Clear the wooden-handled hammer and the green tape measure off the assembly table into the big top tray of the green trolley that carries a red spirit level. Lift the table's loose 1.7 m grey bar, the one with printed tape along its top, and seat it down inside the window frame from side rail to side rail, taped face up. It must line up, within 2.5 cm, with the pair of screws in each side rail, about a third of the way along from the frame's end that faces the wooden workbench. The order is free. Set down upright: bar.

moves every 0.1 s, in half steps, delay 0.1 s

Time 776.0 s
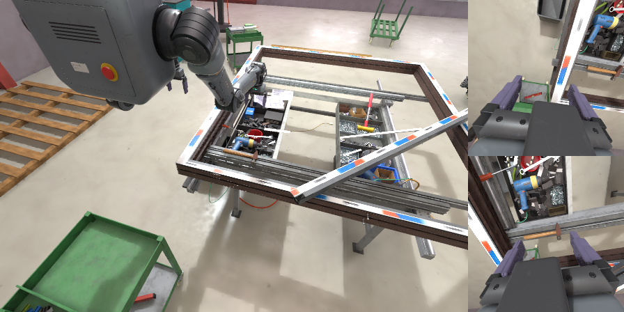C545 R526674530500600501595501468094e489614447 L414657542500600501595500469094e370623466

hold
R500504500 L500504500
R500512500e500512500 L500512500e500512500
R500522500e500526500 L500522500e500524500
R501532498e500536500 L500532500e500536500
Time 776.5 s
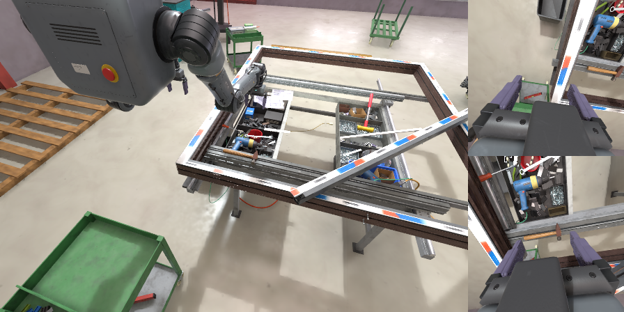C545 R526676530500600501595501468094e489614447 L414660542500600501595500469094e370624466

R500542500e500540500 L500540500e500540500
R500552500e500540500 L500550500e498542499
R500550500e500540500 L500550500e498540499
R500540500e500540500 L500542500e500540500
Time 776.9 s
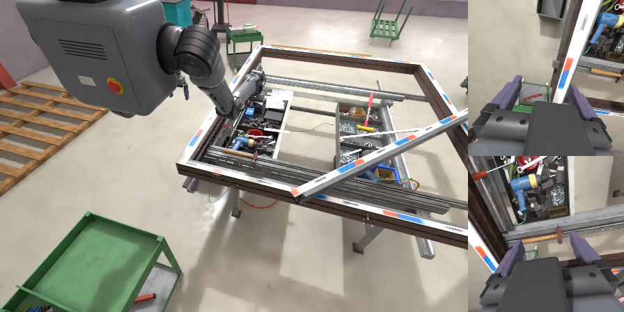C545 R526686530500600501595501468094e489623447 L414670542500600501595500469094e370632466

R500538500e500540500 L500540500e500540500
R500540500e500540500 L500540500e500540500
R500542500e500540500 L500542500e500540500
R500538500e500540500 L500538500e500540500
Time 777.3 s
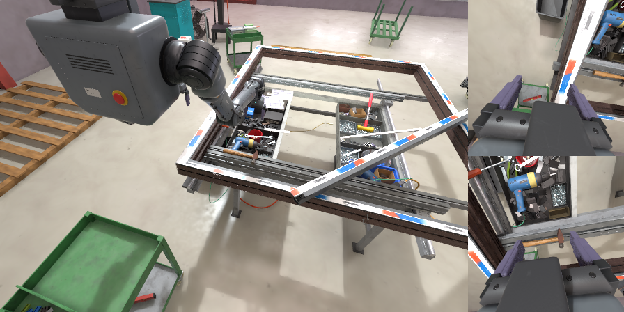C545 R526695530500600501595501468094e489632447 L414679542500600501595500469094e370641466

R500538500e500540500 L500538500e500540500
R500540500e500540500 L500540500e500540500
R500540500e500540500 L500540500e500540500
R500540500e500540500 L500540500e500540500
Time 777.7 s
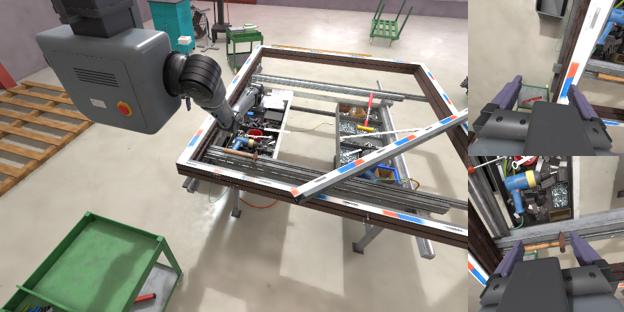C545 R526704530500600501595501468094e489641447 L414688542500600501595500469094e369650466

R500538500e500540500 L500538500e500540500
R500538500e500540500 L500538500e500540500
R500540500e500540500 L500540500e500540500
R500540500e500540500 L500538500e500540500
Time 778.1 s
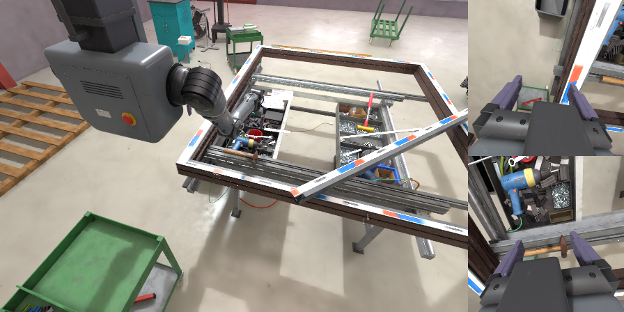C545 R526713530500600501595501468094e489650447 L414697542500600501595500469094e369659466

R500538500e500540500 L500536500e500540500
R500530500e500540500 L500532500e502540501
R500520500e500534500 L500522500e504532501
R500512500e500518500 L500510500e502518501
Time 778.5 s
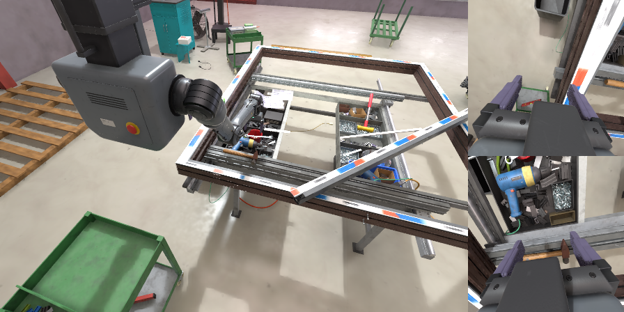C545 R526720530500600501595501468094e489659447 L414704542500600501595500469094e370668466

hold
hold
hold
hold
R499500496500504500500
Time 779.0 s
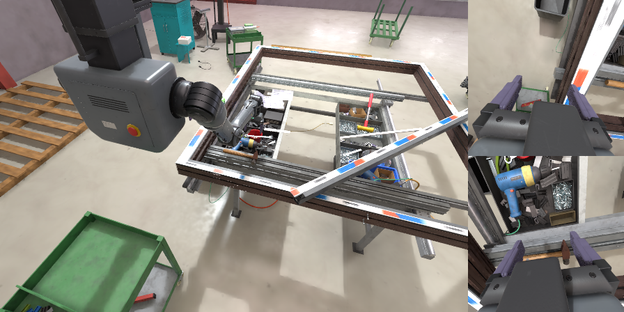C545 R526721530500600501595501468094e489661447 L414705542500600501595500469094e370670466

R498500493500510500500
R495502490500514500500
R494504487500518500497
R495506485500522500500
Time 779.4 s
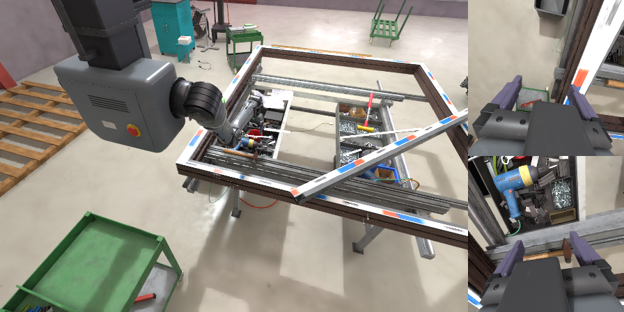C545 R526721529500600501592501462094e488662446 L414705542500600501595500469094e370671466

R495508485500524500495
R495508483500524500500
R496506482500524500500
R494506481500524500500
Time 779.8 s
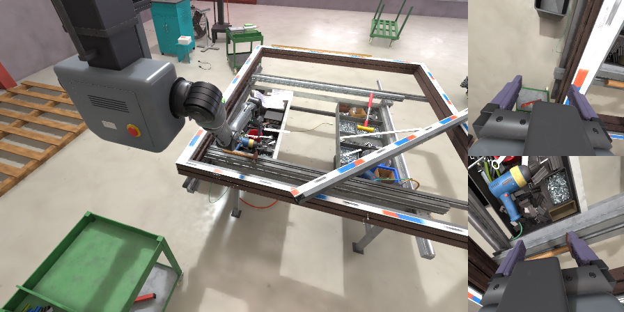C545 R524723525500600501584501446089e487664443 L414705542500600501595500469094e370671466

R494504483500524500497
R494504483500524500500
R495502483500524500500
R495504483498524499500
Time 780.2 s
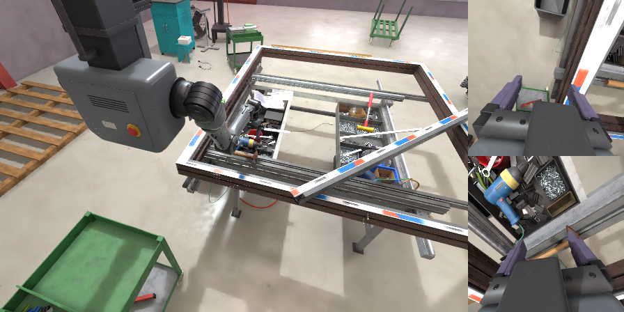C545 R523723521500600501572501431086e485667439 L414705542500600501595500469094e370671466

R495504483500524500500
R495504483500524500500
R496504482500526500496
R498504482500526500500
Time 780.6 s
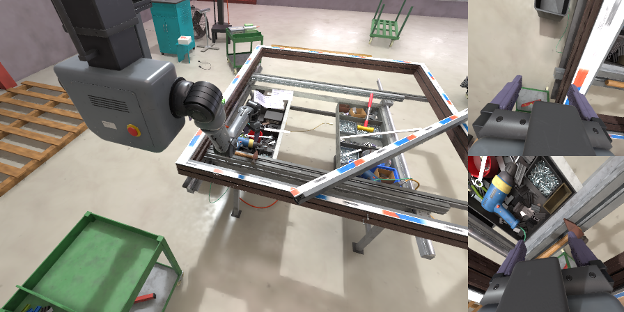C545 R522724517500600501558501419086e484668436 L414705542500600501595500469094e370671466

R495504483500524500495
R494504483500524500500
R494502481500524500496
R497504480499524502500
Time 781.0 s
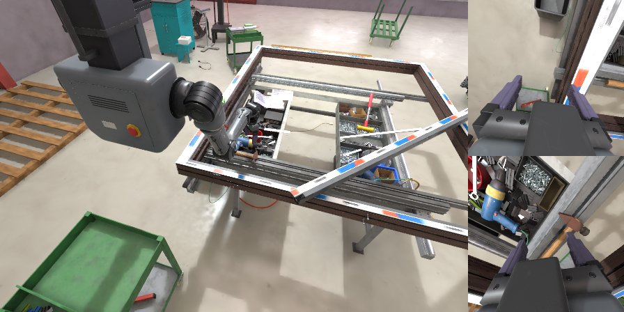C545 R521725513501600501541501409081e483670432 L414705542500600501595500469094e370671466

R496506482499524502500
R495504483500524500500
R496504482498524499497
R496506482498524499500
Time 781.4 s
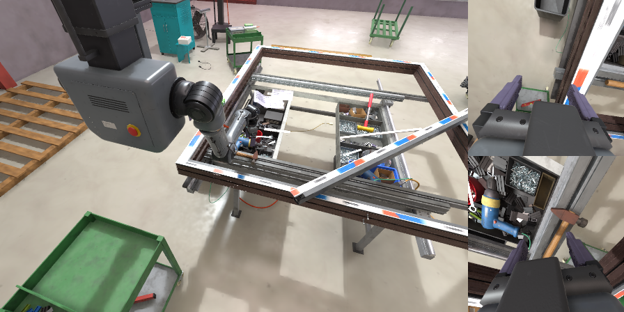C545 R520726509500600501523501403080e482671429 L414705542500600501595500469094e370671466

R494504483500524500500
R494504483500524500500
R494504483500524500497
R495504483500526500500
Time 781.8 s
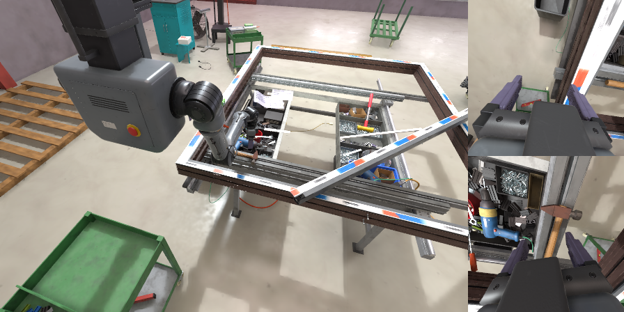C545 R519727505500600500504500400077e482672426 L414705542500600501595500469094e370671466

R495506483500524500500
R494504481500524500500
R494504481500524500497
R495504483500522500500
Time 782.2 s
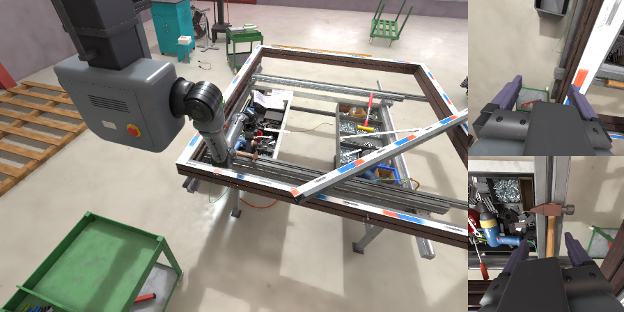C545 R517728501501600501485501401074e481673422 L414705542500600501595500469094e370671466

R494504487500520500500
R495502492500516500500
R498502493500510500500
R499502496
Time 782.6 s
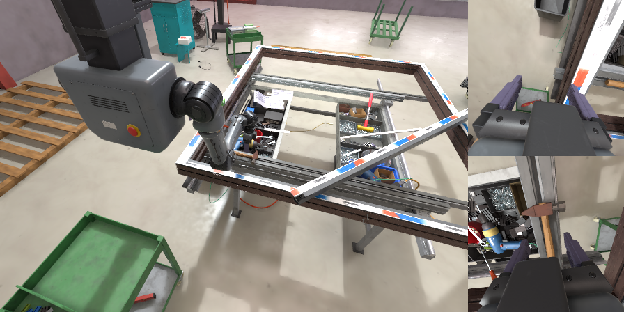C545 R516728498501600501470501405071e481673420 L414705542500600501595500469094e370671466

R501502498498502499500
R500500500
R500500500500500500500
R500500500500500500497
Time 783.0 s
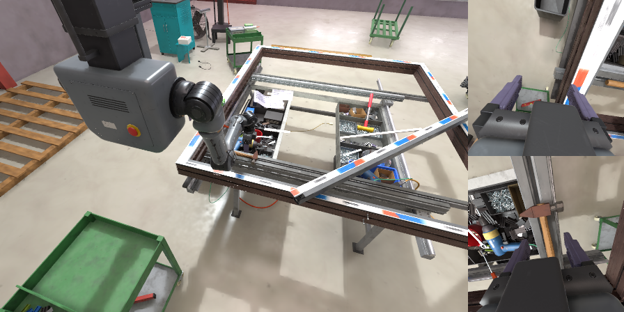C545 R516729497501600500468500405071e481673420 L414705542500600501595500469094e370671466

R500506500
R503514499
R503524499
R501532496502500501493
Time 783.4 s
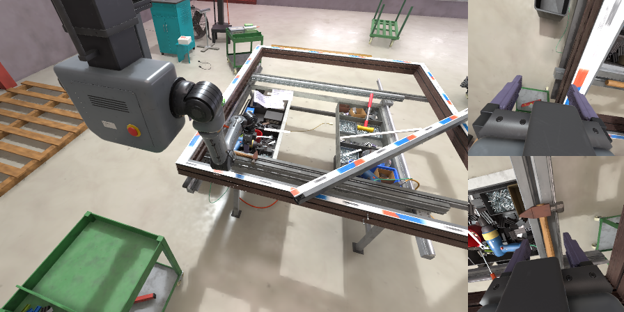C545 R517730497501600500468500405068e480673420 L414705542500600501595500469094e370671466

R503536497
R504540499500500500496
R506538502
R504532501
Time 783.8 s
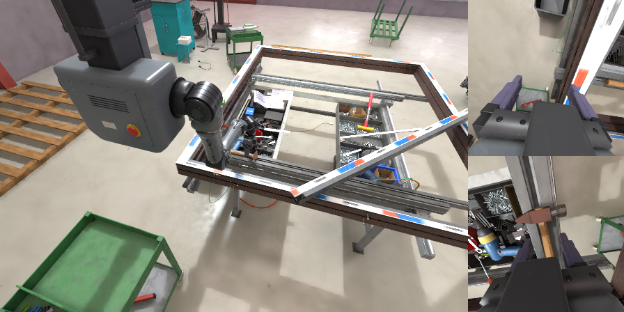C545 R517738497500600500468500405057e475673423 L414705542500600501595500469094e370671466

R502526501
R502520501
R502510501
hold
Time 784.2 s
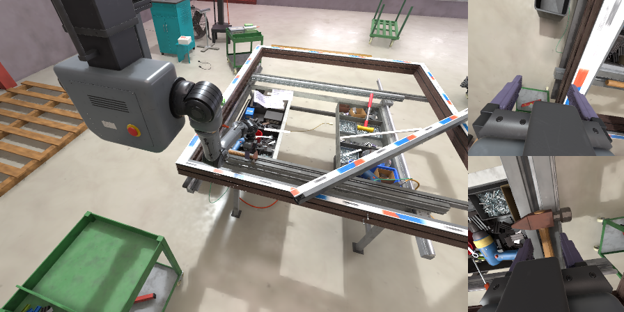C545 R518744497500600500468501405057e472673425 L414705542500600501595500469094e370671466

hold
hold
R500504500
R500506500
R498508499
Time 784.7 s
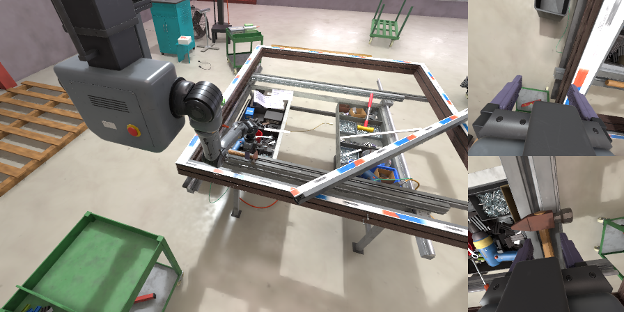C545 R518745497501600501468501405057e472673426 L414705542500600501595500469094e370671466

R498510499500498500500
R500510500
R500510500
R500508500
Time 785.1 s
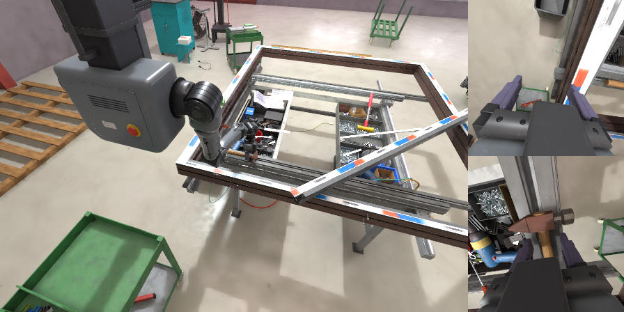C545 R518747497501600501468501405057e471673426 L414705542500600501595500469094e370671466

R500506500
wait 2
R500500500500500500460
R500500500500500500460
R500500500500500500460
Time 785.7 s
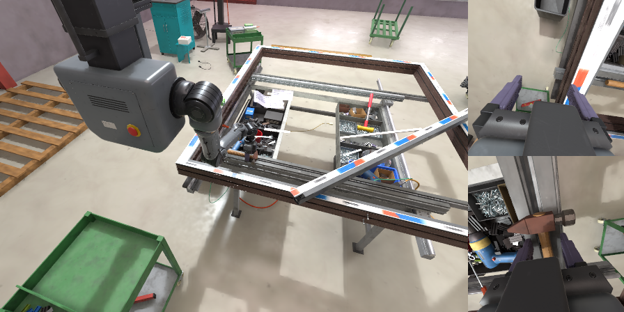C545 R518749497501600501468501405057e471672427 L414705542500600501595500469094e370671466

hold
R500500500500500500460
R500500500500500500471
hold
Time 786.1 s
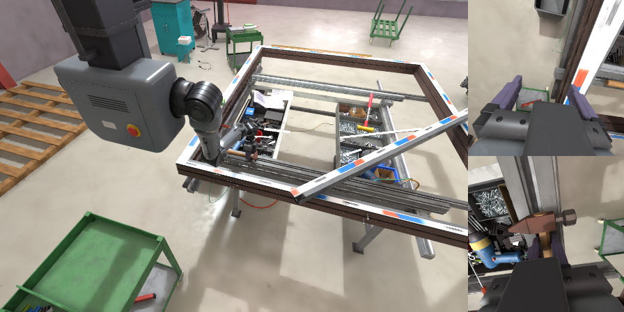C545 R518748497501600501468501405024e471672427 L414705542500600501595500469094e370671466

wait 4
R500490500
R502478501
R504466501
R501456503
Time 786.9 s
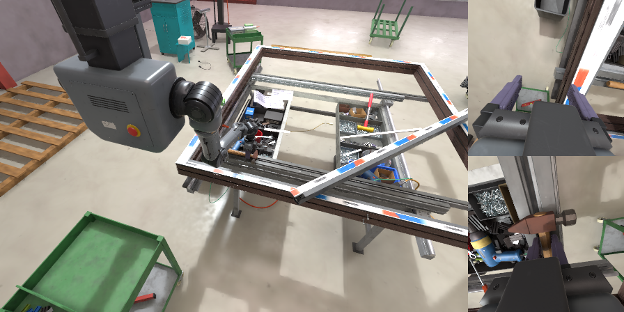C545 R518746497500600501468501405024e471673426 L413705542500600501595500469094e370671466

R499448504
R496446505498502499500
R496444505
R496444505
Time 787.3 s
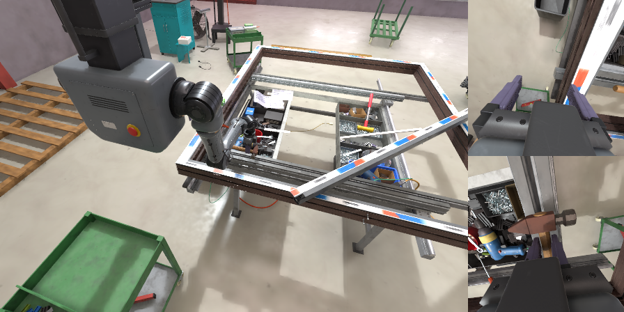C545 R517735498501600500468500405024e477673423 L414705542500600501595500469094e370671466

R492446505
R485450505
R483450506
R483450506
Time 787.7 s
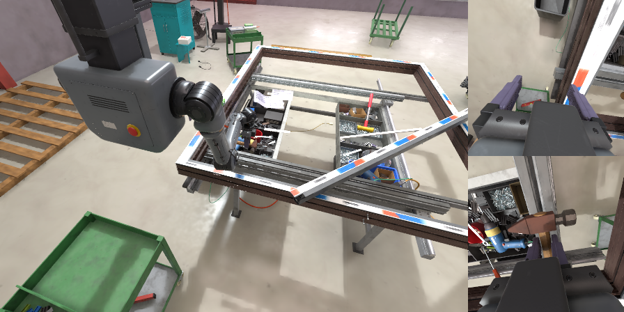C545 R514723499501600500467500405024e484673419 L414705542500600501595500469094e370671466

R481450510
R476452513
R472454511
R471456511
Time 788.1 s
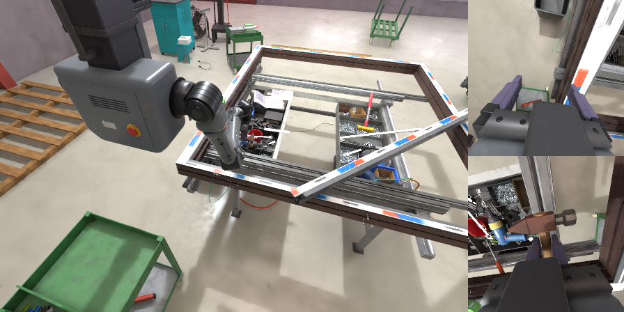C545 R509713501501600500467500405024e491672419 L414705542500600501595500469094e370671466

R471460511
R474464512
R479470510
R487478506e499500504
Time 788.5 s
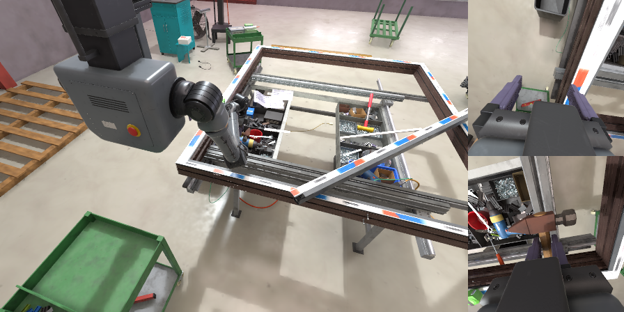C545 R503704503501600500467500405024e496670421 L414705542500600501595500469094e370671466

R495488502
R497496501
R501498503501500498500
hold
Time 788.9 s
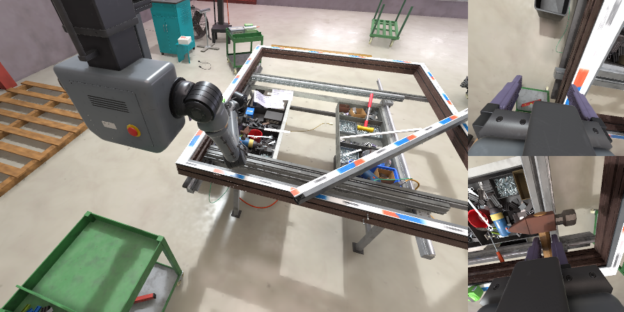C545 R502703504501600500468500405024e495670421 L414705542500600501595500469094e370671466

hold
B506498500
B518493500
B530488499
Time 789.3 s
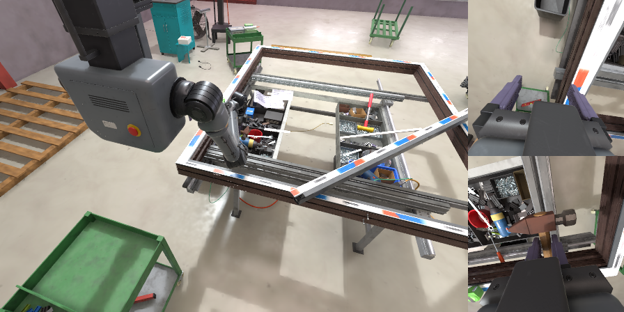C545 R502703504501600500468500405024e496670422 L414705543500600501595500469094e370671467

B541484499
B549482499
B554480499
B557479499
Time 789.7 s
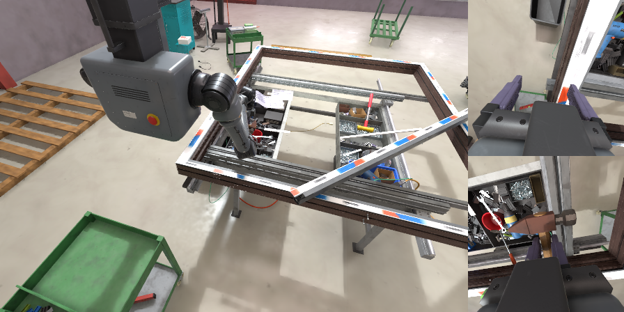C545 R516703521501600500467501406024e507670436 L428705559500600501595500469094e382671481

R502496501 B556478500
B553479500
B547482499
B539486499
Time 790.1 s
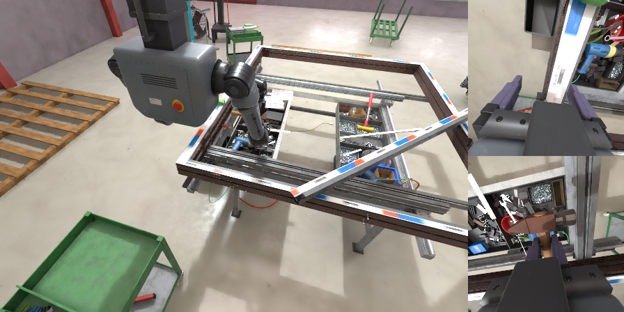C545 R533702541501600500467501406024e524670456 L445705580500600501595500469094e399671502

B529489499
B517493500
hold
hold
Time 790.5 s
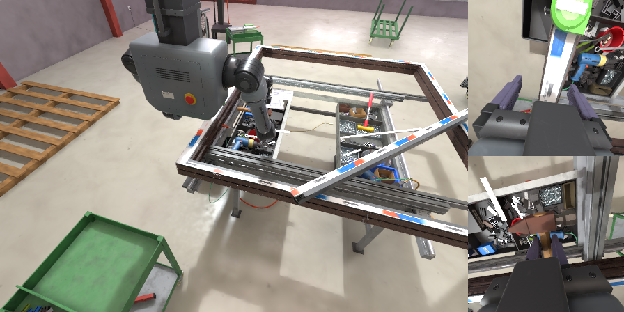C545 R541702551501600500467501406024e534670468 L453705590500600501595500469094e408671513

hold
hold
hold
hold
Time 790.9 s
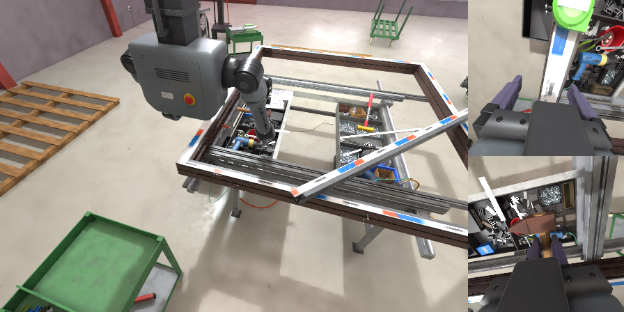C545 R540702550501600500467501406024e533670467 L452705589500600501595500469094e408671513

hold
L504500508
L508502518
L513504528
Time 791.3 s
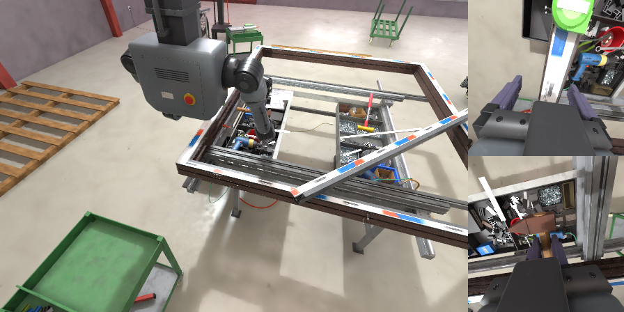C545 R540703550501600500467501406024e534670467 L453705590500600501595500469094e408670513

L517506536
L521506542
L524506545
L524506545
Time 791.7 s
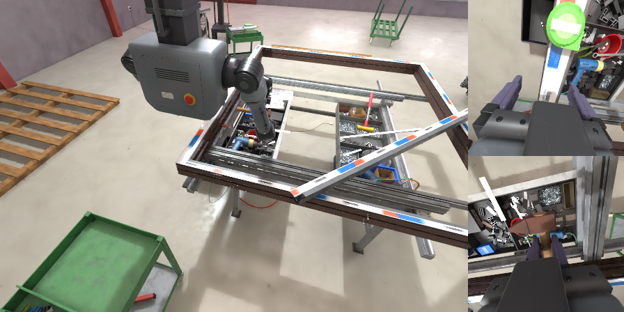C545 R540703550501600500467501406024e534670467 L457707598500600501595500469094e411667520

L523506547
L523504547
L523502547
L523504547
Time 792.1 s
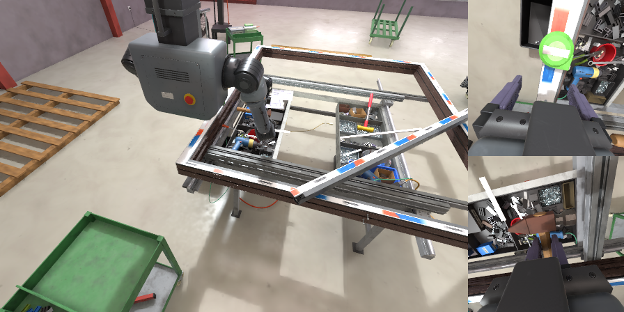C545 R540703550501600500467501406024e534670467 L462708608500600500595500469094e416661530

L526504546
L523502542
L519500537
L513500528
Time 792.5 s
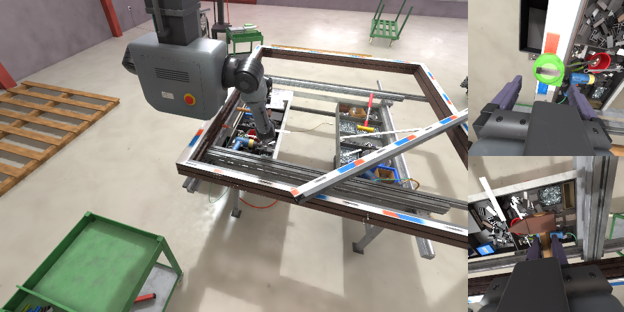C545 R540703550501600500467501406024e534670467 L467709618500600500595500469094e420652540

L510500521
L505500510
L503500503
L500500500500498500500
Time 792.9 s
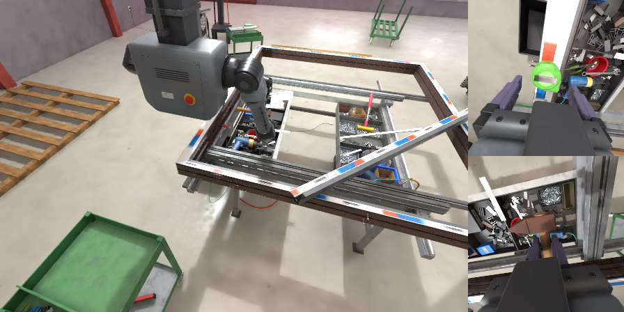C545 R540703550501600500467501406024e534670467 L469709622500600501595500469094e423647544

L500500500
hold
L500506500
L500512500
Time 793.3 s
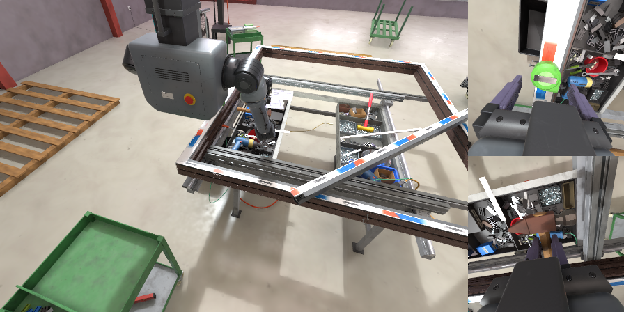C545 R540703550501600500467501406024e534670467 L469709622500600501595500470094e423647544

L499516502
L497520501
L498526499
L499530497
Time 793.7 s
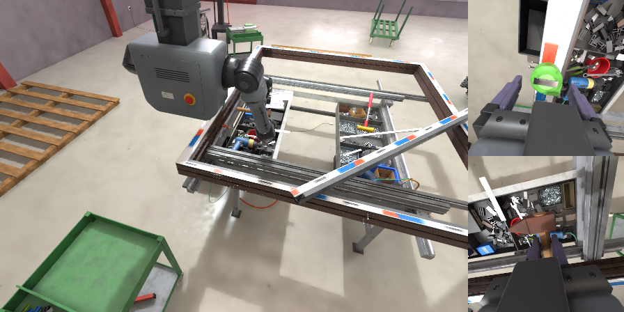C545 R540703550501600500467501406024e534670467 L469713622500600501595500470094e423647545

L500528500
L499528502
L500526500
L499524497
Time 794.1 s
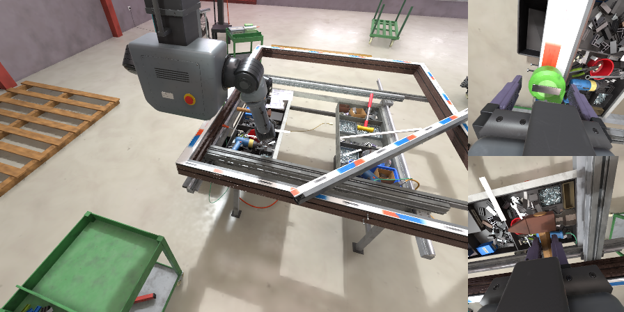C545 R540703550501600500467501406024e534670467 L468720622500600500595500470094e423646546

L501518498
L501512498
hold
L500502500
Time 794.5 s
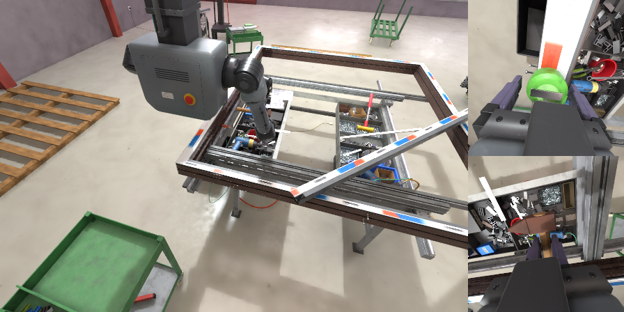C545 R540703550501600500467501406024e534670467 L468723621500600501595500470094e423645546

hold
hold
L500498500500500500460
L500500500500500500460
L500500500500500500460
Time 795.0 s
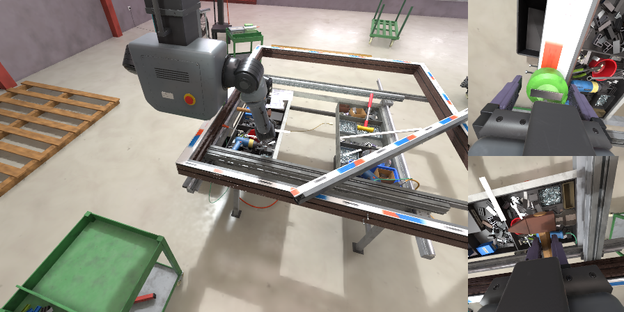C545 R540703550501600500467501406024e534670467 L468723621500600501595500470094e423645546

hold
L500500500500500500460
L500502500500500500460
L500502500500500500490
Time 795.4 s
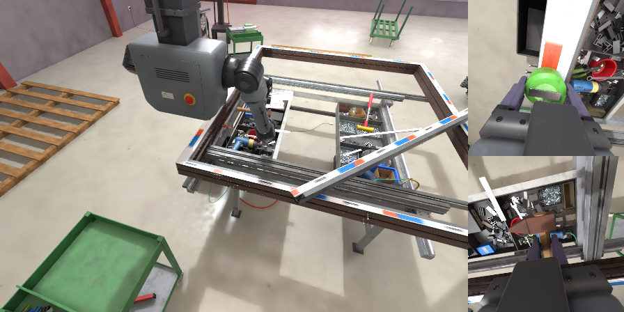C545 R540703550501600500467501406024e534670467 L468723621500600501595500470074e423645546

L500502500500500500490
L500502500500500500490
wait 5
L500492500
L499480497
L498464495
L495456492
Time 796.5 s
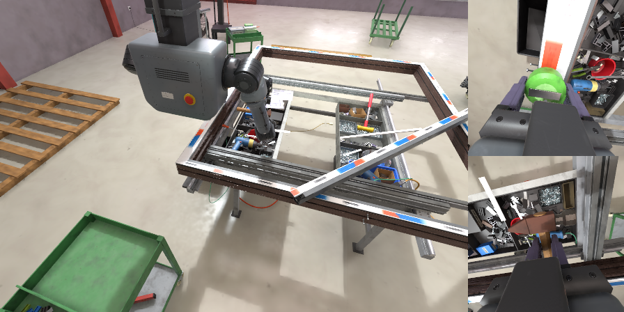C545 R540703550501600500467501406024e534670467 L468720620500600501595500470074e423647545

L496460488
L496470482
L495476473500500500500
L493478468
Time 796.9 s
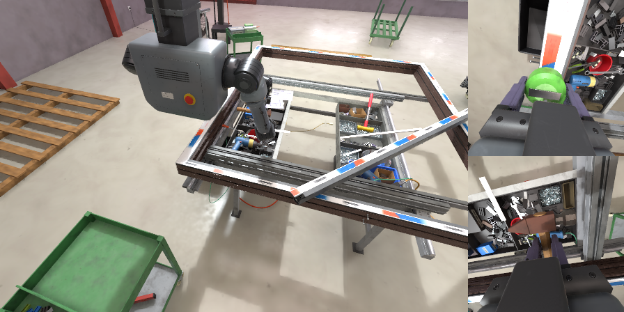C545 R540702550501600500467501406024e534670467 L467713617500600501595500470074e420652540

L491480461
L492482457
L493484450
L495486445
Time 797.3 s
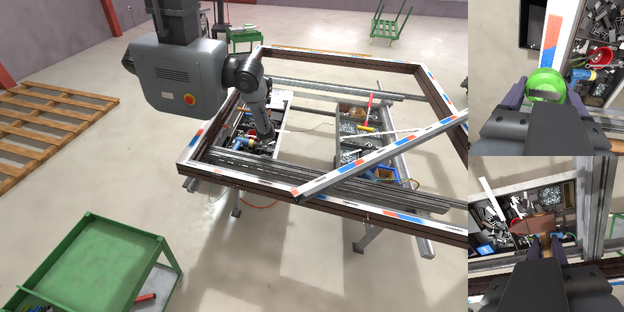C545 R540703550501600500467500406024e534670467 L465708607500600501595500470074e417659532

L495488438
L496488437
L495490438
L493494444
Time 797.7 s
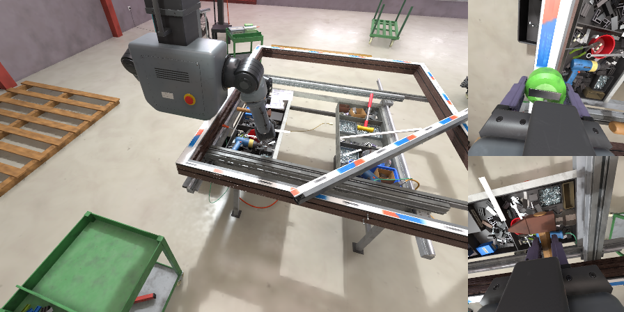C545 R540703550501600500467500406024e534670467 L464706594500600501595500470074e414666521

L493498455
L496500469
L499500485
L501498496
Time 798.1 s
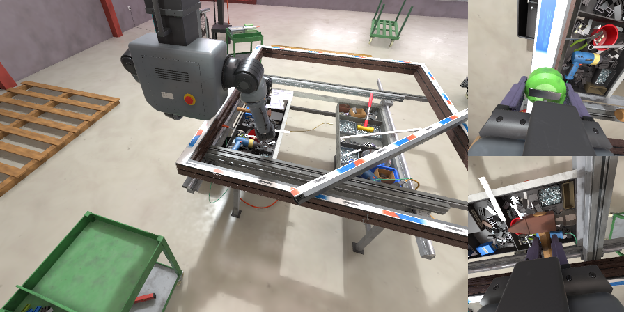C545 R540703550501600500467500406024e534670467 L462705585500600501595500470074e411670513

hold
hold
B499500500
B497501500
B494503500
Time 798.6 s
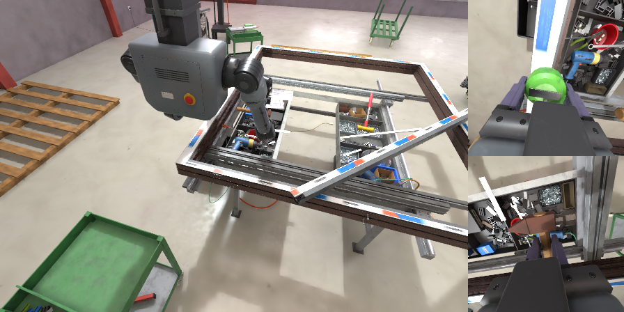C545 R540702550501600500467501406024e534670467 L462705584500600501595500470074e410670513

B489504500
B485506500
L499500497 B480508500
B476509501
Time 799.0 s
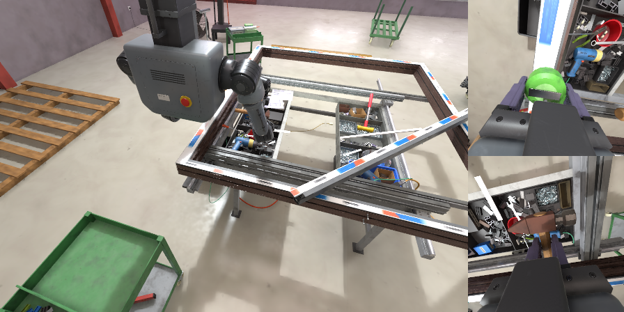C545 R537702545501600500467501406024e530670464 L459705580500600501595500470074e407670509

B472511501
B468513500
B464514500
B460515501
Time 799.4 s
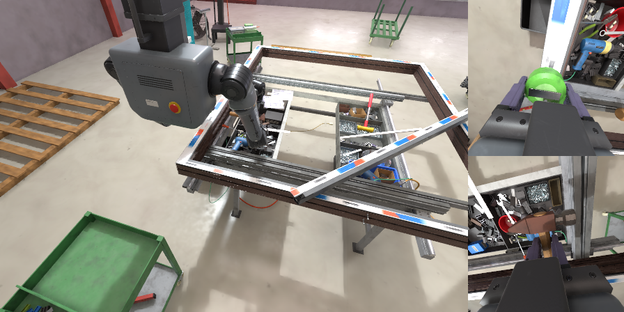C545 R527702535501600500467501406024e522670454 L449705569500600501595500470074e399670499

B457517501
B454518501
B450519501
B447520501
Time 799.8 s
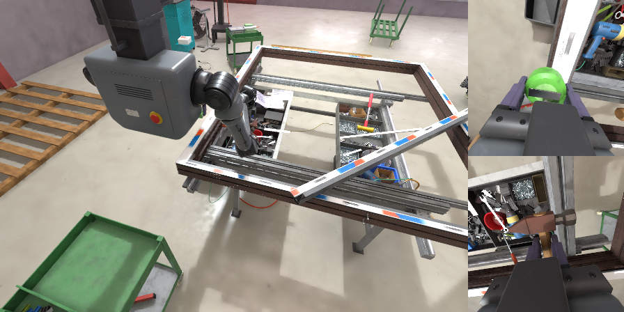C545 R513702518501600500467501405024e509670438 L435705553500600501595500470074e386670483

B445522500
B443523500
B440523501
B438524501
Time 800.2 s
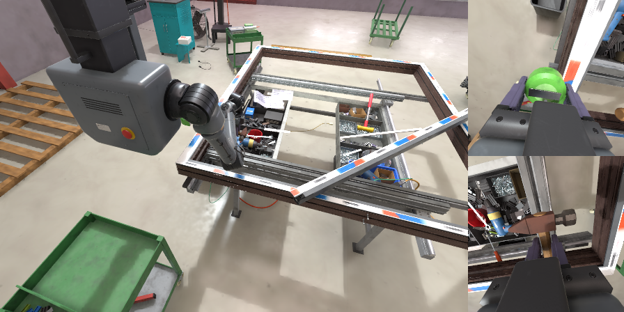C545 R496702498501600500468501405024e492670418 L418705532500600501595500470074e369670463

B436525501
B435525501
B434526501
B433526501
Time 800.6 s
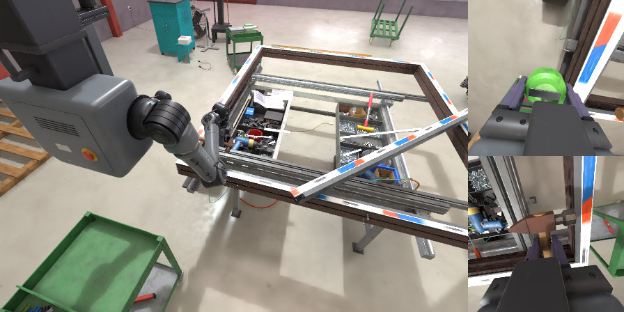C545 R476703474501600500468501405024e473670395 L398705508500600501596500471074e349670439

B432526501
B432526501
B432527501
B433527501
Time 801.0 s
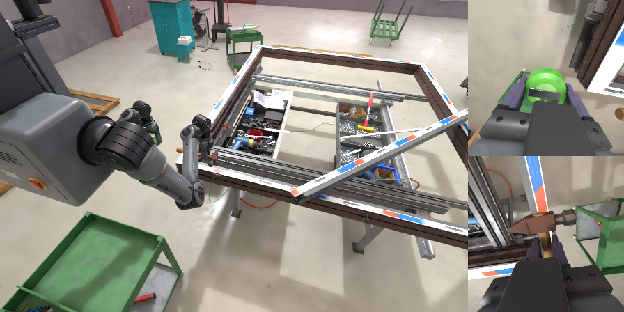C545 R455703449501600500468501405024e452670370 L377705482500600501596500471074e328670414

B433526501
B434525501
B435525501
B437525501
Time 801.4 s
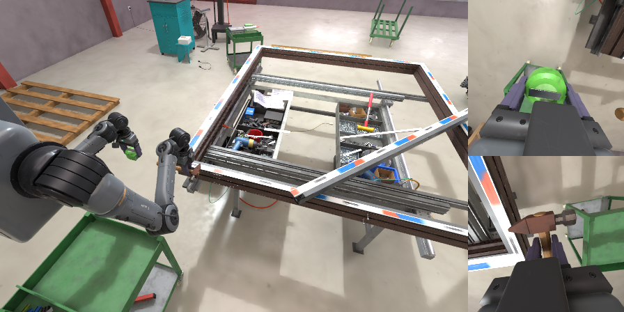C545 R435703424501600500468500405024e432670345 L356705457500600501596500471074e308670388

B439524501
B440523501
B442522501
B445522501
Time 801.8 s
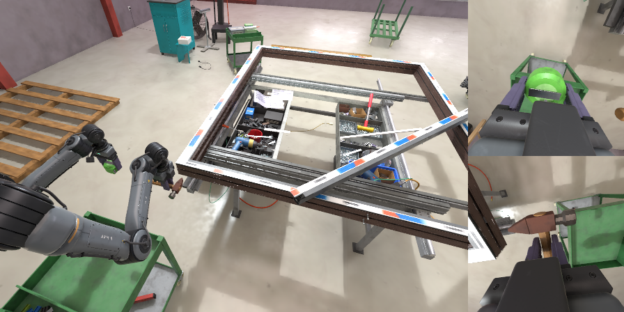C545 R416702402501600500469501405024e413670322 L337705435500600501596500471074e289670365

B448521501
B451519500
B455517500
B458516501
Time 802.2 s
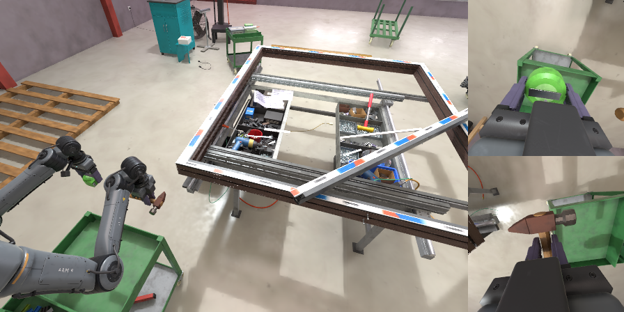C545 R400703382501600500469500405024e397670302 L322705415500600501596500472074e273670345

B461515501
B465514501
B469513500
B473511500
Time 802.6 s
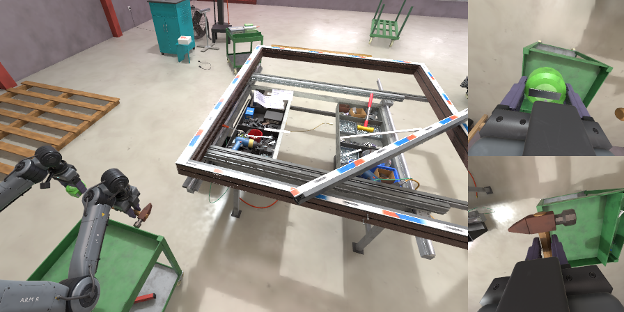C545 R389703368501600500469500405024e385670288 L310705401500600501596500472074e261670330

B477509500
B481507500
B485505500
B490504501
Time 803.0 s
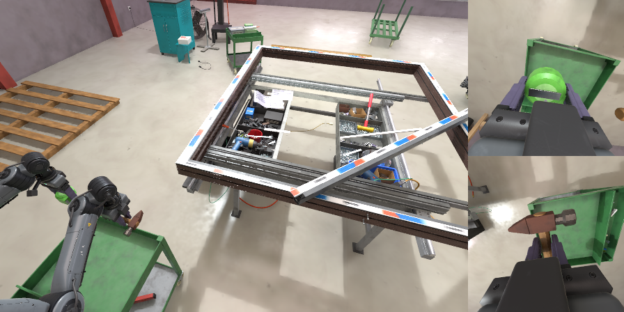C545 R382703360501600500469501405024e378670279 L304705393500600501596500472074e254670321

B494503501
hold
hold
hold
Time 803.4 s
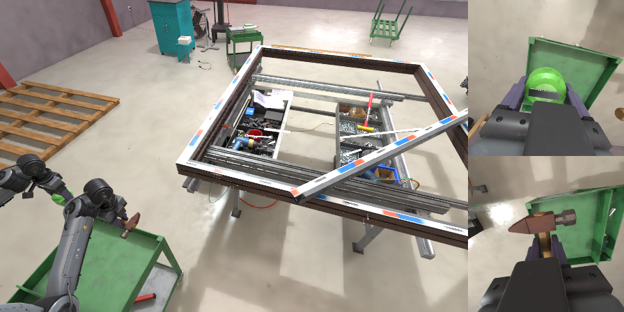C545 R381703359501600500469501405024e376670276 L302705391500600501596500472074e252670319

hold
hold
R500500500 L500502500
R502512501e502514501 L502512501e500514500
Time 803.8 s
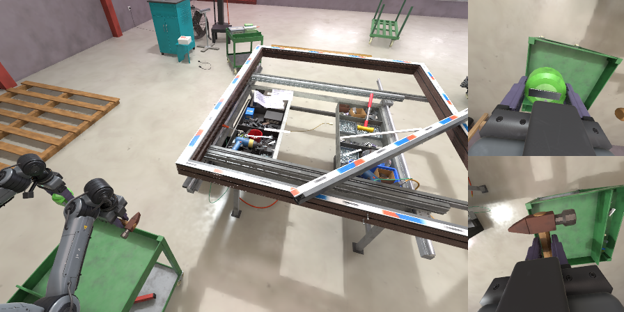C545 R381703359501600500469501405024e376670276 L302705392500600501596500472074e252670319

R500528500e502532501 L500528500e500532500
R500540500e500542500 L498542499e500542500
R500546500e498542499 L500548500e498542499
R500546500e498540499 L501548503e500540500
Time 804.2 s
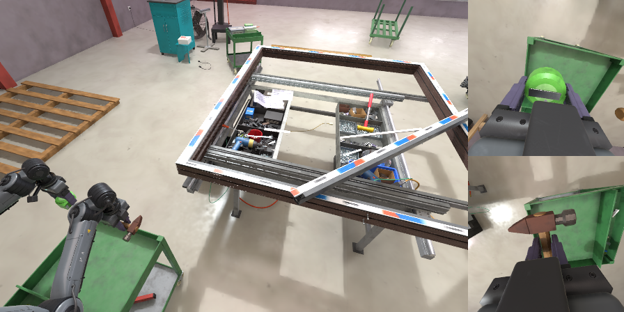C545 R381710359501600500469501405024e376676276 L302713391500600501596500472074e252676319

R499538502e502538501 L501540503e500540500
R501528503e508538503 L502528501e502540501
R502514501e509526503 L500514500e502530501
hold
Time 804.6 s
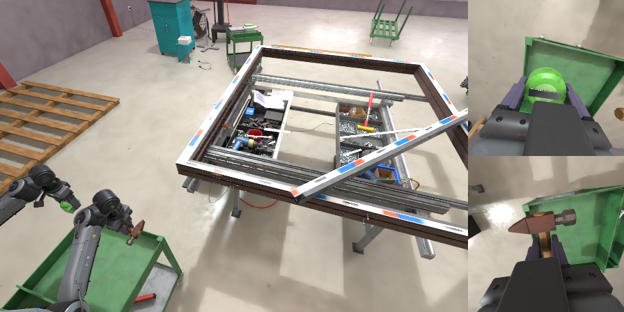C545 R381719359501600500469501405024e375685276 L302721392500600501596500472074e252685319

hold
R501498503
hold
hold
R497502497 L499504496
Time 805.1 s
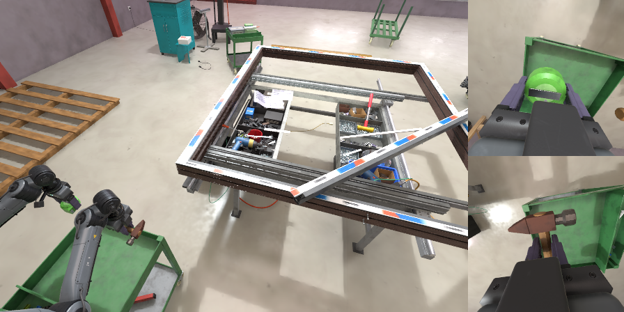C545 R381719359501600500469501405024e376686276 L302721392500600501596500472074e252686319

R491510490 L498510487
R482520480 L496520475
R478528473 L495528466500502500500
R474536471 L494536459
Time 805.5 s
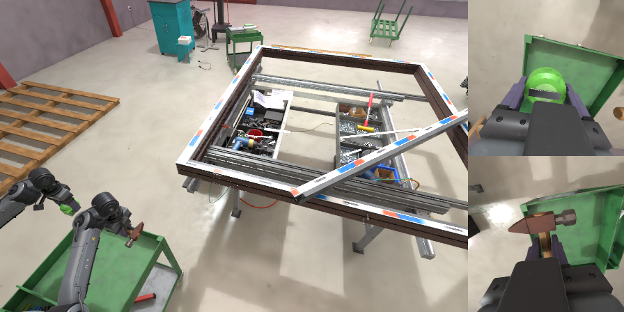C545 R379721357501600500469501405024e375687274 L301724389500600501596500472074e250687316

R472540471500502500500 L494538457
R472544473 L494540457500502500500
R472544473 L496544458
R474544473 L495544460
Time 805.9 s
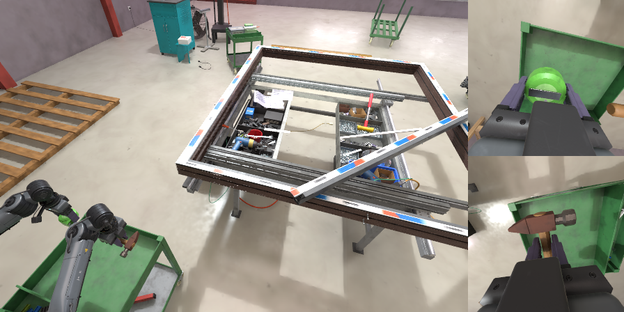C545 R373731350501600500469501405024e370689266 L300733379500600501596500471074e245690308

R475544476 L494544464
R478546479 L495544468
R480546480 L496544471500502500500
R482546480 L498544476
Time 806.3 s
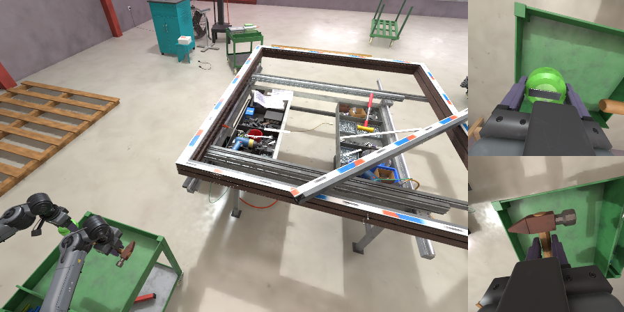C545 R367741345501600500469501405024e363691260 L299743371500600501596500470074e240691302

R483546483 L499546480
R488548485500502500500 L499548485
R491550484 L497548486
R491552484 L496548488
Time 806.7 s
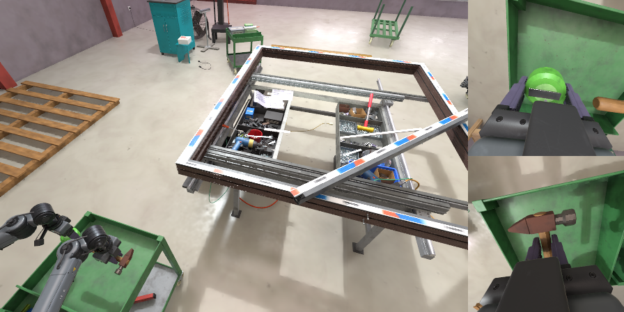C545 R363752341501600500468501405024e353692257 L298754366500600501595501469074e237692300

R491552488 L498550489
R493554491 L501552492
R495556492 L500554494
R495558492 L499556496
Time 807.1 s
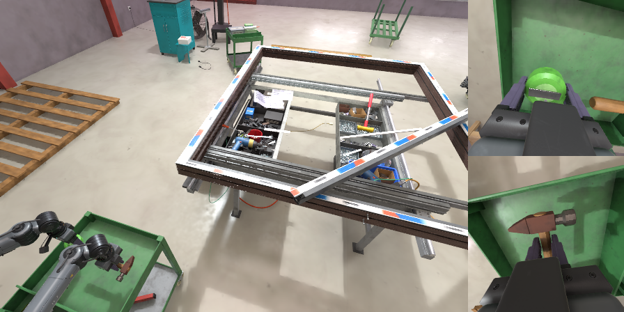C545 R361765338500600500468500405024e341691256 L298766363500600501595501470074e237692299

R494556493 L498556495
R497552497 L499552496
R501546498e497500509 L501546498
R500538500e508502503 L503538499
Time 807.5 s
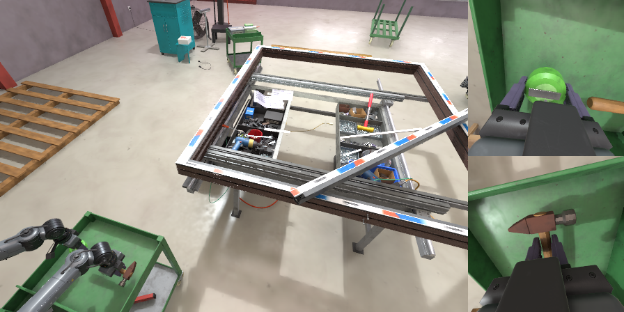C545 R360778336500600500468500405024e333690260 L297779362500600501595501470074e238692301

R500528500e508502503 L503528499
R498514499e504500501 L502516501
R498504499e503500499
R500498500
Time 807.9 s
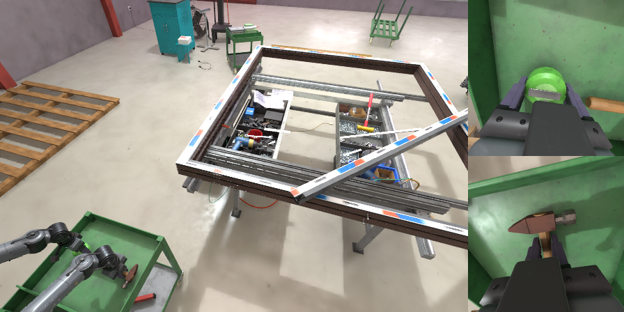C545 R359785336501600500468501405024e334690261 L298785362500600501595501470074e240691304

hold
hold
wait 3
L501498503
hold
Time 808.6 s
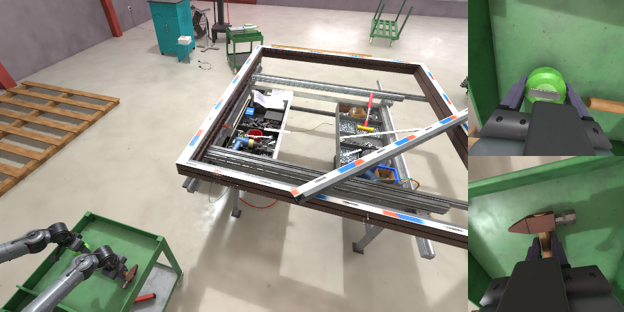C545 R359785336501600500468501405024e334690261 L298785362500600501595501470074e240691304

hold
hold
L500500500
L500502500
L501504498
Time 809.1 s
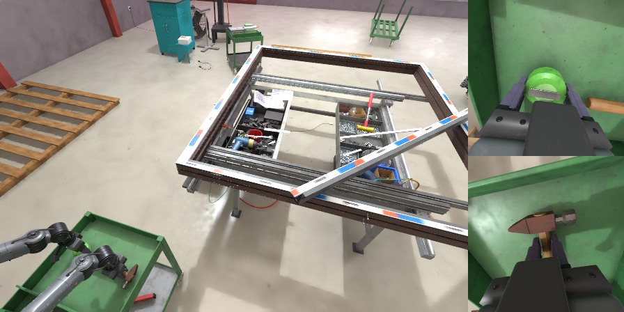C545 R359785336501600500468501405024e334690261 L298786362500600501595501470074e240691304

L501504498
L500504500
L500506500
L500506500
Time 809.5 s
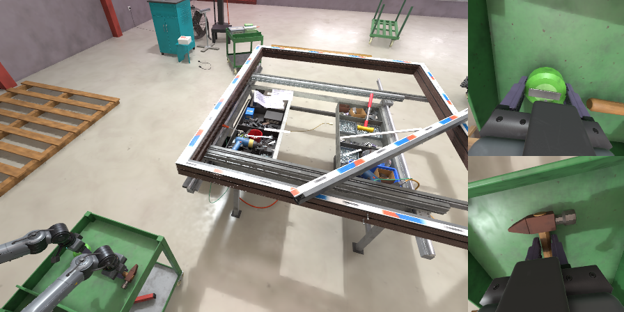C545 R359785336501600500468501405024e334690261 L297787362500600501595501470074e241691304

L500504500
L500504500
L500504500
L499504502
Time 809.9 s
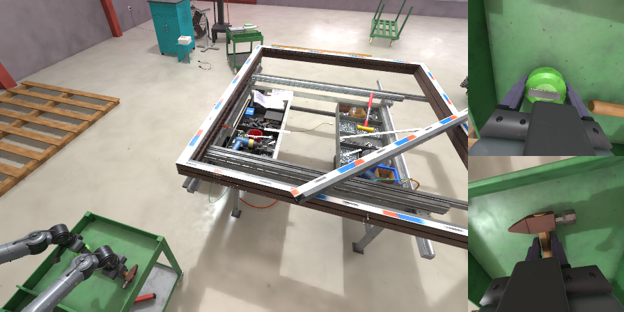C545 R359785336501600500468501405024e334690261 L297788362500600501595501470074e241691304

L499504502
L500504500
L502506501
L502506501
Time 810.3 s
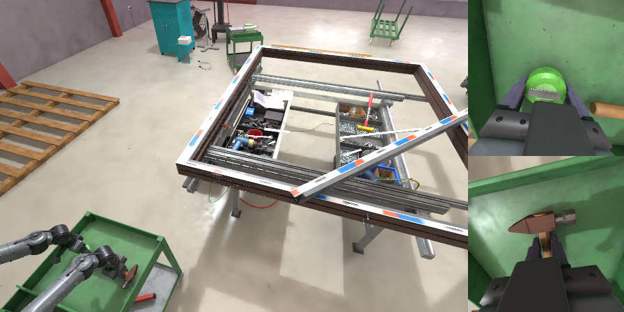C545 R359785336501600500468501405024e334690261 L297790362500600501595501470074e242691305

L500506500
L500506500
L500498500
hold
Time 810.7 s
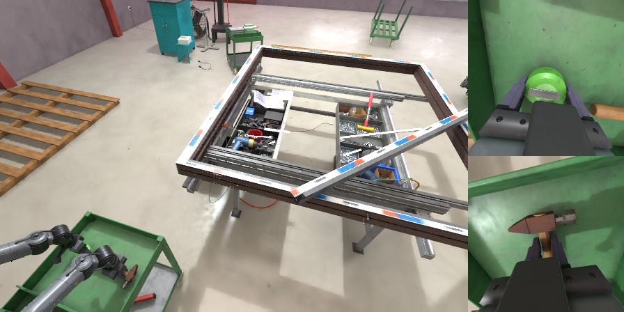C545 R359786336501600500468501405024e334690261 L297790362500600501595500470074e242691305

hold
hold
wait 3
R500500500
R500504500
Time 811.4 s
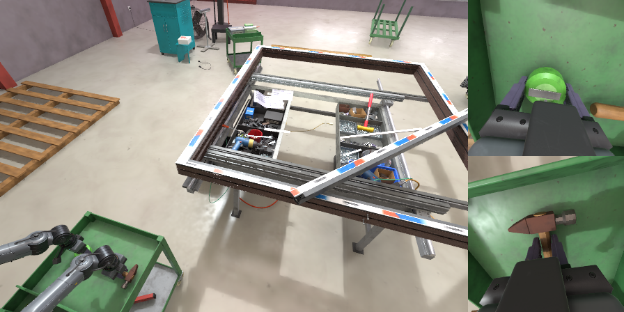C545 R359786336501600500468501405024e334690261 L297790362500600501595501470074e242691305

R500506500
R502504501e509502499
R501504503e512502496
R502504501e510502497
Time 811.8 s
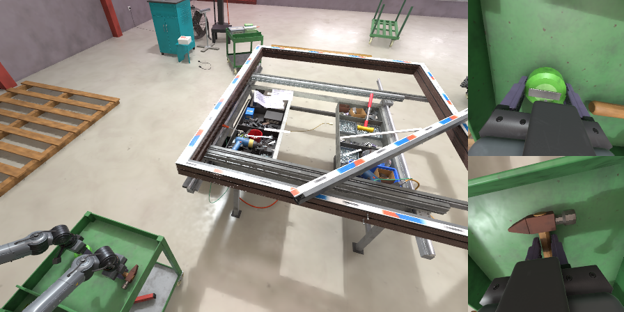C545 R359787336501600500468500405024e335690261 L297790362500600501595501470074e242691305

R501504503e504500499
R499504502
R499504502
R500504500
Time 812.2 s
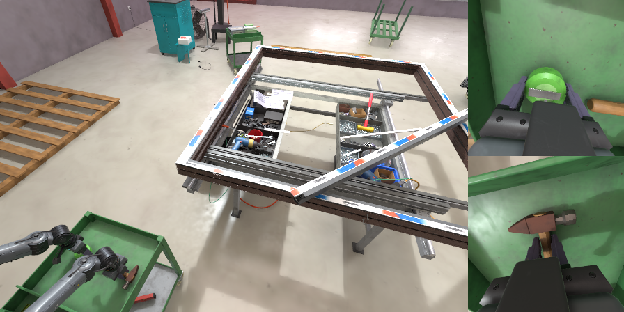C545 R359789336501600500468500405024e336691261 L297790362500600501595501470074e242691305

R500502500
R500502500
R501504503
R501506503
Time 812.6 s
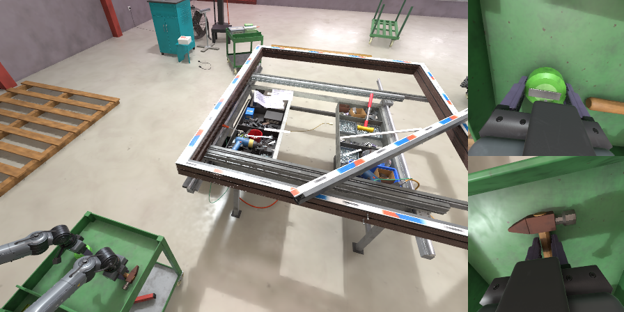C545 R359790336501600500468501405024e336691262 L297790362500600501595501470074e242691305

R500504500
R500496500
hold
hold
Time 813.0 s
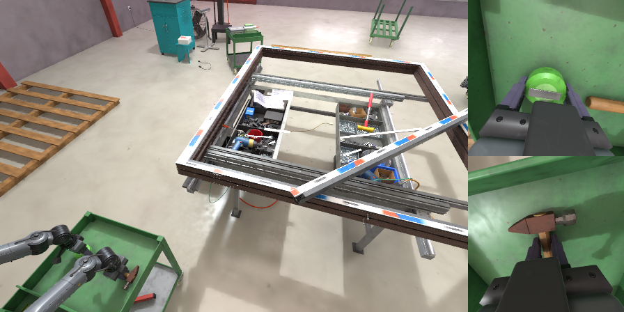C545 R359790336501600500468500405024e336691262 L297790362500600501595501470074e242691305

R501498503
hold
hold
R500500500500500500531 L500500500500500500520
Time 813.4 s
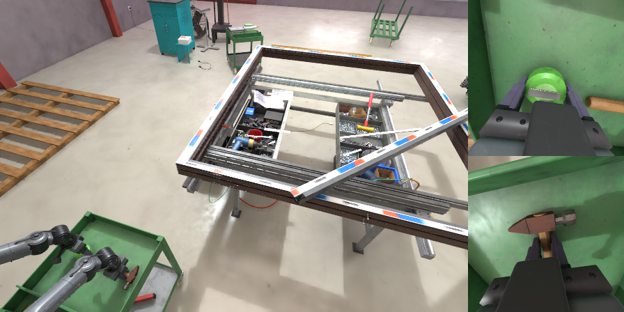C545 R359790336501600500468501405024e336691262 L297790362500600501595501470074e242691305

hold
hold
hold
hold
hold
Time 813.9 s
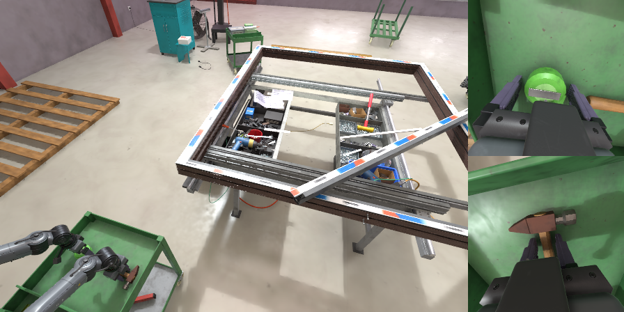C545 R359790336501600500468500405045e336691263 L297790362500600501595500470094e242691305

hold
hold
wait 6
R502484501500500500503 L501486498
R504468501500500500509 L501468498
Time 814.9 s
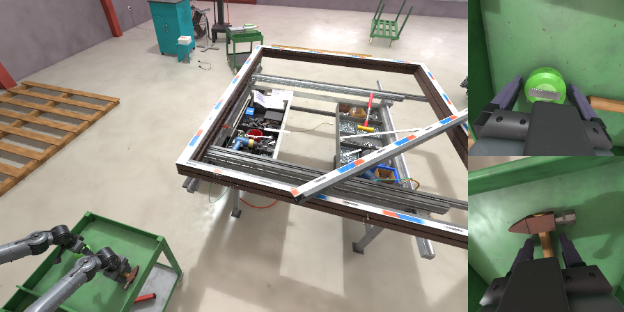C545 R359790336501600500468501405055e336691262 L297790362500600501595501470094e242691305

R502450501 L500454500
R504436501500500500514 L499442504
R502428505 L500434506
R502426507500500500505 L503430510
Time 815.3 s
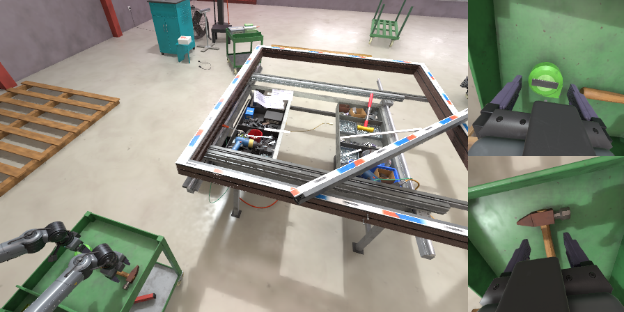C545 R360780336501600501468501405069e337691258 L297780362500600501595500470094e238692301

R508430507 L504434512
R519438507498498499504 L503440516
R533444508 L500444523500500500500
R546446508498498499504 L496448533503500499500
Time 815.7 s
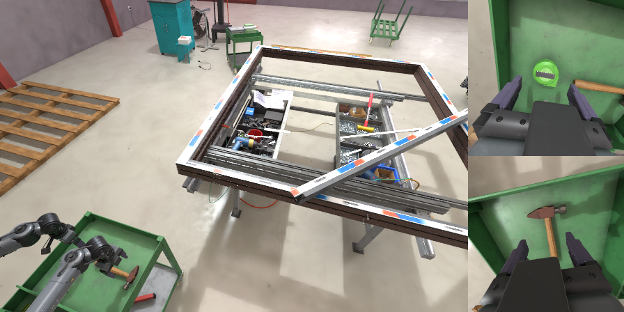C545 R362764338501600501468501405078e344692254 L298766364500600501595500470094e237692300

R559450509499496497500 L492452540
R569454510499494496504 L487456546504500499500
R575456510499494497500 L484458556505500498500
R580458508499494497503 L479460563505500498500
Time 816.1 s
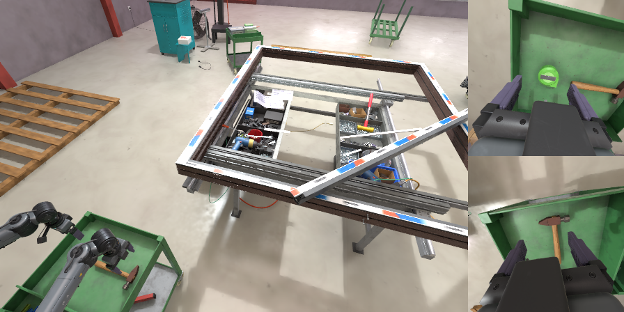C545 R374753340503600500471501404086e354692255 L296755373501600504595500470094e238692302

R585460508499492496500 L476462566507500498500
R590462503498490495503 L475462568507500498500
R592464498498492495500 L473462569507500498500
R594464494499492496500 L472460571507500498500
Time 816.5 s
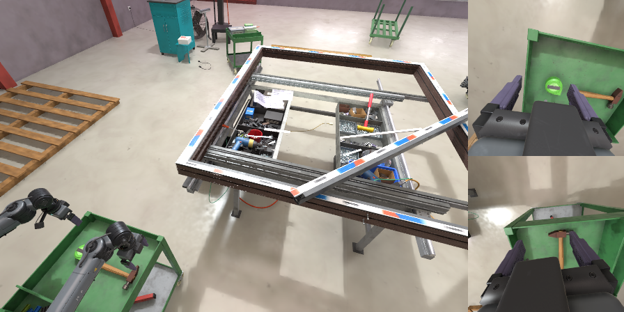C545 R393744341506600499477501403092e361691258 L291746387503600508595500469094e240691308

R593464491499490496500 L469460572507500498500
R584466490499492496500 L472464571507500498500
R553478496 L483478545
R515494499498498499500
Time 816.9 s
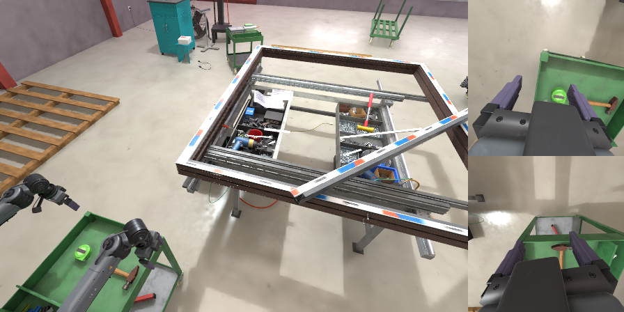C545 R413736339509600500484501401092e367690262 L285737403505599513595500469094e242689316

hold
hold
hold
hold
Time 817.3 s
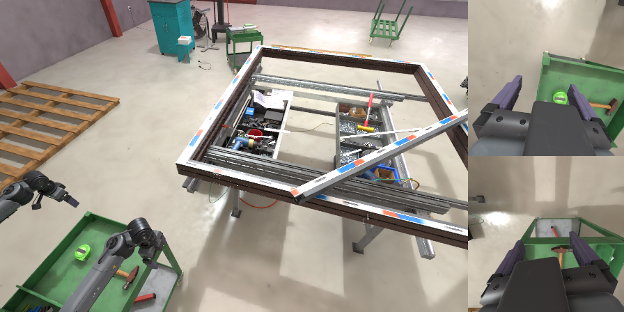C545 R415735339509600499485500401092e368690262 L284737405504599514595500469094e242688317

R500500500e484504498
Re475504499
Re478504503
Re482502504 L499500502
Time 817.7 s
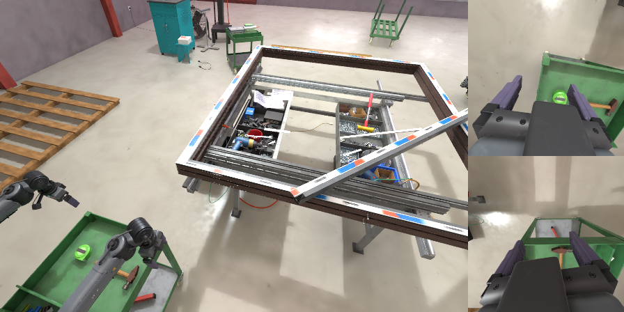C545 R415735339509600499485500401092e366691263 L284736405504599514595500469094e242688317

Re480502508
Re481502510
Re483502511
Re484500513
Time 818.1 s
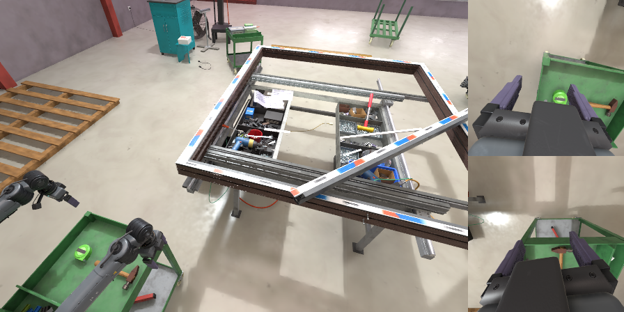C545 R415735339509600499485500401092e362691264 L284737405504599514595500469094e242688317

Re486500516
Re487500519
Re488498521
R502498501e491498524 L499500502
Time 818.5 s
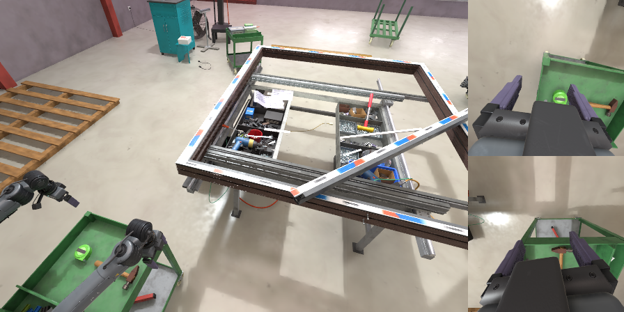C545 R415735339509600499485500401092e359691268 L284737405504599514595500469094e242689317

R530486494501496498500e503496527 L487488523503500499500
R562468487501492498500 L473472550505500498500
R575456483499492497500 L471460562507500498500
R569454481499492497500 L474456561
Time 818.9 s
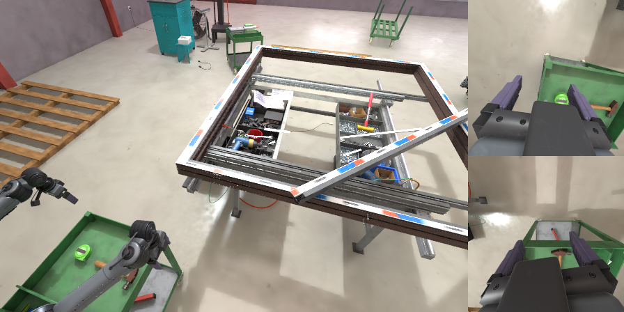C545 R422731337510599500488501401092e360690274 L281734410505599516595500469094e243688320

R567456475499490496500 L470454553504500499500
R567458475499490496500 L468454548
R567460475499490497500 L467454543503500499500
R564460481501490498500 L468454546504500499500
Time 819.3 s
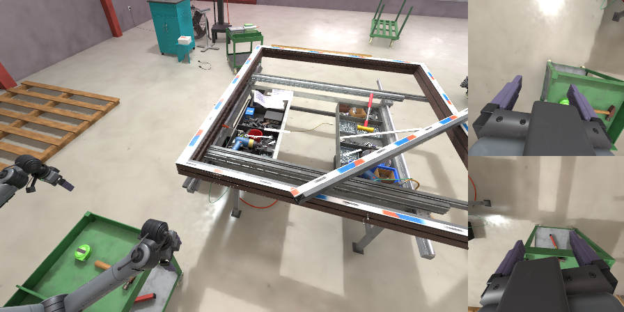C545 R437722332513599500495501400092e365688279 L274724423506598519595500469094e244684328

R565458479499488496500 L468452548
R568458478499488496500 L466448547503502499500
R570458479499488497500e546476525 L468448546503502499500e494478540
R570456477499488497500e548474526 L467452543
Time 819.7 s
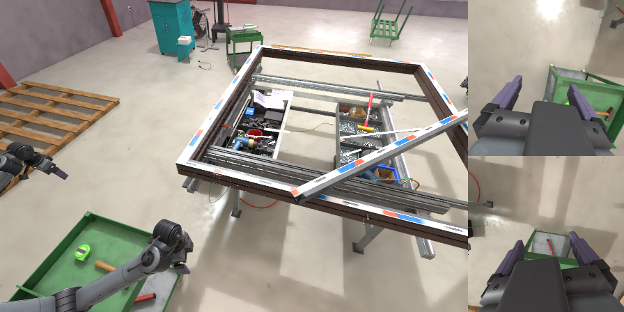C545 R452712327515599501504501400092e374685284 L267713433507597521595500469094e245680336

R571454475501488496500 L466450541503502499500
R567454474501488496500 L464448540504502499500
R566456471499486497500 L464448540
R568460472499486497500 L463448544502502501500
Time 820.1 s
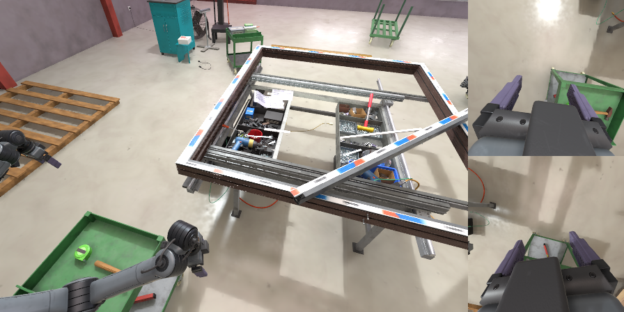C545 R468702322517599503514501401092e385679289 L260702443508597523595500467094e244675345

R568462472501486496500 L461446543
R565464468501486496500 L463448537502502501500
R565462468501486498500 L462450535503502499500
R564460470501484498500 L464450536
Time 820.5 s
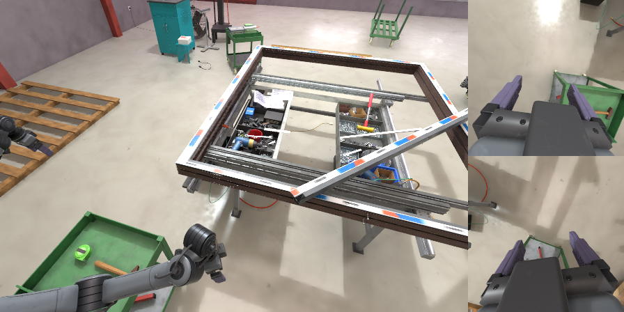C545 R482694315518598506525501403092e397672289 L251690452508597524594500466094e242667354

R562460471501486496500e554456492 L464450534500502500500
R557464472501488496500e554452492 L466454530500504500500
R544470478499490497500e546456491 L472464524
R532478482499492497500e533466491 L479474516
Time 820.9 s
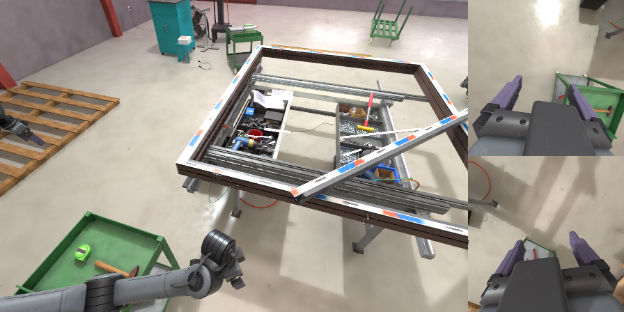C545 R496685309519598508535501406092e409662287 L243679459510596524593500464094e239658362

R518488492 L488486509502500501500
R505498498
L500500500
hold
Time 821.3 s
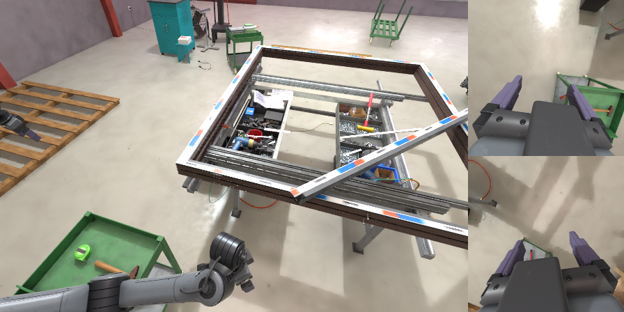C545 R501682306520598509539500408092e414657286 L240675461510596525593500464094e238655364

hold
B501499500
B504497500
B507494500
R502498501 B510491500
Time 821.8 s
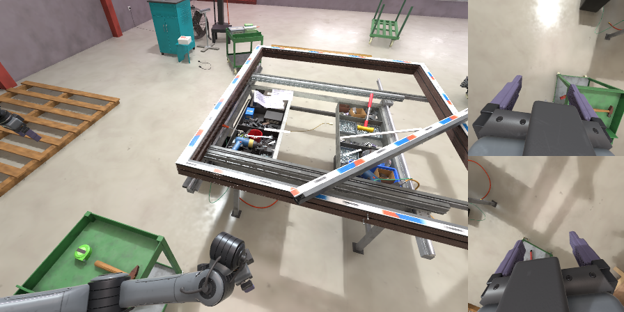C545 R501683307520598509538500408092e415657286 L241675462510596525593500464094e239655365

B513488501
B516486501
B519484501
B521481501
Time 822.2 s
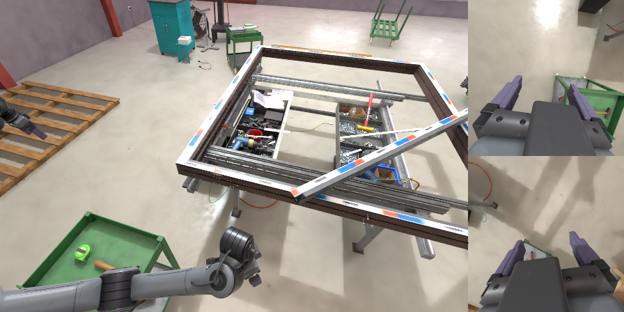C545 R508682311520598509539500408092e421657290 L247675466510596525593500464094e245655369

B524478501
B527476501
B530474501
B532472501
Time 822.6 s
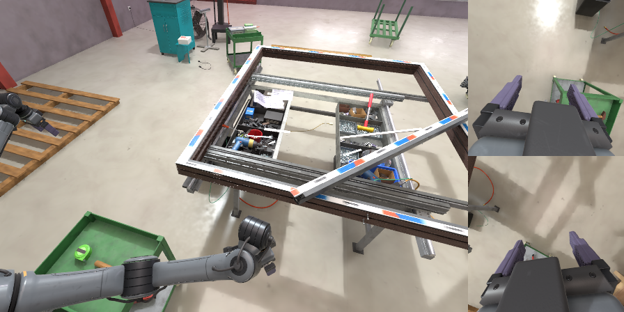C545 R520682319520598509539500408092e433657298 L259675473510596525593500464094e257655376

B534470501
B537467501
B539465502
B541464502
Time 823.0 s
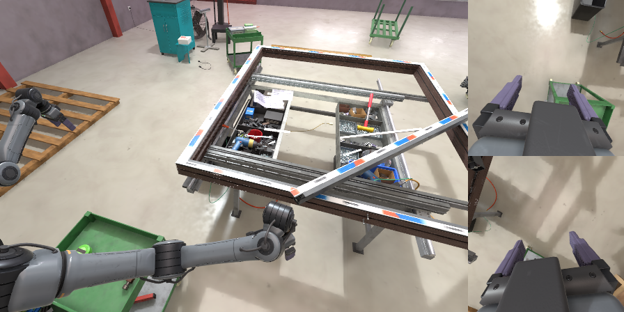C545 R537683330520598509539500408092e450657309 L275675484509596525594500465094e274655386

B543462501
B546460501
B547459502
B548458502
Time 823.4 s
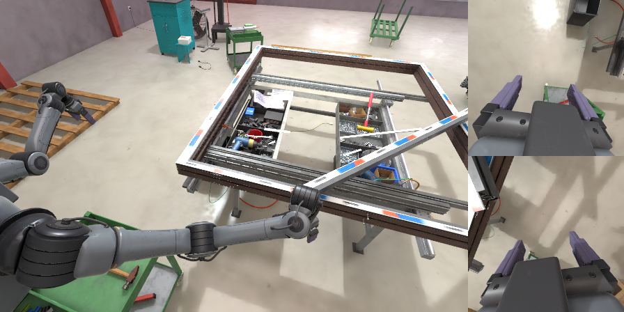C545 R558683345520598509540500408092e472657323 L296675497509596525594500465094e295655400

B550456502
B551455502
B552454502
B553453502
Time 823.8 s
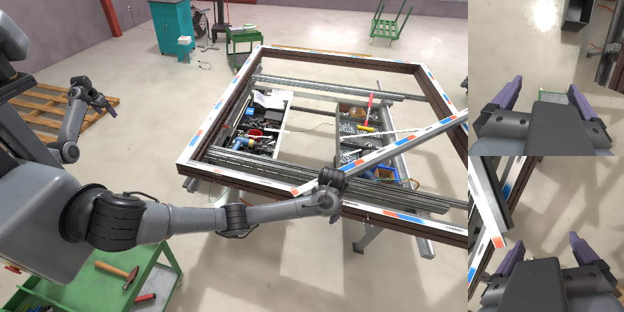C545 R580683360520598509540500408092e497657340 L317675511509596525594500466094e320655415

B554453502
B555452502
B555451502
B555451502
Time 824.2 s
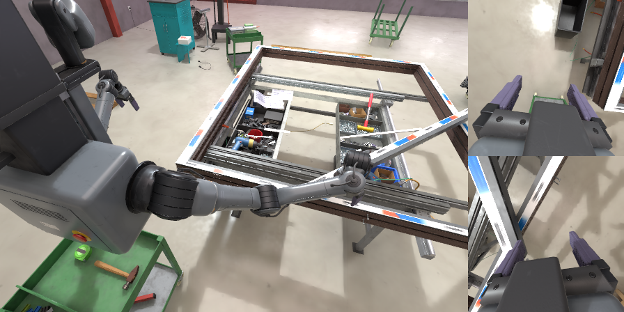C545 R610682381519598509541500409092e524657358 L346675530509596525594500466094e346655432

B555452502
B555452502
B555452502
B555452502
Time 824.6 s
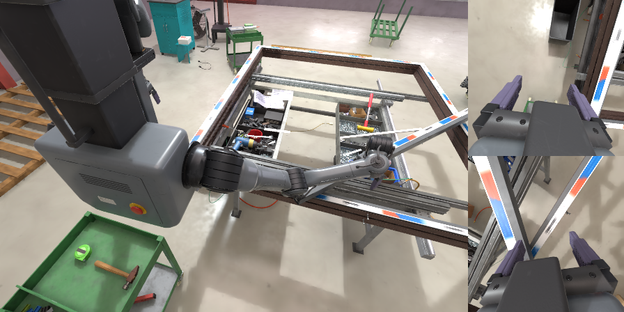C545 R637682400519598509541500409092e551657377 L372675548509596526594500467094e373655450

B554452502
B554453502
B553454502
B551454502
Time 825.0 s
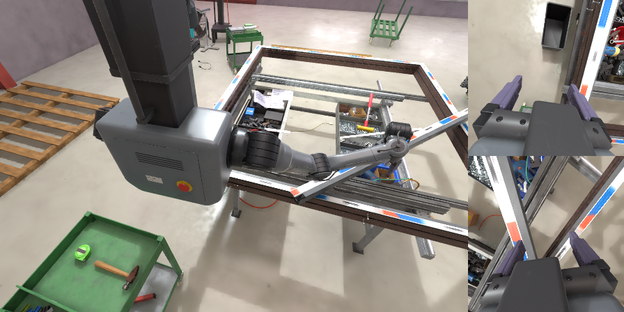C545 R664682420519598509542500409092e578657396 L398675565509596526595500467094e400655468

B550455502
B549457502
B548459502
B546460502
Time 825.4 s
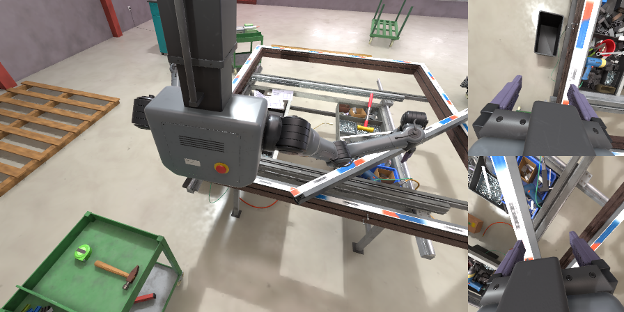C545 R689682438519598509542500409092e603657413 L422675581509596526595500468094e424655484

B544461502
B542463502
B540465501
B538466501
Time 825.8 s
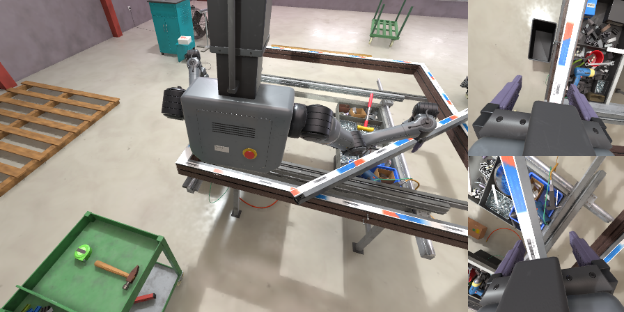C545 R711682454519598510543500410092e625657429 L443675596508596526595500469094e445655499

B536468501
B533471501
B530473501
B528475502
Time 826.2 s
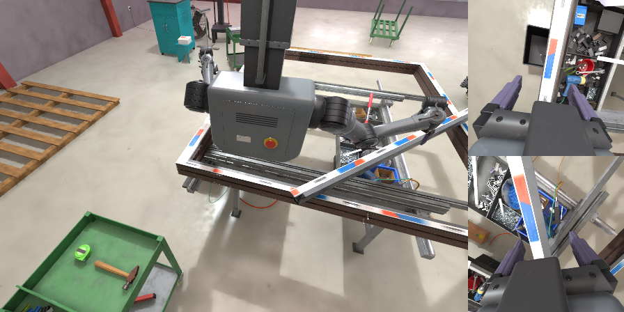C545 R729682467519598510543500410092e643657442 L461675608508596526595500469094e463655511

B526478501
B523480501
B520483501
B517485501
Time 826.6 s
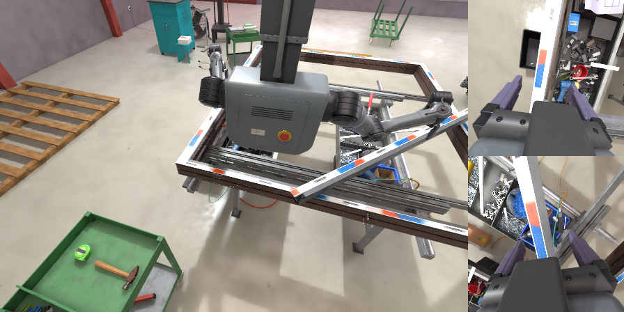C545 R741682477519598510544500410092e655657451 L472675617508596526595500469094e475655520

B514487500
B511490500
B508493500
B505496500
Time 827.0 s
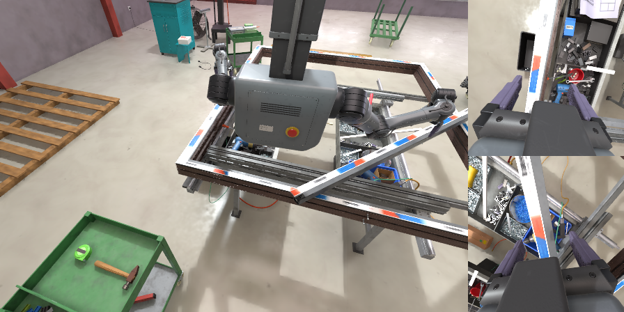C545 R748682482519598510544500410092e663657456 L479675622508596526595500469094e482655524

hold
hold
hold
R500506500499500502500
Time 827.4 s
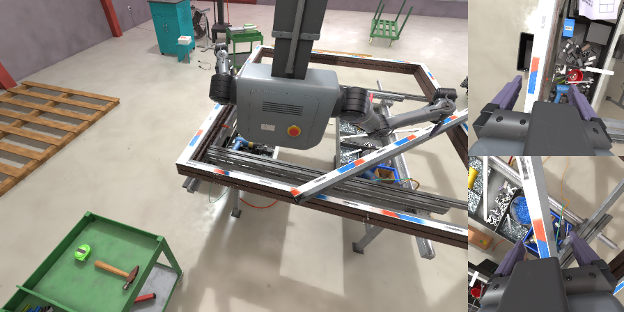C545 R749682483519598510544500410092e664657457 L480675623508596526595500469094e484655525

R499514502498500506500
R497522503495500509500
R495528502494500511500
R493534502496500511500
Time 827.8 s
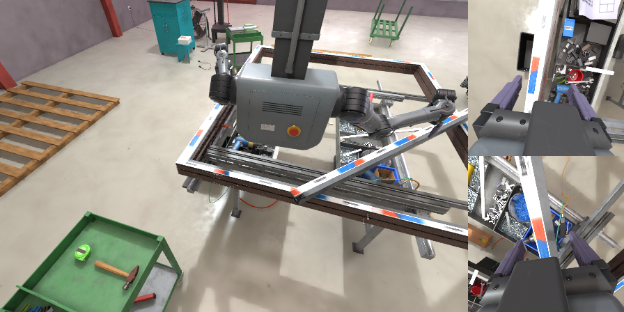C545 R749685483515599508544500410092e665656456 L480675623508596526595500469094e484655525

R493538502496498511500
R493540502495498509500
R496540501495500507500
R499540502498500506500
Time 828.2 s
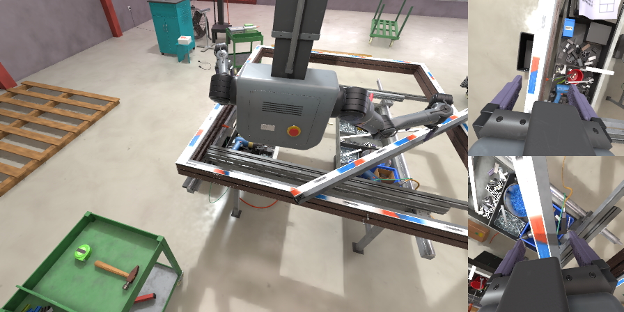C545 R748694483507600504545500410092e667656454 L480675623508596526595500469094e484655525

R501538503498500506500
R501538503
R499538502499500504500
R498538499499500504500
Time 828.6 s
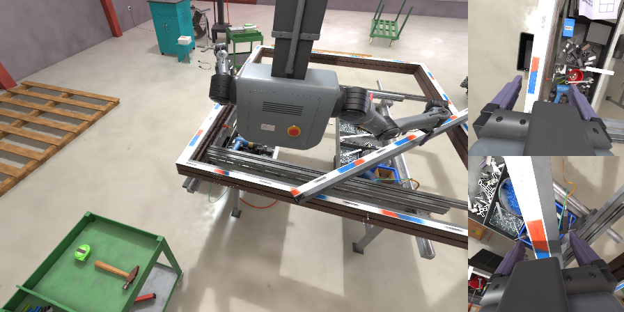C545 R748702484503600502544500410092e668655450 L480675623508596526595500469094e484655525

R499536497499500502500
R496532499499500502500
R496528501
R497522501
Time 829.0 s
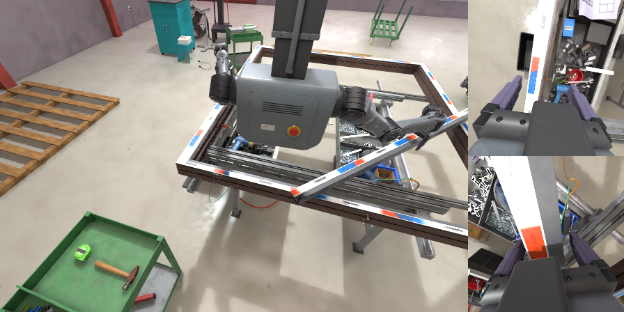C545 R747710484500600501544501410092e669655448 L480675623508596526595500469094e484655525

R498516499
R500508500
R500504500
R500500500
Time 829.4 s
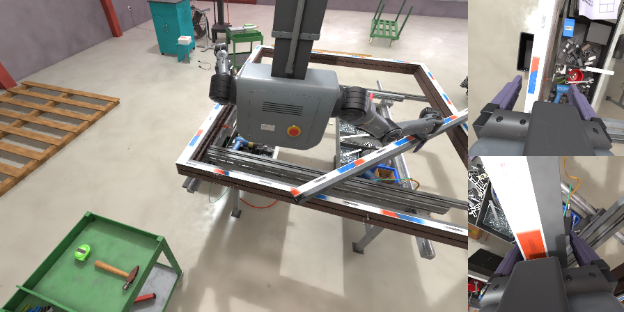C545 R746714484500600501544501410092e669656447 L480675623508596526595500469094e484655525

hold
R499500502500500500478
R499498504
R497496508
hold
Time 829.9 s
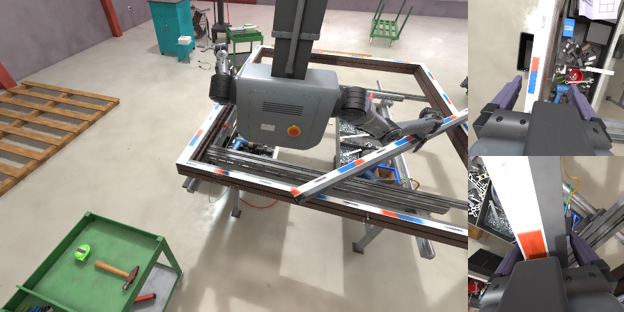C545 R746714484500600501544501410092e669656447 L480675623508596526595500469094e484655525

R499500502
R500500500500500500460
R499500502500500500460
R497502503500500500490
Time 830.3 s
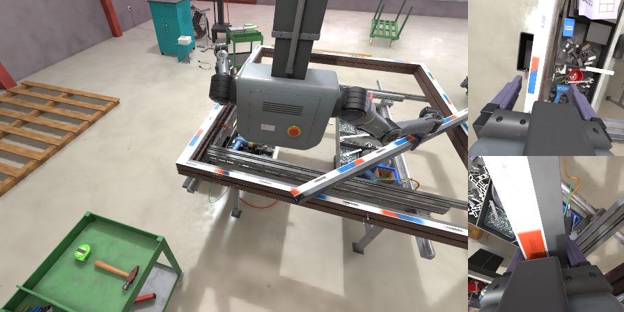C545 R746714484501600501544501410063e669656447 L481675622508596526595500469094e484655525

R497502503500500500490
R497502503500500500490
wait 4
R496498505
R496494505
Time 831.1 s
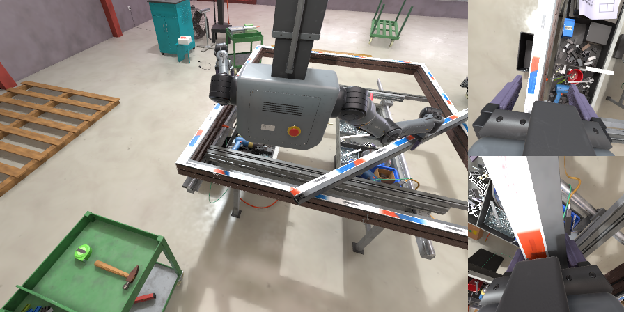C545 R746714484500600501544501410063e669656447 L481675622508596526595500469094e484655525

R499492504
R501488503
R504484501
R504480501
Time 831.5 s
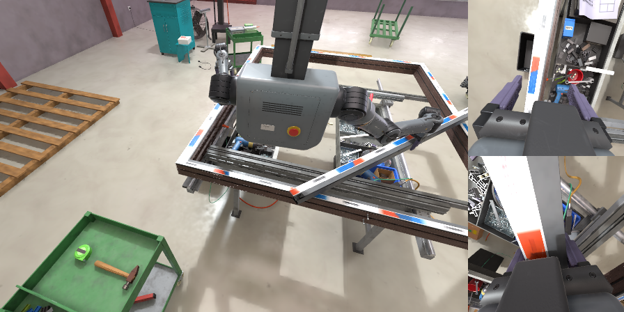C545 R746714485500600501544500410063e668656448 L480675622508596526595500469094e484655525

R506476502
R510472502
R512470502
R509470503
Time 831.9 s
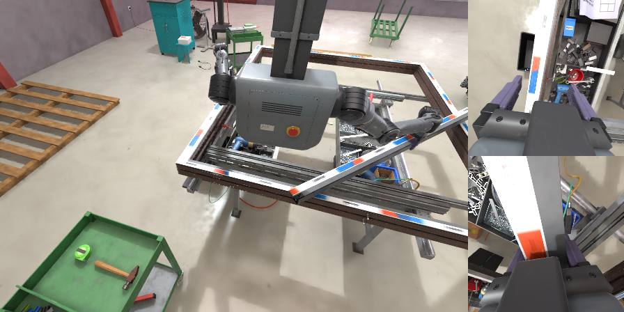C545 R745713484500600500545500410063e668656448 L480675622508596526595500469094e484655525

hold
R508468503
hold
hold
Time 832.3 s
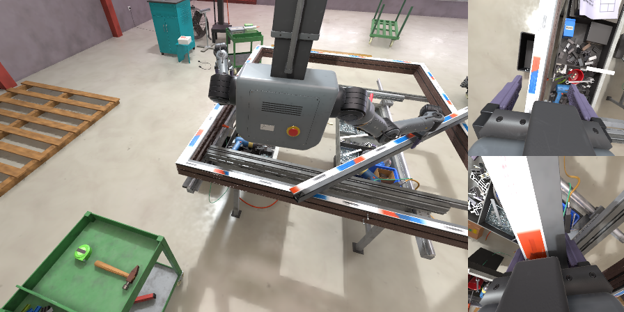C545 R745710484500600500544500410063e668656449 L480675622508596526595500469094e484655525

hold
hold
hold
hold
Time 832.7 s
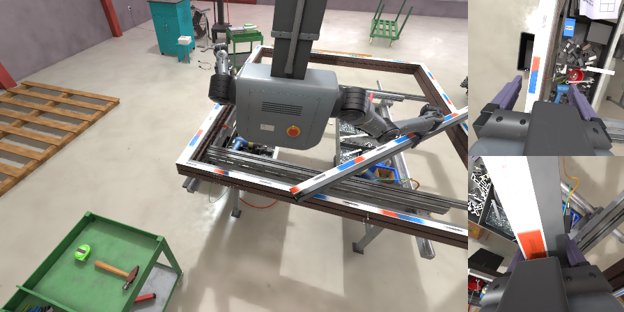C545 R745710484501600500544500410063e668656449 L480675622508596526595500469094e484655525

R508482503502500501500
hold
hold
hold
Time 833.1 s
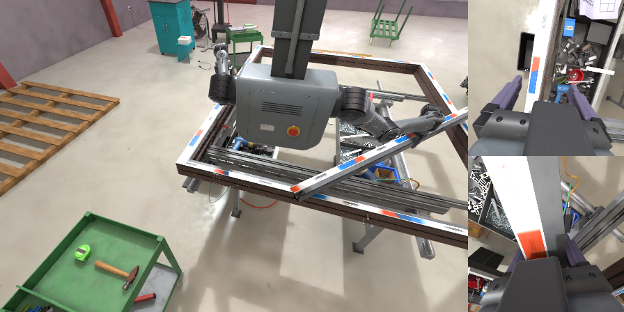C545 R745710484500600500544500410063e669655449 L480675622508596526595500469094e484655525

R506480502
R501478503
R499476504
R496474505
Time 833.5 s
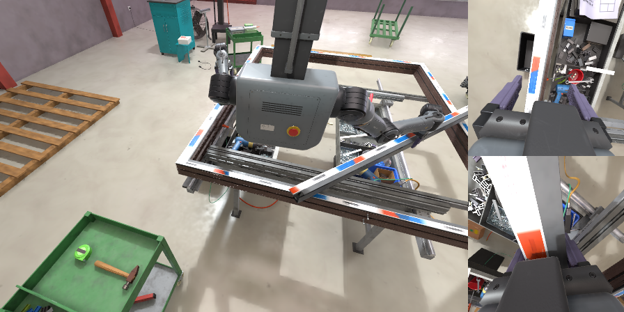C545 R745709485501600501544500410063e668657449 L480675622508596526595500469094e484655525

R497470509501502503500
R496468511
R496468511503504497500
R494472511
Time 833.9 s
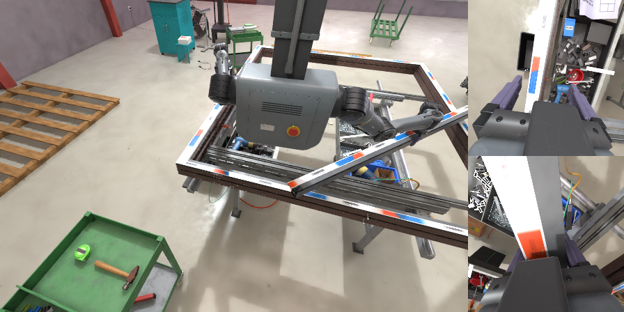C545 R742706486499600501543501410063e666657452 L480675622508596526595500469094e484655525

R493474512503502497500
R490476516502502501500
R486474516499502502500
R483476517499504502500e491502520
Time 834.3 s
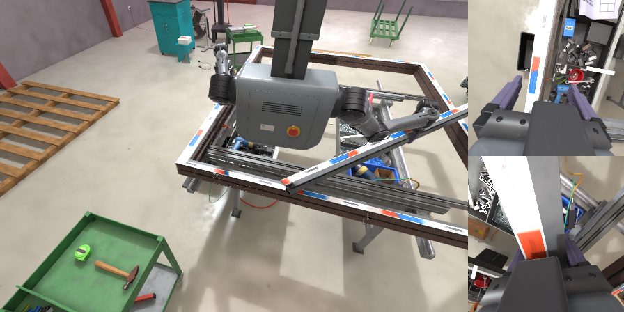C545 R739704489501600502541501409063e662660455 L480675622508596526595500469094e484655525

R483480517e489502519
R484480520502506501500e484508520
R482480521e482512519
R481482523503506499500e480512518
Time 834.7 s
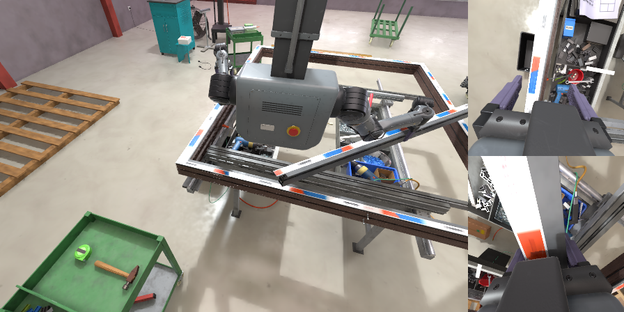C545 R734703492500600501538501407063e659662458 L480675622508596526595500469094e484655525

R481484523503506499500e481510517
R481486523503506499500e482508519
R479484522500504500500e484506520
R476482525499504502500e484504522
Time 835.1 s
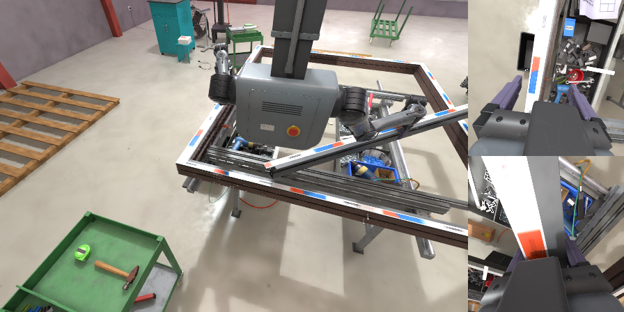C545 R728703497502600502532501405063e653665461 L480675622508596526595500469094e484655525

R475482527501504503500e485502522
R476484530501506503500e484500520
R478486530502508501500e486504516
R476484530503508499500e479506516
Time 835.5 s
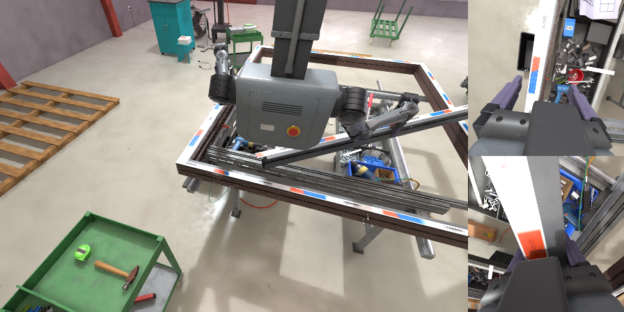C545 R722703502500600500528500404063e649667464 L480675622508596526595500469094e484655525

R474482529503508499500e479508516
R474484531503508499500e477506515
R472486530502506501500e479504516
R472484530502506501500e479504516
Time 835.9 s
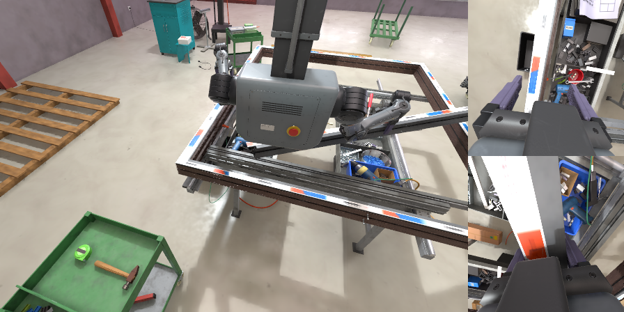C545 R715703508502600501520501402063e644669466 L480675622508596526595500469094e484655525

R471482532501506503500e482504515
R472482535501506503500e484500515
R472482536502508501500e483498517
R471482538503508499500e482500515
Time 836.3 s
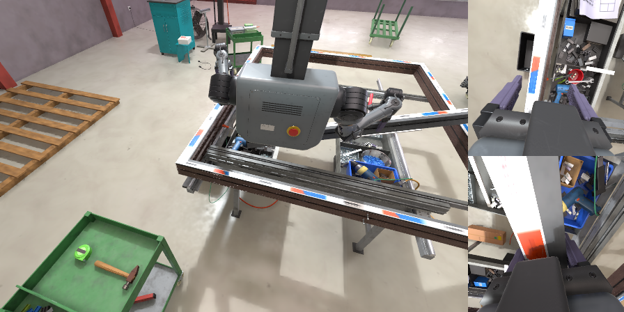C545 R707703515500600501514501401063e639671468 L480675622508596526595500469094e484655525

R472482536503508499500e483502513
R472482535501508498500e484500513
R475482533500508500500e486498516
R474480535502508501500e487494517
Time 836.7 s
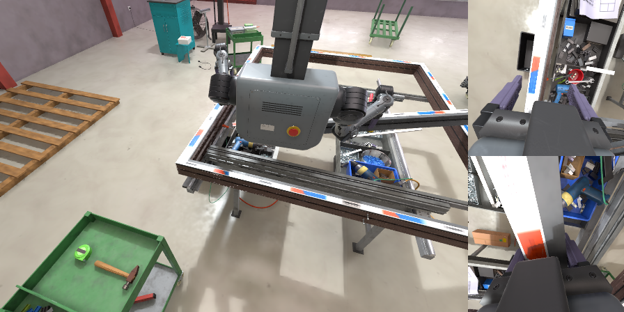C545 R700703522502600500505500400063e635672470 L480675622508596526595500469094e484655525

R472480535503508503500e485494518
R474480535503506503500e487494517
R475482533501506503500e490494516
R475482533502506501500e490494516
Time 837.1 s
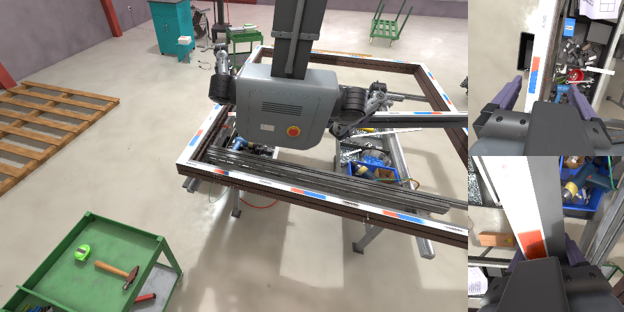C545 R693702529500600500497501400063e633672472 L480675622508596526595500469094e484655525

R476484536503508497500e490496511
R477486534501508496500e492498510
R478486532501508498500e492498510
R480486531503508499500e494496511
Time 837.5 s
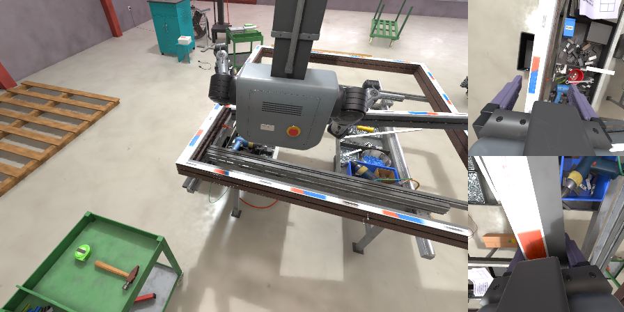C545 R687702536501600500490500401063e631671474 L480676622508596526595500469094e484655525

R479484533502508501500e493492514
R478484532501506503500e492490516
R478482530503506503500e493492514
R479482528504506501500e491492514
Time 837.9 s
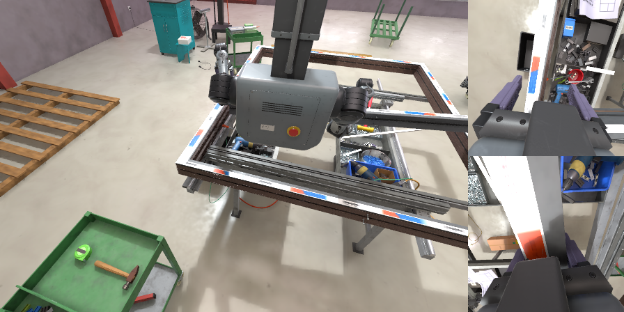C545 R682703542502600500482500402063e630671475 L480675622508596526595500469094e484655525

R479484528502506501500e491494512
R481486529501504498500e494494511
R483484528501504496500e497494509
R486484527503504497500e497494509
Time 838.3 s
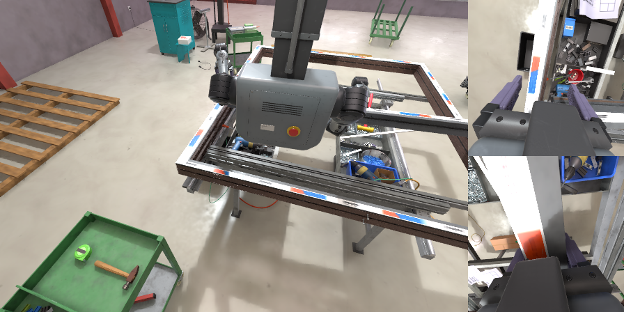C545 R676703548500600500477500403063e628670477 L480676622508596526595500469094e484655525

R487486523503504499500e497494509
R488488521502504501500e497494509
R488488521502504501500e496492511
R489486519502504501500e496494511
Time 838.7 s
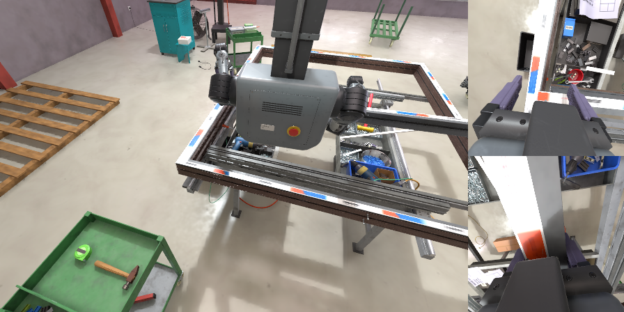C545 R672704552502600500473500404063e628669478 L480675622508596526595500469094e484655525

R491484518502504501500e497496509
R493486514502504501500e497496508
R495486513e498496506
R497486514503502499500e498496506
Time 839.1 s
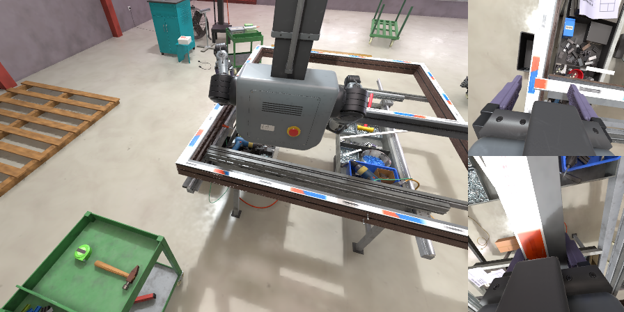C545 R670704555501600500469500405063e628668480 L480675622508596526595500469094e484655525

R498486512e501496504
R501484509e501496503
Re501498503
R505484504
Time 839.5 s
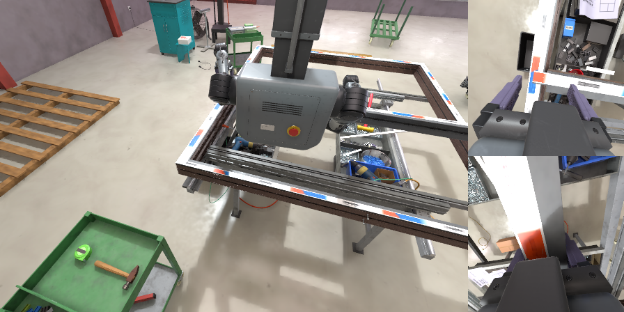C545 R669705556502600500468501405063e628668480 L480675622508596526595500469094e484655525

hold
hold
R502482505502502501500
hold
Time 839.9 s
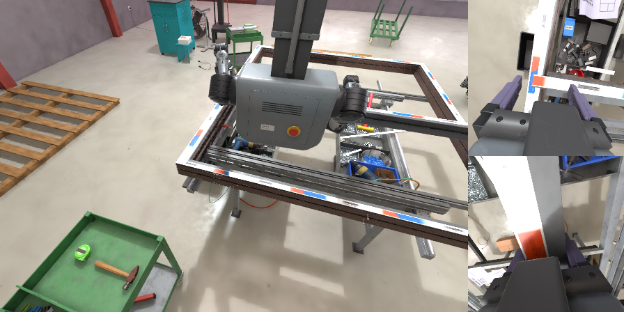C545 R669705556501600500469500405063e628668480 L480675622508596526595500469094e484655525

hold
R505484504501502496500
R505484504501500496500
hold
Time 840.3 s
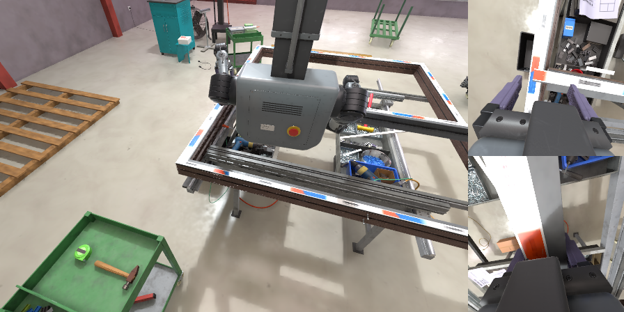C545 R669705556502600500467501406063e628668480 L480675622508596526595500469094e484655525

hold
R502484505503496503500
R502484505503498503500
hold
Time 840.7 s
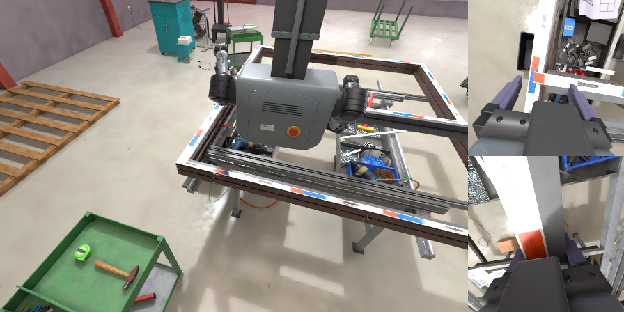C545 R669705556501600500468501405063e628668480 L480675622508596526595500469094e484655525

hold
R504486506499504496500
R504490506
R505492504501502496500
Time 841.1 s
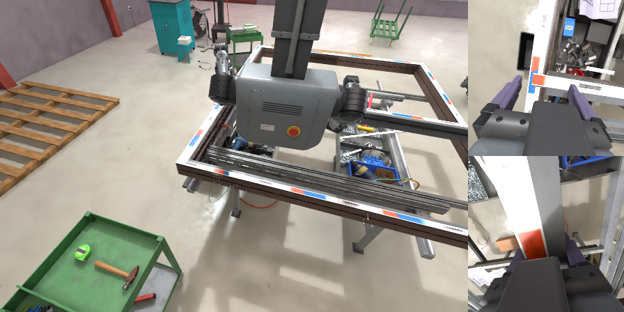C545 R669705557501600500468500405063e627668480 L480675622508596526595500469094e484655525

R506492502
R505492504504496501500
R504494508503494503500
R502494507
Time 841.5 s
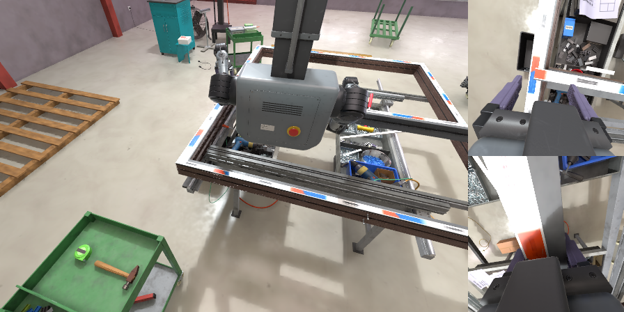C545 R669707556502600500467501405063e628668479 L480676622508596526595500469094e484655525

R502492507
R502490505
R505490504
R506488502501506496500
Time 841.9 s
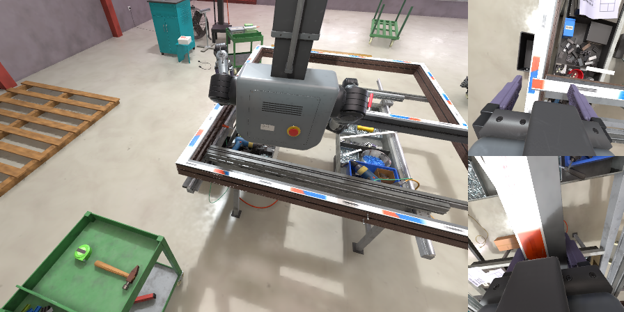C545 R668709557500600501470501405063e628668479 L480675622508596526595500469094e484655525

R505486504
R504484506502500501500
hold
R502482505503494503500
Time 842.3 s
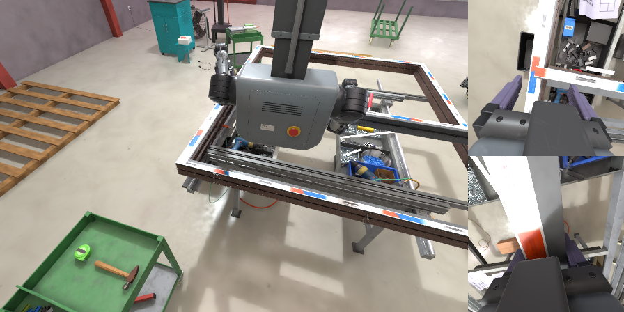C545 R669710557502600500467501406063e628668479 L480675622508596526595500469094e484655525

hold
hold
hold
R507482505499506496500
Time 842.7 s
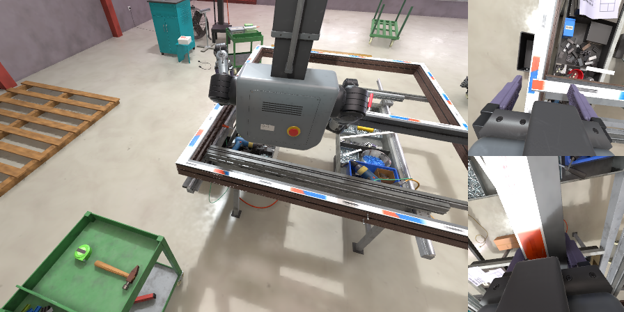C545 R668710557499600501471501404063e628668479 L480675622508596526595500469094e484655525

hold
R505484504501504496500
hold
R501484504503496503500
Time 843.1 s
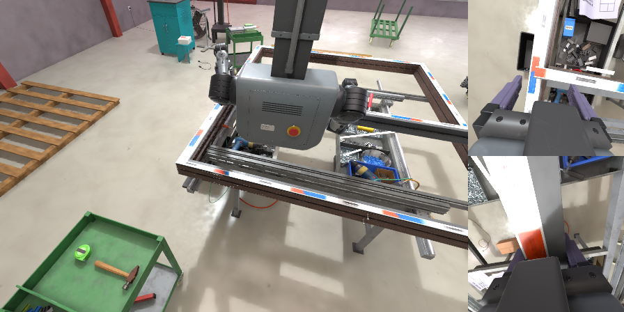C545 R669710557502600500466501406063e628668479 L480675622508596526595500469094e484655525

hold
R502482507503494503500
R504482506
hold
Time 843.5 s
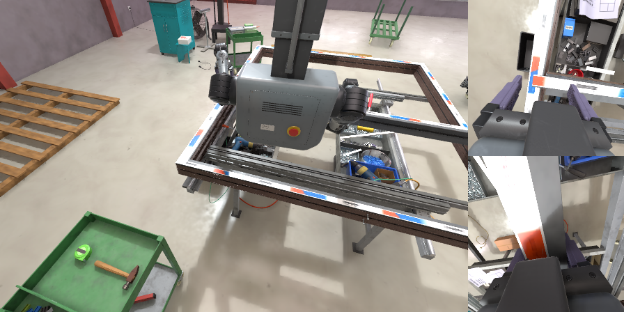C545 R668710557499600501470501405063e628668479 L480675622508596526595500469094e484655525

R506484502500506494500
hold
R505484504
hold
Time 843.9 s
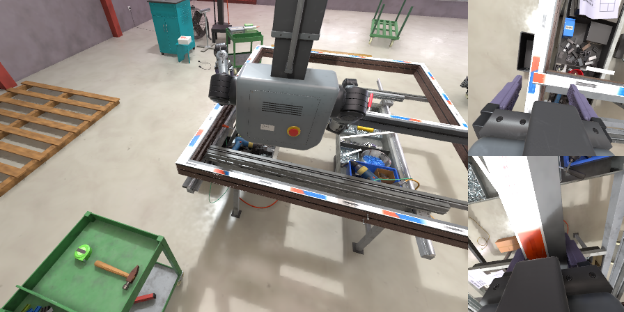C545 R669710557502600500467501405063e628669479 L480675622508596526595500469094e484655525

R504482506503496503500
hold
R502484505503494503500
R502484505
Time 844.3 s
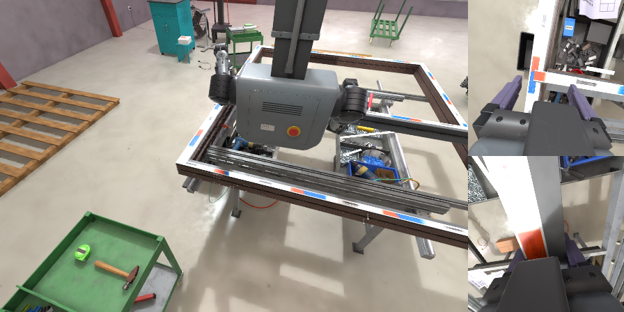C545 R669710557500600501469501405063e628668479 L480675622508596526595500469094e484655525

hold
R505482504500506494500
hold
hold
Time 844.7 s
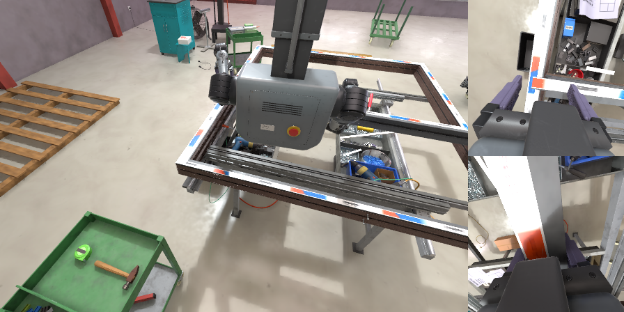C545 R668710557500600501469501405063e628668479 L480675622508596526595500469094e484655525

hold
R502484505501496503500
R502484507503494503500
R502482507503494503500
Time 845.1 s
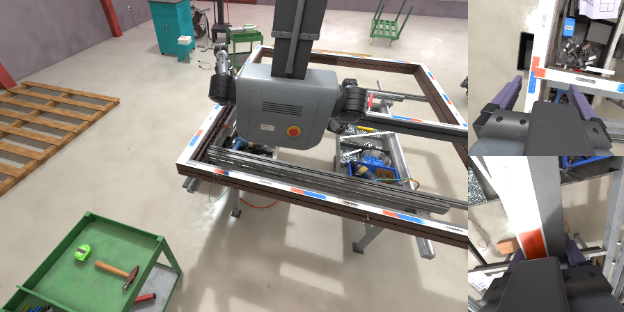C545 R669710557501600500467500406063e628668479 L480676622508596526595500469094e484655525

hold
hold
R507484505501506496500
hold
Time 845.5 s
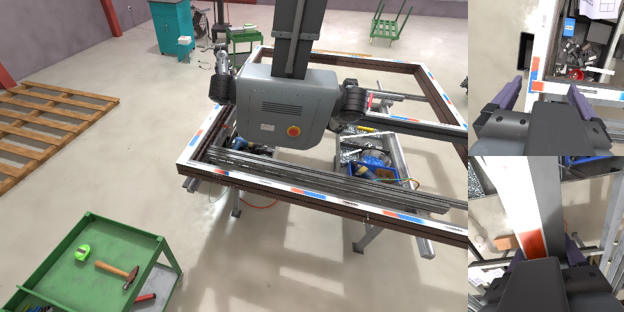C545 R668710557499600501471500404063e628668480 L480675622508596526595500469094e484655525

R506484502499506496500
R503482503501502498500
R502482505504496501500
hold
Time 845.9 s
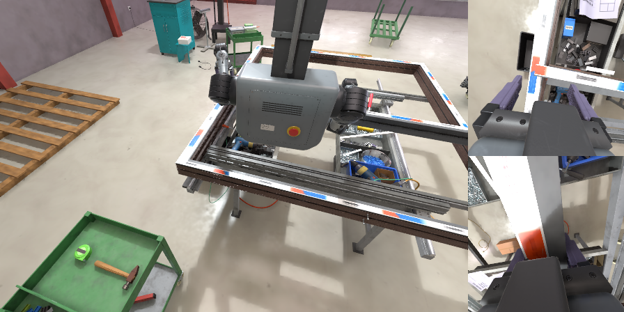C545 R669710557502600500466500406063e628668479 L480676622508596526595500469094e484655525

R502484505503492503500
R502484505
R504484506501500498500
R505484504499506496500
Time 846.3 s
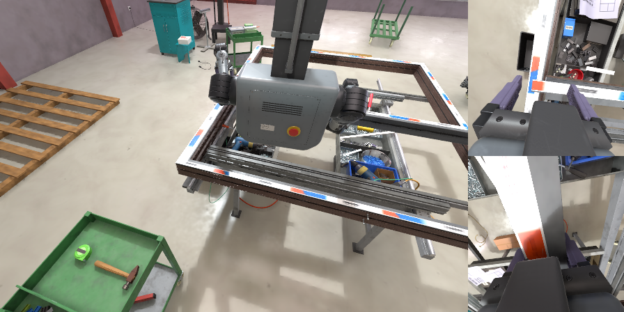C545 R668710557499600501471501404063e628668479 L480675622508596526595500469094e484655525

R508482503500508494500
hold
hold
R502484505
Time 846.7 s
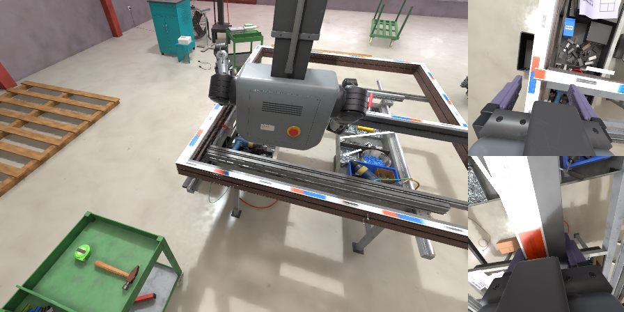C545 R669710557502600500466501406063e628668479 L480676622508596526595500469094e484655525

R500484506503494503500
R500484506502492505500
hold
hold
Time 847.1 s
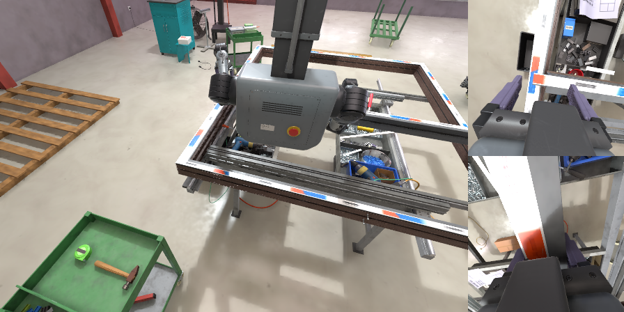C545 R668710557500600500470500405063e628668479 L480675622508596526595500469094e484655525

R507482505501504496500
R508482503500508494500
hold
R505484504
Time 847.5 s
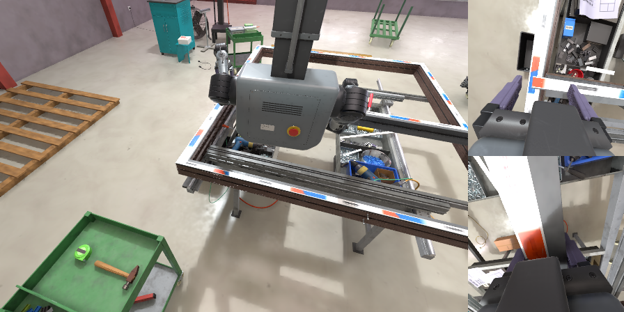C545 R669710557500600500469500405063e628668479 L480675622508596526595500469094e484655525

hold
R502484505503494503500
hold
R502482505503494503500
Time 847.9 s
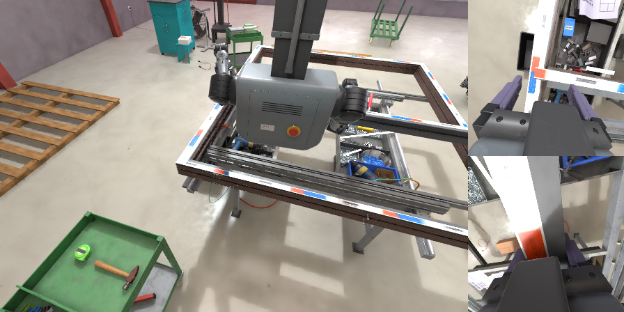C545 R669710557501600500468500405063e628668479 L480675622508596526595500469094e484655525

hold
R504484506501504496500
R505484504500508494500
hold
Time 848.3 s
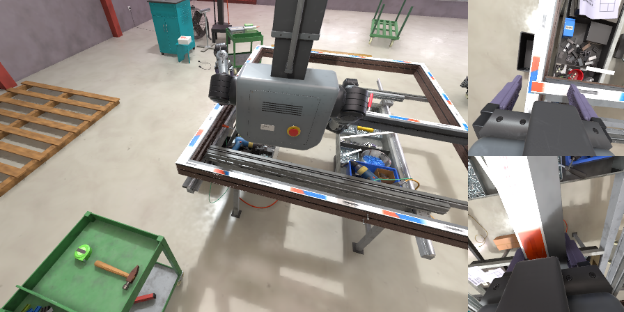C545 R668710557499600501470501404063e628668479 L480675622508596526595500469094e484655525

hold
hold
R502484505503494503500
R502484507503492503500
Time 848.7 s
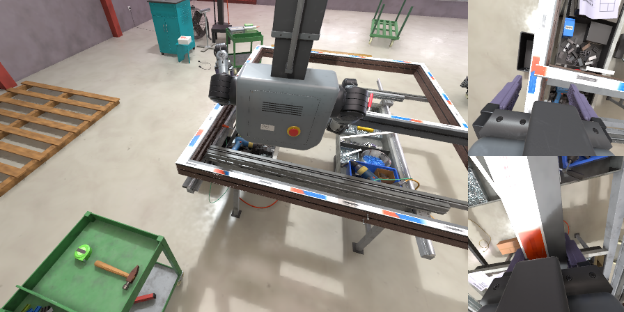C545 R669710557502600500466501406063e628669479 L480675622508596526595500469094e484655525

hold
L513500500500504500500
R503484503503500499500 L503498503500500500500
R506484502501504498500
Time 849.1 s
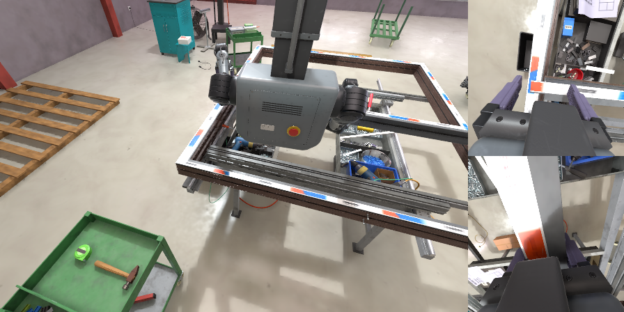C545 R668710557499600501471501404063e628668479 L481676622508596525595500468094e484655525

hold
hold
hold
hold
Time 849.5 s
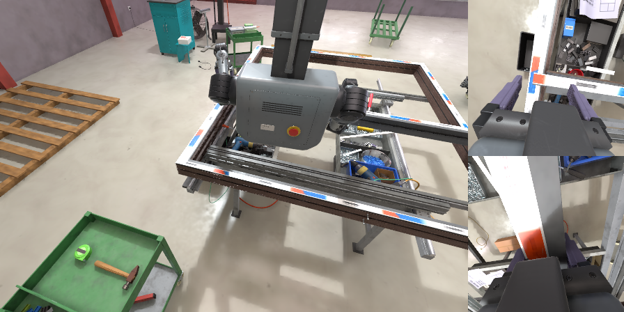C545 R669710557501600500468500405063e628668479 L480675622508596525595500469094e484655525

R501484504503494503500 L505500504502506501500
L507500505503510503500
L509502503504516506500
R507482505501502496500 L514502503504522508500
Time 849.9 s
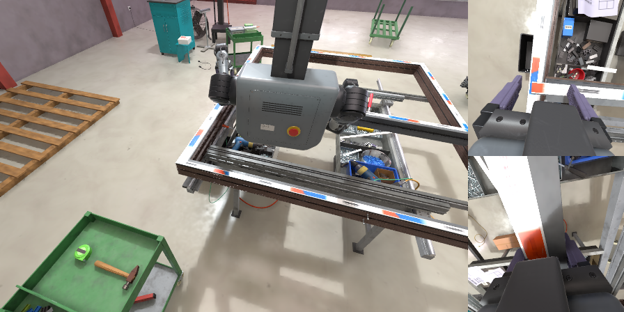C545 R668710557498600501472500404063e628668479 L481676622507596526593503464094e484655525

R507482505 L518504502505526508500
R505484504499506496500 L523506502505528508500
R505484504 L525506501505528508500
L527502501505526508500
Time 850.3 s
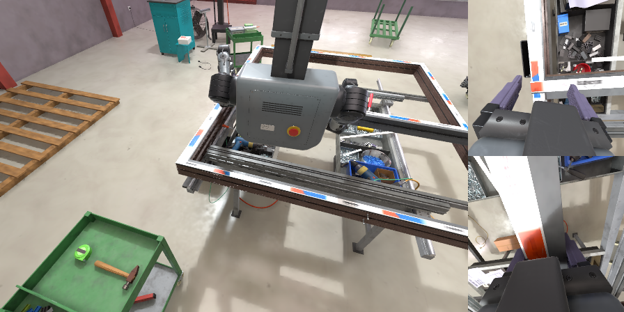C545 R668710557501600500469500405063e628668479 L484677622507596528584510446094e485657524

R502482505503496503500 L529504498504526508500
L532506495502528505500
R502484505504494501500 L534506493501528504500
R504484506 L534504493501526503500
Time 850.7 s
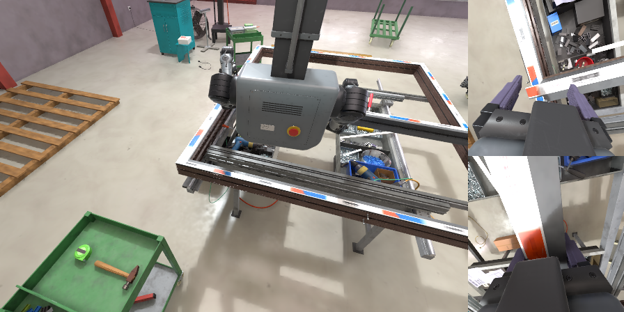C545 R668710557499600501470500404063e628668479 L490679621508595529570516430094e488659522

R505484504501502496500 L537502492501524503500
R505482504 L539504491499524502500
R505484504499506496500 L542504490497526501500
R505484504501504498500 L545506489497524501500
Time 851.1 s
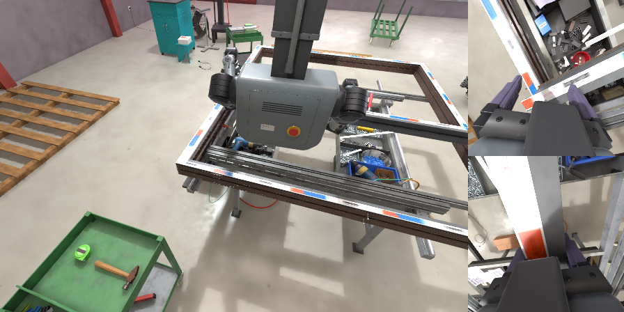C545 R668710557500600501471501404063e628668479 L498680618511596527555517418094e492660521

L549504488497524501500
R502482505503496503500 L553504483497524501500
L556504482497524501500
R502482507503494503500 L558504481497524501500
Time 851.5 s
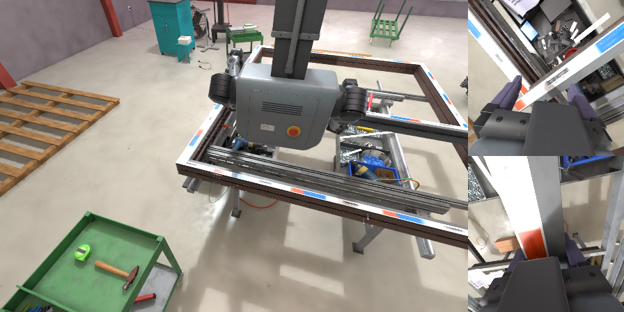C545 R668710557500600500469500405063e628668479 L508681614515596523538516409094e497661520

R504484506503498499500 L560504482497524501500
L561504480497524501500
R506482502499506496500 L566504477496524501500
R508482503499506496500 L572506477496522501500
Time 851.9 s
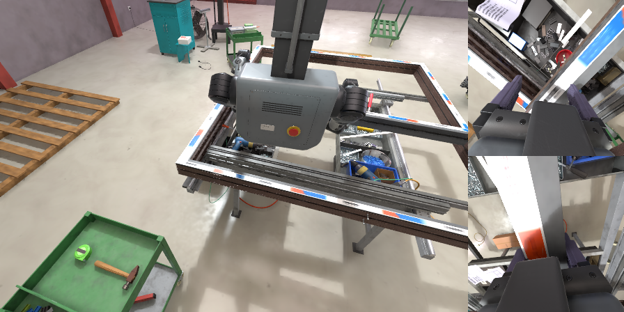C545 R668710557498600501472501404063e627668479 L521682609517597518520514403094e503661517

L579504476496522501500
R505484504 L582504473495522502500
R501484504503496503500 L583504471495522502500
L583504471496522501500
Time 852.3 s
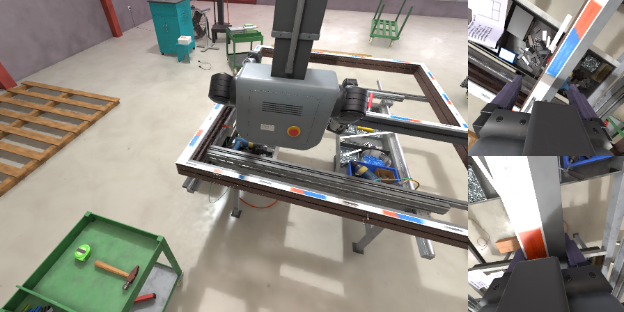C545 R669710557501600500468500405063e628668479 L538684602518598511503511401094e511660515

R502482505503494503500 L585504472496522501500
R504482506502498501500 L587504472494522500500
R504484506501502496500 L586504470494520500500
R505484504500506494500 L584504467493520502500
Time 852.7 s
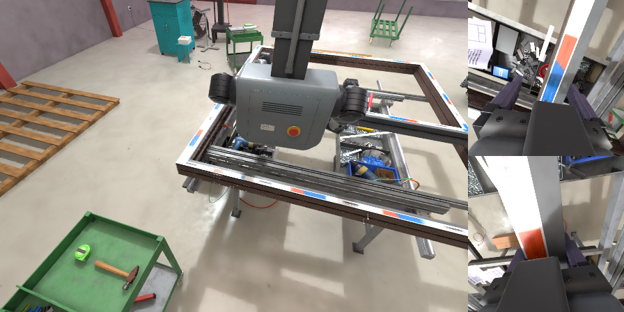C545 R668710557498600501472500404063e628668480 L557685595519598503486506401094e518658514

L582506468493518502500
L578504473494516500500
L563500478496512499500
R502482507503496503500 L545500482498510499500
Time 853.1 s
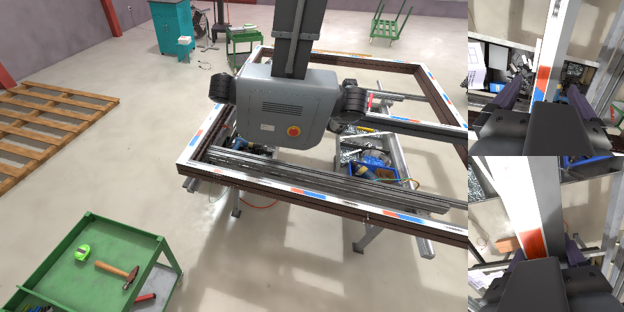C545 R669710556501600500468500405063e628669479 L573686588518598496472501404094e525653513

L524498492
R502484505503494503500
R504484506502498501500 L503498503
R505484504501502496500
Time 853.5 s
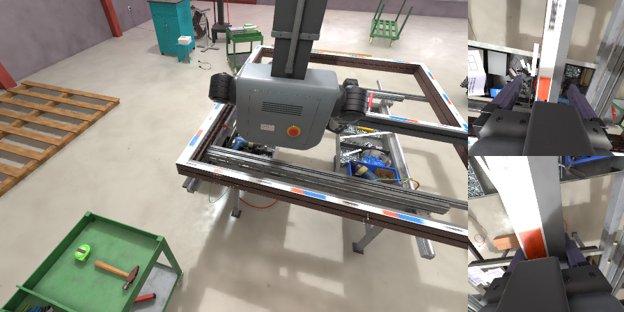C545 R668710557498600501472500404063e628668479 L577686586517598495469501405094e527651513

hold
R506482502499506496500
R505482504
hold
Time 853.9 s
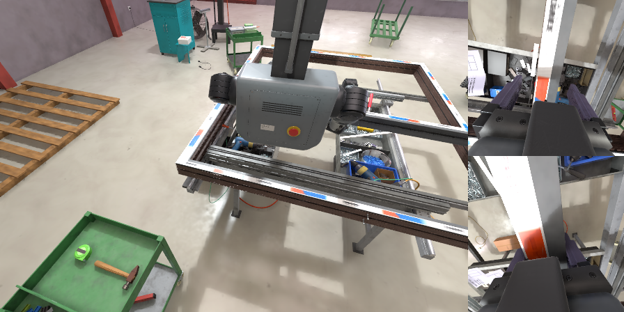C545 R668710557500600500469500405063e628668479 L578687585518598495469500405094e527652513

R502484505503496503500
L502498505
L504496506
L504496506
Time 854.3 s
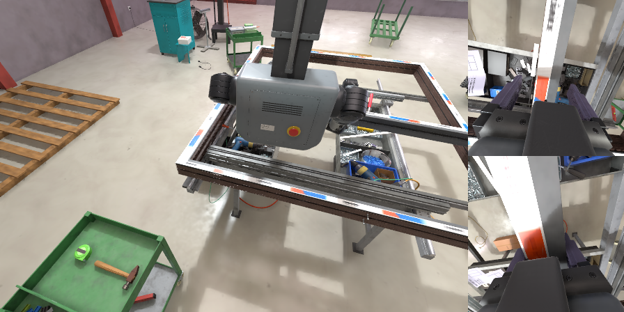C545 R668710557499600500471500404063e628668479 L578687586518598495469500405094e527651513

R506482507501502496500
R507484505
R506484502499506496500
R506484502501504498500 L503500503
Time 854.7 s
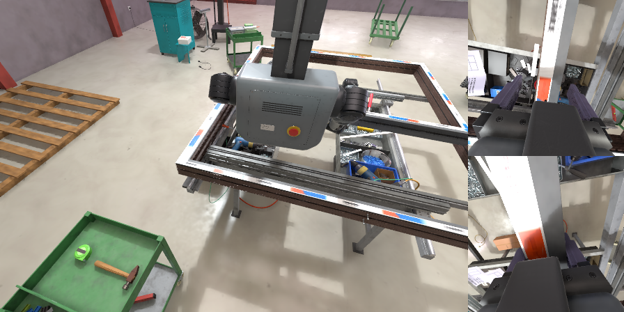C545 R668710557500600500471500404063e628668479 L578686586518598495469501405094e527651513

L505506504
R502482507503496503500 L508512503
R500482506503494503500 L508520503
R502484505504494501500 L508528503
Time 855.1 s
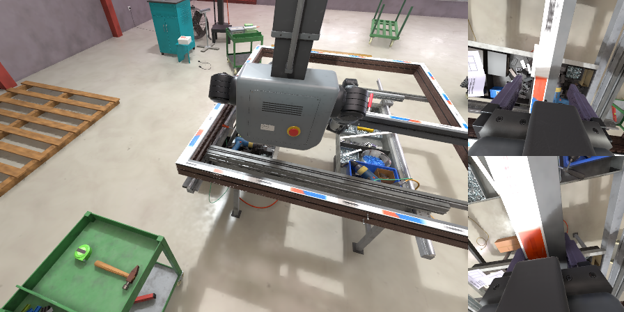C545 R669710557500600500468500405063e628668479 L578688586518598495469501405094e527651513

L508532501500500500500
R505484504 L509534499
R505482504499506496500 L509536499500500500500
L511538500
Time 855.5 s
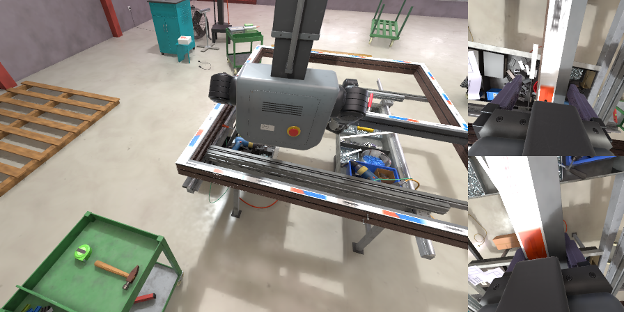C545 R668710557499600501472501404063e628668479 L579697585517598494470500405094e526652513

L513536500
R504484506503500503500 L513532500500500500500
R502484507503496503500 L510528502
R502482507503494503500 L508526501
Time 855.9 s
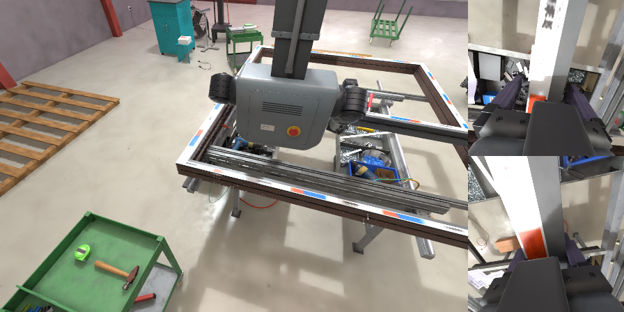C545 R669710557500600500468500405063e628668479 L581705585517598494469500405094e525653513

L506522500
R505484504501498496500 L508514501
R505484504500502494500 L506504502
R505482504500506494500
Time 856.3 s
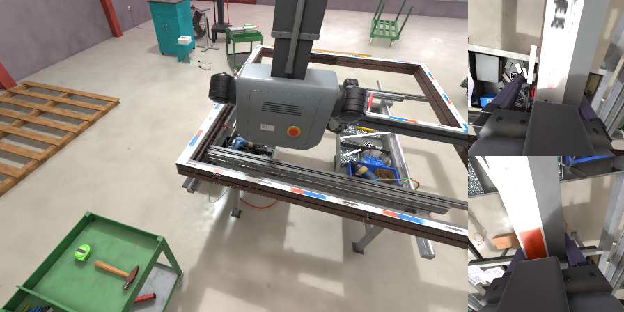C545 R668710557498600501472500404063e627668480 L582709584517598494470500405094e524653514

hold
hold
R505484504503500503500 L505498504500500500486
R502484505502496505500
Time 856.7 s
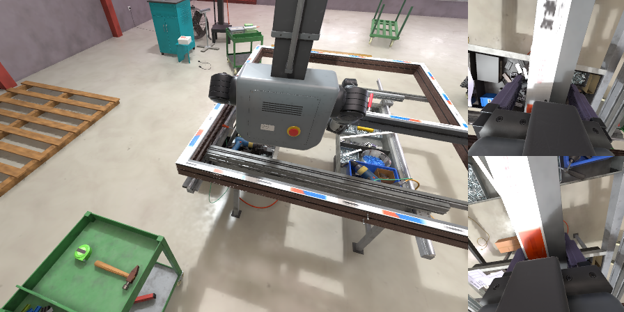C545 R669710557501600500468501405063e628669479 L582709584517598494470500405094e524653514

R502484505503494503500
L503498503
hold
hold
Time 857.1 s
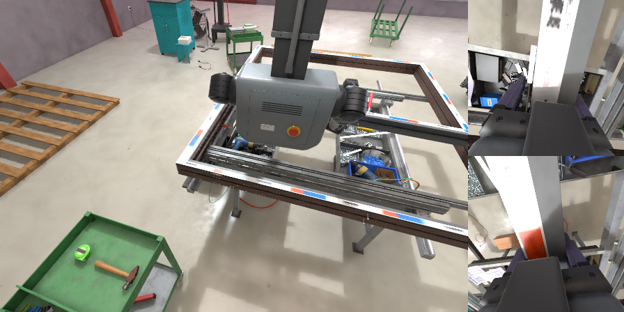C545 R668710557498600501471501404063e628668479 L582709584517598494470500405080e524653514

R505482504501500496500
L503498503500500500492
hold
L503496503500500500494
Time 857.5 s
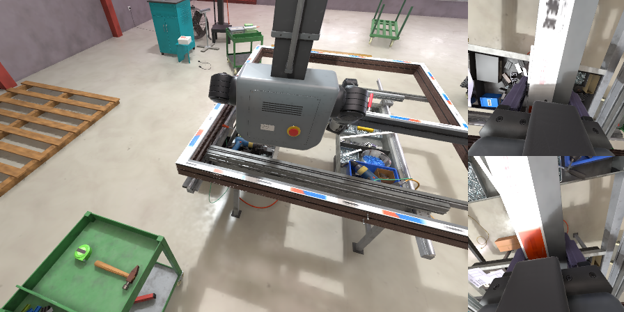C545 R669710557500600501469501405063e628669479 L582709584517598494470499405072e524653514

hold
hold
L505498504501500498460
R502484505502496501500 L505498504501500498460
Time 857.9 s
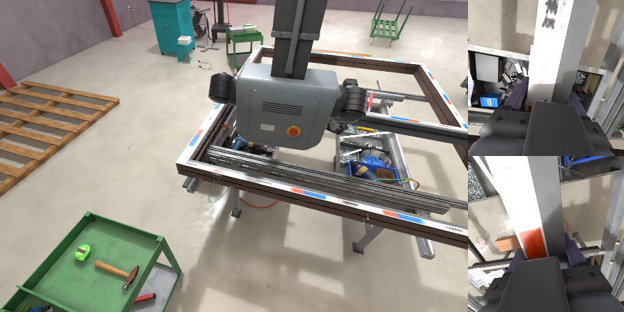C545 R669710557500600501469501405063e628669479 L582709584517598494470499405062e524653514

R503484503 L503498503500500500490
L503498503500500500490
L504498506501500498490
hold
hold
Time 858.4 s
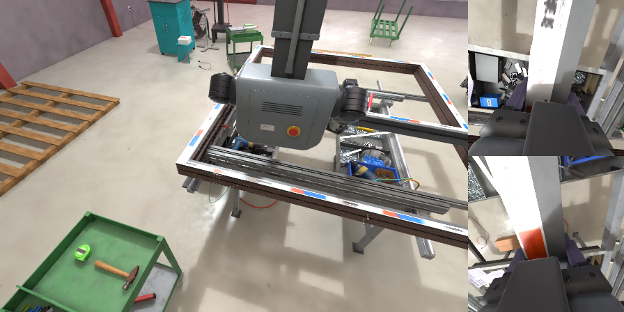C545 R669710557500600501469501405063e628669479 L582709584517598494470499405062e524653514

L503498503
hold
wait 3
R504480506
L504500506
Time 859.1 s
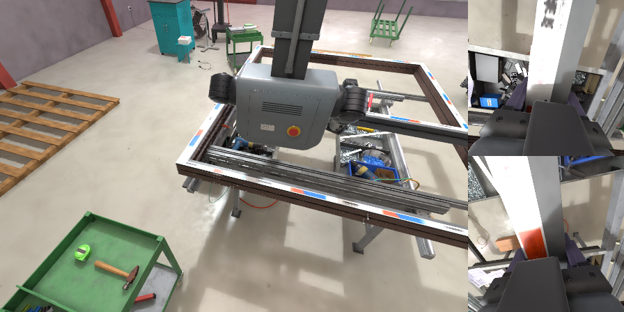C545 R669710557500600501469501405063e628669479 L582709584517598494470499405062e524653514

R505480504 L506500507
R506482502500496500500 L507500505
L505502504501500498500
R503482503 L505502504
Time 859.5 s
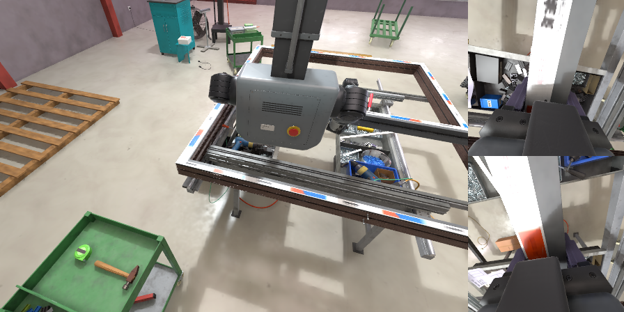C545 R669710557500600501468501405063e628668479 L583710584518598494469499405062e525652514

R503480503501496498500
hold
L505498504
hold
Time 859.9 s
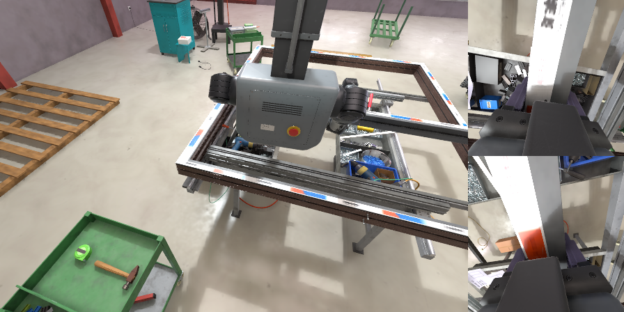C545 R669709557501600500468501405063e628669479 L583710584519598493469499405062e524652514

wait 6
R503484503 L504500506
R503486503 L505502504
L503502503500500500500
R502488505e500502506 L503502503e501508498
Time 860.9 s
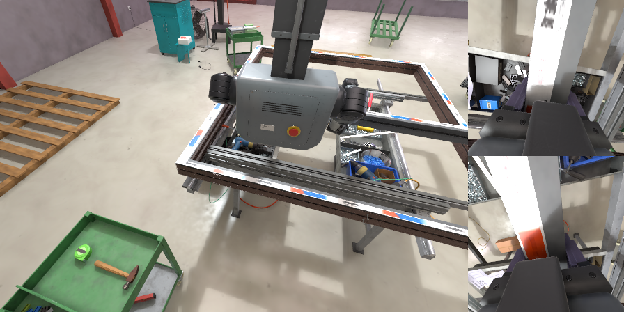C545 R669710556501600500468501405063e628669479 L583711584519598493469499405062e524652514

R502488505e501506504 L504504506e501512498
R503490503502494501500e499508502 L505504504e501510498
R503490503e499506502 L503504503e500508500
R502492505e499506502 L503506503e498508499
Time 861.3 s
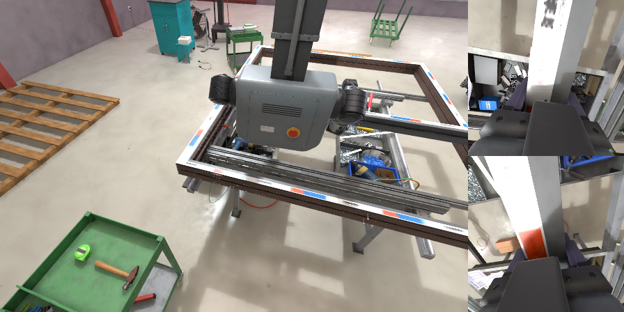C545 R669711556501600500468501405063e628670479 L583712584518598493469499405062e525654514

R502490505e501506503 L503506503e497508501
R503490503e501506503 L505506504e499508502
R503492503e501506503 L504506506e500508500
R503492503e501506503 L504506506e500510500
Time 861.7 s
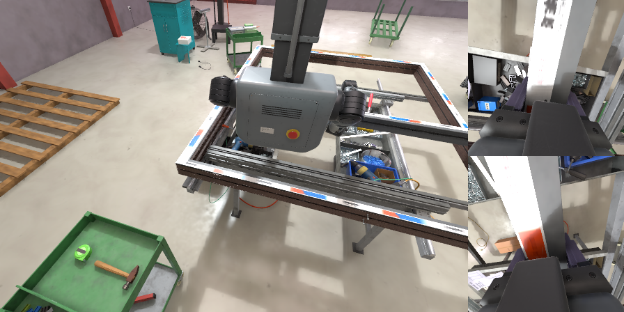C545 R669713557501600500468500405063e628672479 L583714584519598493469499405062e525656514

R502494505e501508504 L503508503e498512499
R502494505e501508503 L503508503e497512501
R503492503e501508503 L503508503e498510499
R503492503e499508502 L504508506e500510500
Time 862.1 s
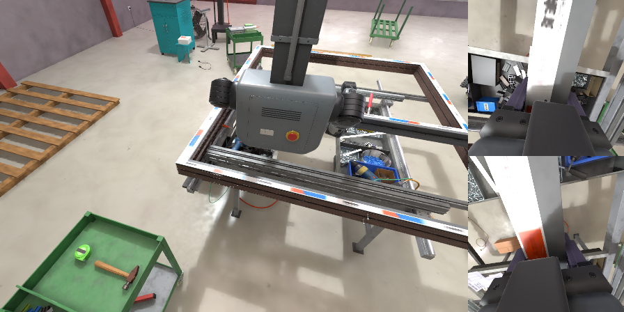C545 R669715557501600500468501405063e628674479 L583716584518598493469499405062e525658514

R503492503e501508503 L505508504e500510500
R503494503e500506506 L503508503e497512501
R502494505e501508504 L502508505e497512501
R502492505e502508501 L504508506e500510500
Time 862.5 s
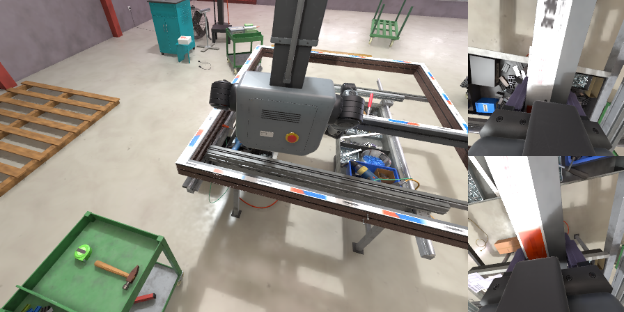C545 R669717556501600500468501405063e628676479 L583718584518598493469499405062e525660514

R505490504e502506501 L505506504e500508500
R505492504e501506503 L505506504e498510499
R503492503e501506503 L503506503e497510501
R503490503e501506503 L503506503e497508501
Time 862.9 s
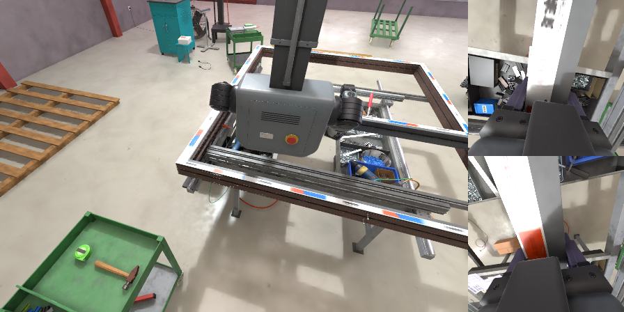C545 R669719557501600500468501405063e628678479 L583720584518598493469499405062e525662514

R502490505e501506503 L502504505e500508500
R502490505e501504503 L504506506e500508500
R505488504e501504503 L505506504e498508499
R505486504e501502503 L506506502e498508499
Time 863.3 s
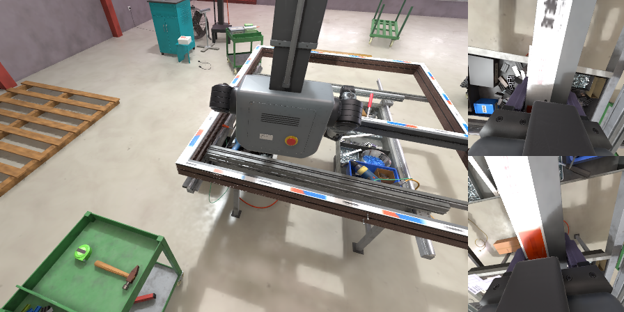C545 R669721557500600500468501405063e628680479 L583721585518598493469499405062e525663514

R503484503e501502503 L504506501
R503484503e501500503 L504506501
Re501500503
R503482503502498501500 L503498503500500500500
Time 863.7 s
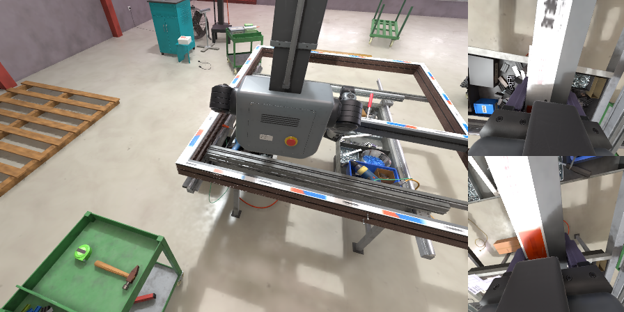C545 R669722557500600501468501405063e628681479 L583722585518598493469499405062e525664514

hold
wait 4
R505482504
L505498504
R508482503 L506498502
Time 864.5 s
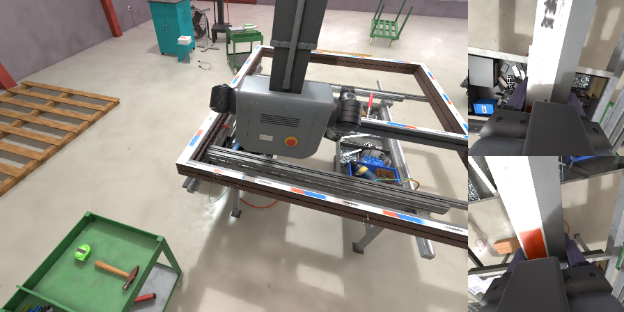C545 R669722556500600501468501405063e628681479 L583722584518598493469499405062e525664514

R508482503 L508496501
R509480503 L508496501501500498500
R509480503501498498500 L508498503
L507498505
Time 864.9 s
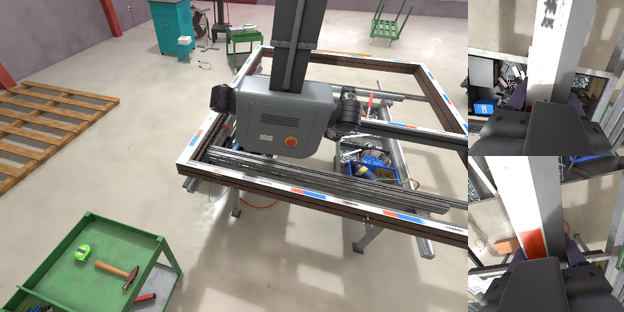C545 R670721556500600501468501405063e628681479 L584721584518598493469499405062e525664514

R505482504
hold
L503498503
hold
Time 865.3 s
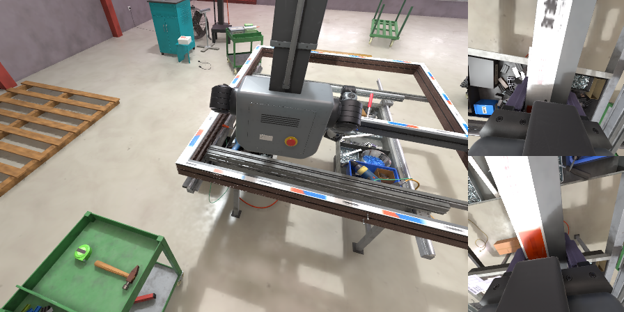C545 R670721556501600500468501405063e629681479 L584721584518598493469499405062e525664514

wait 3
R506482507
hold
R506480507
R507482505
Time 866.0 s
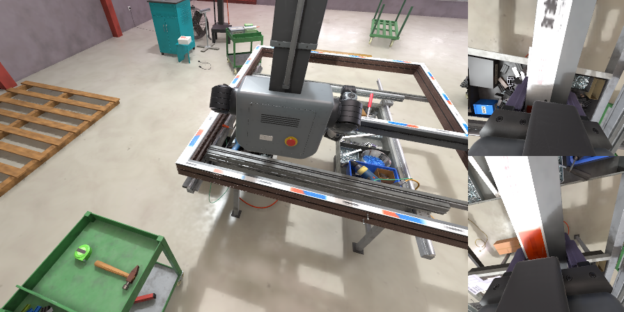C545 R670721556501600500469501405063e629680479 L584721584518598493469499405062e525664514

hold
L503498503
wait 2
R505484504 L502500505
hold
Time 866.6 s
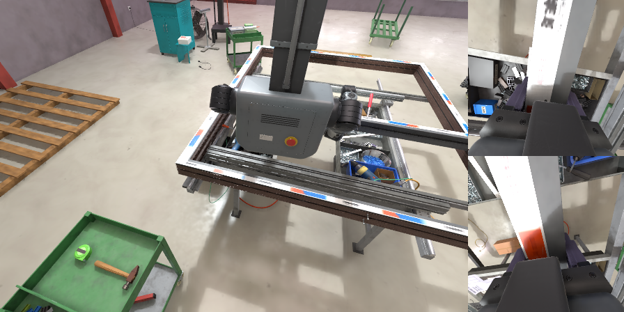C545 R671721556501600500469501405063e629680479 L584721584518598493470499405062e526664514

R505486504 L501500503
L501502503
R505488504 L503504503
R505488504e501504504 L502504505e499506502
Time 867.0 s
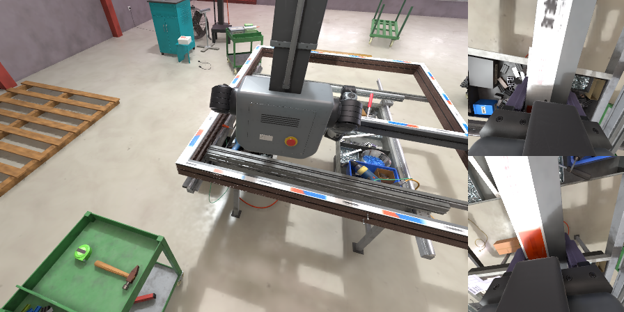C545 R671721556501600500469501405063e629680479 L584722584518598493470499405062e525664514

R505488504e499508502 L502502505e500510500
R505488504e499508502 L502502505e500510500
R505488504e501504503 L503504503e500506500
R505490504e501504503 L503506503e498508499
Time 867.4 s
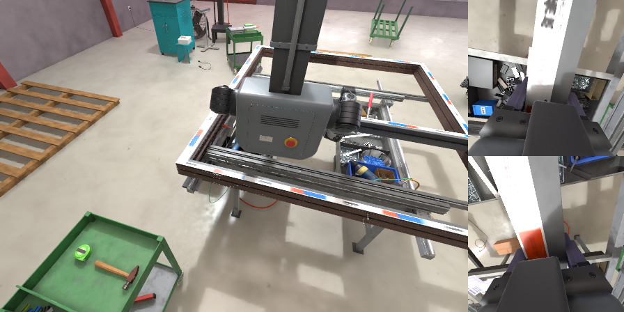C545 R671722556501600500469501405063e629682479 L584723584518598493469499405062e526665514

R504490506e501504503 L503506503e500508500
R504490506e501506503 L501506504e500508500
R505490504e499506504 L502506505e500508500
R505490504e499506504 L503506503e500510500
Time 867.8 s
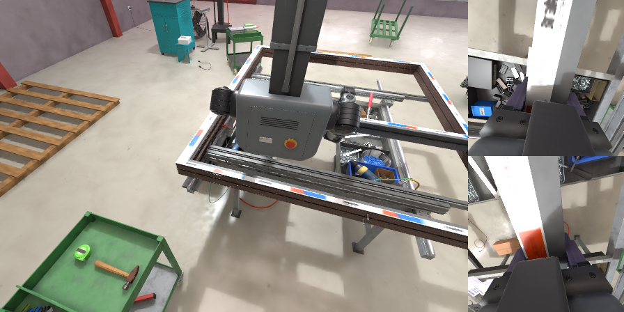C545 R671724557501600500469500405063e629683479 L584725584518598493470499405062e525667514

R505492504e501506503 L503506503e500510500
R505492504e501506503 L503508503e500510500
R505492504e501508503 L503508503e500510500
R505492504e501508504 L502508505e500512500
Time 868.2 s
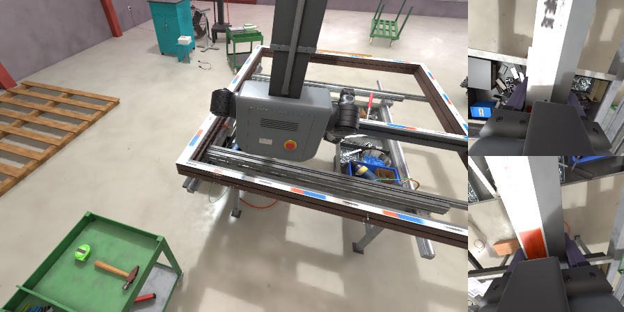C545 R671726556501600500469501405063e629685479 L584727584518598493470499405062e526669514

R505492504e501508504 L501510504e500512500
R503482503e499496502 L503498503500500500500e500498500
Re500494500
R506478507503498499500 L505496504
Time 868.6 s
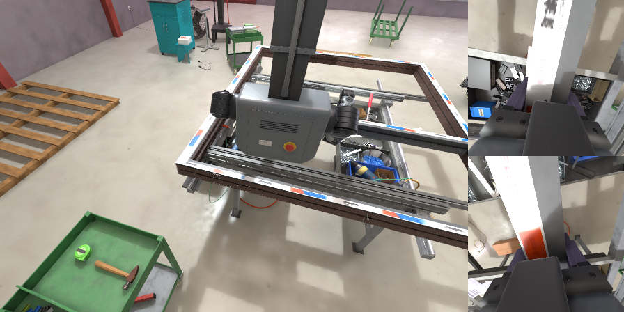C545 R670728556500600500468500405063e629687479 L584727584517598493469499405062e526670514

hold
R503484503
hold
hold
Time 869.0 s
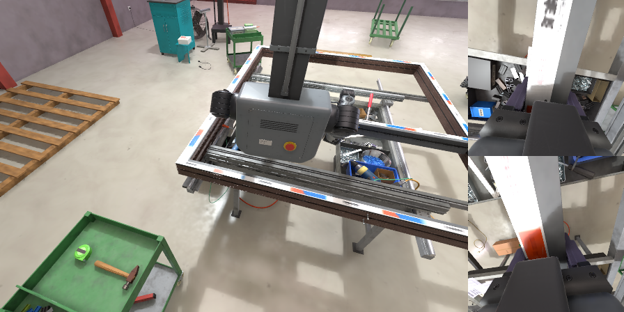C545 R671727556500600501469501405063e629687479 L584727584518598493469499405062e526670514

R504482506 L505498504
R507482505 L508496503
R508482501
R508482501 L510496502
R508482501 L510496502
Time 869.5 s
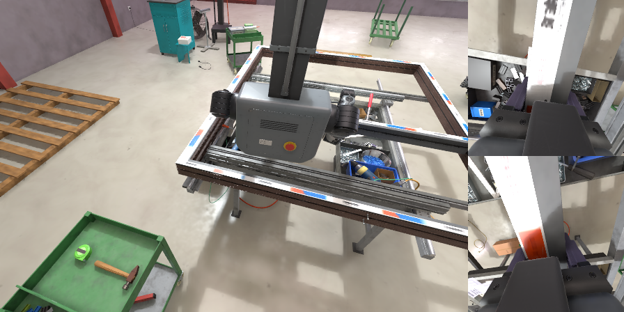C545 R671727556500600501468501405063e629687479 L585727584518598493469499405062e526669514

R509480503 L510496502
R509480503 L508498501501500498500
R508480503501498498500 L508498503
L506498502
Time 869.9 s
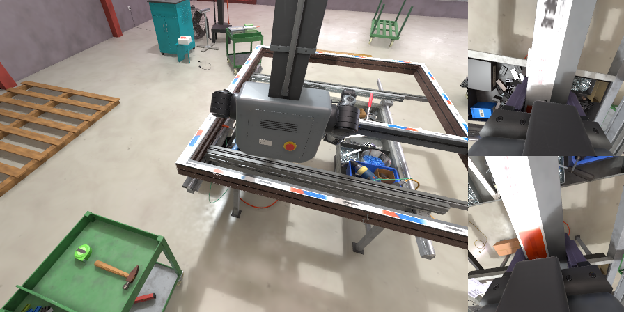C545 R672726556500600501468501405063e630687478 L586727583518598493469499405062e526669514

R506482502 L508498503
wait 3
R506484502
L508500503
R506486502
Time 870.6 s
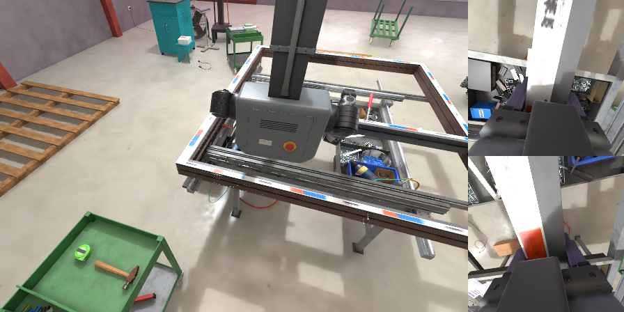C545 R672726556501600501468501405063e630687478 L586727583518598493469499405062e526669514

R506488502 L508502503
R506488502e499504504 L508502503e499504502
R506490502e499508502 L508502503e502508501
R506490502e499508502 L508502503e502506501
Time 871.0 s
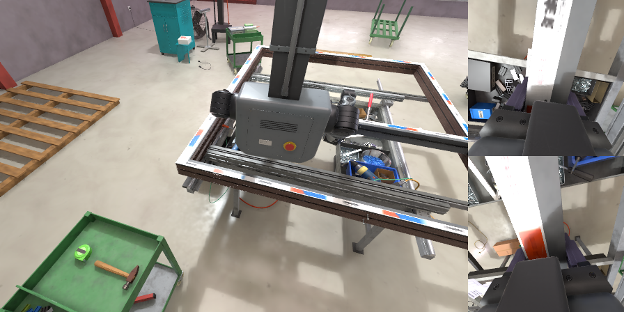C545 R672727556501600500468501405063e630687478 L586728583518598493469499405062e526670514

R506490502e499504502 L508502503e502504501
R506492502e499506502 L508504503e502506501
R506494502e499506502 L508506503e502506501
R506496502e499508502 L508506503e502506501
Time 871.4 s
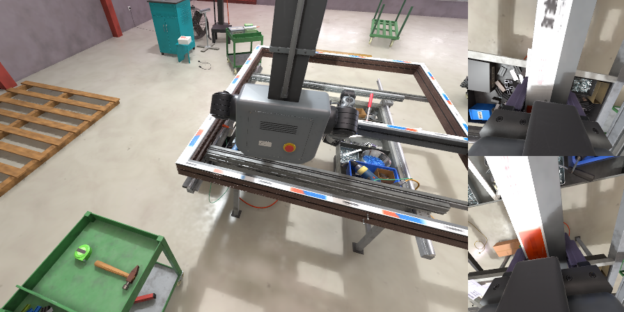C545 R672728556501600500468501405063e630689478 L586729583519598493469499405062e526671514

R506494502e499508502 L508504503e502508501
R506494502e499508504 L508506503e502508501
R507494505e501508504 L508506503e502508501
R507494505e501508503 L508506503e502508501
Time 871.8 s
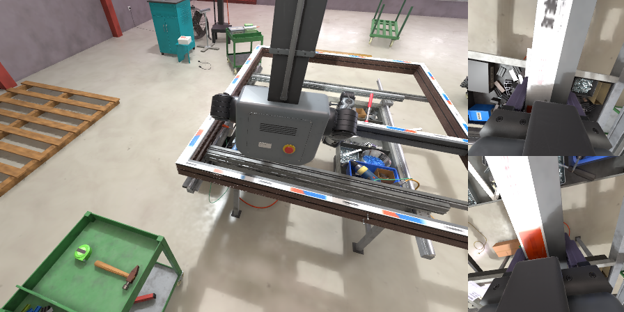C545 R672730555501600500468501405063e630691478 L586731583518598493469499405062e526673514

R508494503e499508502 L508506503e503510499
R506494502e499510502 L508506503e503510499
R506494502e499510502 L508506503e502510501
R506496502e499510502 L508506503e502508501
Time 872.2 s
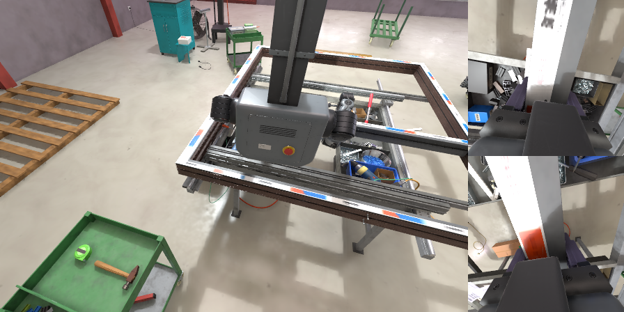C545 R672732556501600500468501405063e630693478 L586734583518598493469499405062e526676514

R506494502e499508502 L508506503e502508501
R508494503e499508502 L508506503e502508501
R507494505e499508504 L508506503e502508501
R508494503e499508504 L508504503e502508501
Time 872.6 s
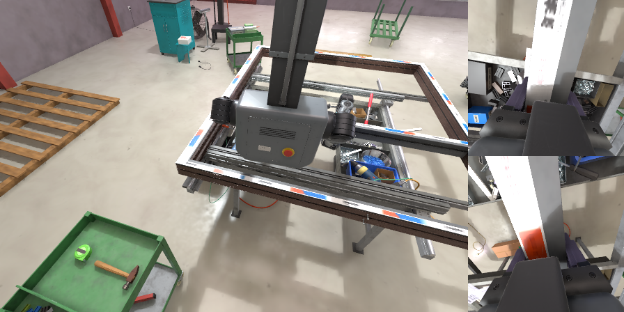C545 R672735555501600500468501405063e630695478 L586736583518598493469499405062e526678514

R506492502e499506502 L508504503e502508501
R506492502e499506502 L508504503e502506501
R506494502e499506502 L508504503e502506501
R506494502e501506503 L508504503e502506501
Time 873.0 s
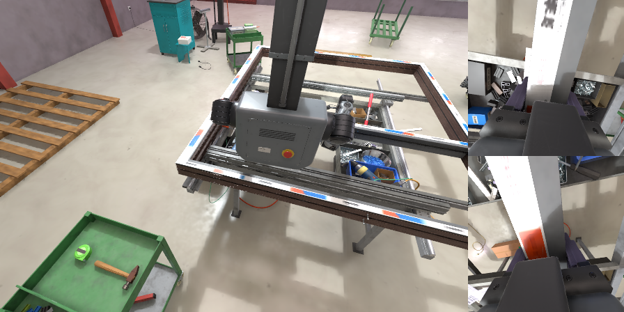C545 R672736556501600501468501405063e630697478 L586737583518598493469499405062e526680514

R506484502e499496502 L506498502e500496500
R504484499500498500500e500494500 L504498499e500494500
Re500496500
R506484502
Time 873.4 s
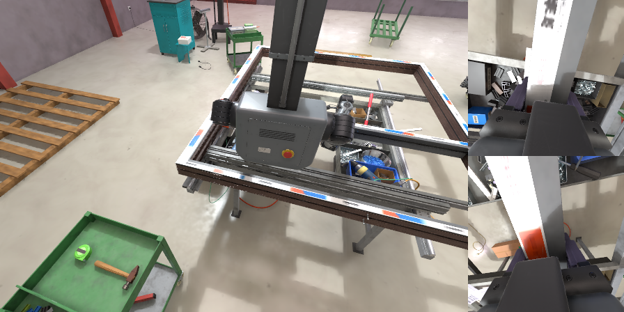C545 R672736555501600501468501405063e630697478 L586737583518598494469499405062e526680514

hold
hold
R506484502
R506486502
hold
R506488502 L506500502
R506490502
hold
R506492502
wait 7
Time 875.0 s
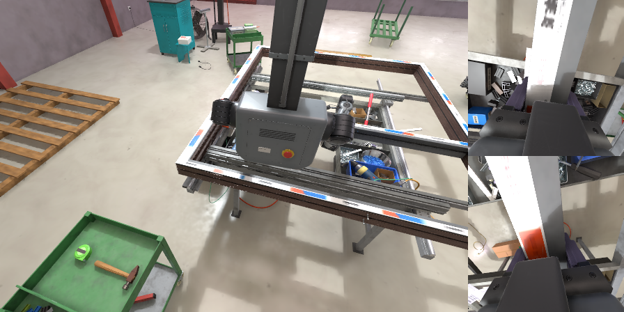C545 R672736556501600501468501405063e630698478 L586737584519598494469500405062e526680514

hold
hold
R506494502
R506496502
R506498502
R506500500
hold
L504500499
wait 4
R504484501500498500500 L504498501500500500500
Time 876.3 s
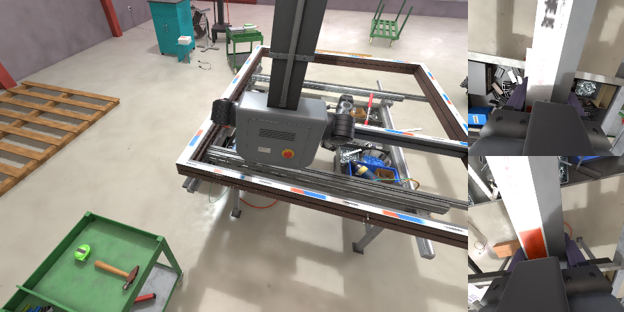C545 R672736556501600502468502405063e629698478 L586738584519598494469500405062e526680514

hold
hold
hold
hold
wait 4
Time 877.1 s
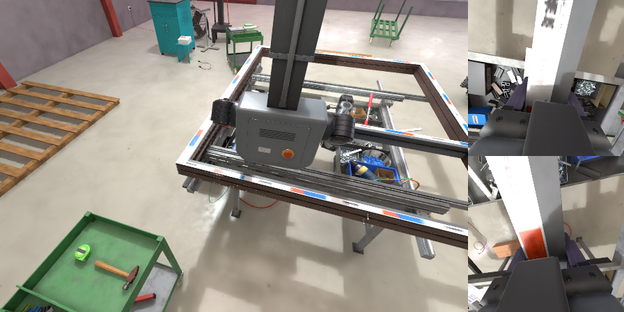C545 R672736555501600501468502405063e629698478 L586738583518598494469500405062e526680514

R505498504500500500532 L505498504500500500532
hold
L504498501
hold
R501502498
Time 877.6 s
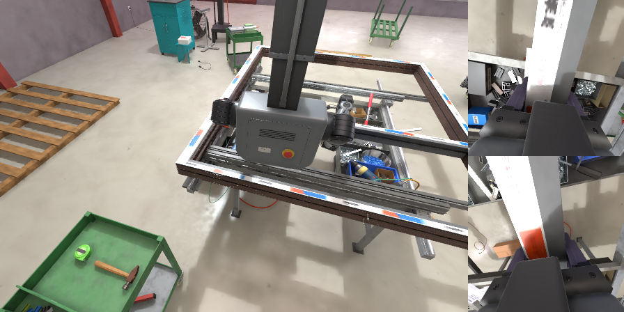C545 R672736556502600502468502405071e630697478 L586738584519598494469500405062e526680514

hold
hold
hold
hold
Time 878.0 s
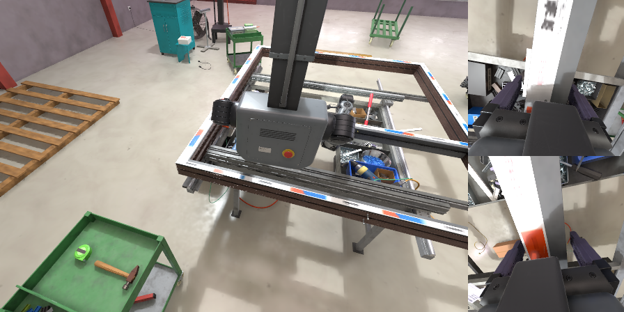C545 R673736556501600501468502405094e630698478 L586737584518598494469500405094e526680514

hold
hold
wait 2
R497502497 L499500497
R496502494 L497502497
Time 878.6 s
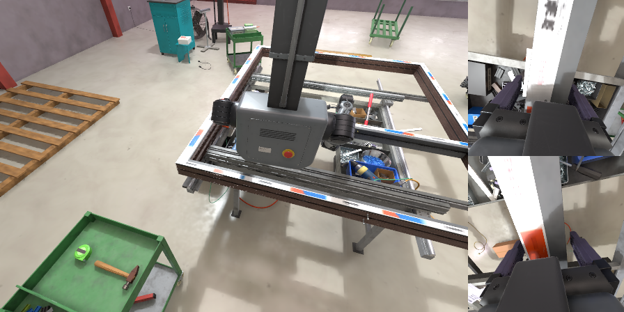C545 R673736556501600501468502405094e629698478 L586737584518598494469500405094e526680514

R497502497498500499500
R500500500
hold
hold
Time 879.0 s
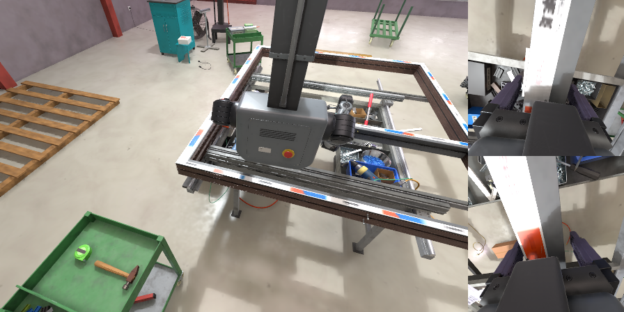C545 R672736555502600501468501405094e629698477 L586738583518598494469500405094e526681513

R501498498 L500498500
R501492498e500492500 L500492500e500494500
R500482500e500482500 L500480500e500482500
R499470502e500470500 L500470500e500470500
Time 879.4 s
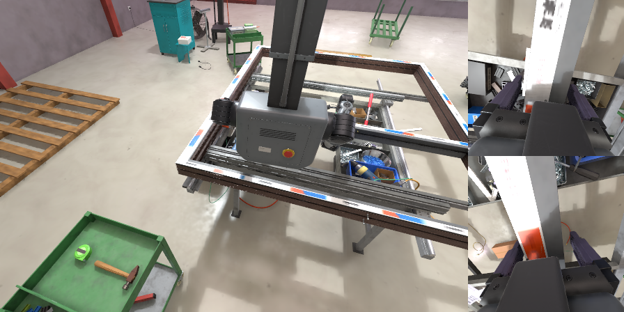C545 R672735555502600500468501405094e629698477 L586736583518598494469500405094e526680513

R499462502e500462500 L500462500e500462500
R500452500e499458502 L500454500e501460498
R500448500e499458502 L500448500e503460499
R500454500e500460500 L500454500e500460500
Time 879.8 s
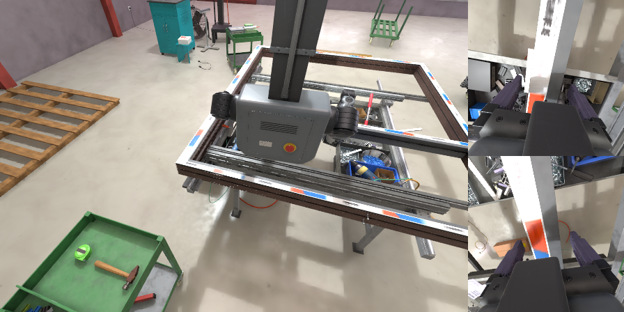C545 R672725555502600501468501405094e629690478 L586727583518598494469500405094e526672513

R500460500e500460500 L500460500e500460500
R500462500e500460500 L500460500e500460500
R500462500e500460500 L500462500e500460500
R500460500e500460500 L500462500e500460500
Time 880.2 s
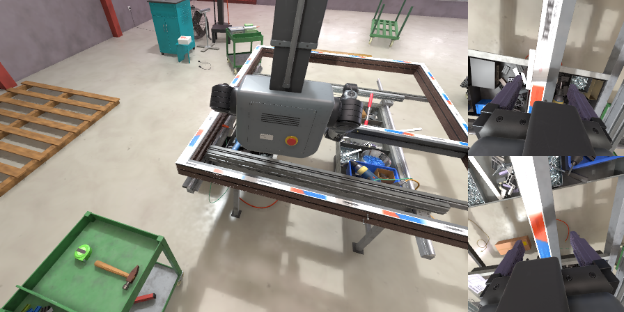C545 R672716555502600501468501405094e629681478 L586717583518598494469500405094e526663513

R500460500e500460500 L500460500e500460500
R500462500e500460500 L500460500e500460500
R500462500e500460500 L500460500e500460500
R500460500e500460500 L500460500e500460500
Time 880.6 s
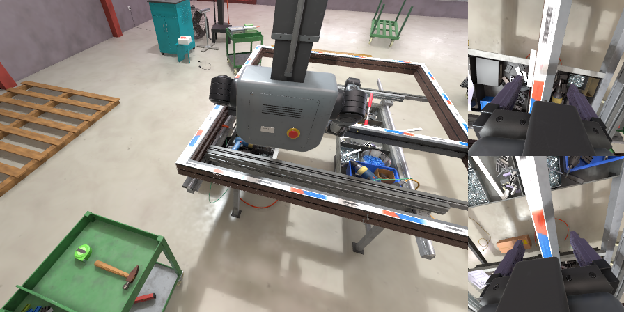C545 R672708555502600501468501405094e629672478 L586709583518598494469500405094e526654513

R500460500e500460500 L500460500e500460500
R500458500e500460500 L500458500e500458500
R500460500e500460500 L500460500e500458500
R500460500e500460500 L500460500e500458500
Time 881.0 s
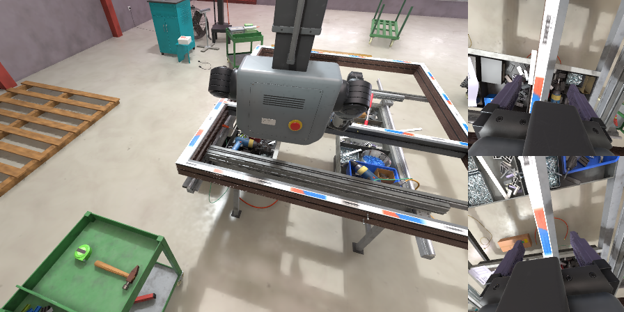C545 R672698555502600501468501405094e629663478 L586699583518598494469500405094e526645513

R500460500e500460500 L500460500e500460500
R500460500e500460500 L500460500e500460500
R500464500e500460500 L500464500e500460500
R500474500e501462498 L500474500e497460501
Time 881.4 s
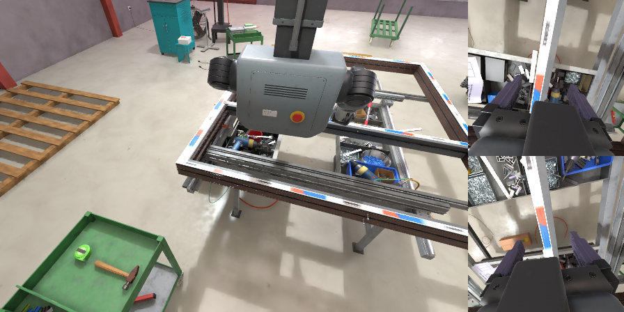C545 R672689555502600501468501405094e629653478 L586690583518598494469500405094e526636513

R500486500e501476498 L500486500e499474502
hold
hold
hold
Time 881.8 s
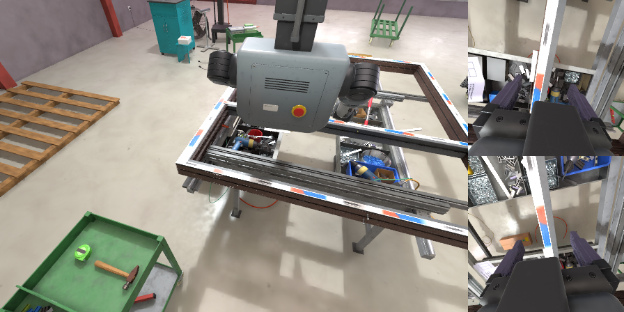C545 R672687555502600500468501405094e629648477 L586688583518598494469499405094e526631513

hold
hold
R500498500
hold
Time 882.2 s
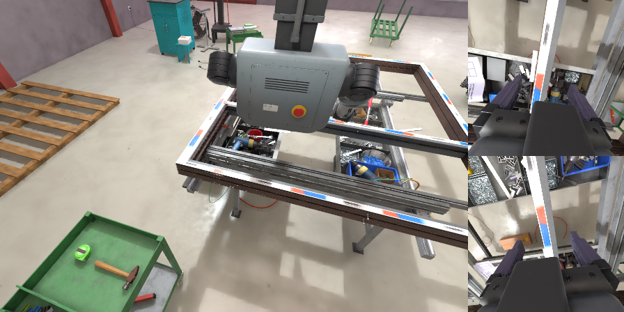C545 R672686555502600501468501405094e629648477 L586688583518598494469500405094e526631513

hold
hold
hold
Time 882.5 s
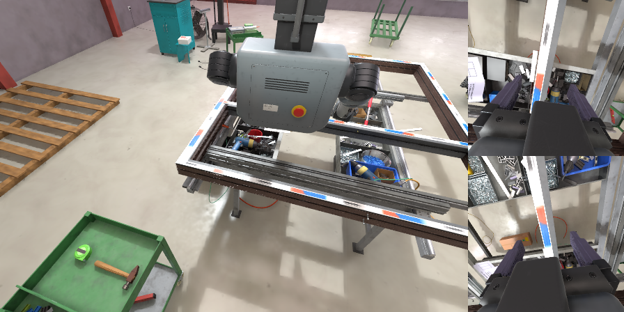C545 R672686555502600501468501405094e629648477 L586688583518598494469500405094e526631513

hold
hold
hold
hold
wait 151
done
